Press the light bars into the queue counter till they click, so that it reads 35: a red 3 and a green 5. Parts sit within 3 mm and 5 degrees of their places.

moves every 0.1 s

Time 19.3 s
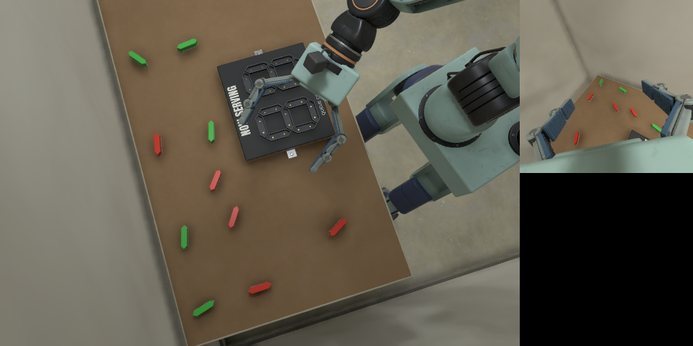C579 R505680300449553432418492556138e616597340

hold
R497507497501499499500
R492518492504498497460
R486530487506496495460
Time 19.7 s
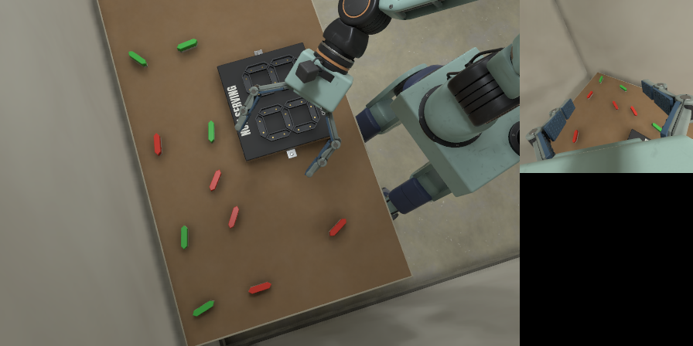C579 R504684299451556433417492555138e611596338

R483539483508495494460
R482544481509495493460
R482544481509495493460
R481544482509495494460
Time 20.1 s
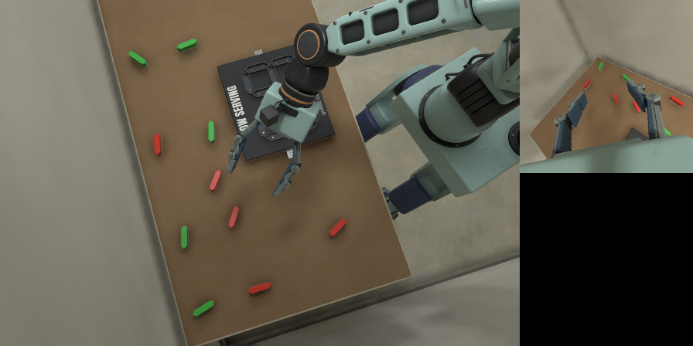C579 R495704290465570438411495546083e588597324

R481545482510496494468
R482544482510496494500
R483544483510496495500
R483546484510495495500
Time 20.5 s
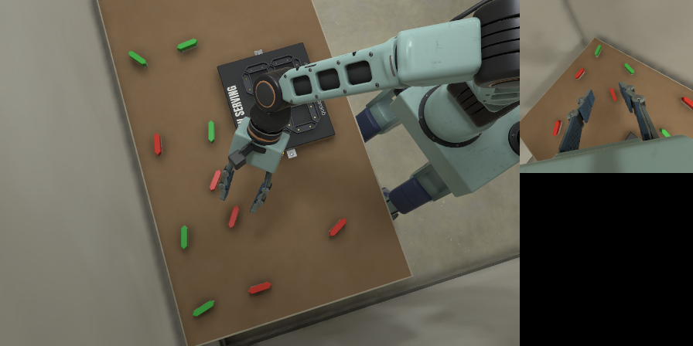C579 R487724282476581447408498538059e569605310

R485546485510495495500
R487548488510496495500
R489548490511496496500
R493543494509497497500e479528475
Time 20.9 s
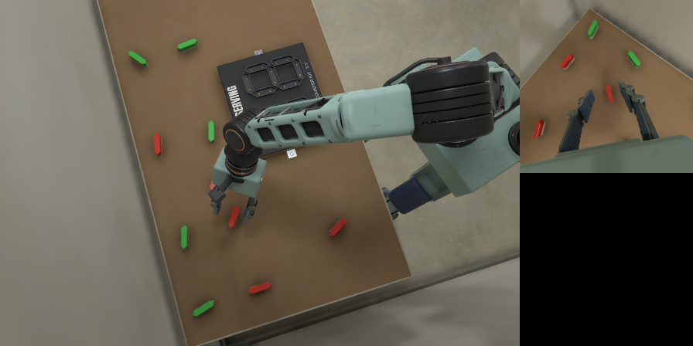C579 R481745277487590459405500531058e554618298

R497535496e484522483
R498522499502500500500e490513493
R499510501e495505498
hold
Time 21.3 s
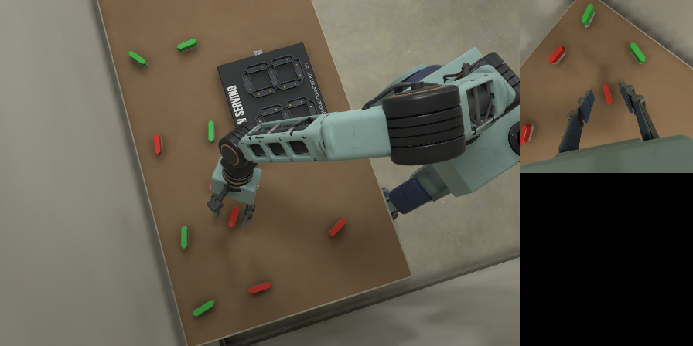C579 R481754277488592462405500531058e548625293

hold
R501502500500500500475
R502514502500499500500
R504525504
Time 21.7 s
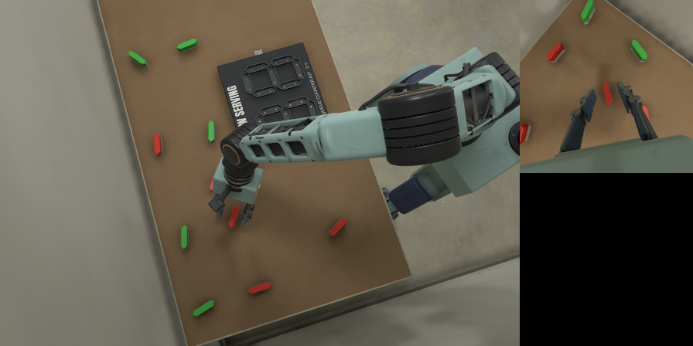C579 R481758277488592462405500530045e547626293

R503524503500499500500
R501515501
R500509500
R500505500500500501467
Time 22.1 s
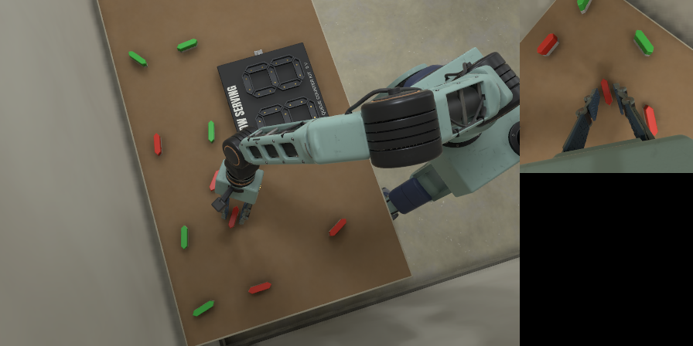C579 R482764278488592461404500529033e543630293

R500503500
R500502500
hold
hold
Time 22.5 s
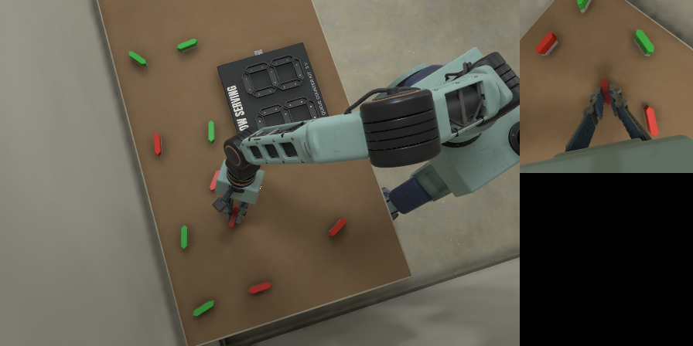C579 R482764278488591461404499529014e543631294

hold
hold
hold
R501488502500502499500
R502474505500504499500
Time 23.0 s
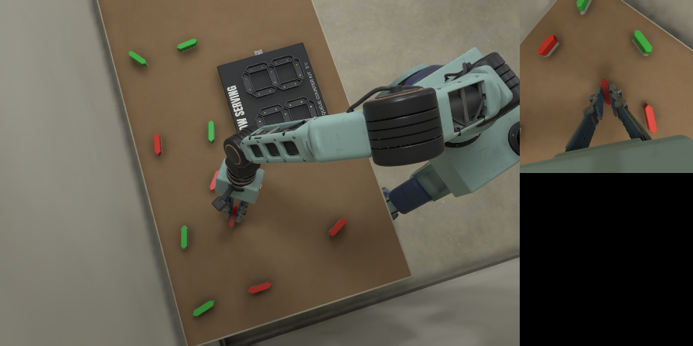C579 R482761278487591461405500531014e544629294

R504463512500509500500
R507461521500515500500
R511468532500517500500
R514476539500517500500e524477515
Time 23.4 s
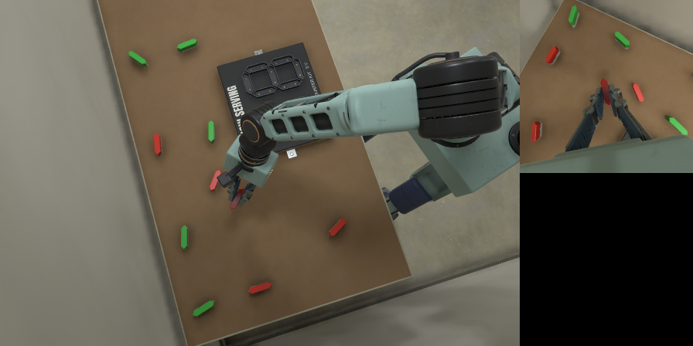C579 R486746289478591465414499551014e555617299

R515486544500517499500e518482515
R516493546500517499500e513486516
R516498547500517499500
R517500547500517499500
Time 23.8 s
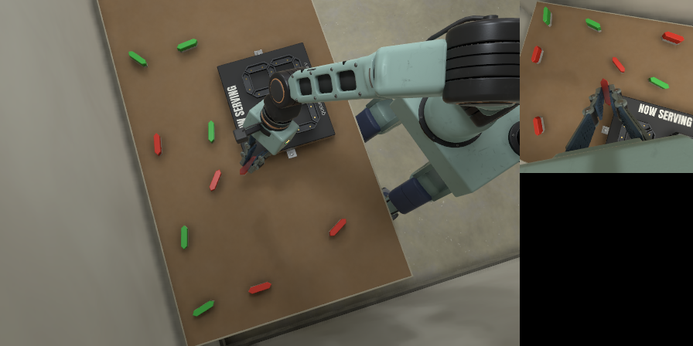C579 R493743309471591471430500571014e562610306

R516500548501518500500
R517501548501518500500
R517502548500517499500
R516504546500517499500
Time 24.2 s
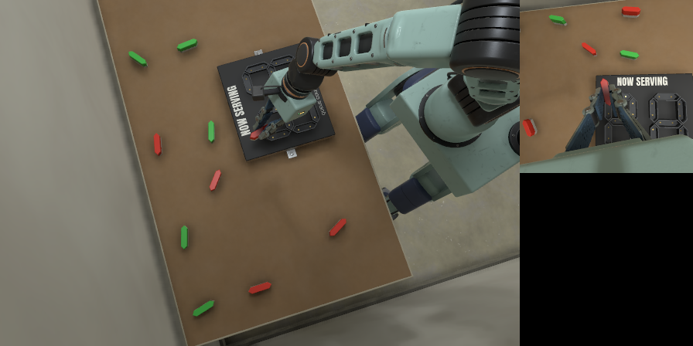C579 R501743330464591480452501588014e564607314

R516508546501517500500
R516513543501516500500
R512518533500512499500
R506519519500506499500e476515498
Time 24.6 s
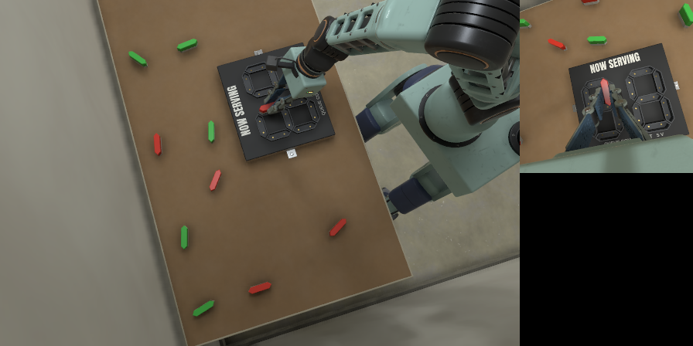C579 R507750346461591487470501596014e559609318

R503514507501502500500e483511496
R501506502e493505498
hold
hold
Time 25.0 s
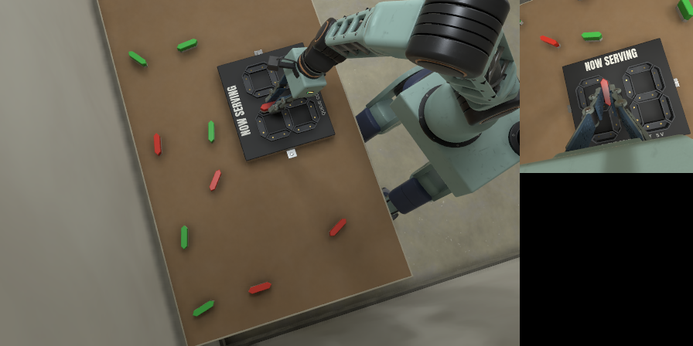C579 R507752348461591488471500596014e554612317

R499500499
hold
hold
hold
R500502500
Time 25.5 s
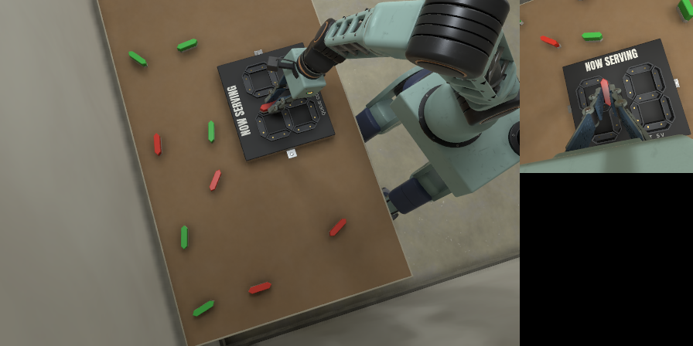C579 R507752347461591488471500596014e554612317

R500504500
R500505501
R501506501
R500506500
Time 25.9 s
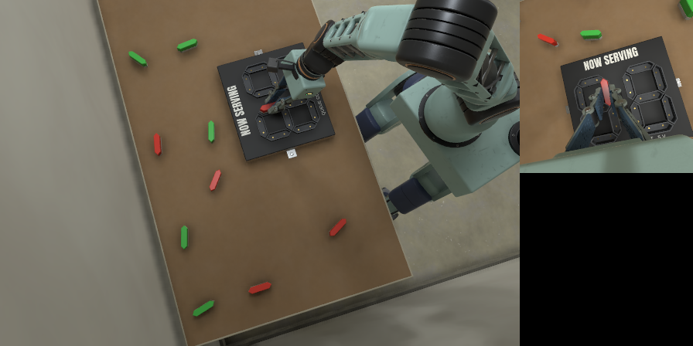C579 R507755348461591488471500596014e552614317

R500505500
R500505500
R500506500
R500507500
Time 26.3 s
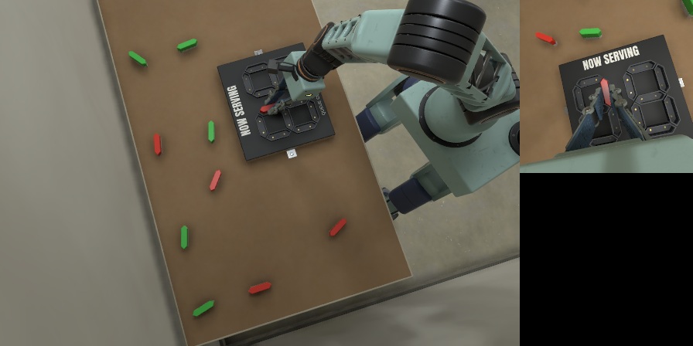C579 R507756348461591488471500596014e550615317

R501508500
R501509500
R501510500
R500507500
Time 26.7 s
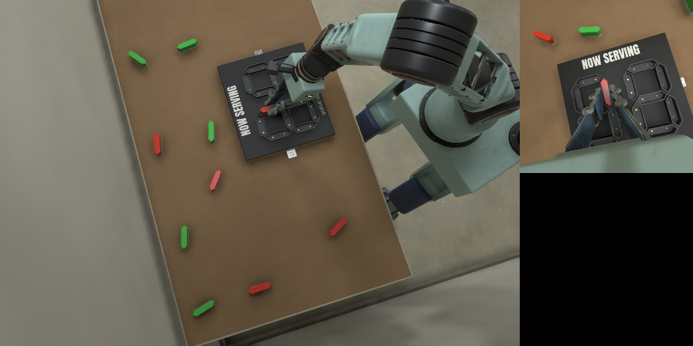C579 R507758348460591488471500596014e548617316

hold
hold
R500504500
R500502500500500499517
R500501500
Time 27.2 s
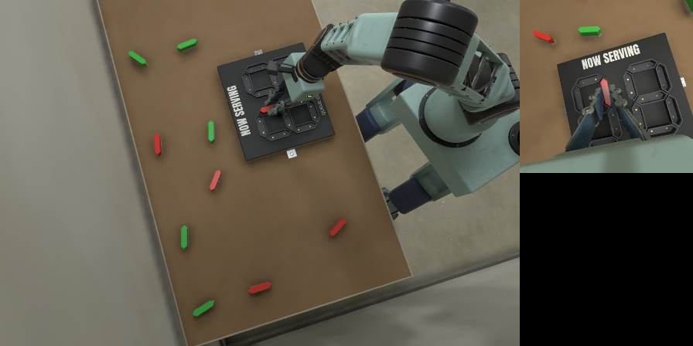C579 R507758348461591488471500596016e548617316

hold
hold
hold
hold
R498488496500498500500
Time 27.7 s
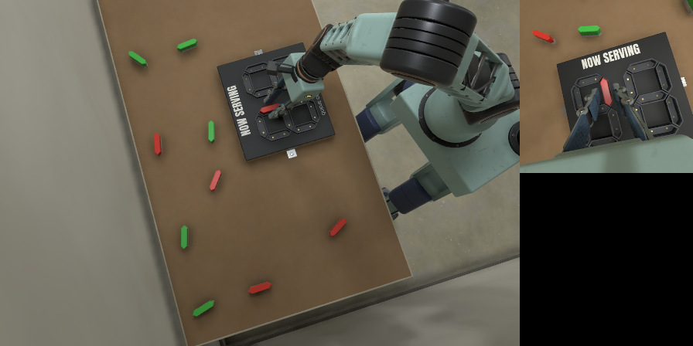C579 R507758348461591488471500596031e548617316

R494477490500495500511
R486474479500490501500
R478479468500485501500
R473486462500482500500
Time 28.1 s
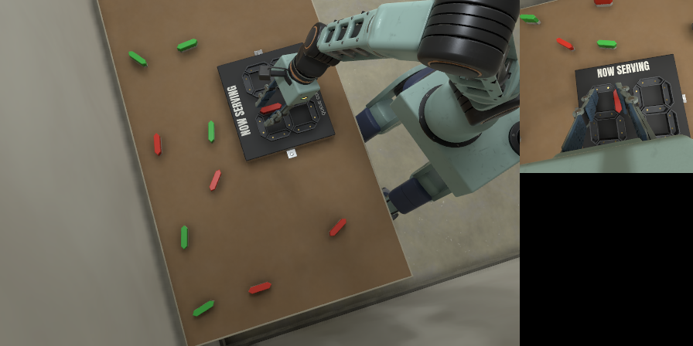C579 R503749341462591484461500592042e558610316

R472492460499482500500
R472496459499482501500
R473499460499482501500
R473500459499481501500e487513484
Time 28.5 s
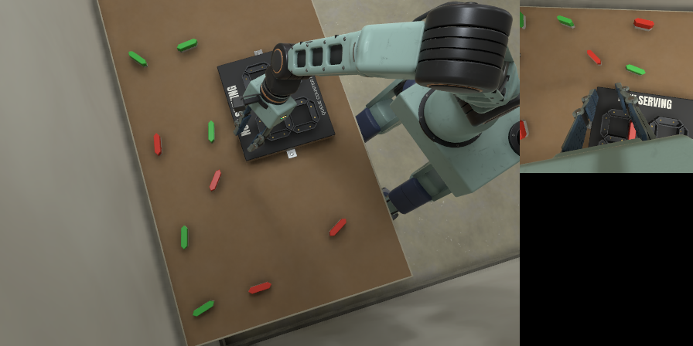C579 R489746321469591472434500576042e555613311

R473500460499482501500e487515483
R472499459499482501500
R472499460499482501500
R473500460499482501500
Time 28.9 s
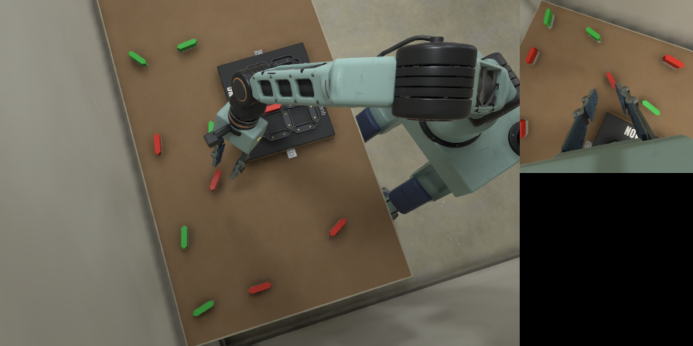C579 R477746304477590464416500554042e549620304

R473500459499483501500
R472500459499483501500
R472500460499482501500
R472502460498482501500
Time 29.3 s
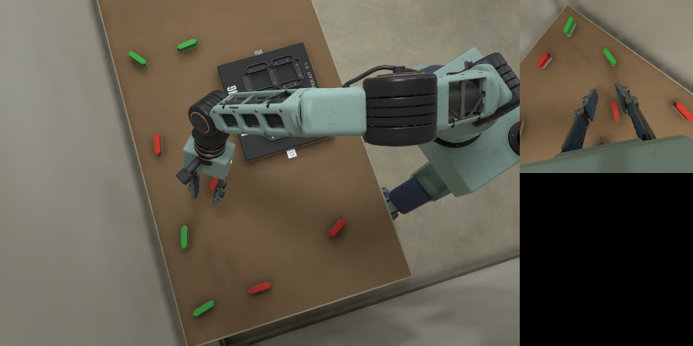C579 R466746288486590459406501533042e541630299

R473504460498482501500
R473509460498482501500
R475513463499484501500
R481519473499489501500
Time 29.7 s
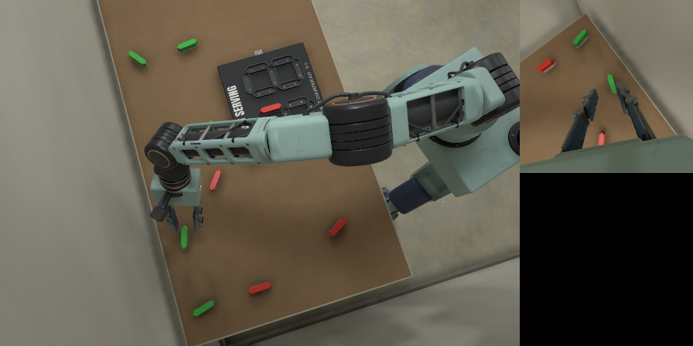C579 R453750269500590456400501503042e531646297

R489520484499494501500
R495514494
R498506499
hold
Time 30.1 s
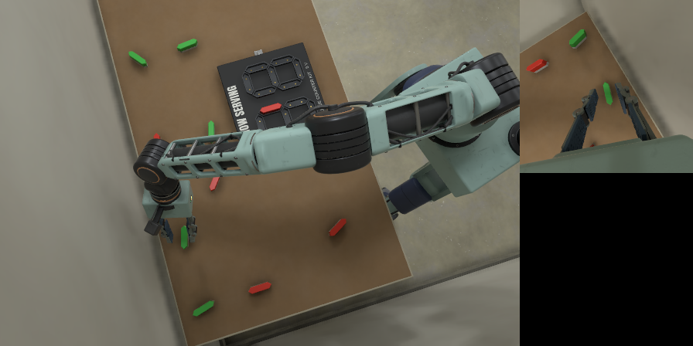C579 R450756265502589455400501497042e527654296

hold
hold
R501513500500500501491e498506497
R501524501e495513497
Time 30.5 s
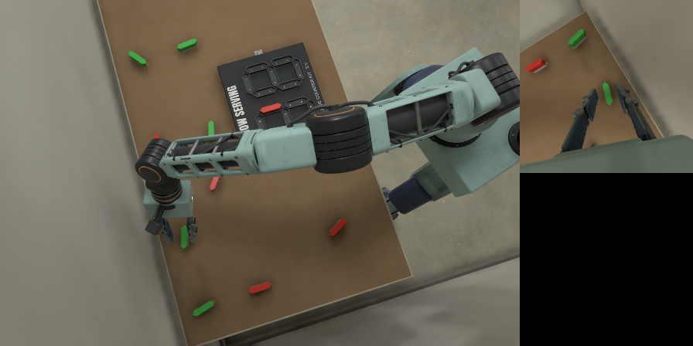C579 R450758265501589455400500497041e527654296

R500521501e495512499
R500511501500500500467e497507500
R500504500e499503500
Re500501500
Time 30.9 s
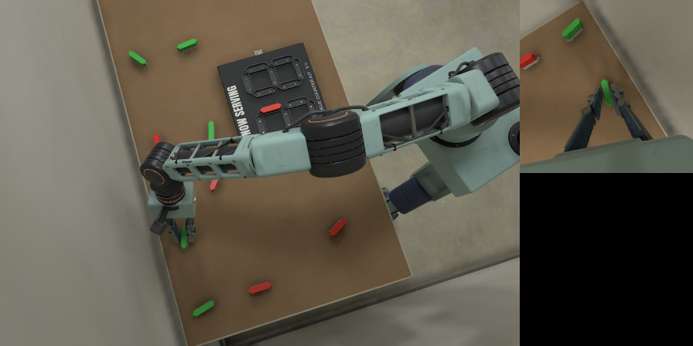C579 R450764265501589455400500497015e526658296

R500501500
hold
hold
hold
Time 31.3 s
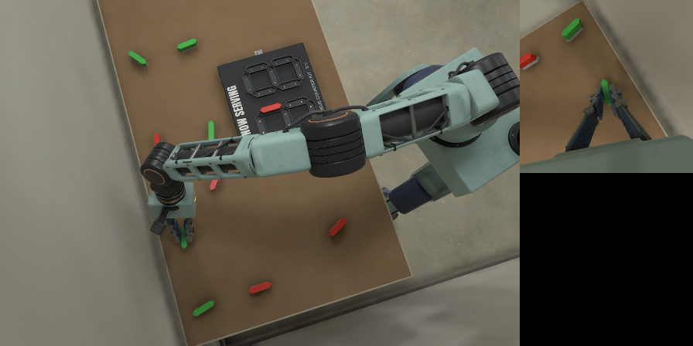C579 R450764265501589455400500497014e526658296

R501488501500502500500
R502474504500504500500
R506463512500509500500
R511461521500513500500
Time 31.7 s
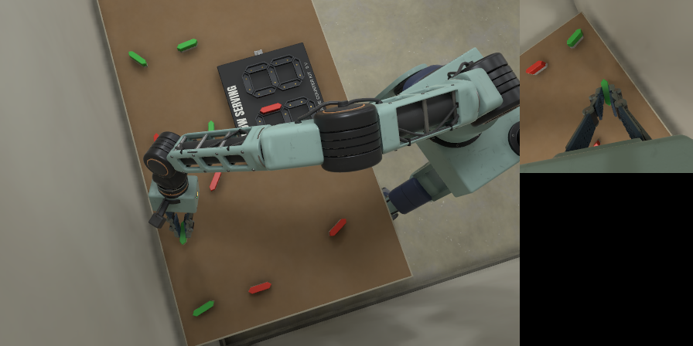C579 R452753269496589455400499508014e530649296

R517467530500515499500
R521476537500516499500e523461506
R523486542500516499500e521467508
R524493543500516499500e519472510
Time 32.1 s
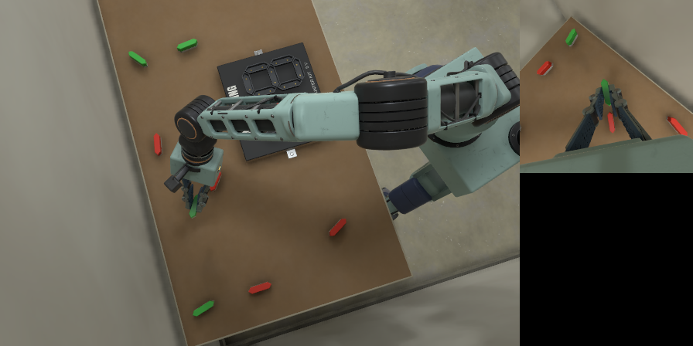C579 R462743285485589456405499532014e540631299

R524497545500516499500
R523499545501516499500
R524500545501516499500
R524501545501516499500
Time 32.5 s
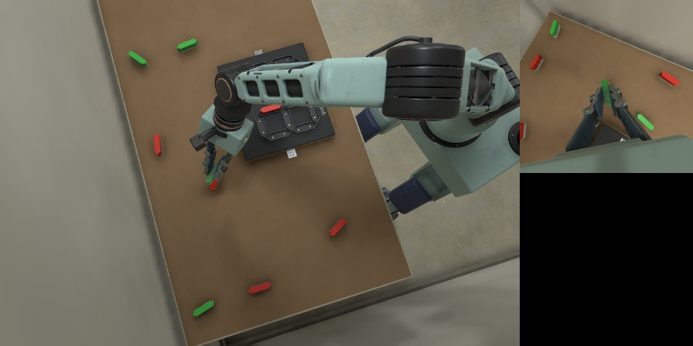C579 R472743305475589462416500554014e547621305

R524501545500516499500
R524501544500516499500
R524500545500516500500
R524500545501516500500e510490512
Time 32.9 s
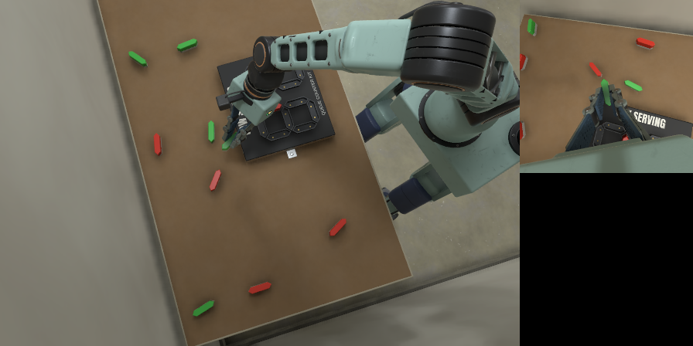C579 R483743325466589469432500573014e552614313

R524500544501516499500
R524501544500516499500
R524502546500516499500
R524504545500516500500
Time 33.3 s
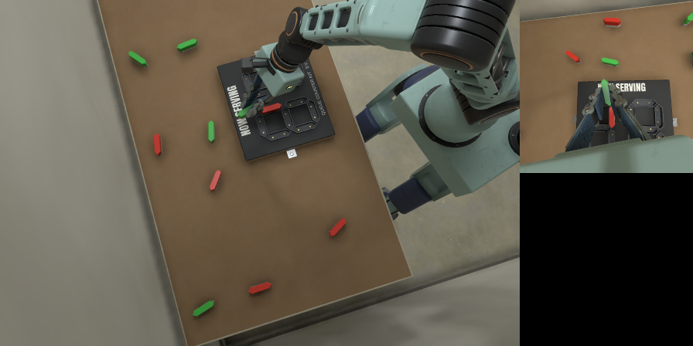C579 R494743344460589478452500588014e556611319

R524508544501517500500
R523513540500516499500
R517518530500511499500
R509519518501505499500
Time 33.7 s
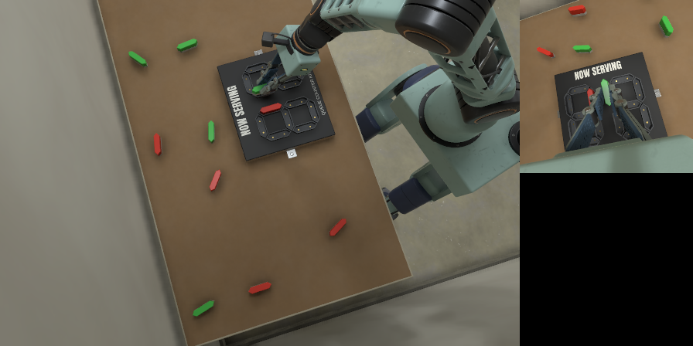C579 R503750359456589486470501595014e553612325

R504514508
R501506502
hold
hold
R500502499
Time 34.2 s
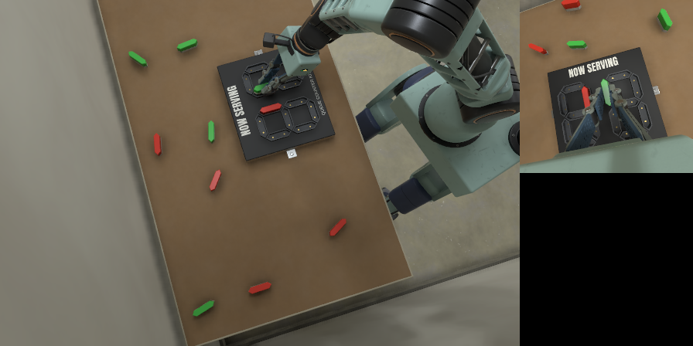C579 R503752360457589487470500596014e549615326

R501504500500501500500
R501505501
R501505501
R500506500
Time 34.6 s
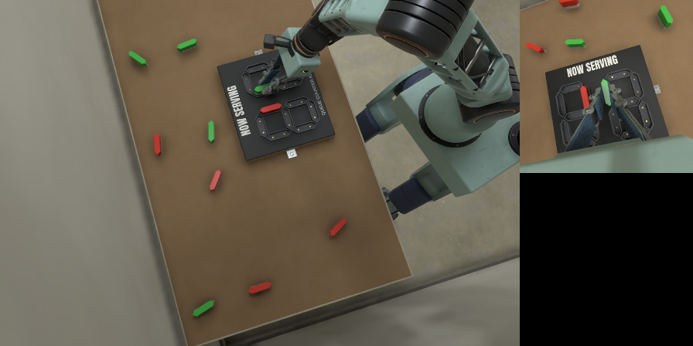C579 R503754361457589487471500596014e547616326

R500506500
R500505500
R501506500
R501507500e492507498
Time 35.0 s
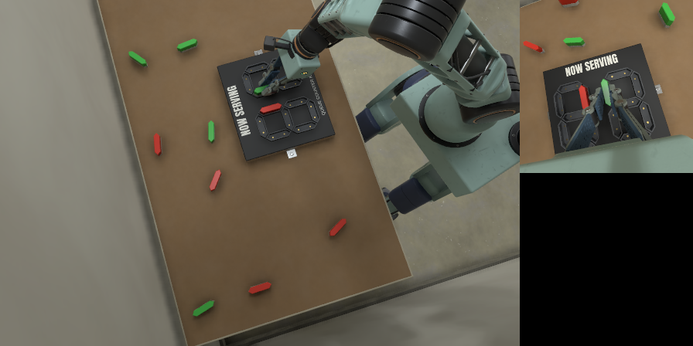C579 R503756360456589487471500596014e545618327

R501508500e492508498
R500509500500500499500
R500511500
R501508500
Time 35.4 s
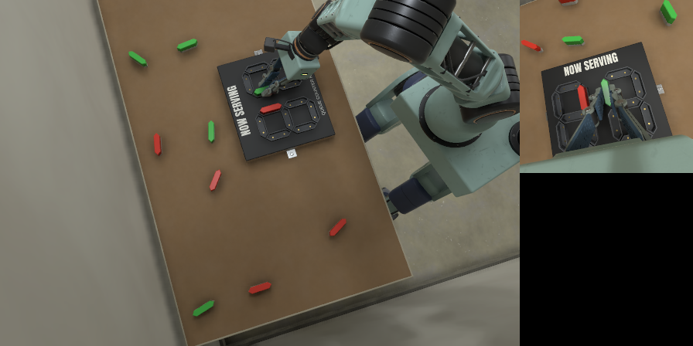C579 R503758361456589487471500596014e543620326

R501508500
hold
hold
R501505500
R501502500500500499517
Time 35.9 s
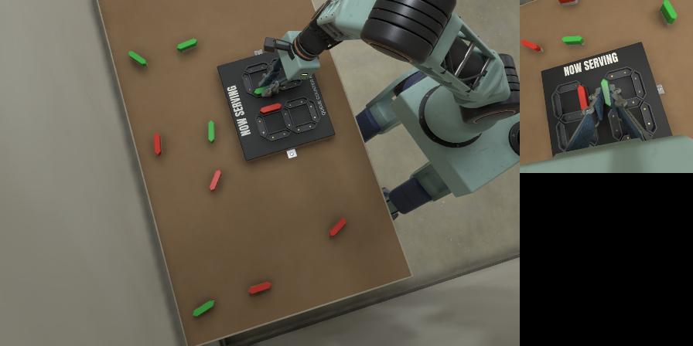C579 R503758361456589487471500596014e543620326

hold
R500501500
hold
hold
hold
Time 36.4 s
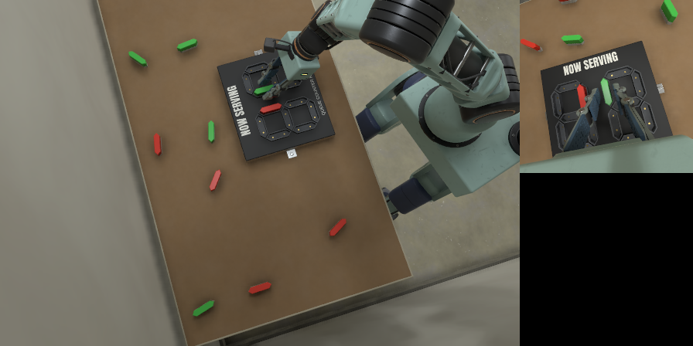C579 R504758361457589487471500596031e543620326

R496488502
R491477505500500500511
R481475513500499500500
R470479519500497500500
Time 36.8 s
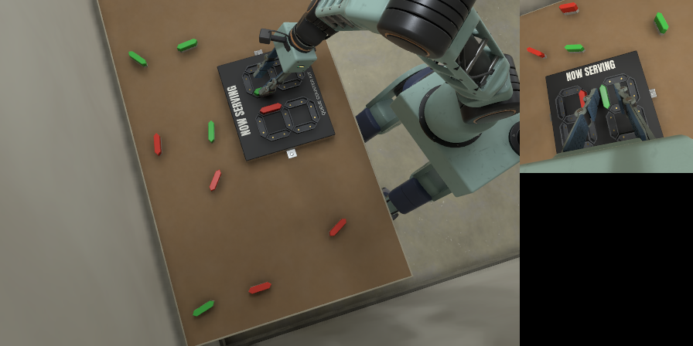C579 R499750363456589487471500596041e548616327

R464486524500497500500
R462491526500498500500
R460495526500498500500e478520507
R459498526500498501500e477523508
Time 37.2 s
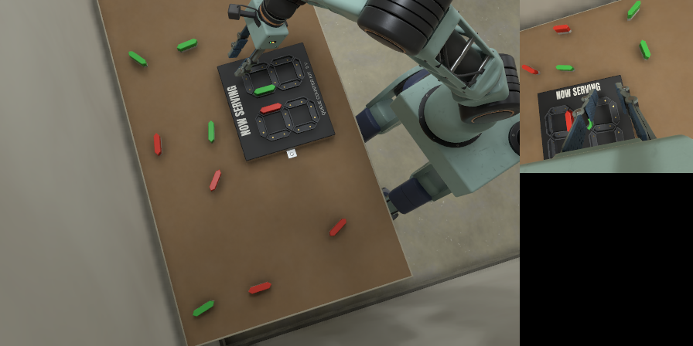C579 R483746374458589484467501594042e542621330

R460500525501497501500
R461501525
R460502525500498501500
R460504525500498501500
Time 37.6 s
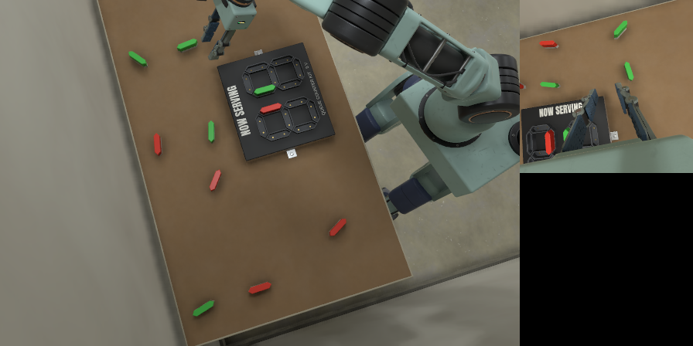C579 R466746386459590483463501593042e532633337

R461509526500498501500
R463514523500498502500
R474519517
R485519509
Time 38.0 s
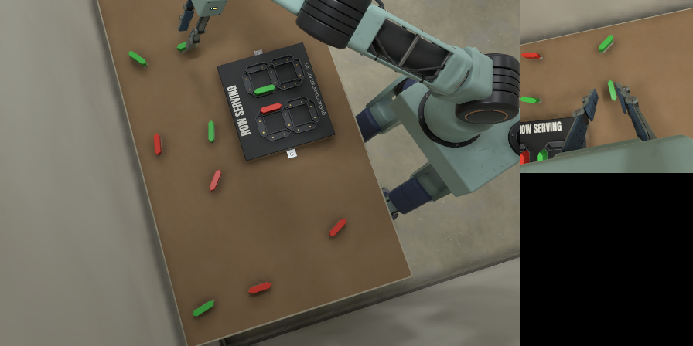C579 R451752395459589481460501592042e525647346

R493513504501500502500
R498506501
R500502500
R500500500500500500500
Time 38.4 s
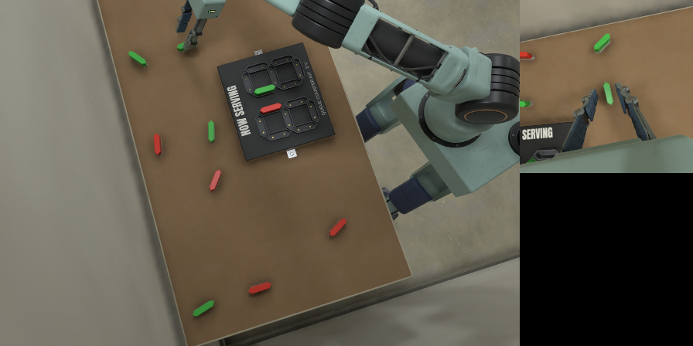C579 R449756396458589482460500592042e524650348

hold
hold
R500513500500500500491e496509499
R500525499
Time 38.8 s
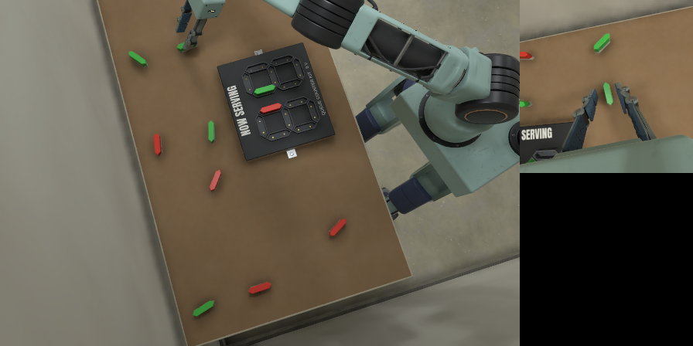C579 R449758397458589482460500592040e524652348

R500522499
R501511500500500501467
R501504500
R500502500
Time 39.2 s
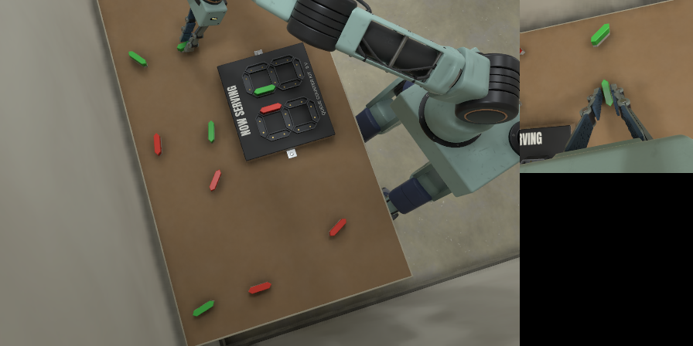C579 R450764396458589481460500591016e523655349

hold
R500501500
hold
hold
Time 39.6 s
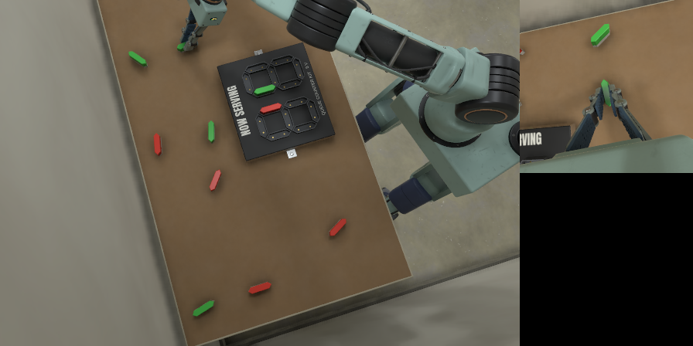C579 R450764396458589481460500591014e523655349

R502488499
R505473499500501499500
R514462497
R525461495500502500500
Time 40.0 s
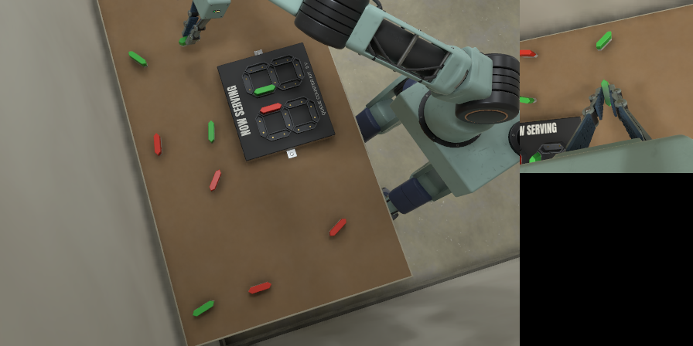C579 R454752395458589482461500592014e525647346

R536467493500503500500e519461483
R545476491500502499500e520464483
R550487490500501499500
R551494490499502499500
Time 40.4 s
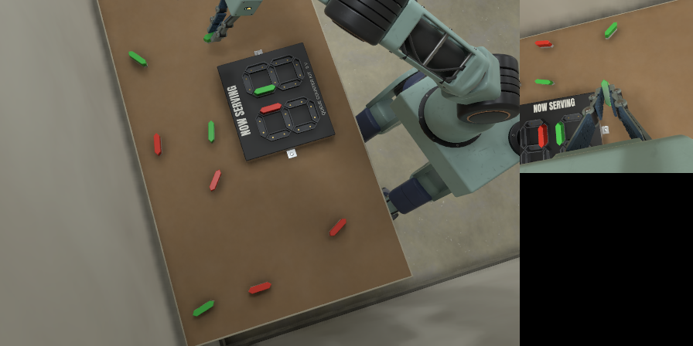C579 R473743391456589485465499594014e534630339

R552499490499502499500
R553501490500502498500
R553502490500502498500
R552504490499502499500
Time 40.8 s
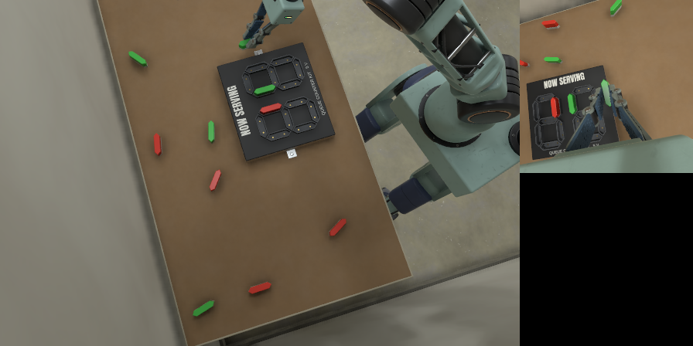C579 R496743386456589486468499595014e544619338

R551509490499502499500e514488502
R548515491500502499500e508494503
R535520493
R521521496
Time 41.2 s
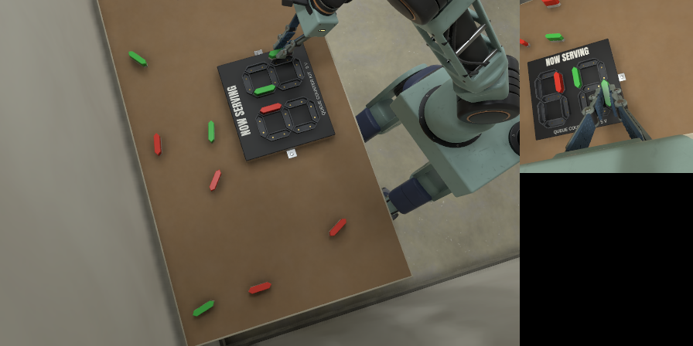C579 R514750383456589487471499596014e548616340

R508515499
R502507500
R500502500
R500501500500501500500
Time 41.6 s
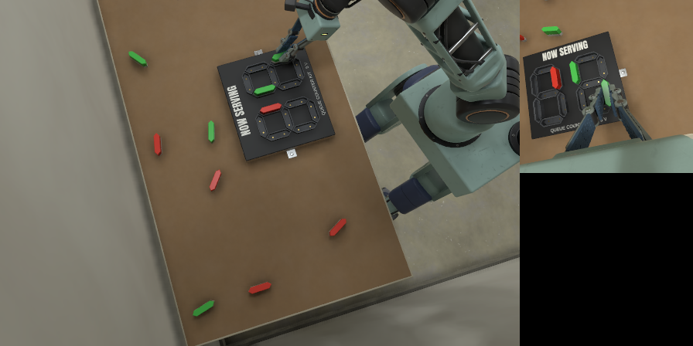C579 R515753383457589487471500596014e546619341

hold
hold
hold
R500502500
R501504501
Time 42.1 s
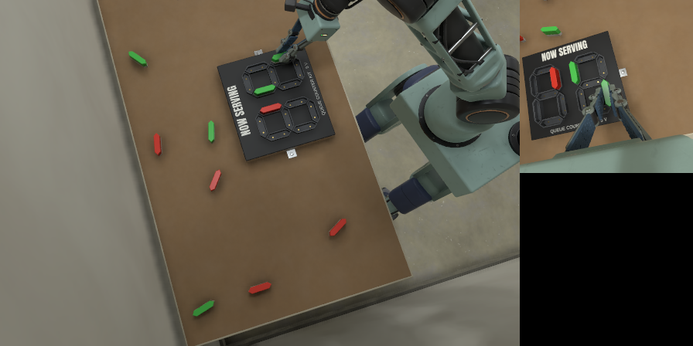C579 R515753383456589487471500596014e546619341

R501505501
R501506500500501500500
R500506500
R500506500
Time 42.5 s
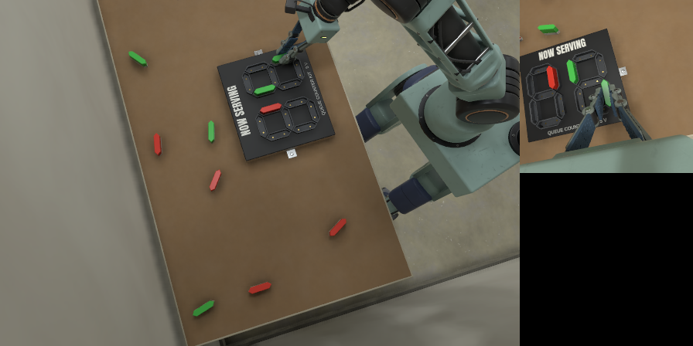C579 R515756383456589487472500596014e544620342

R500507500
R501508501
R501509500
R500511500
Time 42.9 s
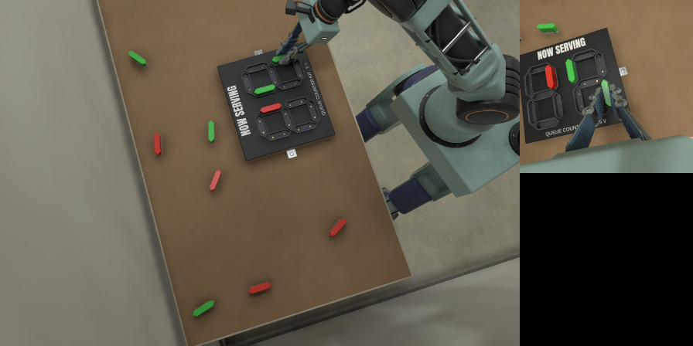C579 R515757383455589487472499596014e543622343

R500511500
R501509500
hold
hold
R500505500
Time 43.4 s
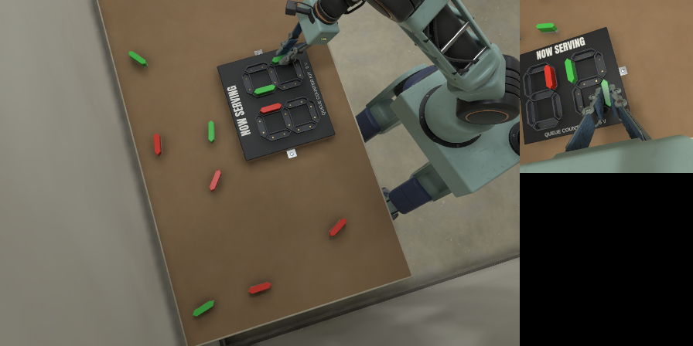C579 R515758383455588487472500596014e543622344

R500502500500500498517
R501501500500500499500
hold
R500500500
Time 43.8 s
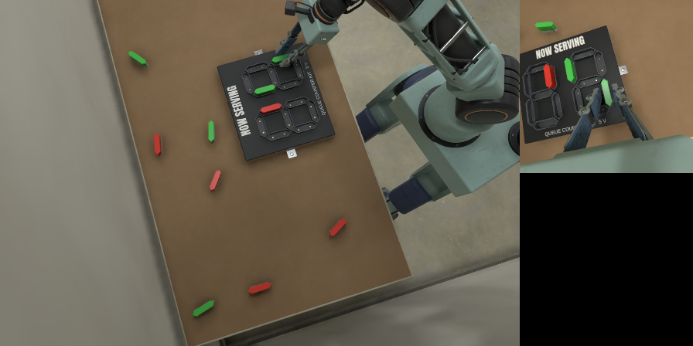C579 R515758383456589487472500596031e543622344

hold
hold
hold
hold
R498488494
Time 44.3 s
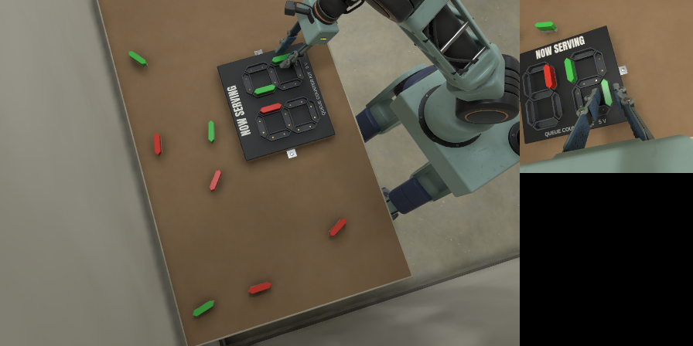C579 R515758383456589487472500596031e543622344

R496477486500499500511
R492475472
R488481459500498500500
R485488452500497500500
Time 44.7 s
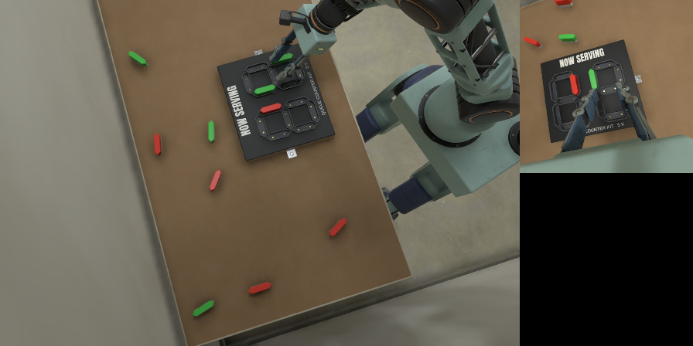C579 R512748371456589487470500595042e553612334

R484493449500497500500
R484497448
R485499448500498500500e511495475
R485500448500497499500
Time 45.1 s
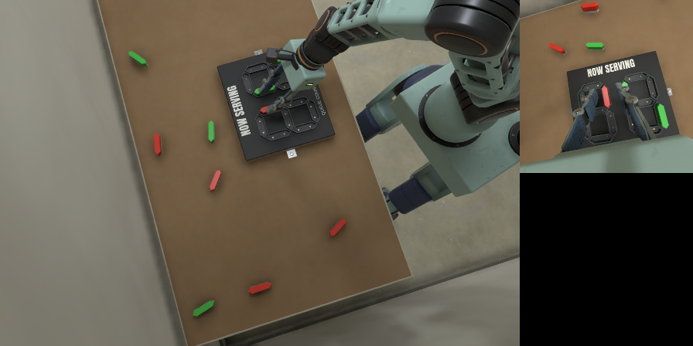C579 R504747346458589485466499594042e559608323

R484500448500497500500
R484500449499497500500
R485500449499497500500
R485500449
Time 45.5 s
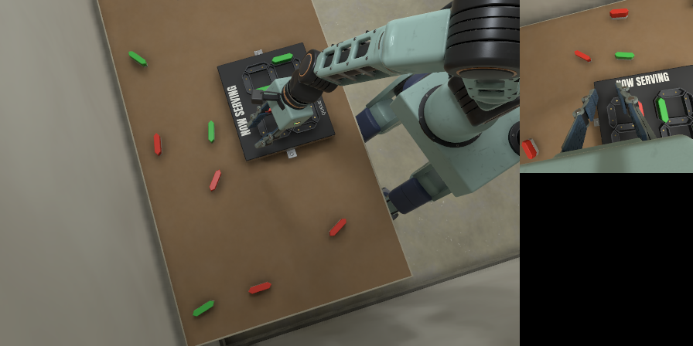C579 R497747326459590484463500593042e563607314

R485499449500498500500
R484499449500497500500
R484500448500497501500
R485500449499497500500
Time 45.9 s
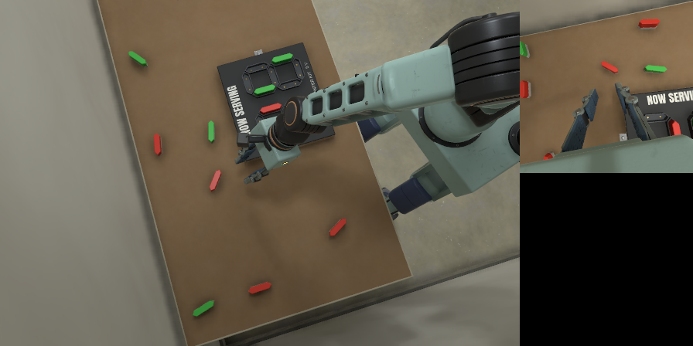C579 R490747301459590482459500591042e563609306

R484499448499497500500
R483499449
R484499448500498500500
R485499448500497500500
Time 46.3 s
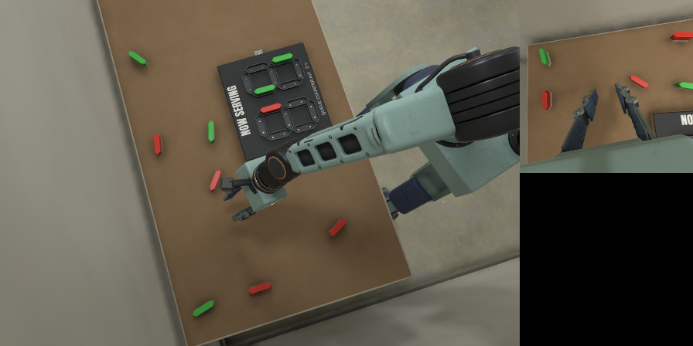C579 R482747279461590481456500590042e562612298

R484499447499497501500
R484499448499498501500
R484498448500498500500
R485499448500498500500
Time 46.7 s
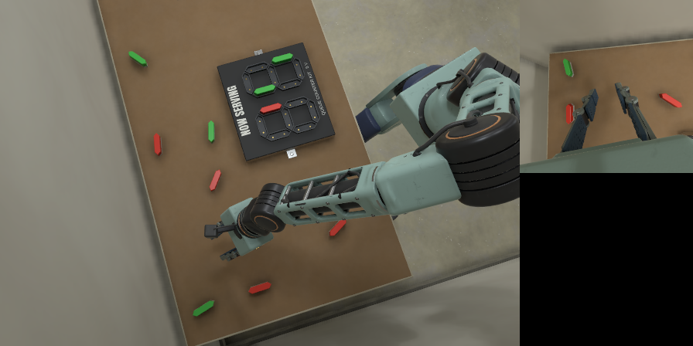C579 R475746256462590480452500588042e564621281

R484500448499498501500
R484501449499498501500
R484503449500498500500
R485508450500498500500
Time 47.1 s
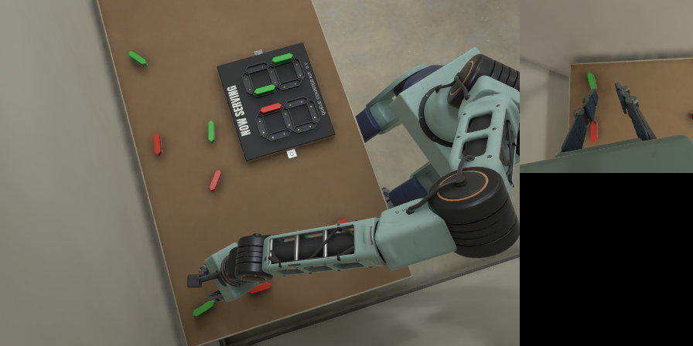C579 R468748233463590479450500586042e566634266

R486514453499498501500
R490519466499498501500
R494521481
R497514492
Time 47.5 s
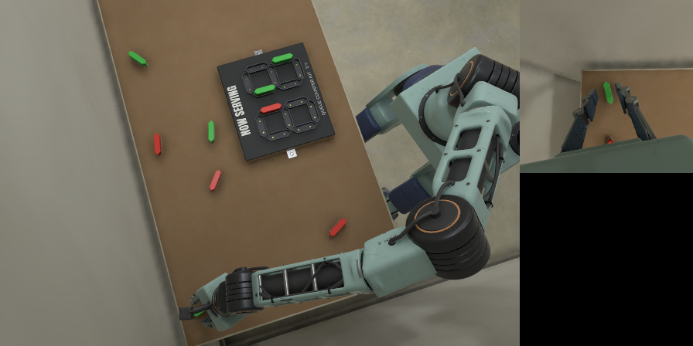C579 R465756220463590478448499585042e563647259

R498506498
R499501500
hold
hold
hold
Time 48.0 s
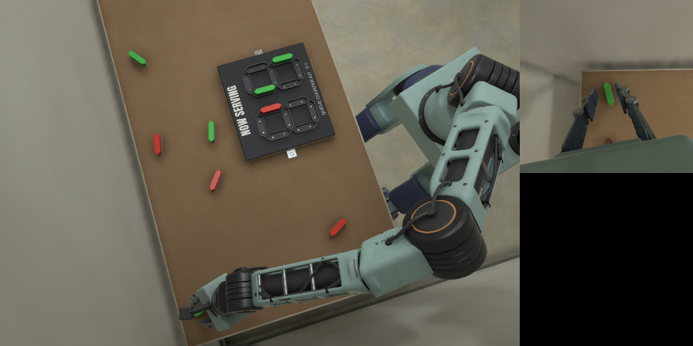C579 R464757220463590477448500585042e562648259

R500512501500499500491
R500522502
R500520502
R500511501500500500467
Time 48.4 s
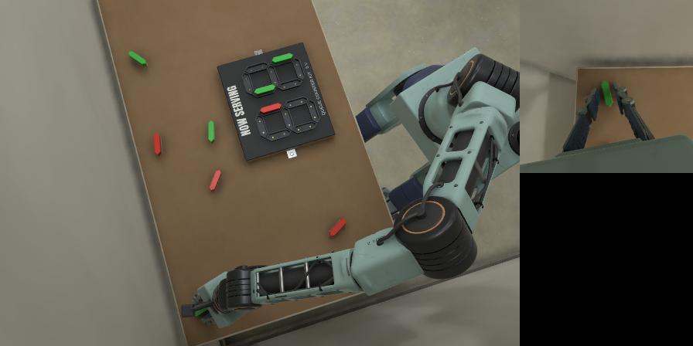C579 R464763221463590477447500585033e560651259

R500504500
hold
hold
hold
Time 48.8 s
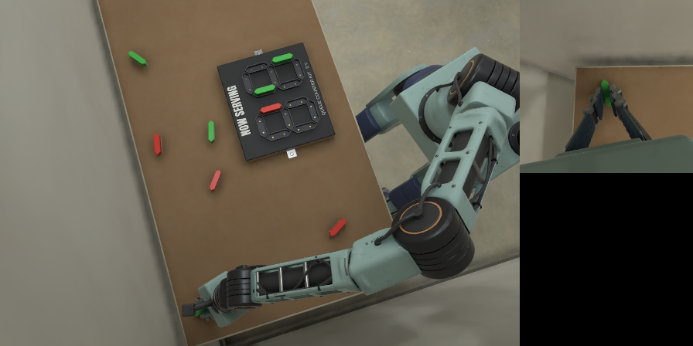C579 R464764221463590477447500585014e559652259

hold
hold
R501487501499501500500
R502472505499504500500
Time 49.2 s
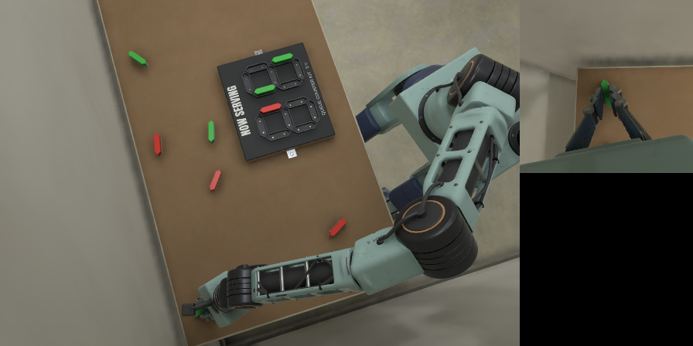C579 R464761221462590477448501586014e560650259

R505461515500509500500
R509461526501514500500
R513468537501517500500e532477498
R516478545501517500500e529479500
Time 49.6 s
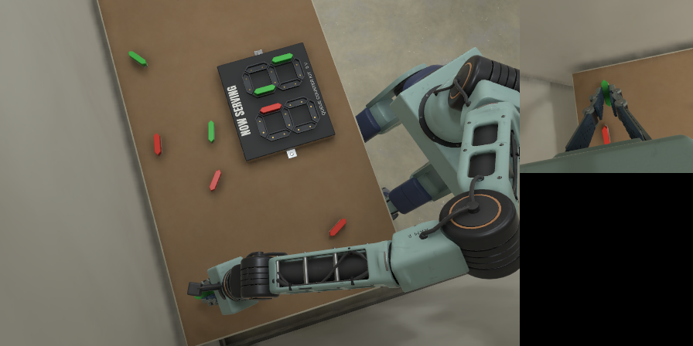C579 R469745234458589485467500594014e571639260

R517488549501517499500e524482503
R518494552501517499500e521486502
R519499553501517499500e522494497
R519501553501518500500e520496496
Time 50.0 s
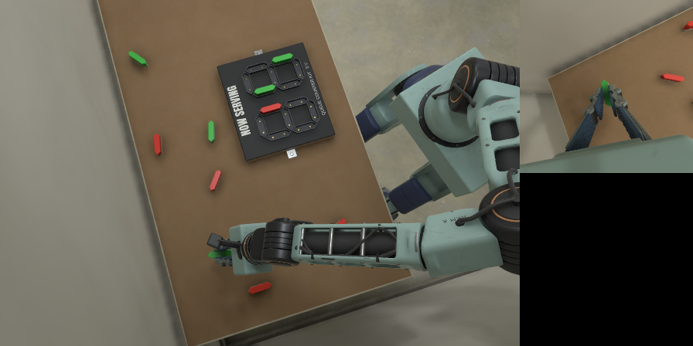C579 R477743256456590496492501600014e580632261

R518501553501518500500e518500494
R518501553501517499500e516503492
R519501552501517499500e512502495
R519501553501517500500e511504495
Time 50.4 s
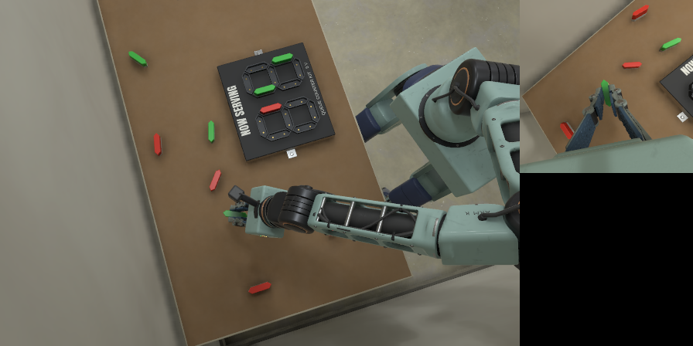C579 R486743279457590507518501598014e587630260

R519501553501517500500e510508492
R519501552501517499500e506506494
R519500552501517500500e501502498
R519501552501517500500e498500501
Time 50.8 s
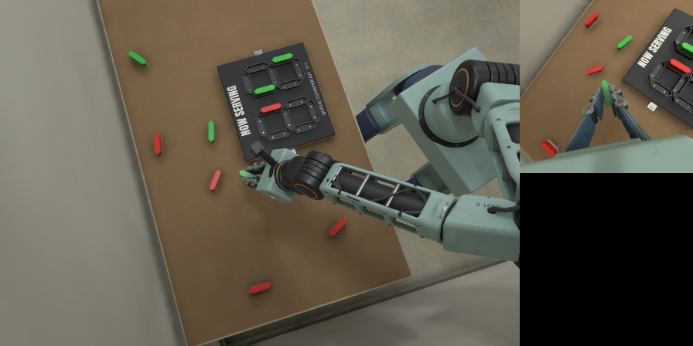C579 R494743301460590518542501591014e589631259

R520501551500517500500e495500502
R520500551500517499500e492501502
R520500551501517499500e489501502
R521501551501517499500e486502501
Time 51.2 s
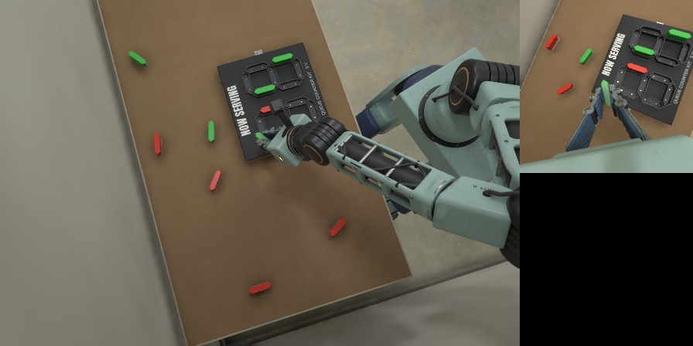C579 R503743323466590527563500577014e586630261

R521500552501517500500e483503502
R521500551501517500500e480502505
R520500550500517500500e477502508
R520501550500516500500
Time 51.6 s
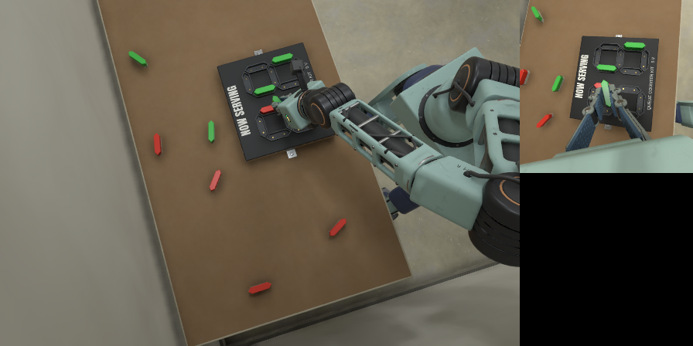C579 R513743346474590535581501559014e577630264

R521502551501516499500
R521503551501517499500
R521508550501517500500
R519514546501516500500
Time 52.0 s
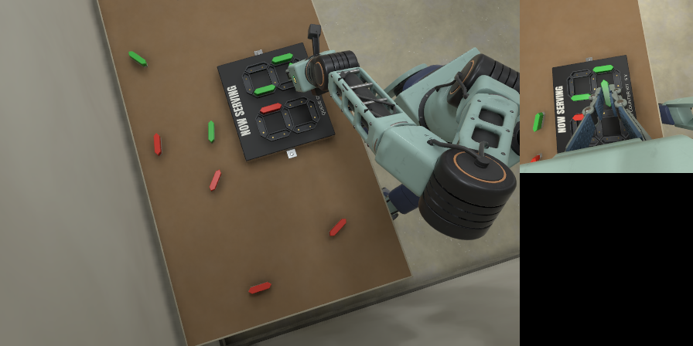C579 R522746368484590541593500537014e562630272

R514519533501511500500
R508520519500506500500e474504521
R504514508e485501514
R501506502e495500506
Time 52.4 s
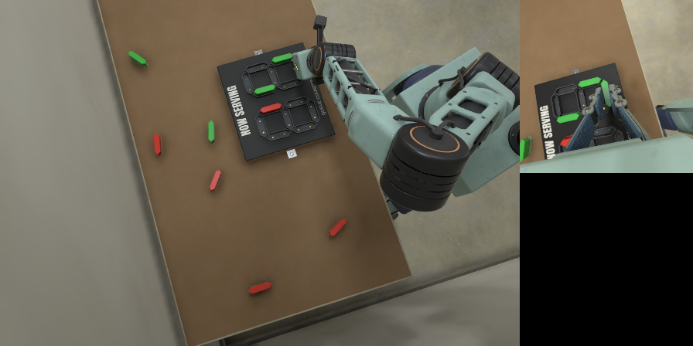C579 R525753375487590542596500529014e550632281

Re499500501
hold
hold
hold
R500501500
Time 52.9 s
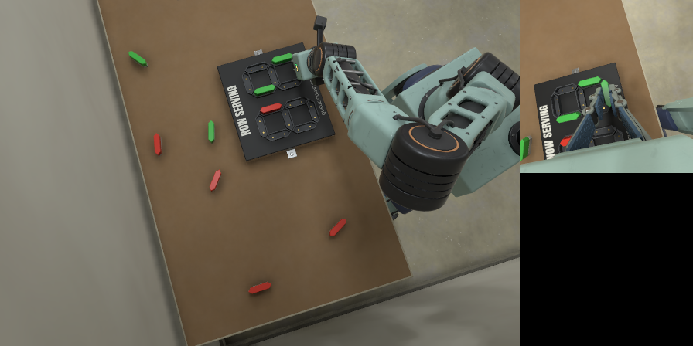C579 R525753375487590542596500529014e550632281

R500503499
R500505499
R500506500
R500506500
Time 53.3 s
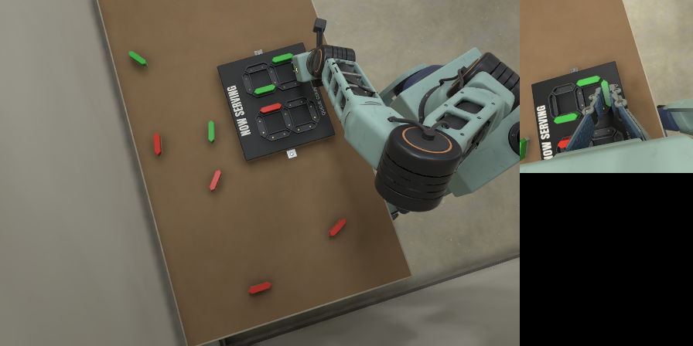C579 R525755375487590542596500529014e548634281

R500505500
R500506500
R501508499
R501509499500500499500
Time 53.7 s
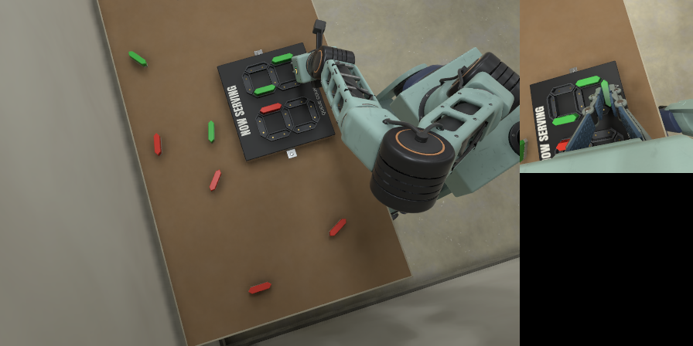C579 R525757375487589543596501529014e547636281

R501509499
R501510499499500499500
R501508499
hold
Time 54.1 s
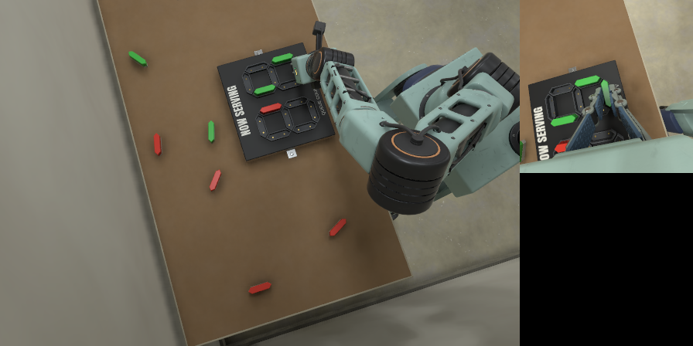C579 R525758375487589543596501529014e546637281

hold
R501505499
R500502499499500499517
R500501499
R501501499
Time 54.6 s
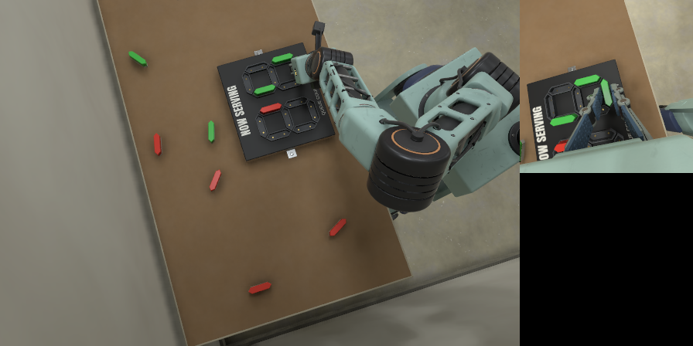C579 R525758375487590542596500529028e546636281

hold
hold
hold
R494488500500499500500
R486476501501498500511
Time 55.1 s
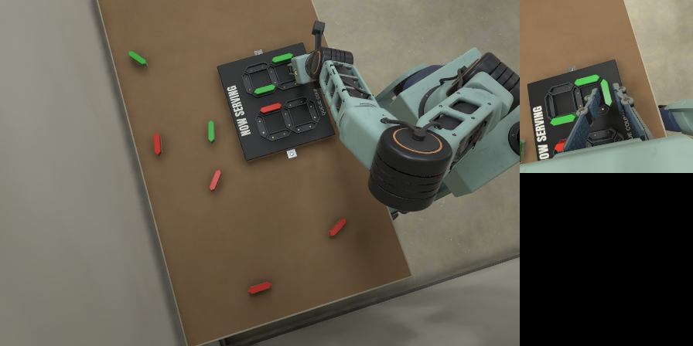C579 R524756375487590542596500529031e547634282

R472474503501495501500
R458479503501492500500
R449486504501490500500
R447493504501490501500
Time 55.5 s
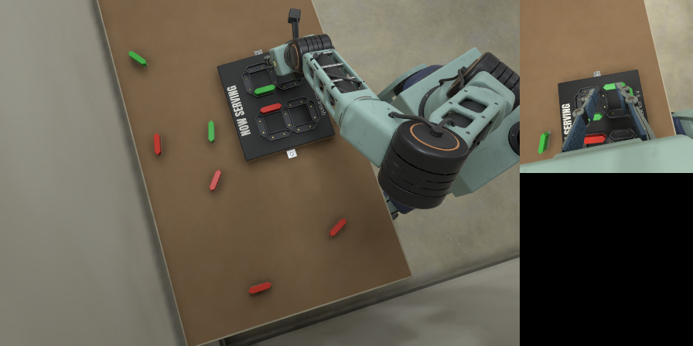C579 R508747376483589541592500539042e549633282

R446497505501491501500e482516505
R446499504501490501500e480518507
R446500504501490501500e481514511
R446500504501490502500e481513514
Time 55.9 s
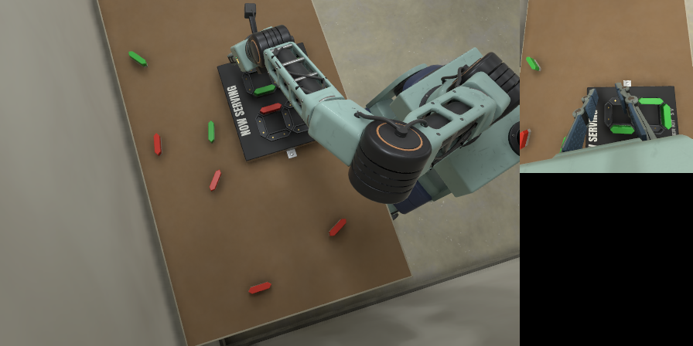C579 R485746379477589540585499552042e540640286

R446500504500490502500
R446499504500490502500
R446499504501490502500
R446500503501490502500
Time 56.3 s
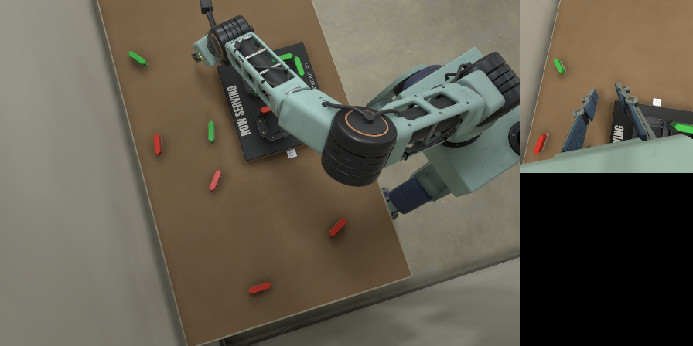C579 R461746381471588537577499564042e532648293

R445500504501490502500
R445500505500490502500
R446501504500490502500
R446503504501490502500
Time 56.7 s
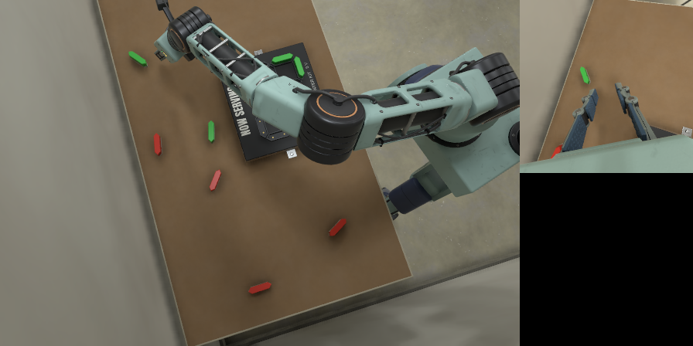C579 R441746383466588533569499573042e523657304

R447508504500490503500
R450512505500491503500e484539530
R463518504500494502500e488547519
R478522500500496502500e492543509
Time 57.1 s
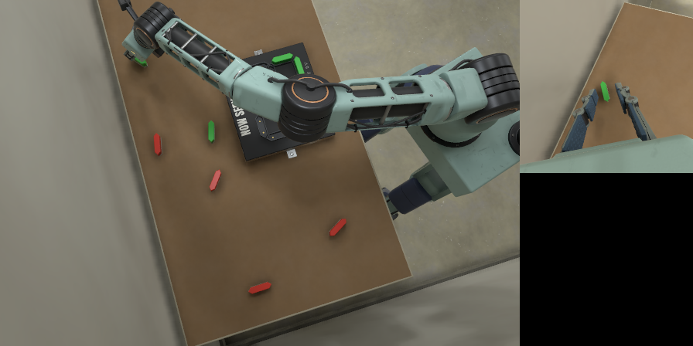C579 R418752385461587529558499581042e517674316

R490514500e497526501
R496506500e499511499
hold
R500501500
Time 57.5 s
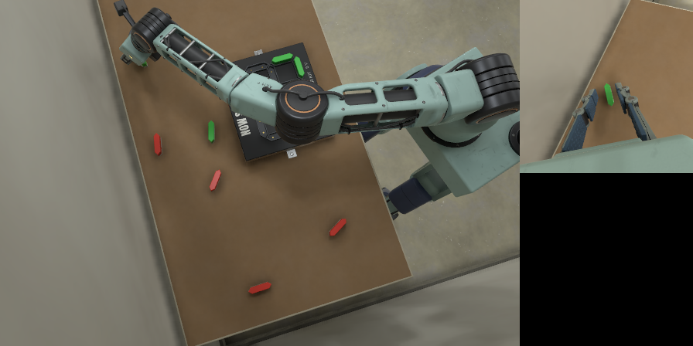C579 R415756385459587528557500582042e516681316

hold
hold
R500513499500500500491e499520497
R500517498e500523497
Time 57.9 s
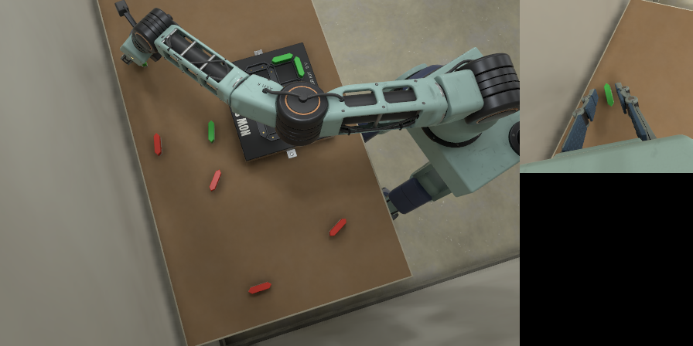C579 R416758385459586529557500582041e516684316

R500511498e500512498
hold
hold
hold
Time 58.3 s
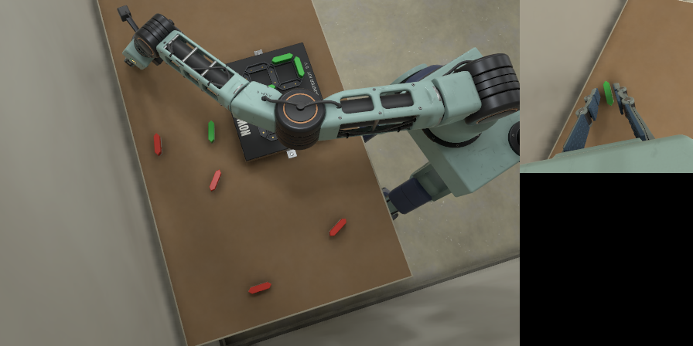C579 R416760384459586528557500582033e516687315

hold
R500500500
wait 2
R500505501500497500500
R500510502500494500500
R500510502500495500500
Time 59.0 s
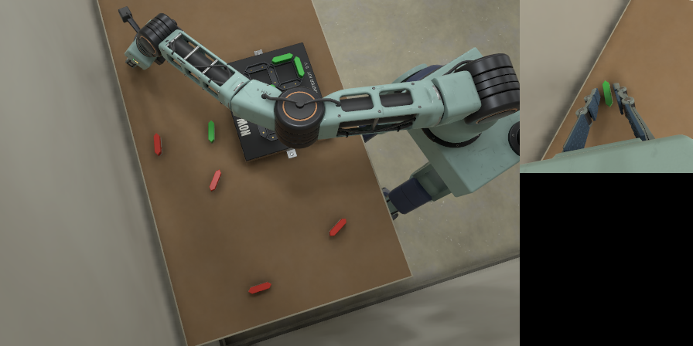C579 R416763385457586526552500585033e516687316

R500507500500498500467
R500505499
hold
hold
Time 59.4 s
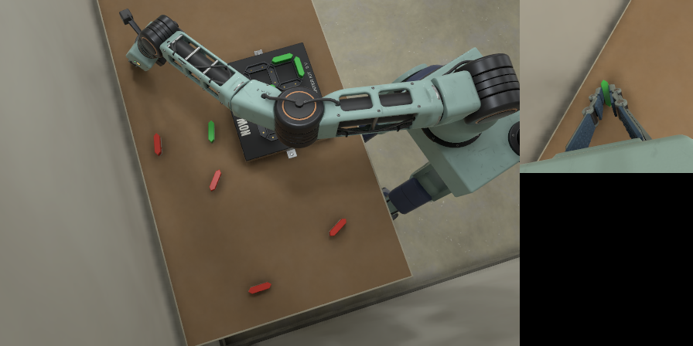C579 R415765385457586526551500586014e516688316

hold
hold
Re499493504
Re499488505
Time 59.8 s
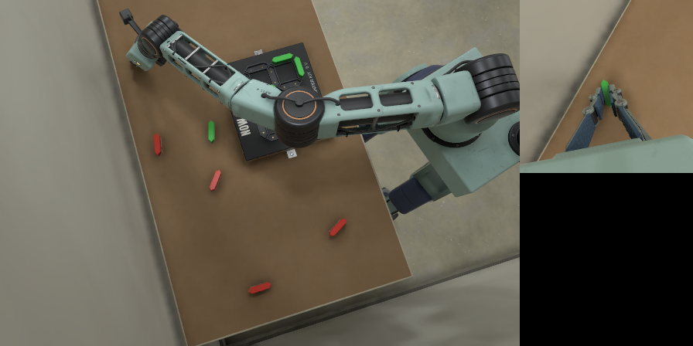C579 R415765385457586526551500586014e516688317

R500496500
R501485500501499502500
R504473499503499505500e504466484
R511465496505498510500e510454469
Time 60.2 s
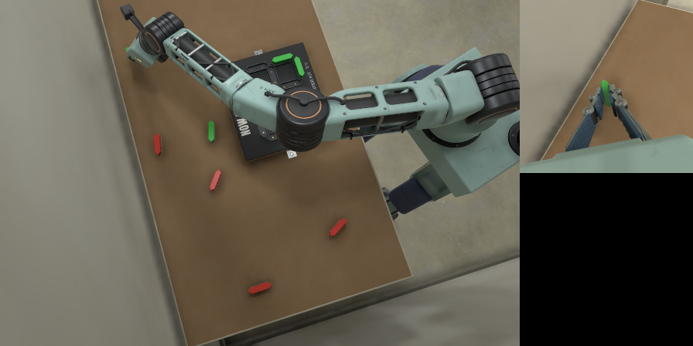C579 R416756385451583528550501587014e516681313

R521464493507498513500e517458456
R534469490509500514500e523464449
R544477488508503512500e527477446
R551486488507506509500e528496445
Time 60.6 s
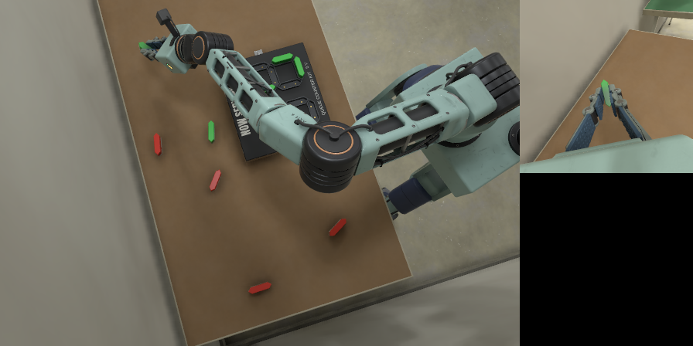C579 R432744380436567537551501586014e525665292

R552493488505507507500
R552497488504509504500
R552499487502512501500
R552501486499514498500
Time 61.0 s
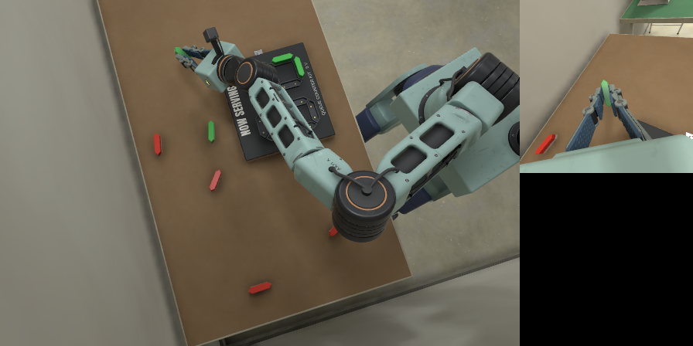C579 R456743374439562549563500578014e538666272

R550501486497516496500
R546501488495517495500
R543502490493516494500
R537501491492515493500
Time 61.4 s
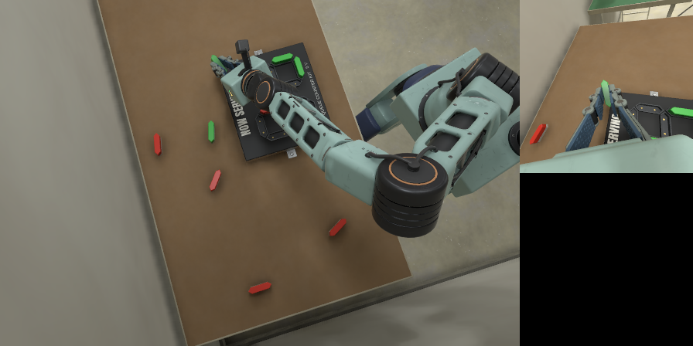C579 R476744368457570557580500560014e548643273

R531499492492515494500
R526496492491514495500
R526499493489515495500
R519506496488515495500
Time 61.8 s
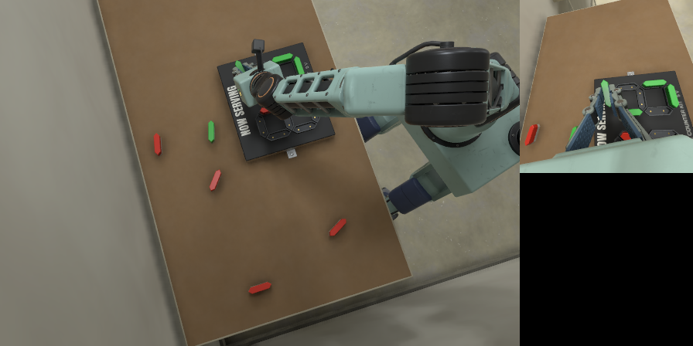C579 R489744365475580554591500542014e553617302

R511515499489514495500
R503521501492511496500
R499522501495506499500
R499515500
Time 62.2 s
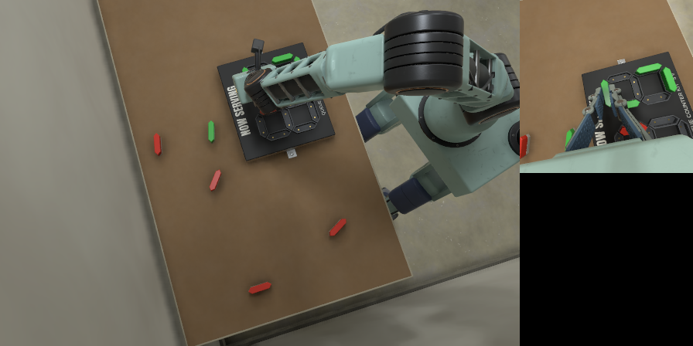C579 R491753364485587548595500530014e547618313

R499506500
hold
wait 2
R500500500
R500502500500501500500
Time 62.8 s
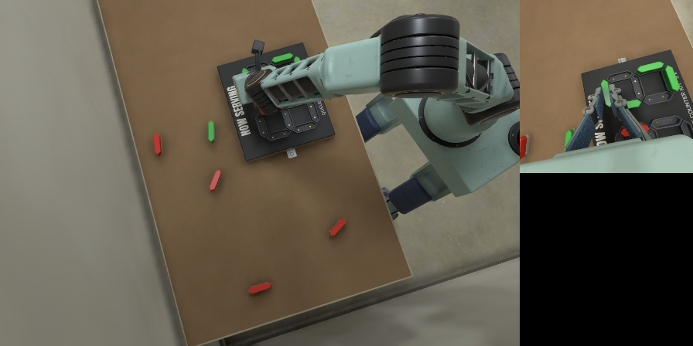C579 R490753364485587548595500530014e546619313

R501505501
R501506501
R501506500
R500505500
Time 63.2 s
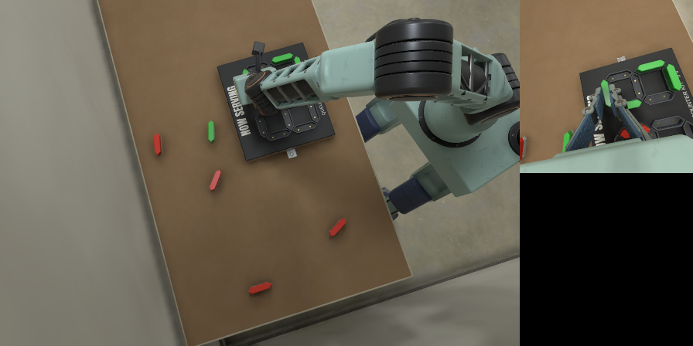C579 R491756365485587548596500529014e545621312

R500505500
R500506500
R500507499
R500509499
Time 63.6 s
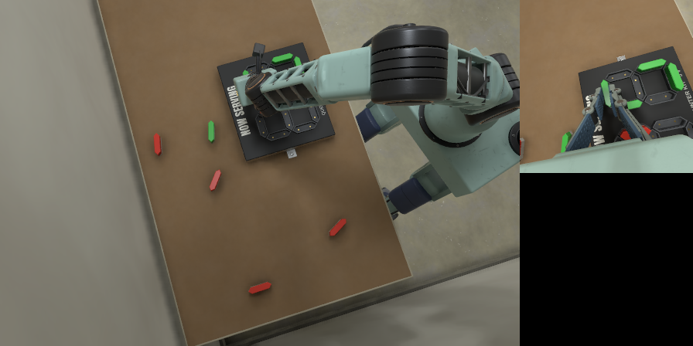C579 R491757365485586548596501529014e544622311

R500510499499500499500
R500511500
hold
hold
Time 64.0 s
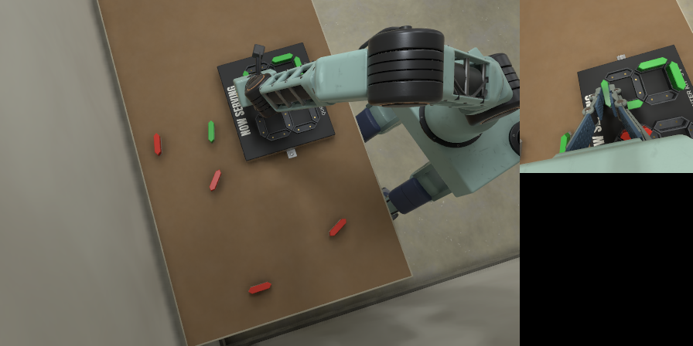C579 R491758365485586548596500529014e543623311

R500505499
R500502499499500500517
R500501499
hold
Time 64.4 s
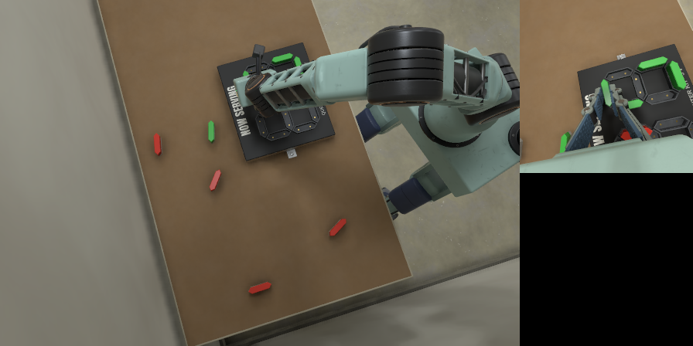C579 R491758364485587548596501529021e543623311

hold
hold
hold
R500488496500498499500
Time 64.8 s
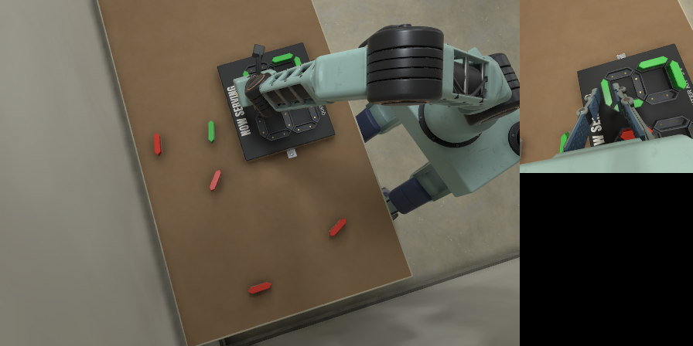C579 R491758364485587547596501529031e543623311

R500476488500496499511
R502473473500490500500
R503478459499484500500
R503485451499482500500
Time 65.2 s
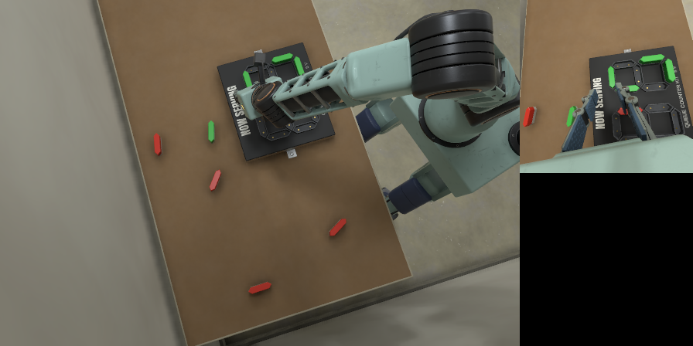C579 R492747351477587543589501546042e554614311

R503492448499482499500
R503498447500482499500
R503500448500482499500
R504500447499482499500
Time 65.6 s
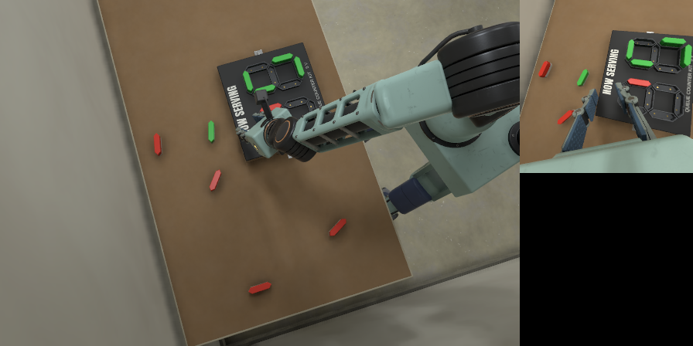C579 R493746330468588537575500566042e562610304

R504500447499482499500
R504501447499482499500
R504501446499482499500
R503500447499482499500
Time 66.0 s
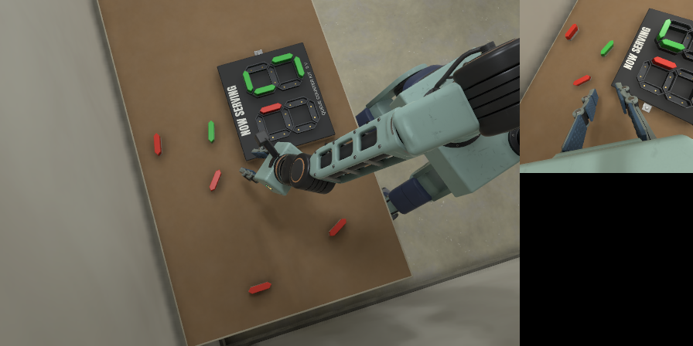C579 R494746307461588526555500584042e567610299

R503500448499482499500
R504500447499482499500
R504500447499482499500
R504500446499481499500
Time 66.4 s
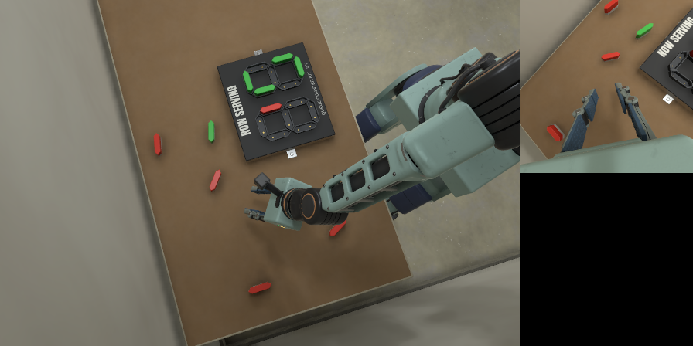C579 R495746284457589514530499595042e569610296

R503500447499481499500
R504500447499482499500
R504500447499482499500
R504502447500482499500
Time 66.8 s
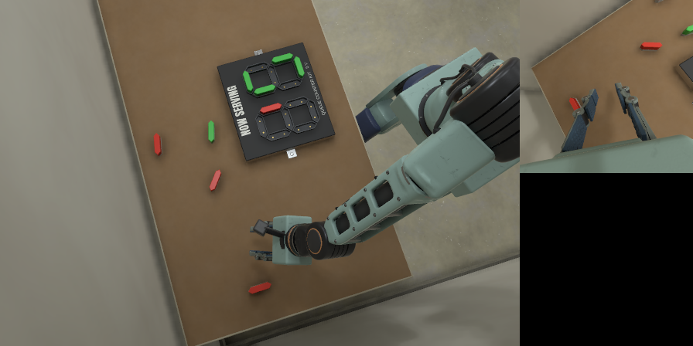C579 R497746257456590500499499600042e567612293

R504504447500482499500
R504508448499482499500
R504513451499482499500
R502519465500487499500
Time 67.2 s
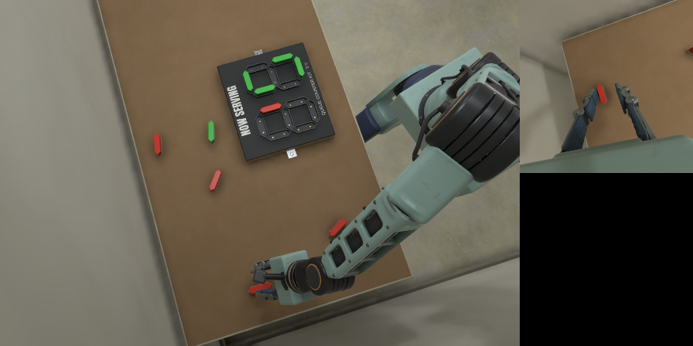C579 R499751235459591489473499596042e562618288

R501521480500493499500
R501515492499497500500
R500507498
hold
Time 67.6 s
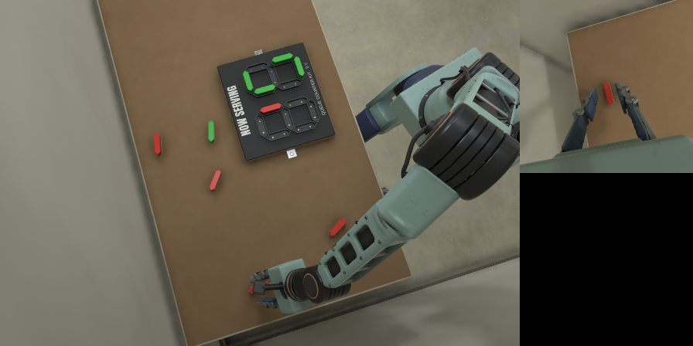C579 R499756232460591487469500595042e559623284

hold
hold
hold
R501513501500500500491
R501524502
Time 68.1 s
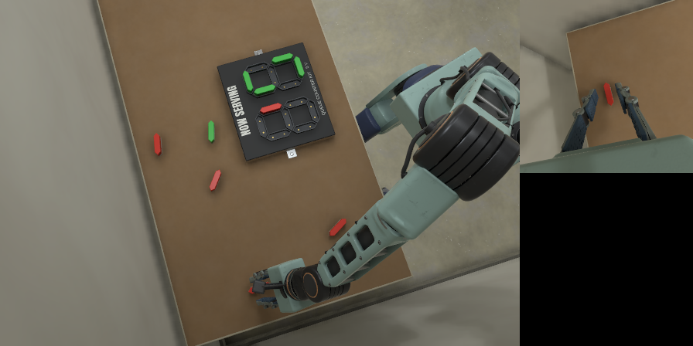C579 R499758232460591487469500595042e559624282

R501522501
R501510500500500500466
R500504500
hold
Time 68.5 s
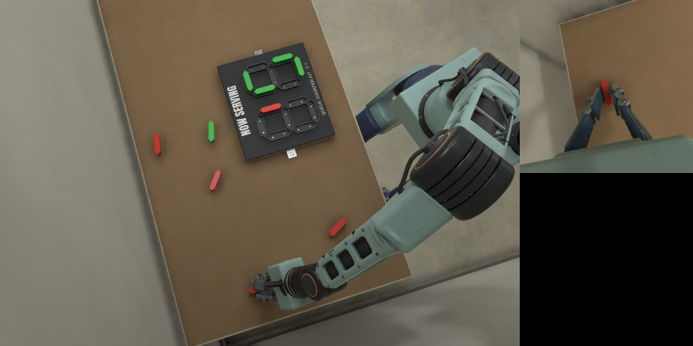C579 R499764233460591487469500595015e559627278

R500501500
hold
hold
R501489500
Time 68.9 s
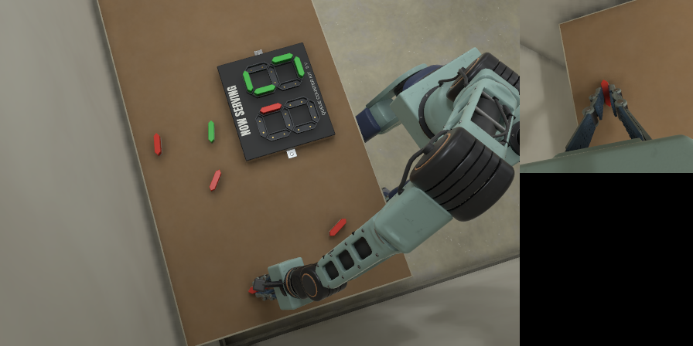C579 R499764233460591487469500595014e559627278

R504475500500499500500
R513464501500497500500
R522462502500496500500
R533468501500496500500
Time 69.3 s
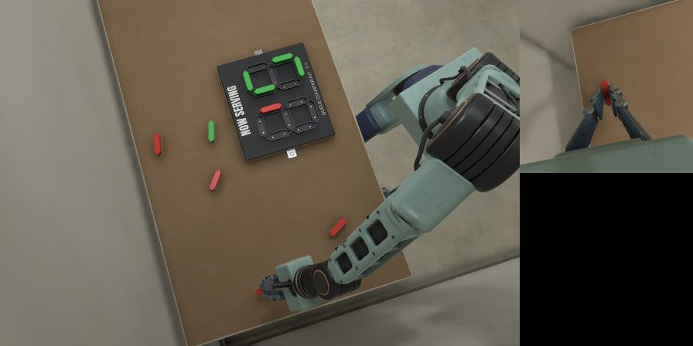C579 R504751233460590485466500594014e563618287

R541476500500496500500
R546485500501495500500
R548493501501495499500e529485504
R549498502500496499500e529488501
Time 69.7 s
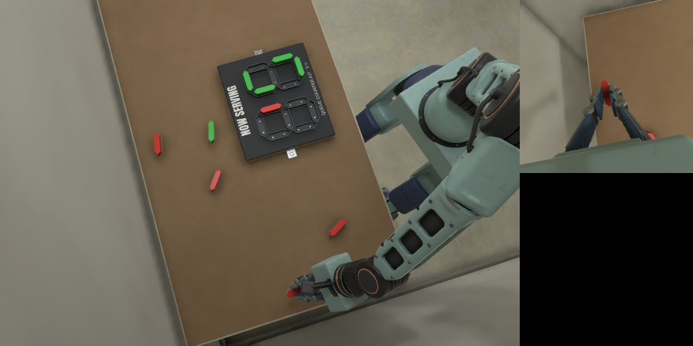C579 R524743233461590483459500591014e576609291

R550499501500496500500
R549500501500496500500
R549501501501495499500
R549502501501495499500
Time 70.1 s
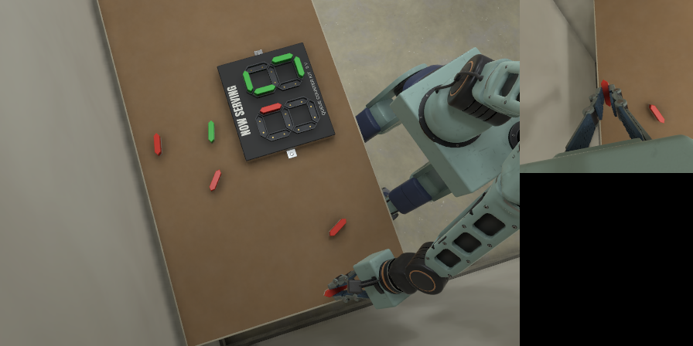C579 R545743233462590480453500588014e588605292

R549502502500496500500
R549502502500496500500
R548504501500495499500
R538507501
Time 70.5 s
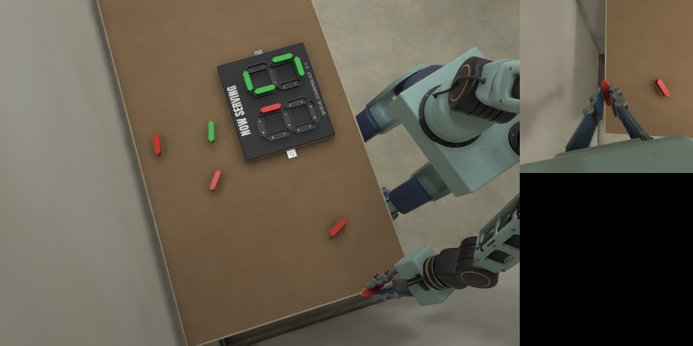C579 R567744234464590478447500585014e596604292

R527508501500498499500
R514505500
hold
R500501500
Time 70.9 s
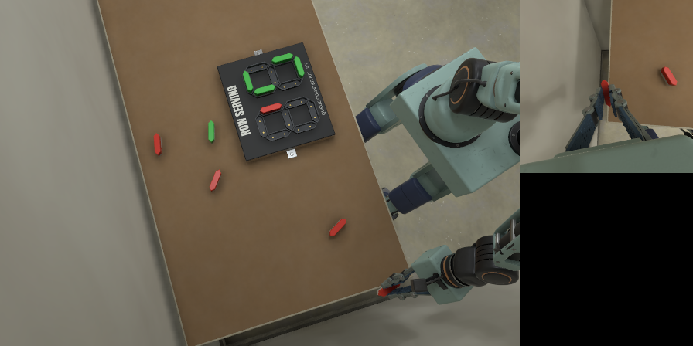C579 R574746234464591477446500584014e598604290

hold
R500500500
hold
B500498499
B499496498
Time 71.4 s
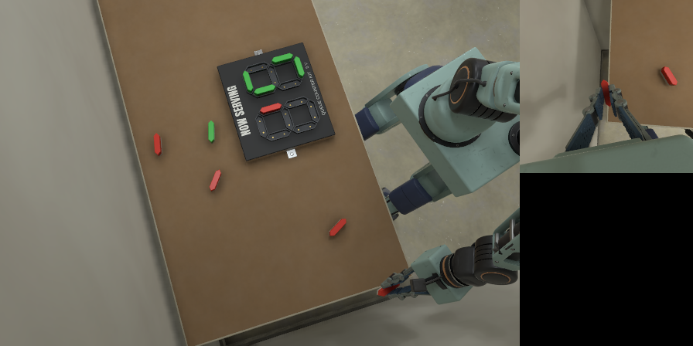C579 R574746234465591477446500584014e598604291

B498493498
B498489497
B497486495
B496483494
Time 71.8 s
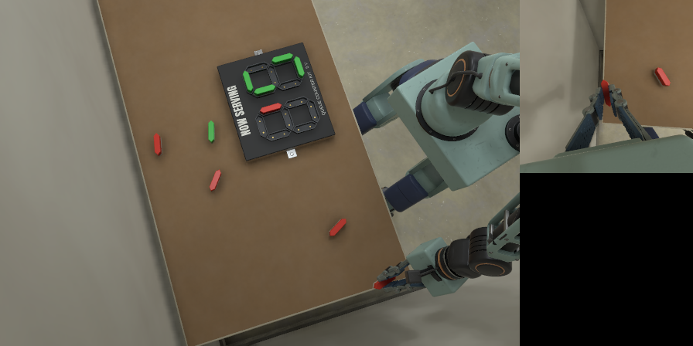C579 R571746239464591477447500585014e596604295

B496480493
B496478492
B495476491
B494473491
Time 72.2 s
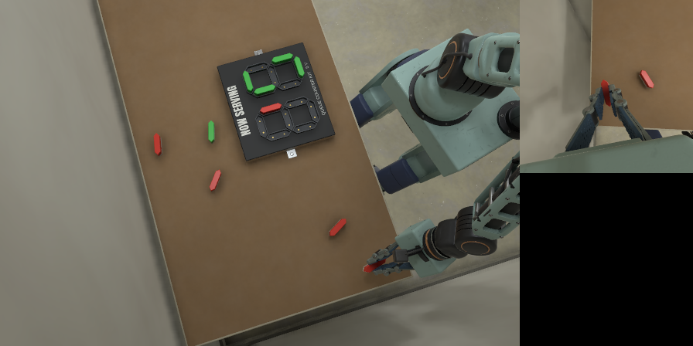C579 R566746249464591478449500586014e592604304

B494470490
B493469489
B493467488
B493465488
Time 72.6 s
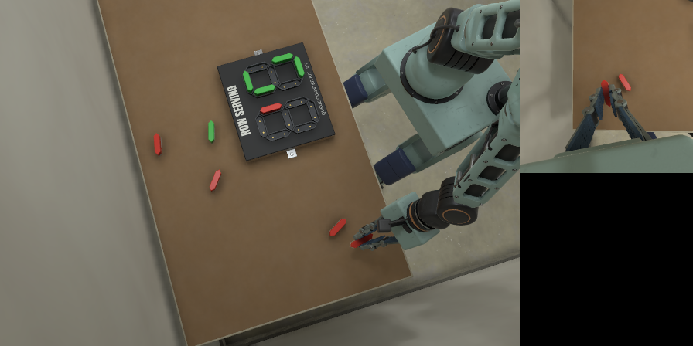C579 R559746263463591479452500588014e586604318

B492464488
B492463487
B492462487
B492462487
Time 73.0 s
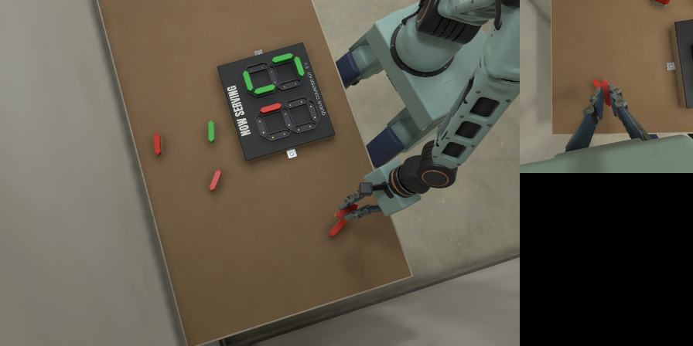C579 R550746281462591481455500589014e580604335

B491461486
B491461486
B492461486
B492462487
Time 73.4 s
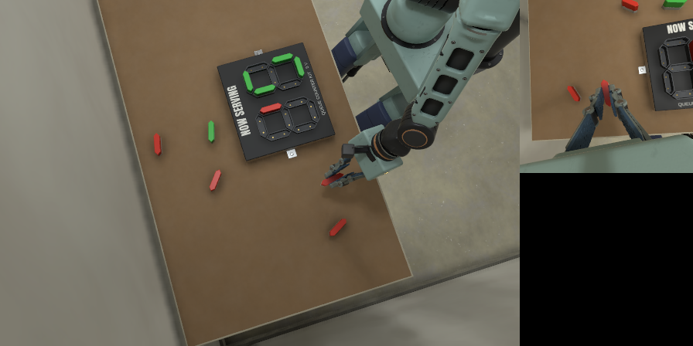C579 R543746300462591482459500591014e575604353

B492462487
B492463487
B492464487
B493466488
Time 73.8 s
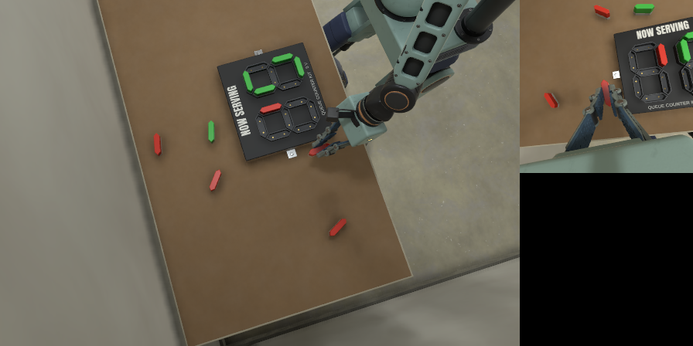C579 R537746317461591484462500593014e570604370

B493468489
B493469489
B494471490
B495473491
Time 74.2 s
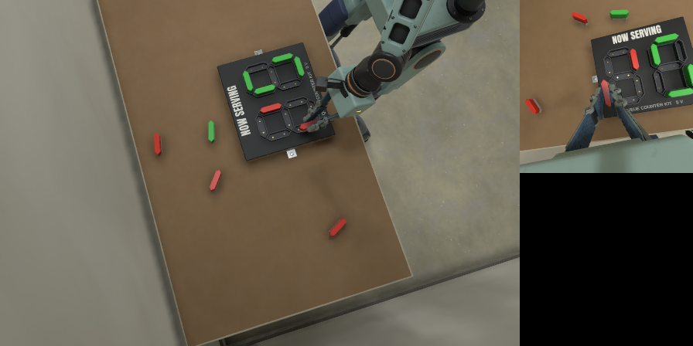C579 R531746335461591485466500594014e567604385

B495476492
B495478492
B496481493
B497484494
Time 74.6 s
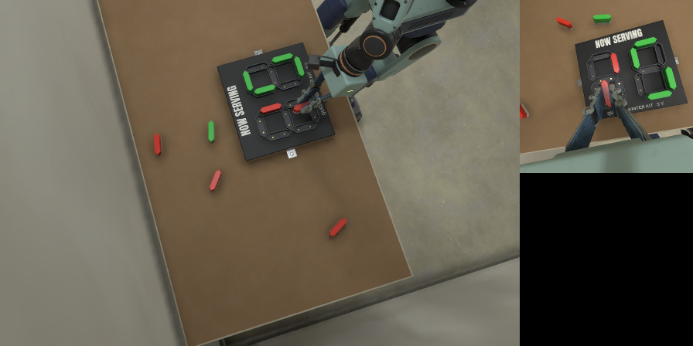C579 R528746346460591486468500595014e565604395

B497487496
B498489497
B498493497
B499496498
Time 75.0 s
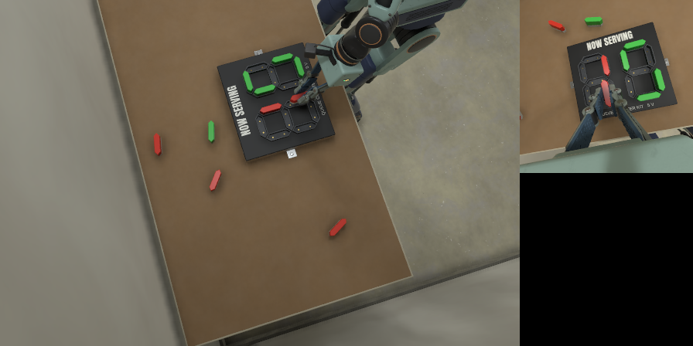C579 R526746351460591486469500595014e564604400

hold
hold
hold
R497513501500501500500
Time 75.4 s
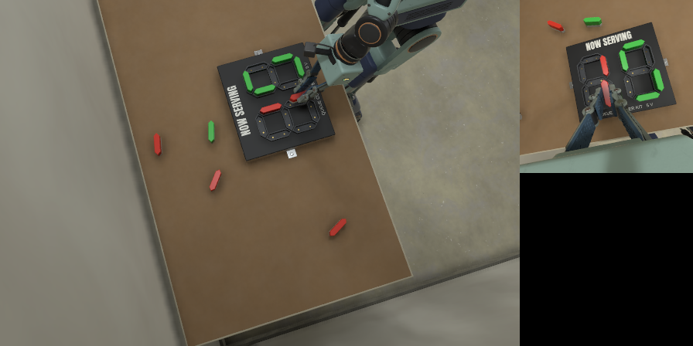C579 R526746352460591487469500595014e564604400

R495524502
R496519501500501500500
R499507500
hold
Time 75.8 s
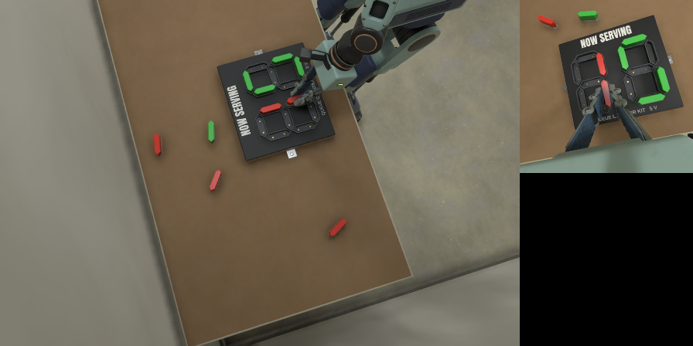C579 R525753353460591488471500596014e561608394

hold
R500500500
R501502501
R501504501500501501500
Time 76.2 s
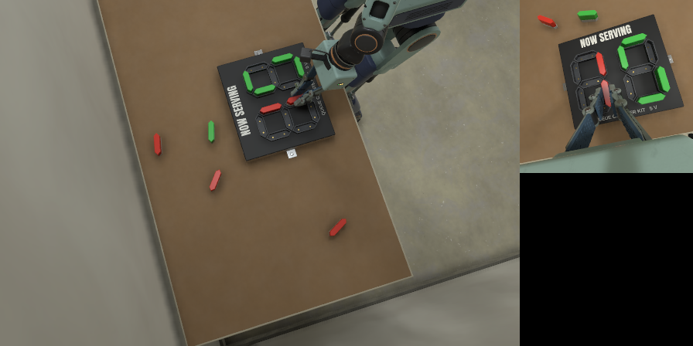C579 R525754353460591488471500596014e561608393

R501506501
R501506500
R500505500
R500505500
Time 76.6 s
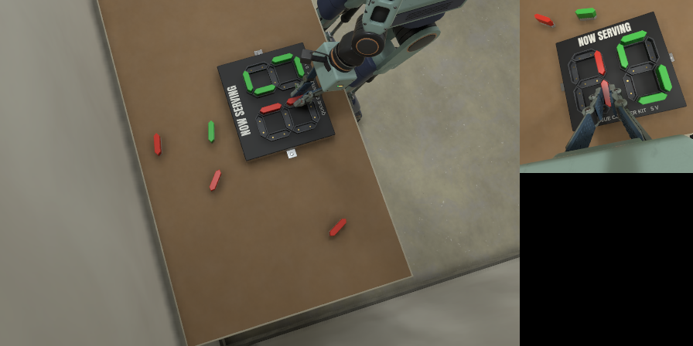C579 R525756353459590488472500596014e561610391

R501507500
R501508500
R501509500
R501510500
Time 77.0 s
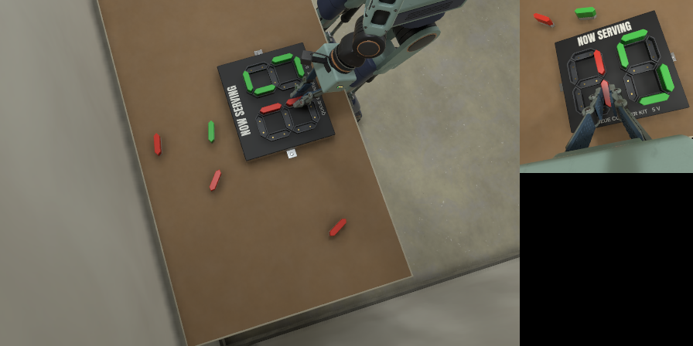C579 R525758353458590488472500596014e560611389

R501510500
hold
hold
R501505500
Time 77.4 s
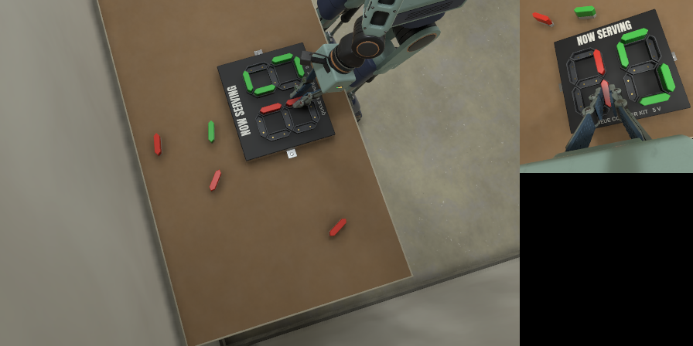C579 R525758353458590487472500596014e559611389

R501502500501500499517
hold
hold
R500499500
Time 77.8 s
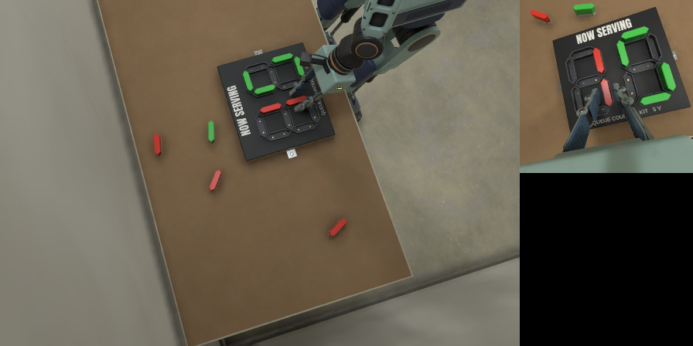C579 R525759353459590488472500596031e559612388

hold
hold
hold
R502488495500499500500
R504476488500497500511
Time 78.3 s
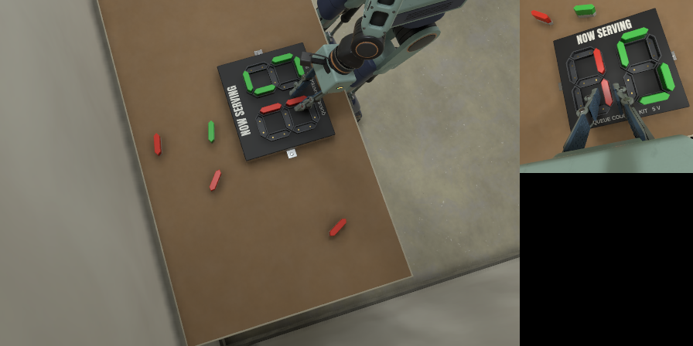C579 R525758353459591488472499596031e560610390

R508474474500495500500
R512479461500493500500
R514486452500491500500
R516492449500490501500
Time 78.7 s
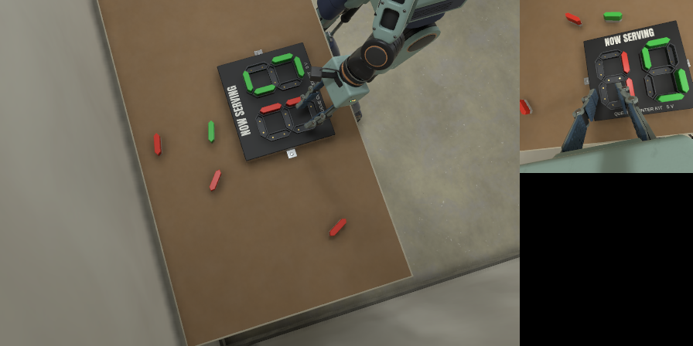C579 R530747337460590484462500592042e563608393

R516497449499491501500
R516500449499491500500
R516500448499490500500
R515500449499490501500
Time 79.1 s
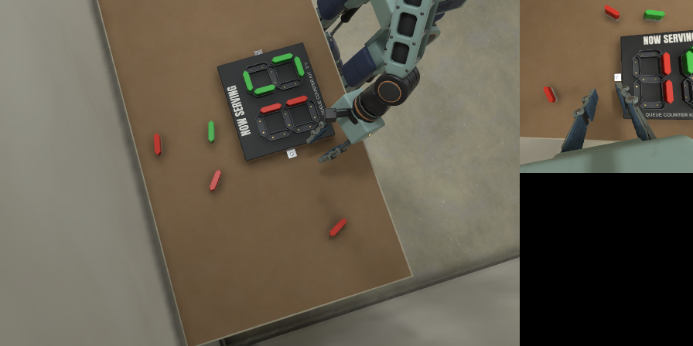C579 R536746314462590478449499586042e561614384

R516500449499491501500
R516500449499491500500
R516501448499491500500
R515503450498491501500
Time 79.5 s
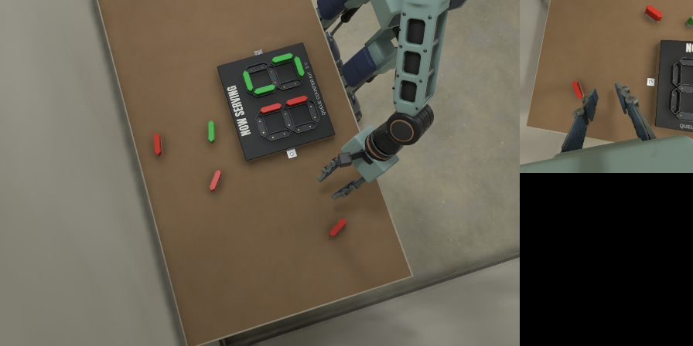C579 R543747291465590474438499578042e558624374

R515508450498490501500
R514513453498490500500
R510519466499493500500
R506521480
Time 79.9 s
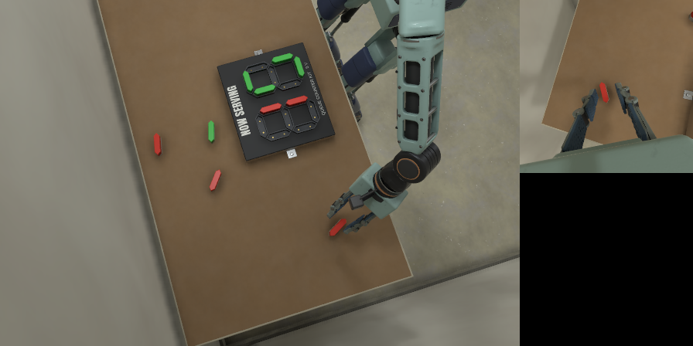C579 R549752273468590469429499570042e558636364

R503515491
R501507498
hold
hold
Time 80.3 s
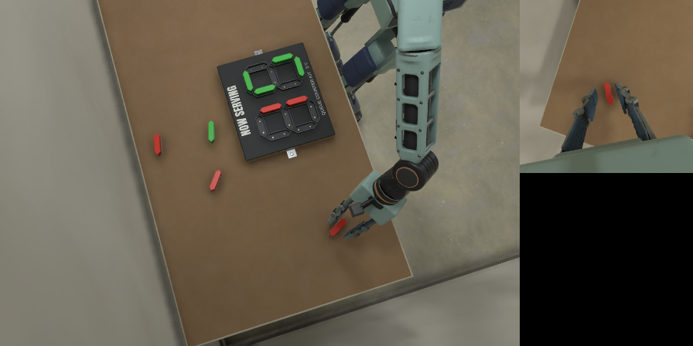C579 R550756270468589468428500570042e559640361

R499500500
hold
hold
hold
R500513500500500500491
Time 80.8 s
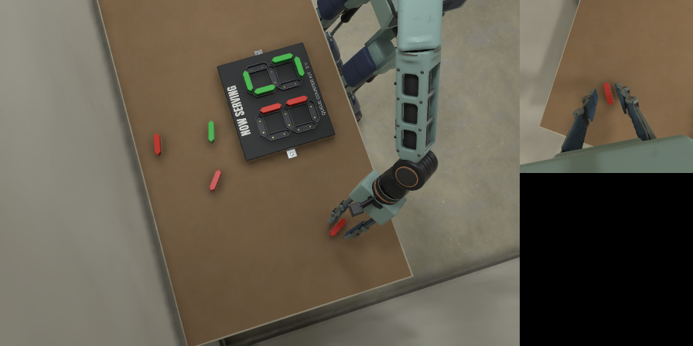C579 R549757270468589468428500570042e558640361

R500524500
R500522500
R500510500499500500467
R501504501
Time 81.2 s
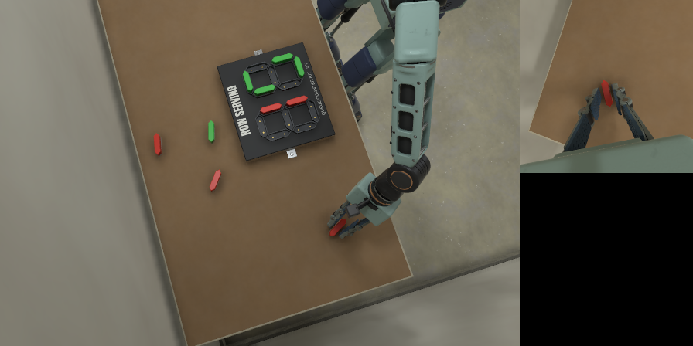C579 R549764270468589467428500570022e559644359

R501502500
hold
hold
R500487502500498500500
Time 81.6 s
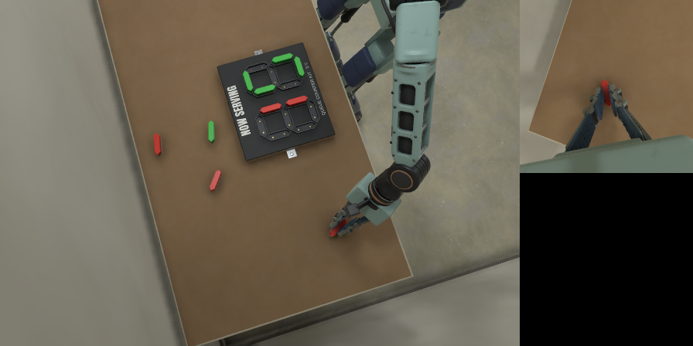C579 R549764270468589467428500570014e559644358

R499473505500495500500e497478514
R496462515500489500500
R494461526501484500500
R492467537501481500500
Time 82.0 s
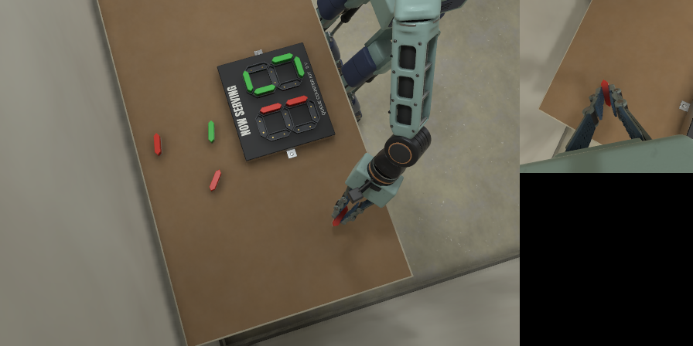C579 R548748279475589461416500555014e556630369

R490477544501481500500
R490488549501481499500
R490495552501481499500
R489499552501482500500
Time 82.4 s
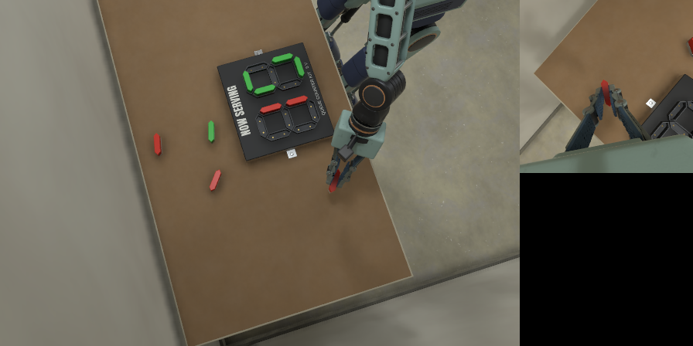C579 R544743297485589456405500532014e550616387

R490501551501482500500
R491502549501482500500
R491502546501483499500
R491504544501484499500
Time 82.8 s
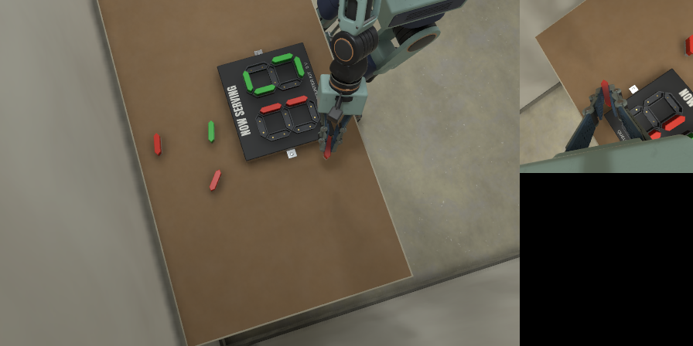C579 R540743321498589454400500504014e542610404

R491504543501484499500
R492506543501484499500e456513550
R490510546500483500500e454521555
R491515545500483499500
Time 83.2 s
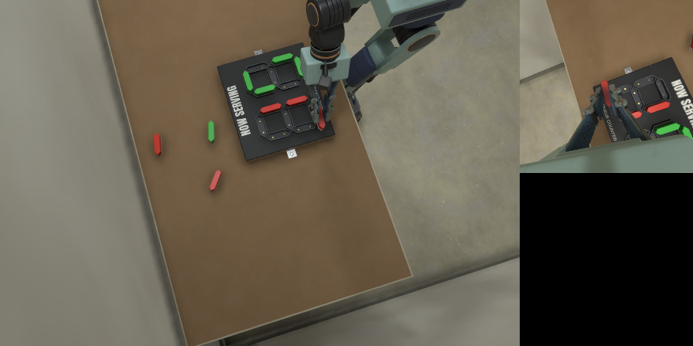C579 R536746340509589456402499479014e524615426

R493519533500488499500
R497521519500494499500
R500515507
R499506502501499501500
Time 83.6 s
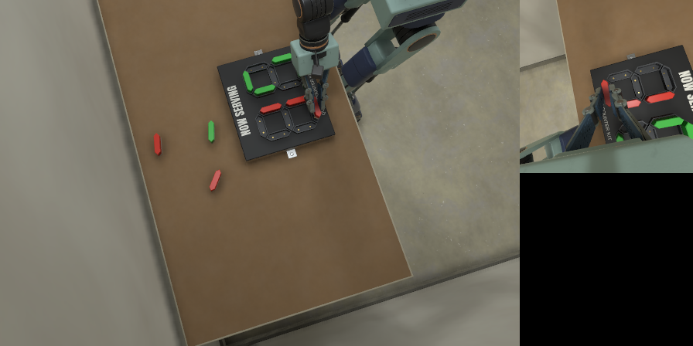C579 R535753348514589456404500471014e515624435

R499501500
hold
hold
hold
R499501500
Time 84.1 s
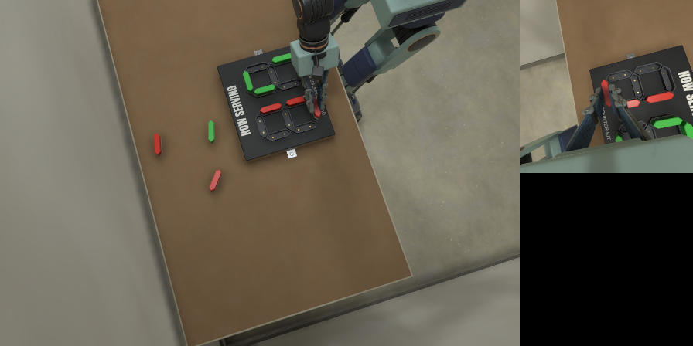C579 R534753348513589457405500470014e515623434

R499503500500501500500
R500505500
R500506500
R500505499
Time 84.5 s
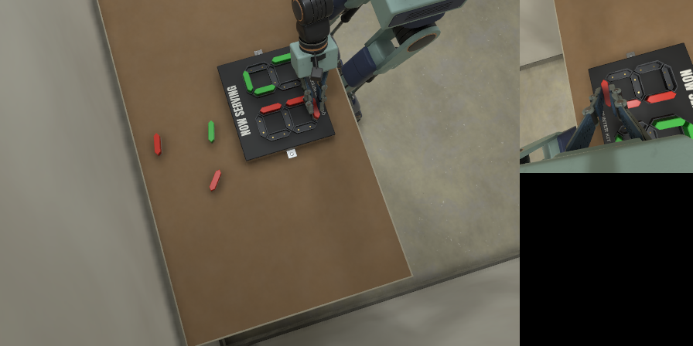C579 R534755348513589457404500471014e516623431

R500505500
R500506500
R501508501
R501509501
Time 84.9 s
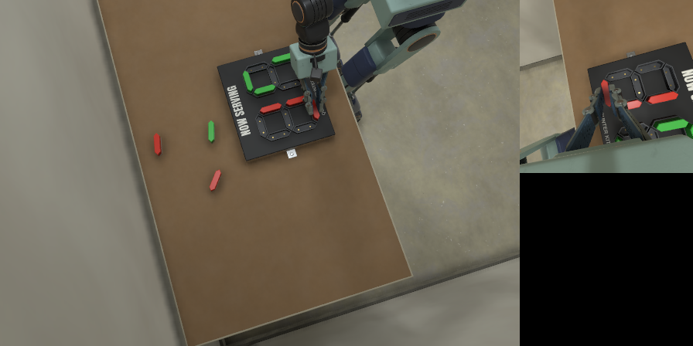C579 R534757348513589456404500471014e518620425

R501510501
R500508500
hold
hold
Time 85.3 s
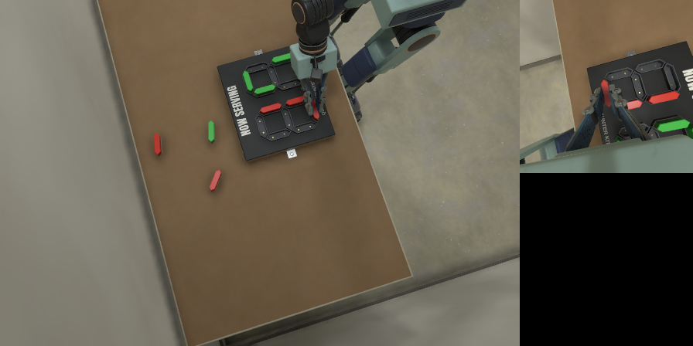C579 R534758348513589456404499471014e523618419

hold
R500506501e494506502
R500502500501500499517e487509513
R500501500e489508511
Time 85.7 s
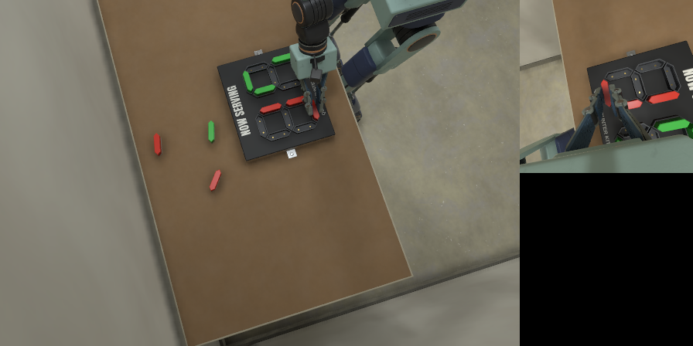C579 R534758348513589456404500471017e520619423

R500501500e495503503
Re499501501
Re500500500
Re500500500
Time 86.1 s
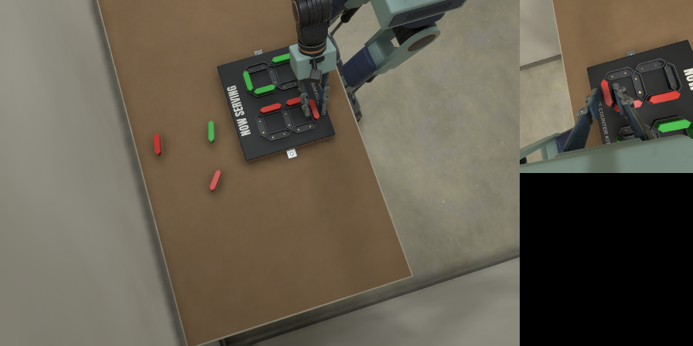C579 R534758348513589456404500471031e519620423

Re500500500
Re500500500
Re500500500
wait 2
R496489497500501500500
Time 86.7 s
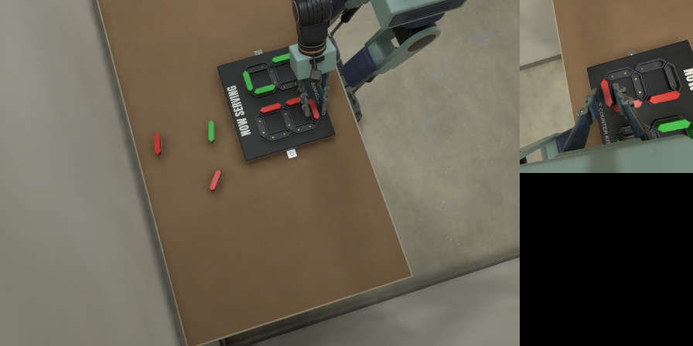C579 R534758348513589456404500471031e519620424

R491478493500503500511
R479476486500507500500
R469479477500510500500
R463486472500511500500
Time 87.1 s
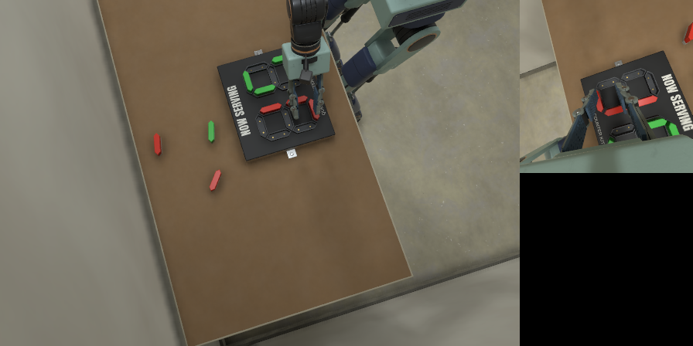C579 R526748342509589456402500480042e516622433

R461492472500512500500
R461497471500512500500
R461499471499512501500
R460499471499512501500e498506477
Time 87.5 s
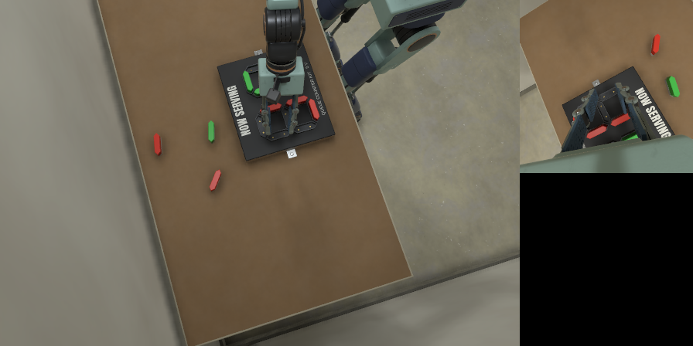C579 R508746329501589455400501498042e512627428

R460499471499512501500
R460499471500512501500
R460500471500512501500
R460502471499512501500
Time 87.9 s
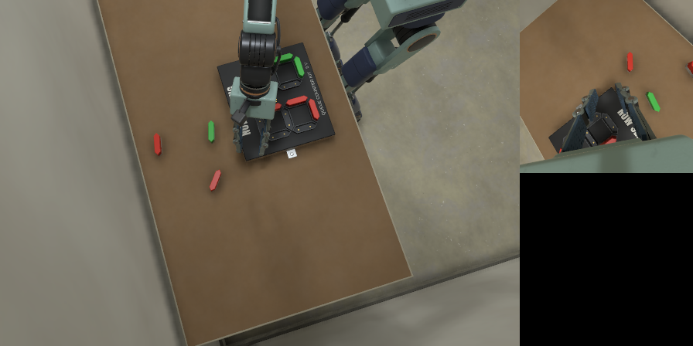C579 R491746317494589456401501516042e509633418

R460504471499512501500
R461508471500512501500
R464513473500512501500
R474519481499508501500
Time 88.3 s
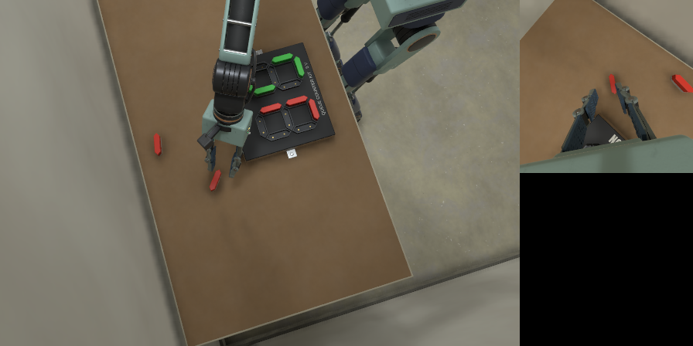C579 R474750304486590458406501533042e506643407

R485520489499504502500
R493514496
R498506498
hold
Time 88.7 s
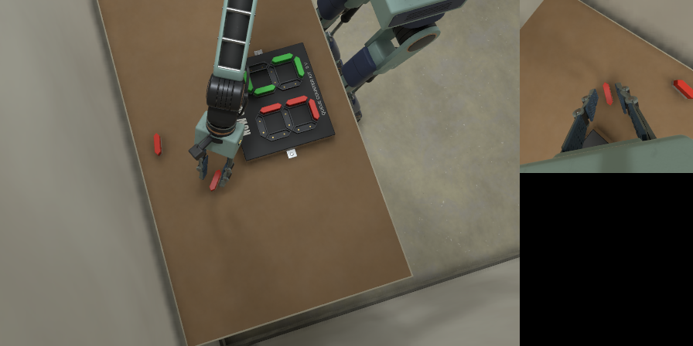C579 R470756302484589458407500536042e505648403

hold
hold
R501513500500499500491
R502525500
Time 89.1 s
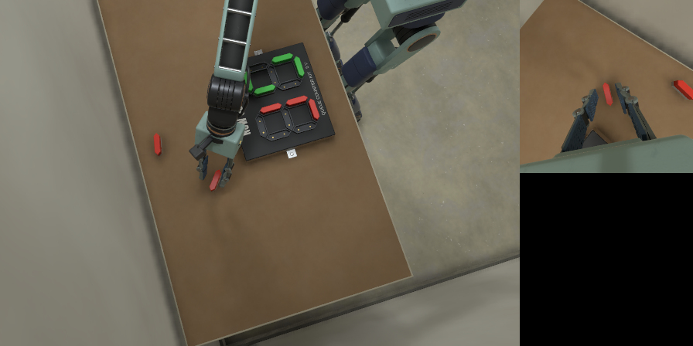C579 R470758302484589457407500536042e505649402

R501522500
R501510499500500500465
R500504500
hold
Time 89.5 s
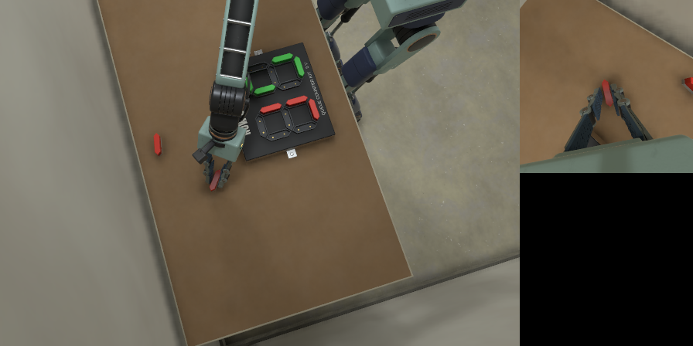C579 R471764301484589458406500535015e504652400

hold
hold
R501488501500499500500
R503475503500497500500
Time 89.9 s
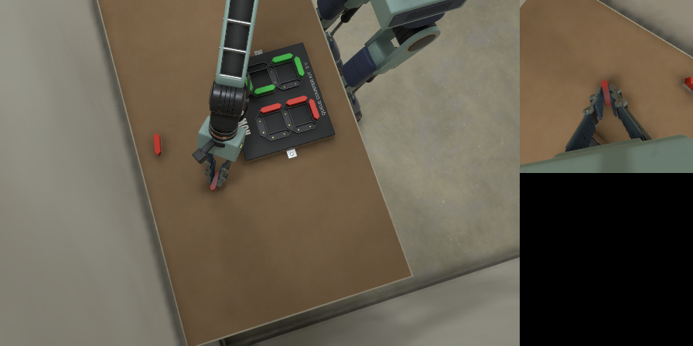C579 R471763301484589457406500535014e504651401

R510464509500492500500e501480521
R517462515500488500500
R525467522500486499500
R531476528501486499500
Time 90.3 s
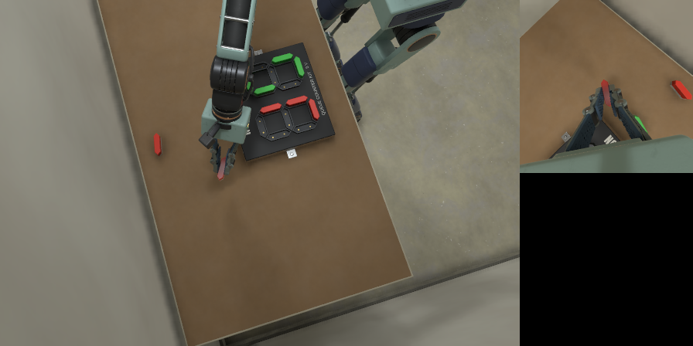C579 R476749306489589455403499523014e505641413

R535485531500486499500
R537492532500486499500
R538497533501486499500
R538501533501486499500
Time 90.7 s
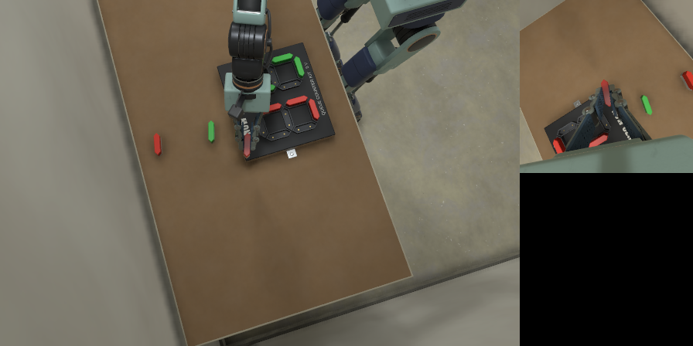C579 R493743321499589454400499500014e507634427

R538503533501486499500
R537505533500486499500
R537510533500486499500
R534515530501487499500e498503519
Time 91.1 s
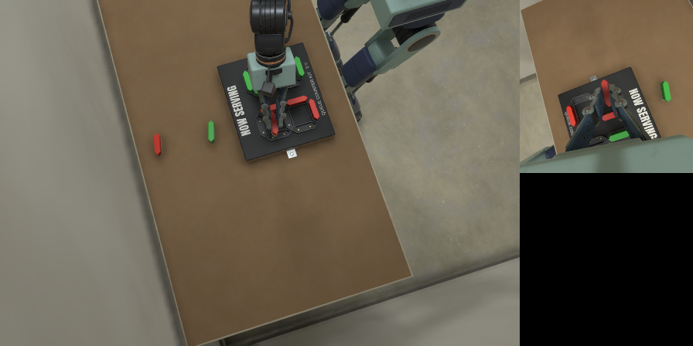C579 R507744334507589455402499483014e508632439

R525519522501490499500e496505508
R515520513501495499500e495506499
R507514505500498499500e496505496
R502507501
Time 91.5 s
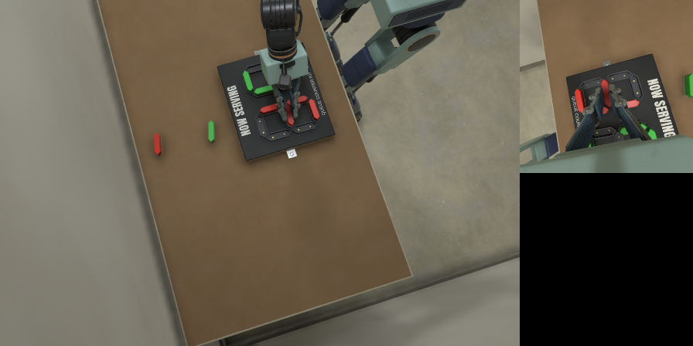C579 R517753342513589456404500471014e506634441

hold
hold
hold
R499500500
R499502501
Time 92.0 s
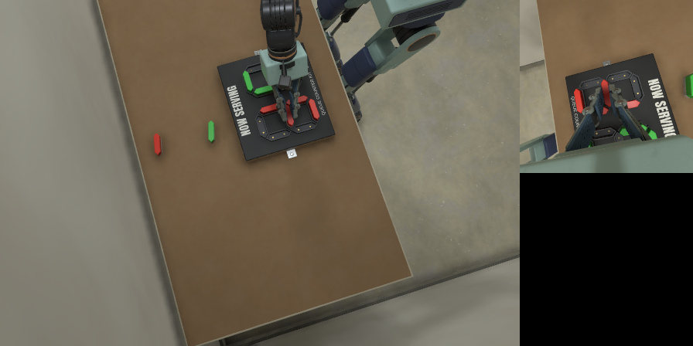C579 R517753342513589456404500471014e506634440

R500505502
R500506501
R500505500
R500505500
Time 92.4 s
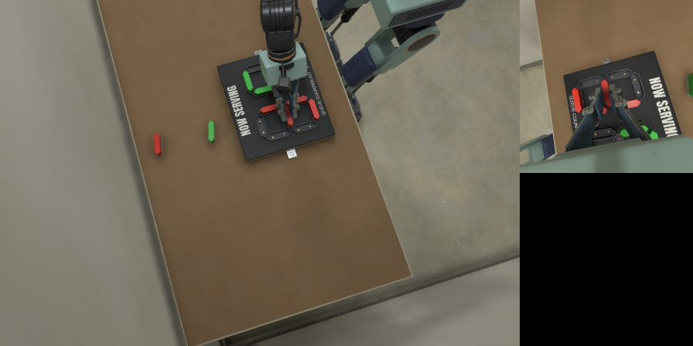C579 R517756343513589456404500471014e506635439

R500506500
R500507500
R500508501501501500500
R499509501
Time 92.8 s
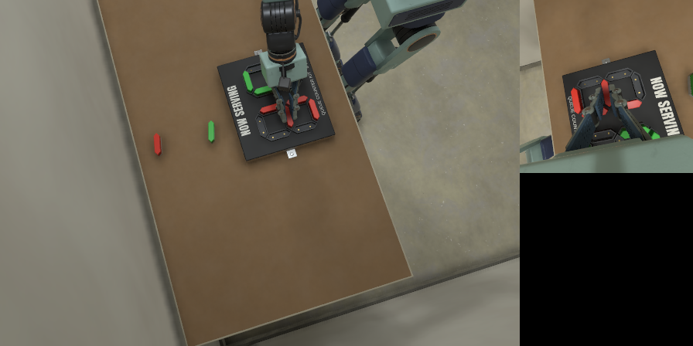C579 R517757342513589456404500471014e505635438

R499510501
R499510501
R500508501
hold
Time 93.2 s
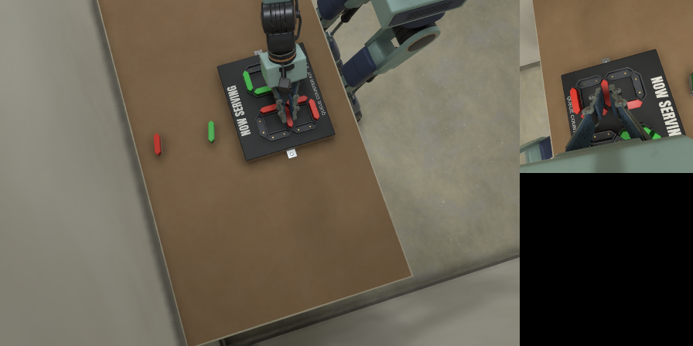C579 R517758342513589456404500471014e505636437

hold
R499505501
R499502500501500500517
R499501500
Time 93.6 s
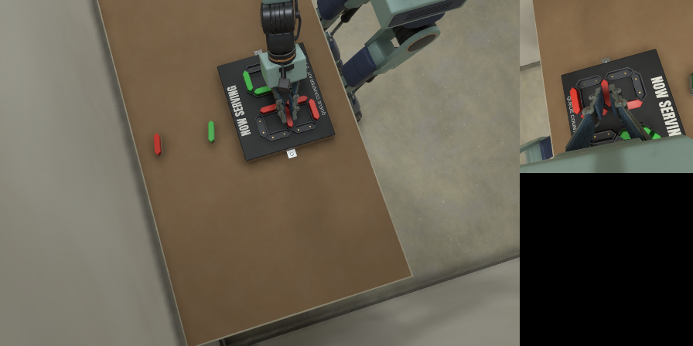C579 R517758342513589456404500471014e505636438

hold
hold
hold
hold
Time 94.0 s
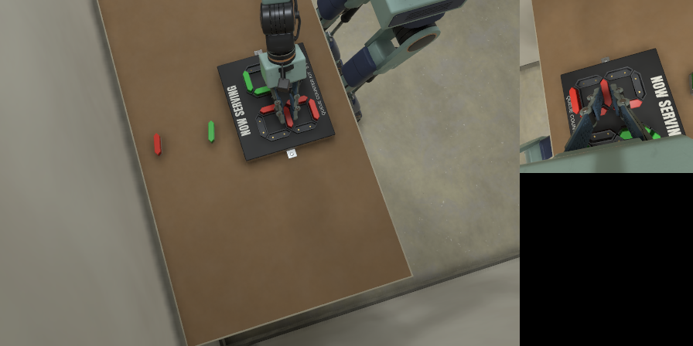C579 R517758342513589456404500471027e505636438

R500500500
hold
hold
hold
R495488499
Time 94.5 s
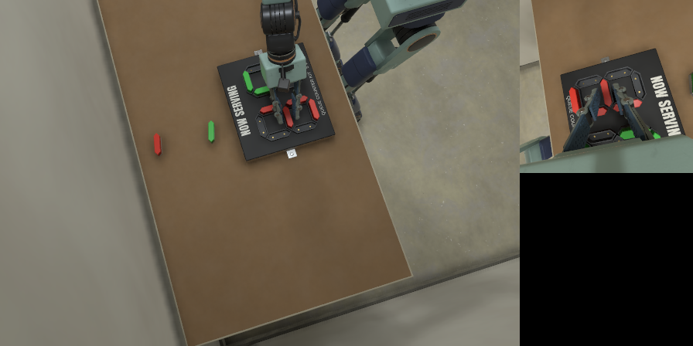C579 R517758343513589456404500471031e505635437

R487476497500501500511
R472474495500502500500
R459479492500503499500
R450487490499503499500
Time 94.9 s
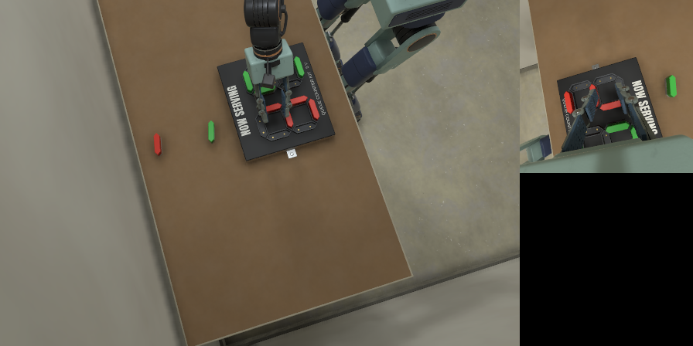C579 R505748340512589456403500474042e504639445

R447493489499503500500
R446498489499504500500
R447499488499504500500
R447500489499504501500e491519489
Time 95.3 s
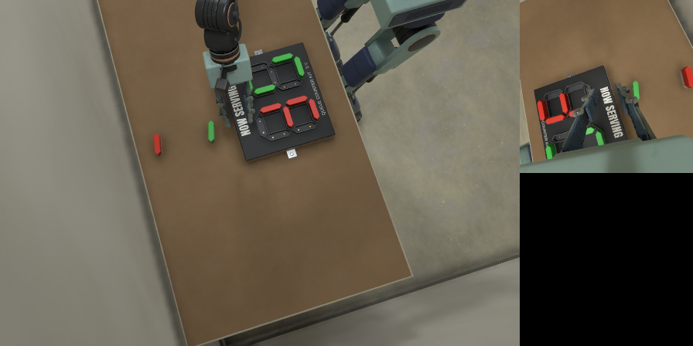C579 R482746336511588454402501478042e498650446

R447500489499504501500
R447500489499504501500
R447500489499504501500
R447501489500504501500
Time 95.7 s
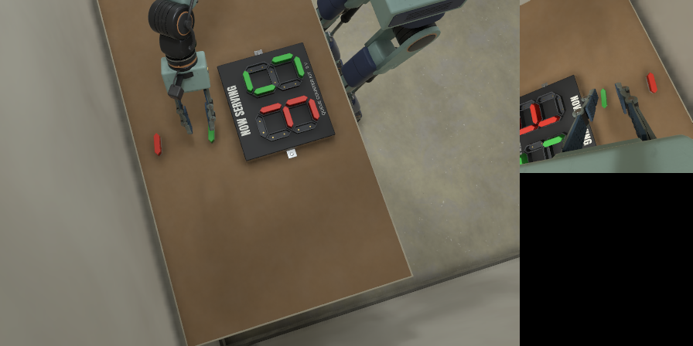C579 R462746332509588453401501483042e494661439

R448504489500504501500
R448508489499504501500
R451514489499503501500
R464519492499503501500
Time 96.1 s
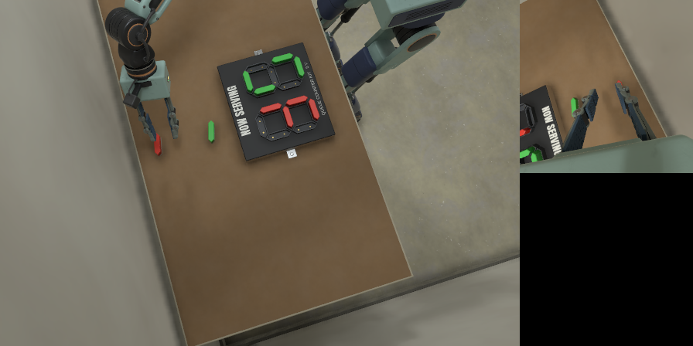C579 R436750327507588452401501488042e491674424

R479522495
R490515498
R497507499
hold
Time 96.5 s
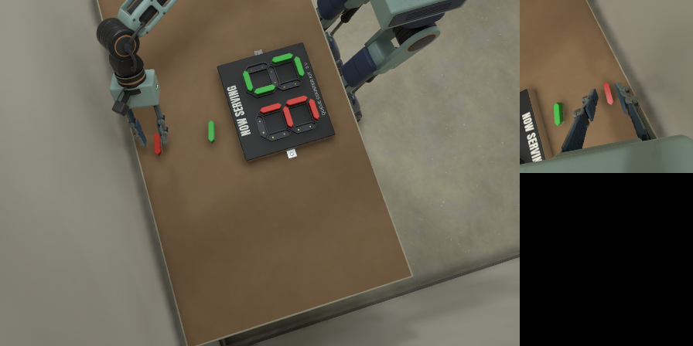C579 R431756326506587451401501490042e492681418

hold
hold
R500513499500500501491
R500524500500499500500
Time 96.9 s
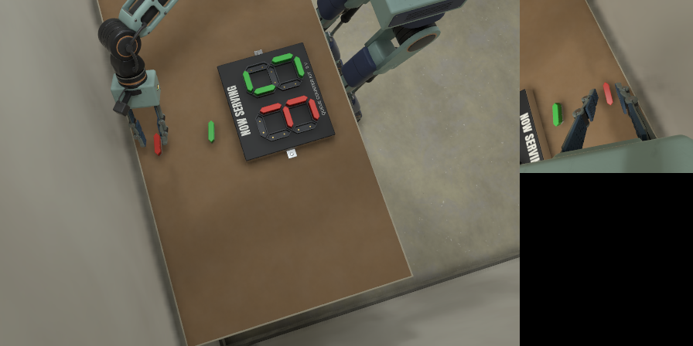C579 R431758326504587452401500490042e492682418

R501522500
R500511500500500500465
R500504500
hold
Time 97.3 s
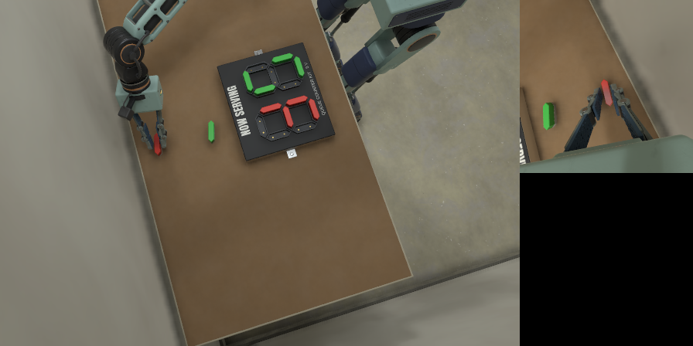C579 R431765326505587452401500489016e492686417

R500501500
hold
hold
R502487500
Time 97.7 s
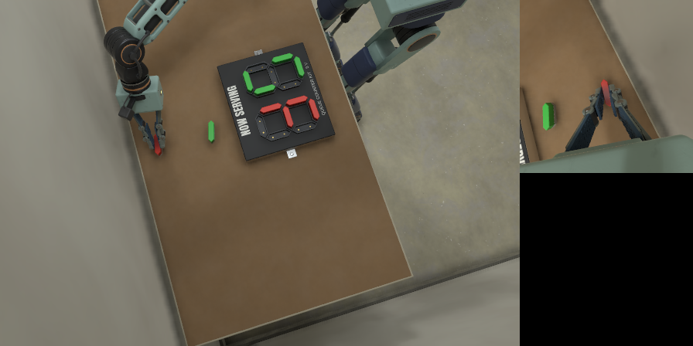C579 R431765326505587452401500489014e492686417

R505472501500499500500
R515461503500497500500
R527459504500496500500
R539466506500496500500e502459532
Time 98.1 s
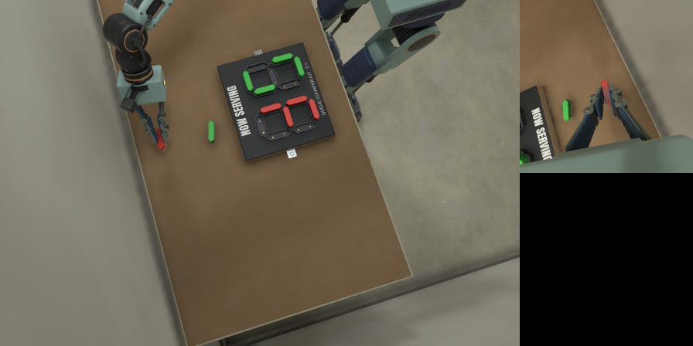C579 R437750327506587452401499486014e491674426

R547477508500496499500e504463532
R552488510500496498500
R554495510500495499500
R554499509500495499500
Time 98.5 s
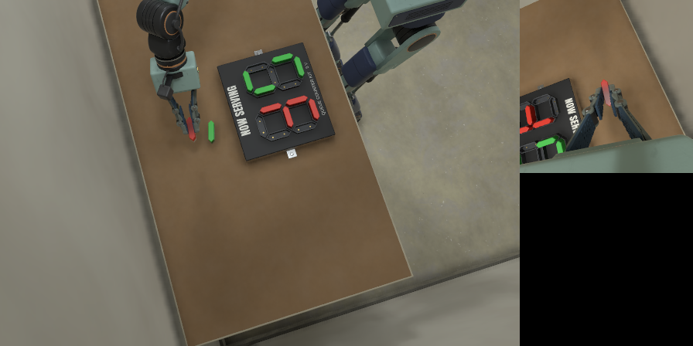C579 R459743331508587452402499481014e494659439

R555500509501496499500
R554501509501496499500
R554503509500495499500
R552508509500495499500
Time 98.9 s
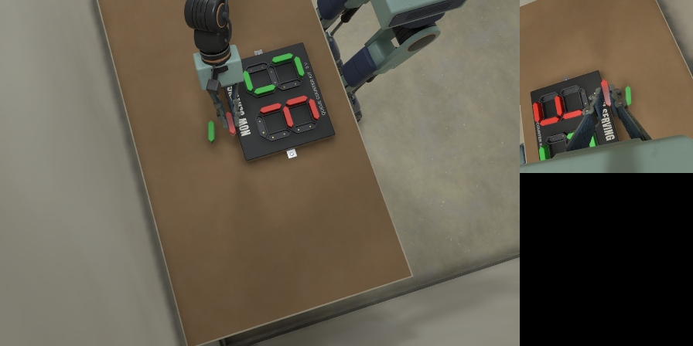C579 R480744334511588453403499476014e498650446

R549514508500496499500
R537520506
R521521503500498499500
R508515501
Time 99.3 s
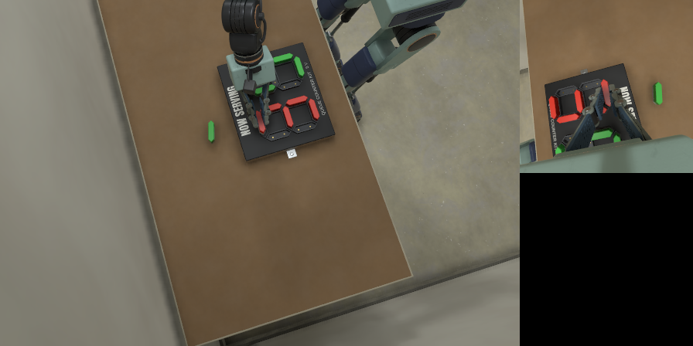C579 R499751337514588454404499471014e499647446

R502507500
hold
hold
hold
R500501501
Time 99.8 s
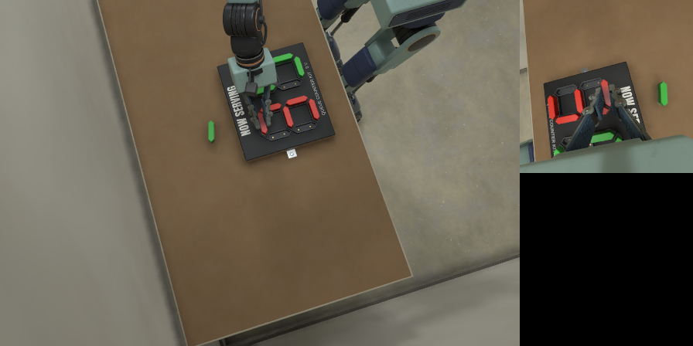C579 R500753337514587454405500470014e499648445

R499503502500501500500
R499505502
R500505500
R501505499
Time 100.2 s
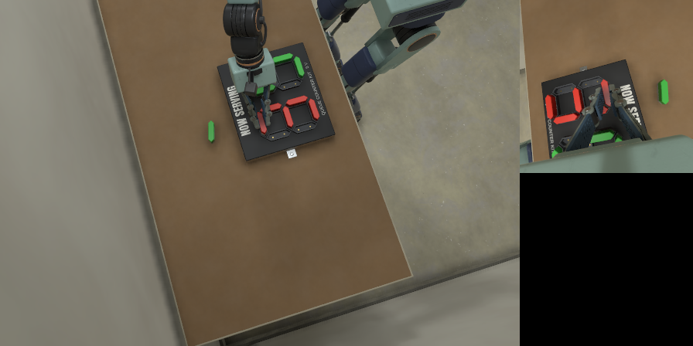C579 R500755338514587454404500471014e498648445

R500506500e501498495
R500506501e501498496
R500507501e499502498
R500508501
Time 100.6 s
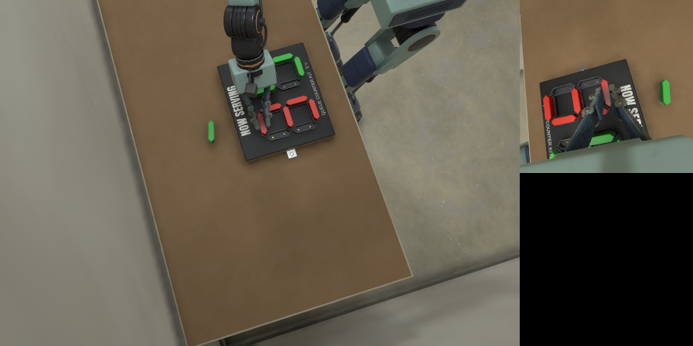C579 R500757337514587453404500471014e498648444

R500509501
R500511501
R500510500
R500508500
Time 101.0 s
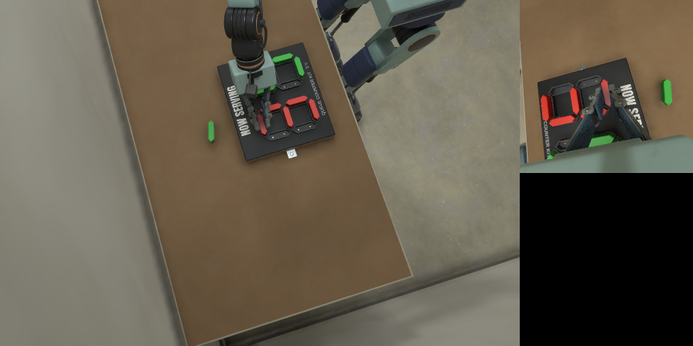C579 R500758337514587453404500471014e498649444

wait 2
R500505500
R500502500501500500517
hold
R500501500
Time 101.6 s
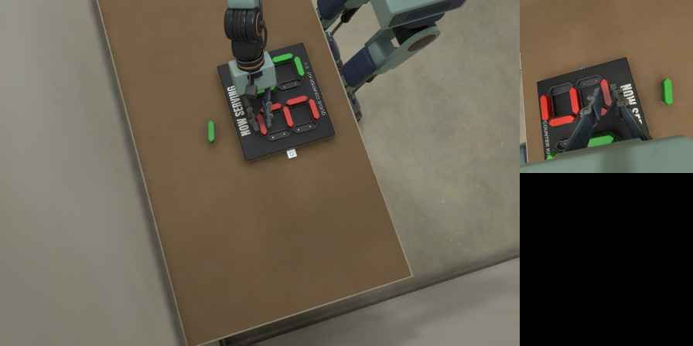C579 R500758337514587454404500471020e498649443

hold
R500499500
hold
hold
hold
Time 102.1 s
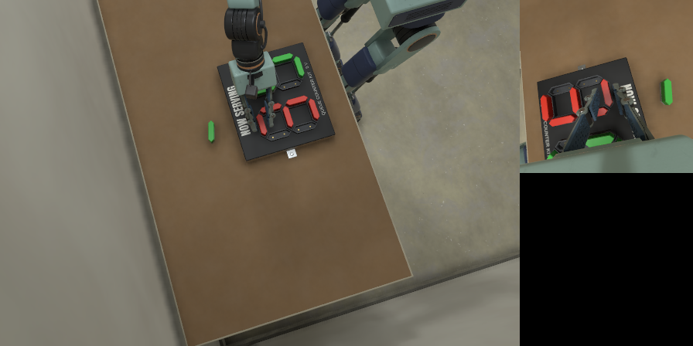C579 R500758337514588454404500471031e498649443

R497488500500501500500
R492476499500502500511
R479473498501506500500
R465477497502509500500
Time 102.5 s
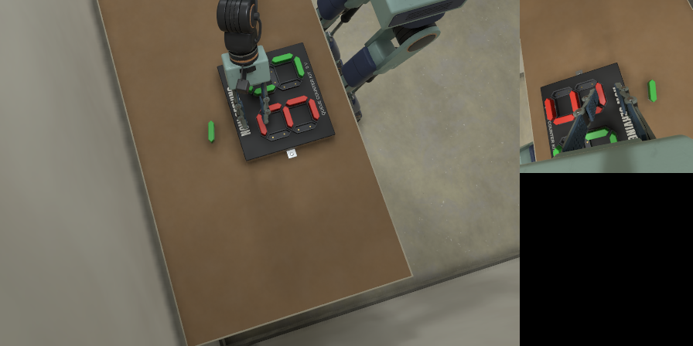C579 R493749337511588454403500477042e500645445

R456486496502510500500
R452495495502511501500
R454507495502511501500
R457514495502511501500
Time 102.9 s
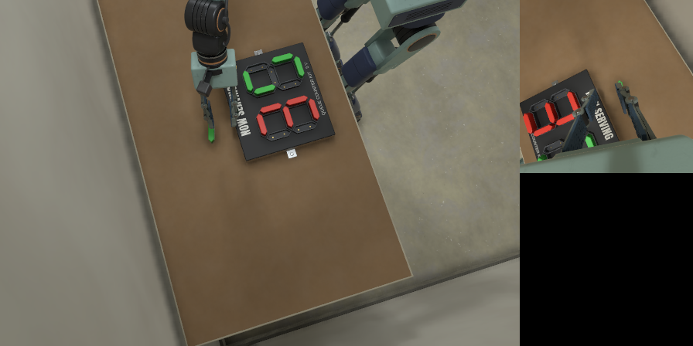C579 R473748335503590456400500493042e499648442

R470521497501508500500
R484522498
R494516499500501501500
R498507500
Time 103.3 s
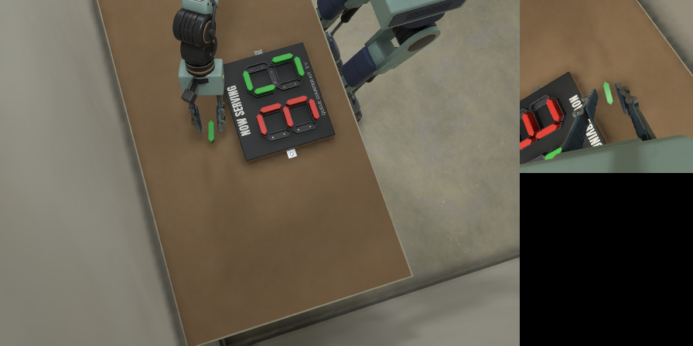C579 R466756334501590456400501498042e496654439

hold
hold
R499514500500500500491
R499525500500499500500
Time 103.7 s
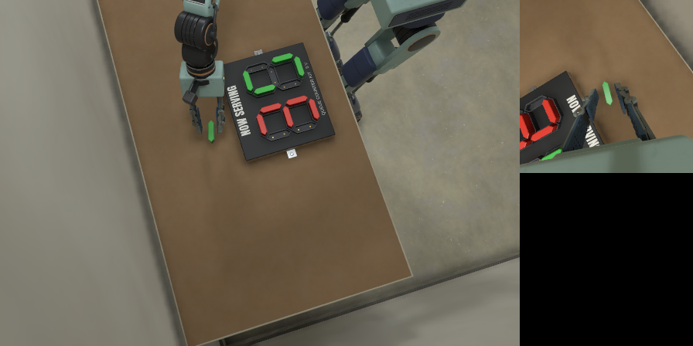C579 R466760335501590456400500498035e495655438

R499522500
R499510500500499501467
R500504501
R500502501500500500500
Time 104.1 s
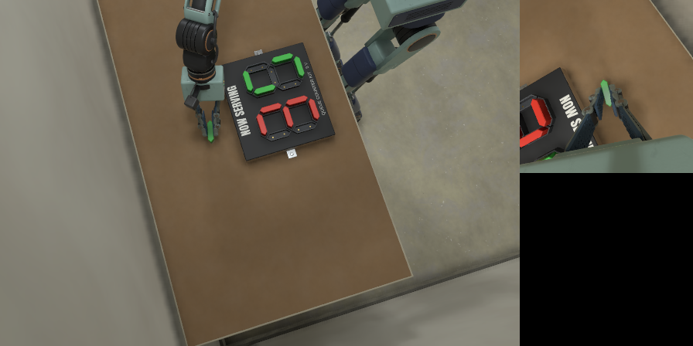C579 R466764334501590456400500497015e494659437

R500501500
hold
hold
R502488502
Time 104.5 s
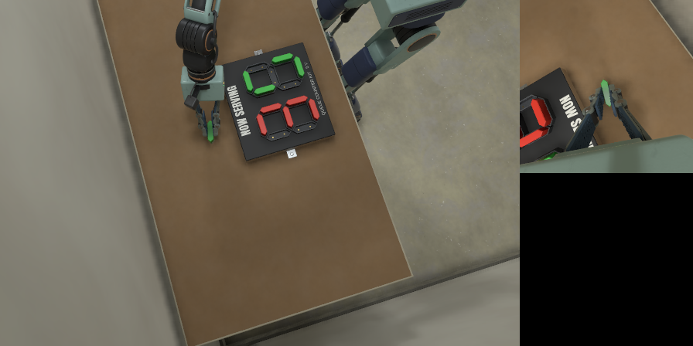C579 R466764335501590456400500497014e494659437

R504473504500499500500
R511462510500496500500e510475515
R519460517500494500500
R528466525500493499500
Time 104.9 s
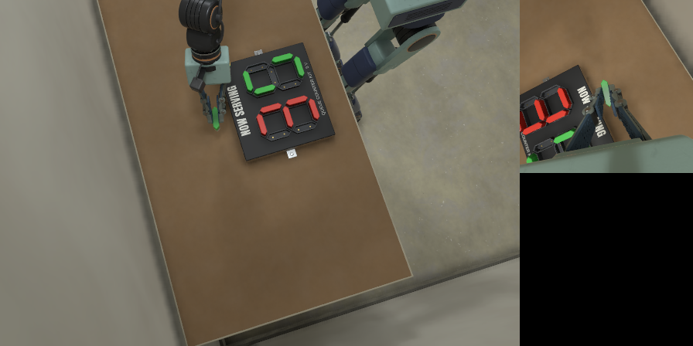C579 R472748340503590456400499491014e498649444

R534477532500493499500
R538488535500493499500
R540494536500493499500
R540500536501493499500
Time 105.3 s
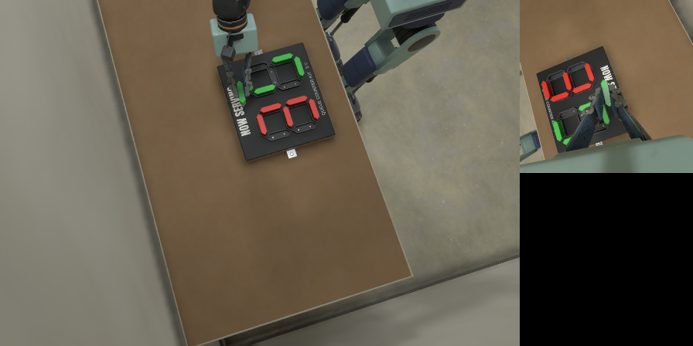C579 R489743355507590457402499482014e506639459

R539504536501493499500
R539509535500493499500
R537514534500493499500
R527519525500495499500
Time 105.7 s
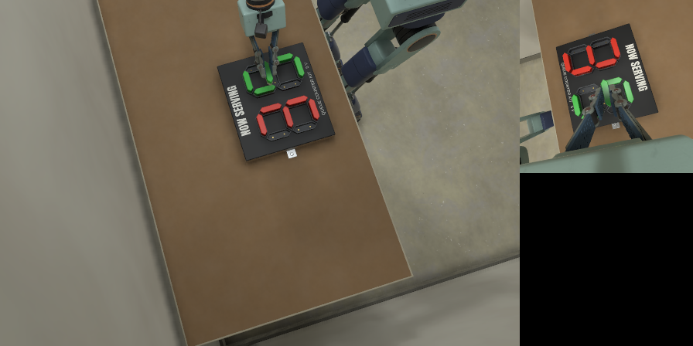C579 R505748370511590457404499472014e513636471

R516521514e499503502
R506515505501499499500e496502496
R502507501e497501497
Re499500498
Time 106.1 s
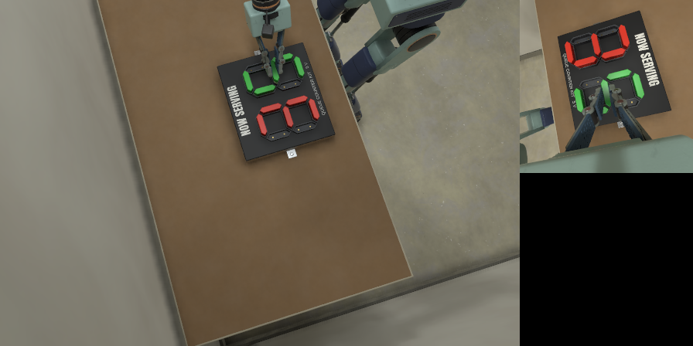C579 R508753372513590458404500471014e513637471

hold
hold
R500501501
R500504502
R500505501
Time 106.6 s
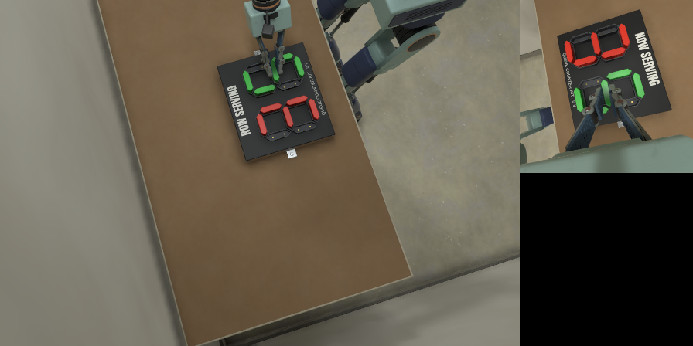C579 R508754373512590458404500471014e513637471

R500506500
R499506500
R499505500
R501506501
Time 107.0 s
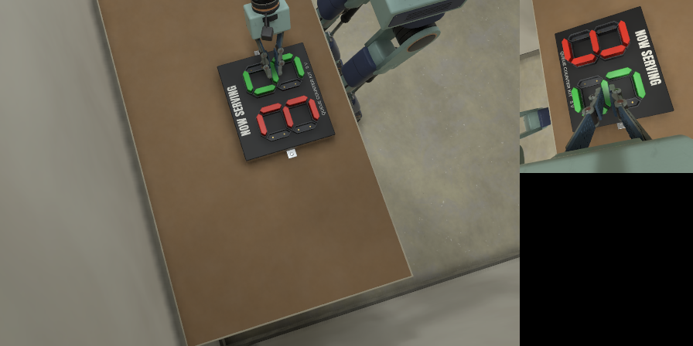C579 R508756372513590458404500471014e511639470

R501507501
R501509501
R501509501
R501510501
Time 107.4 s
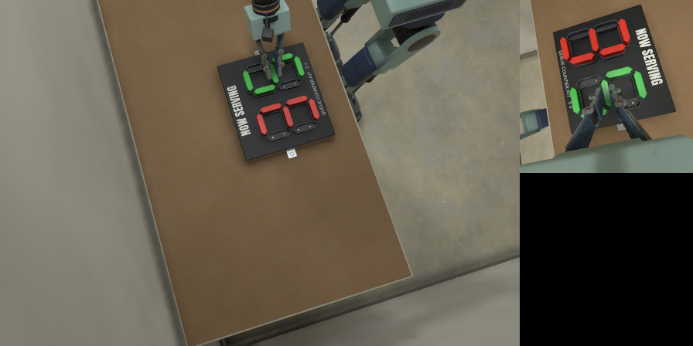C579 R508758372512590458404499471014e511639469

R501508501
hold
hold
R500505501
R500502501501501499517
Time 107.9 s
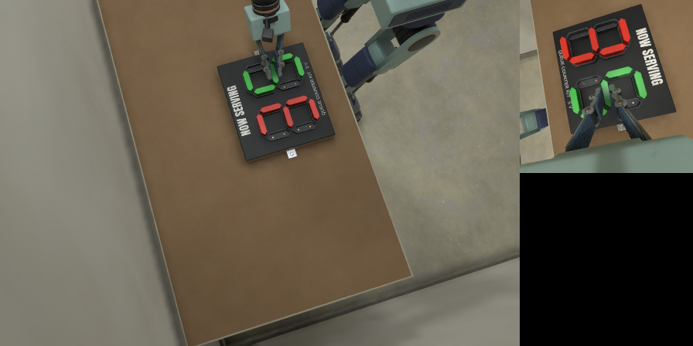C579 R508758372512590458404499471014e511639469

R500501501
R501500500500500500500
hold
R500498500500500500511
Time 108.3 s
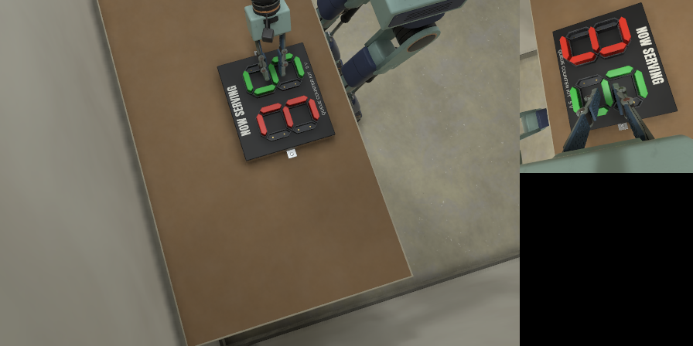C579 R508758373512590458404500471033e511639469

R499490500
R499480500
R501470501
R501464500
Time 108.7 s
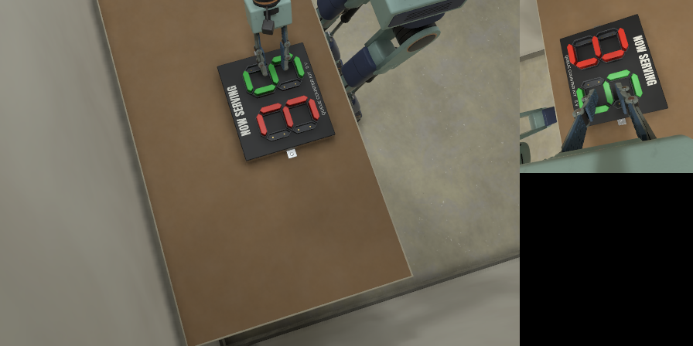C579 R508750373512590458404500472042e515636473

R500461500
R499461500e517488512
R500468500
R500477499
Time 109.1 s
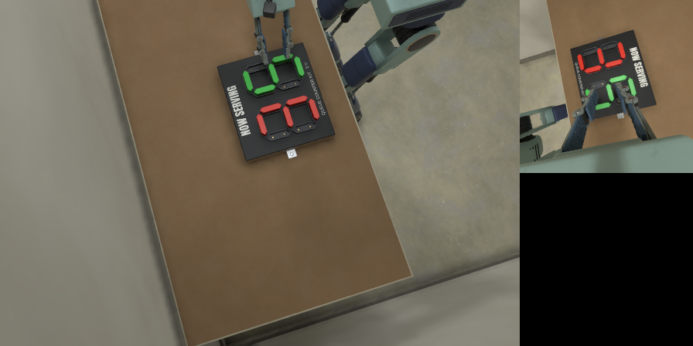C579 R508732373512590458404499472042e522631478

R500488499
hold
hold
hold
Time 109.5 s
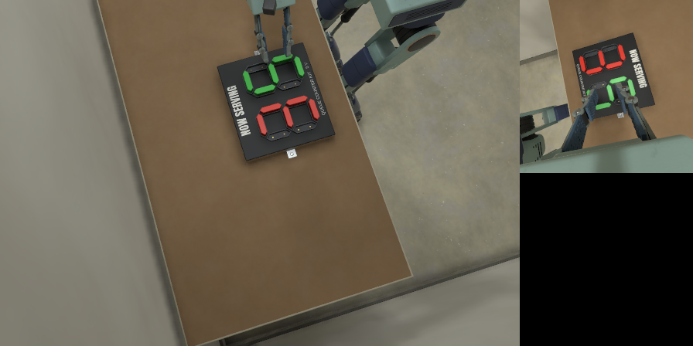C579 R508731373512590458404500471042e523630479

hold
hold
hold
hold
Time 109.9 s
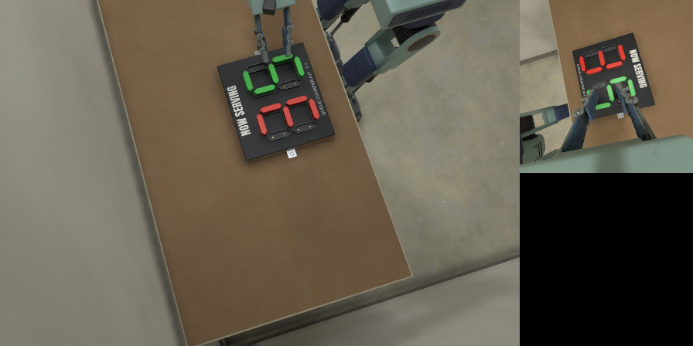C579 R508731373512590458404500471042e523631479

hold
hold
hold
hold
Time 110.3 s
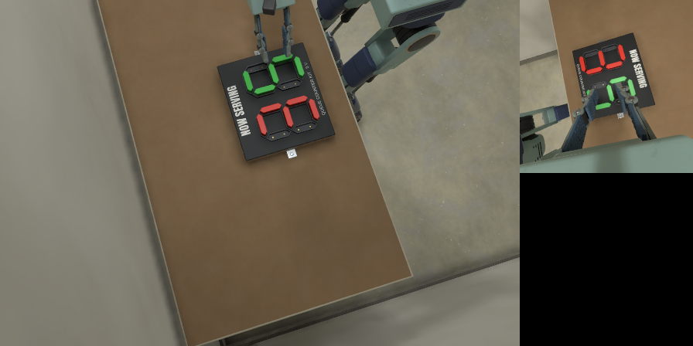C579 R508731373512590458404500471042e523631479

done
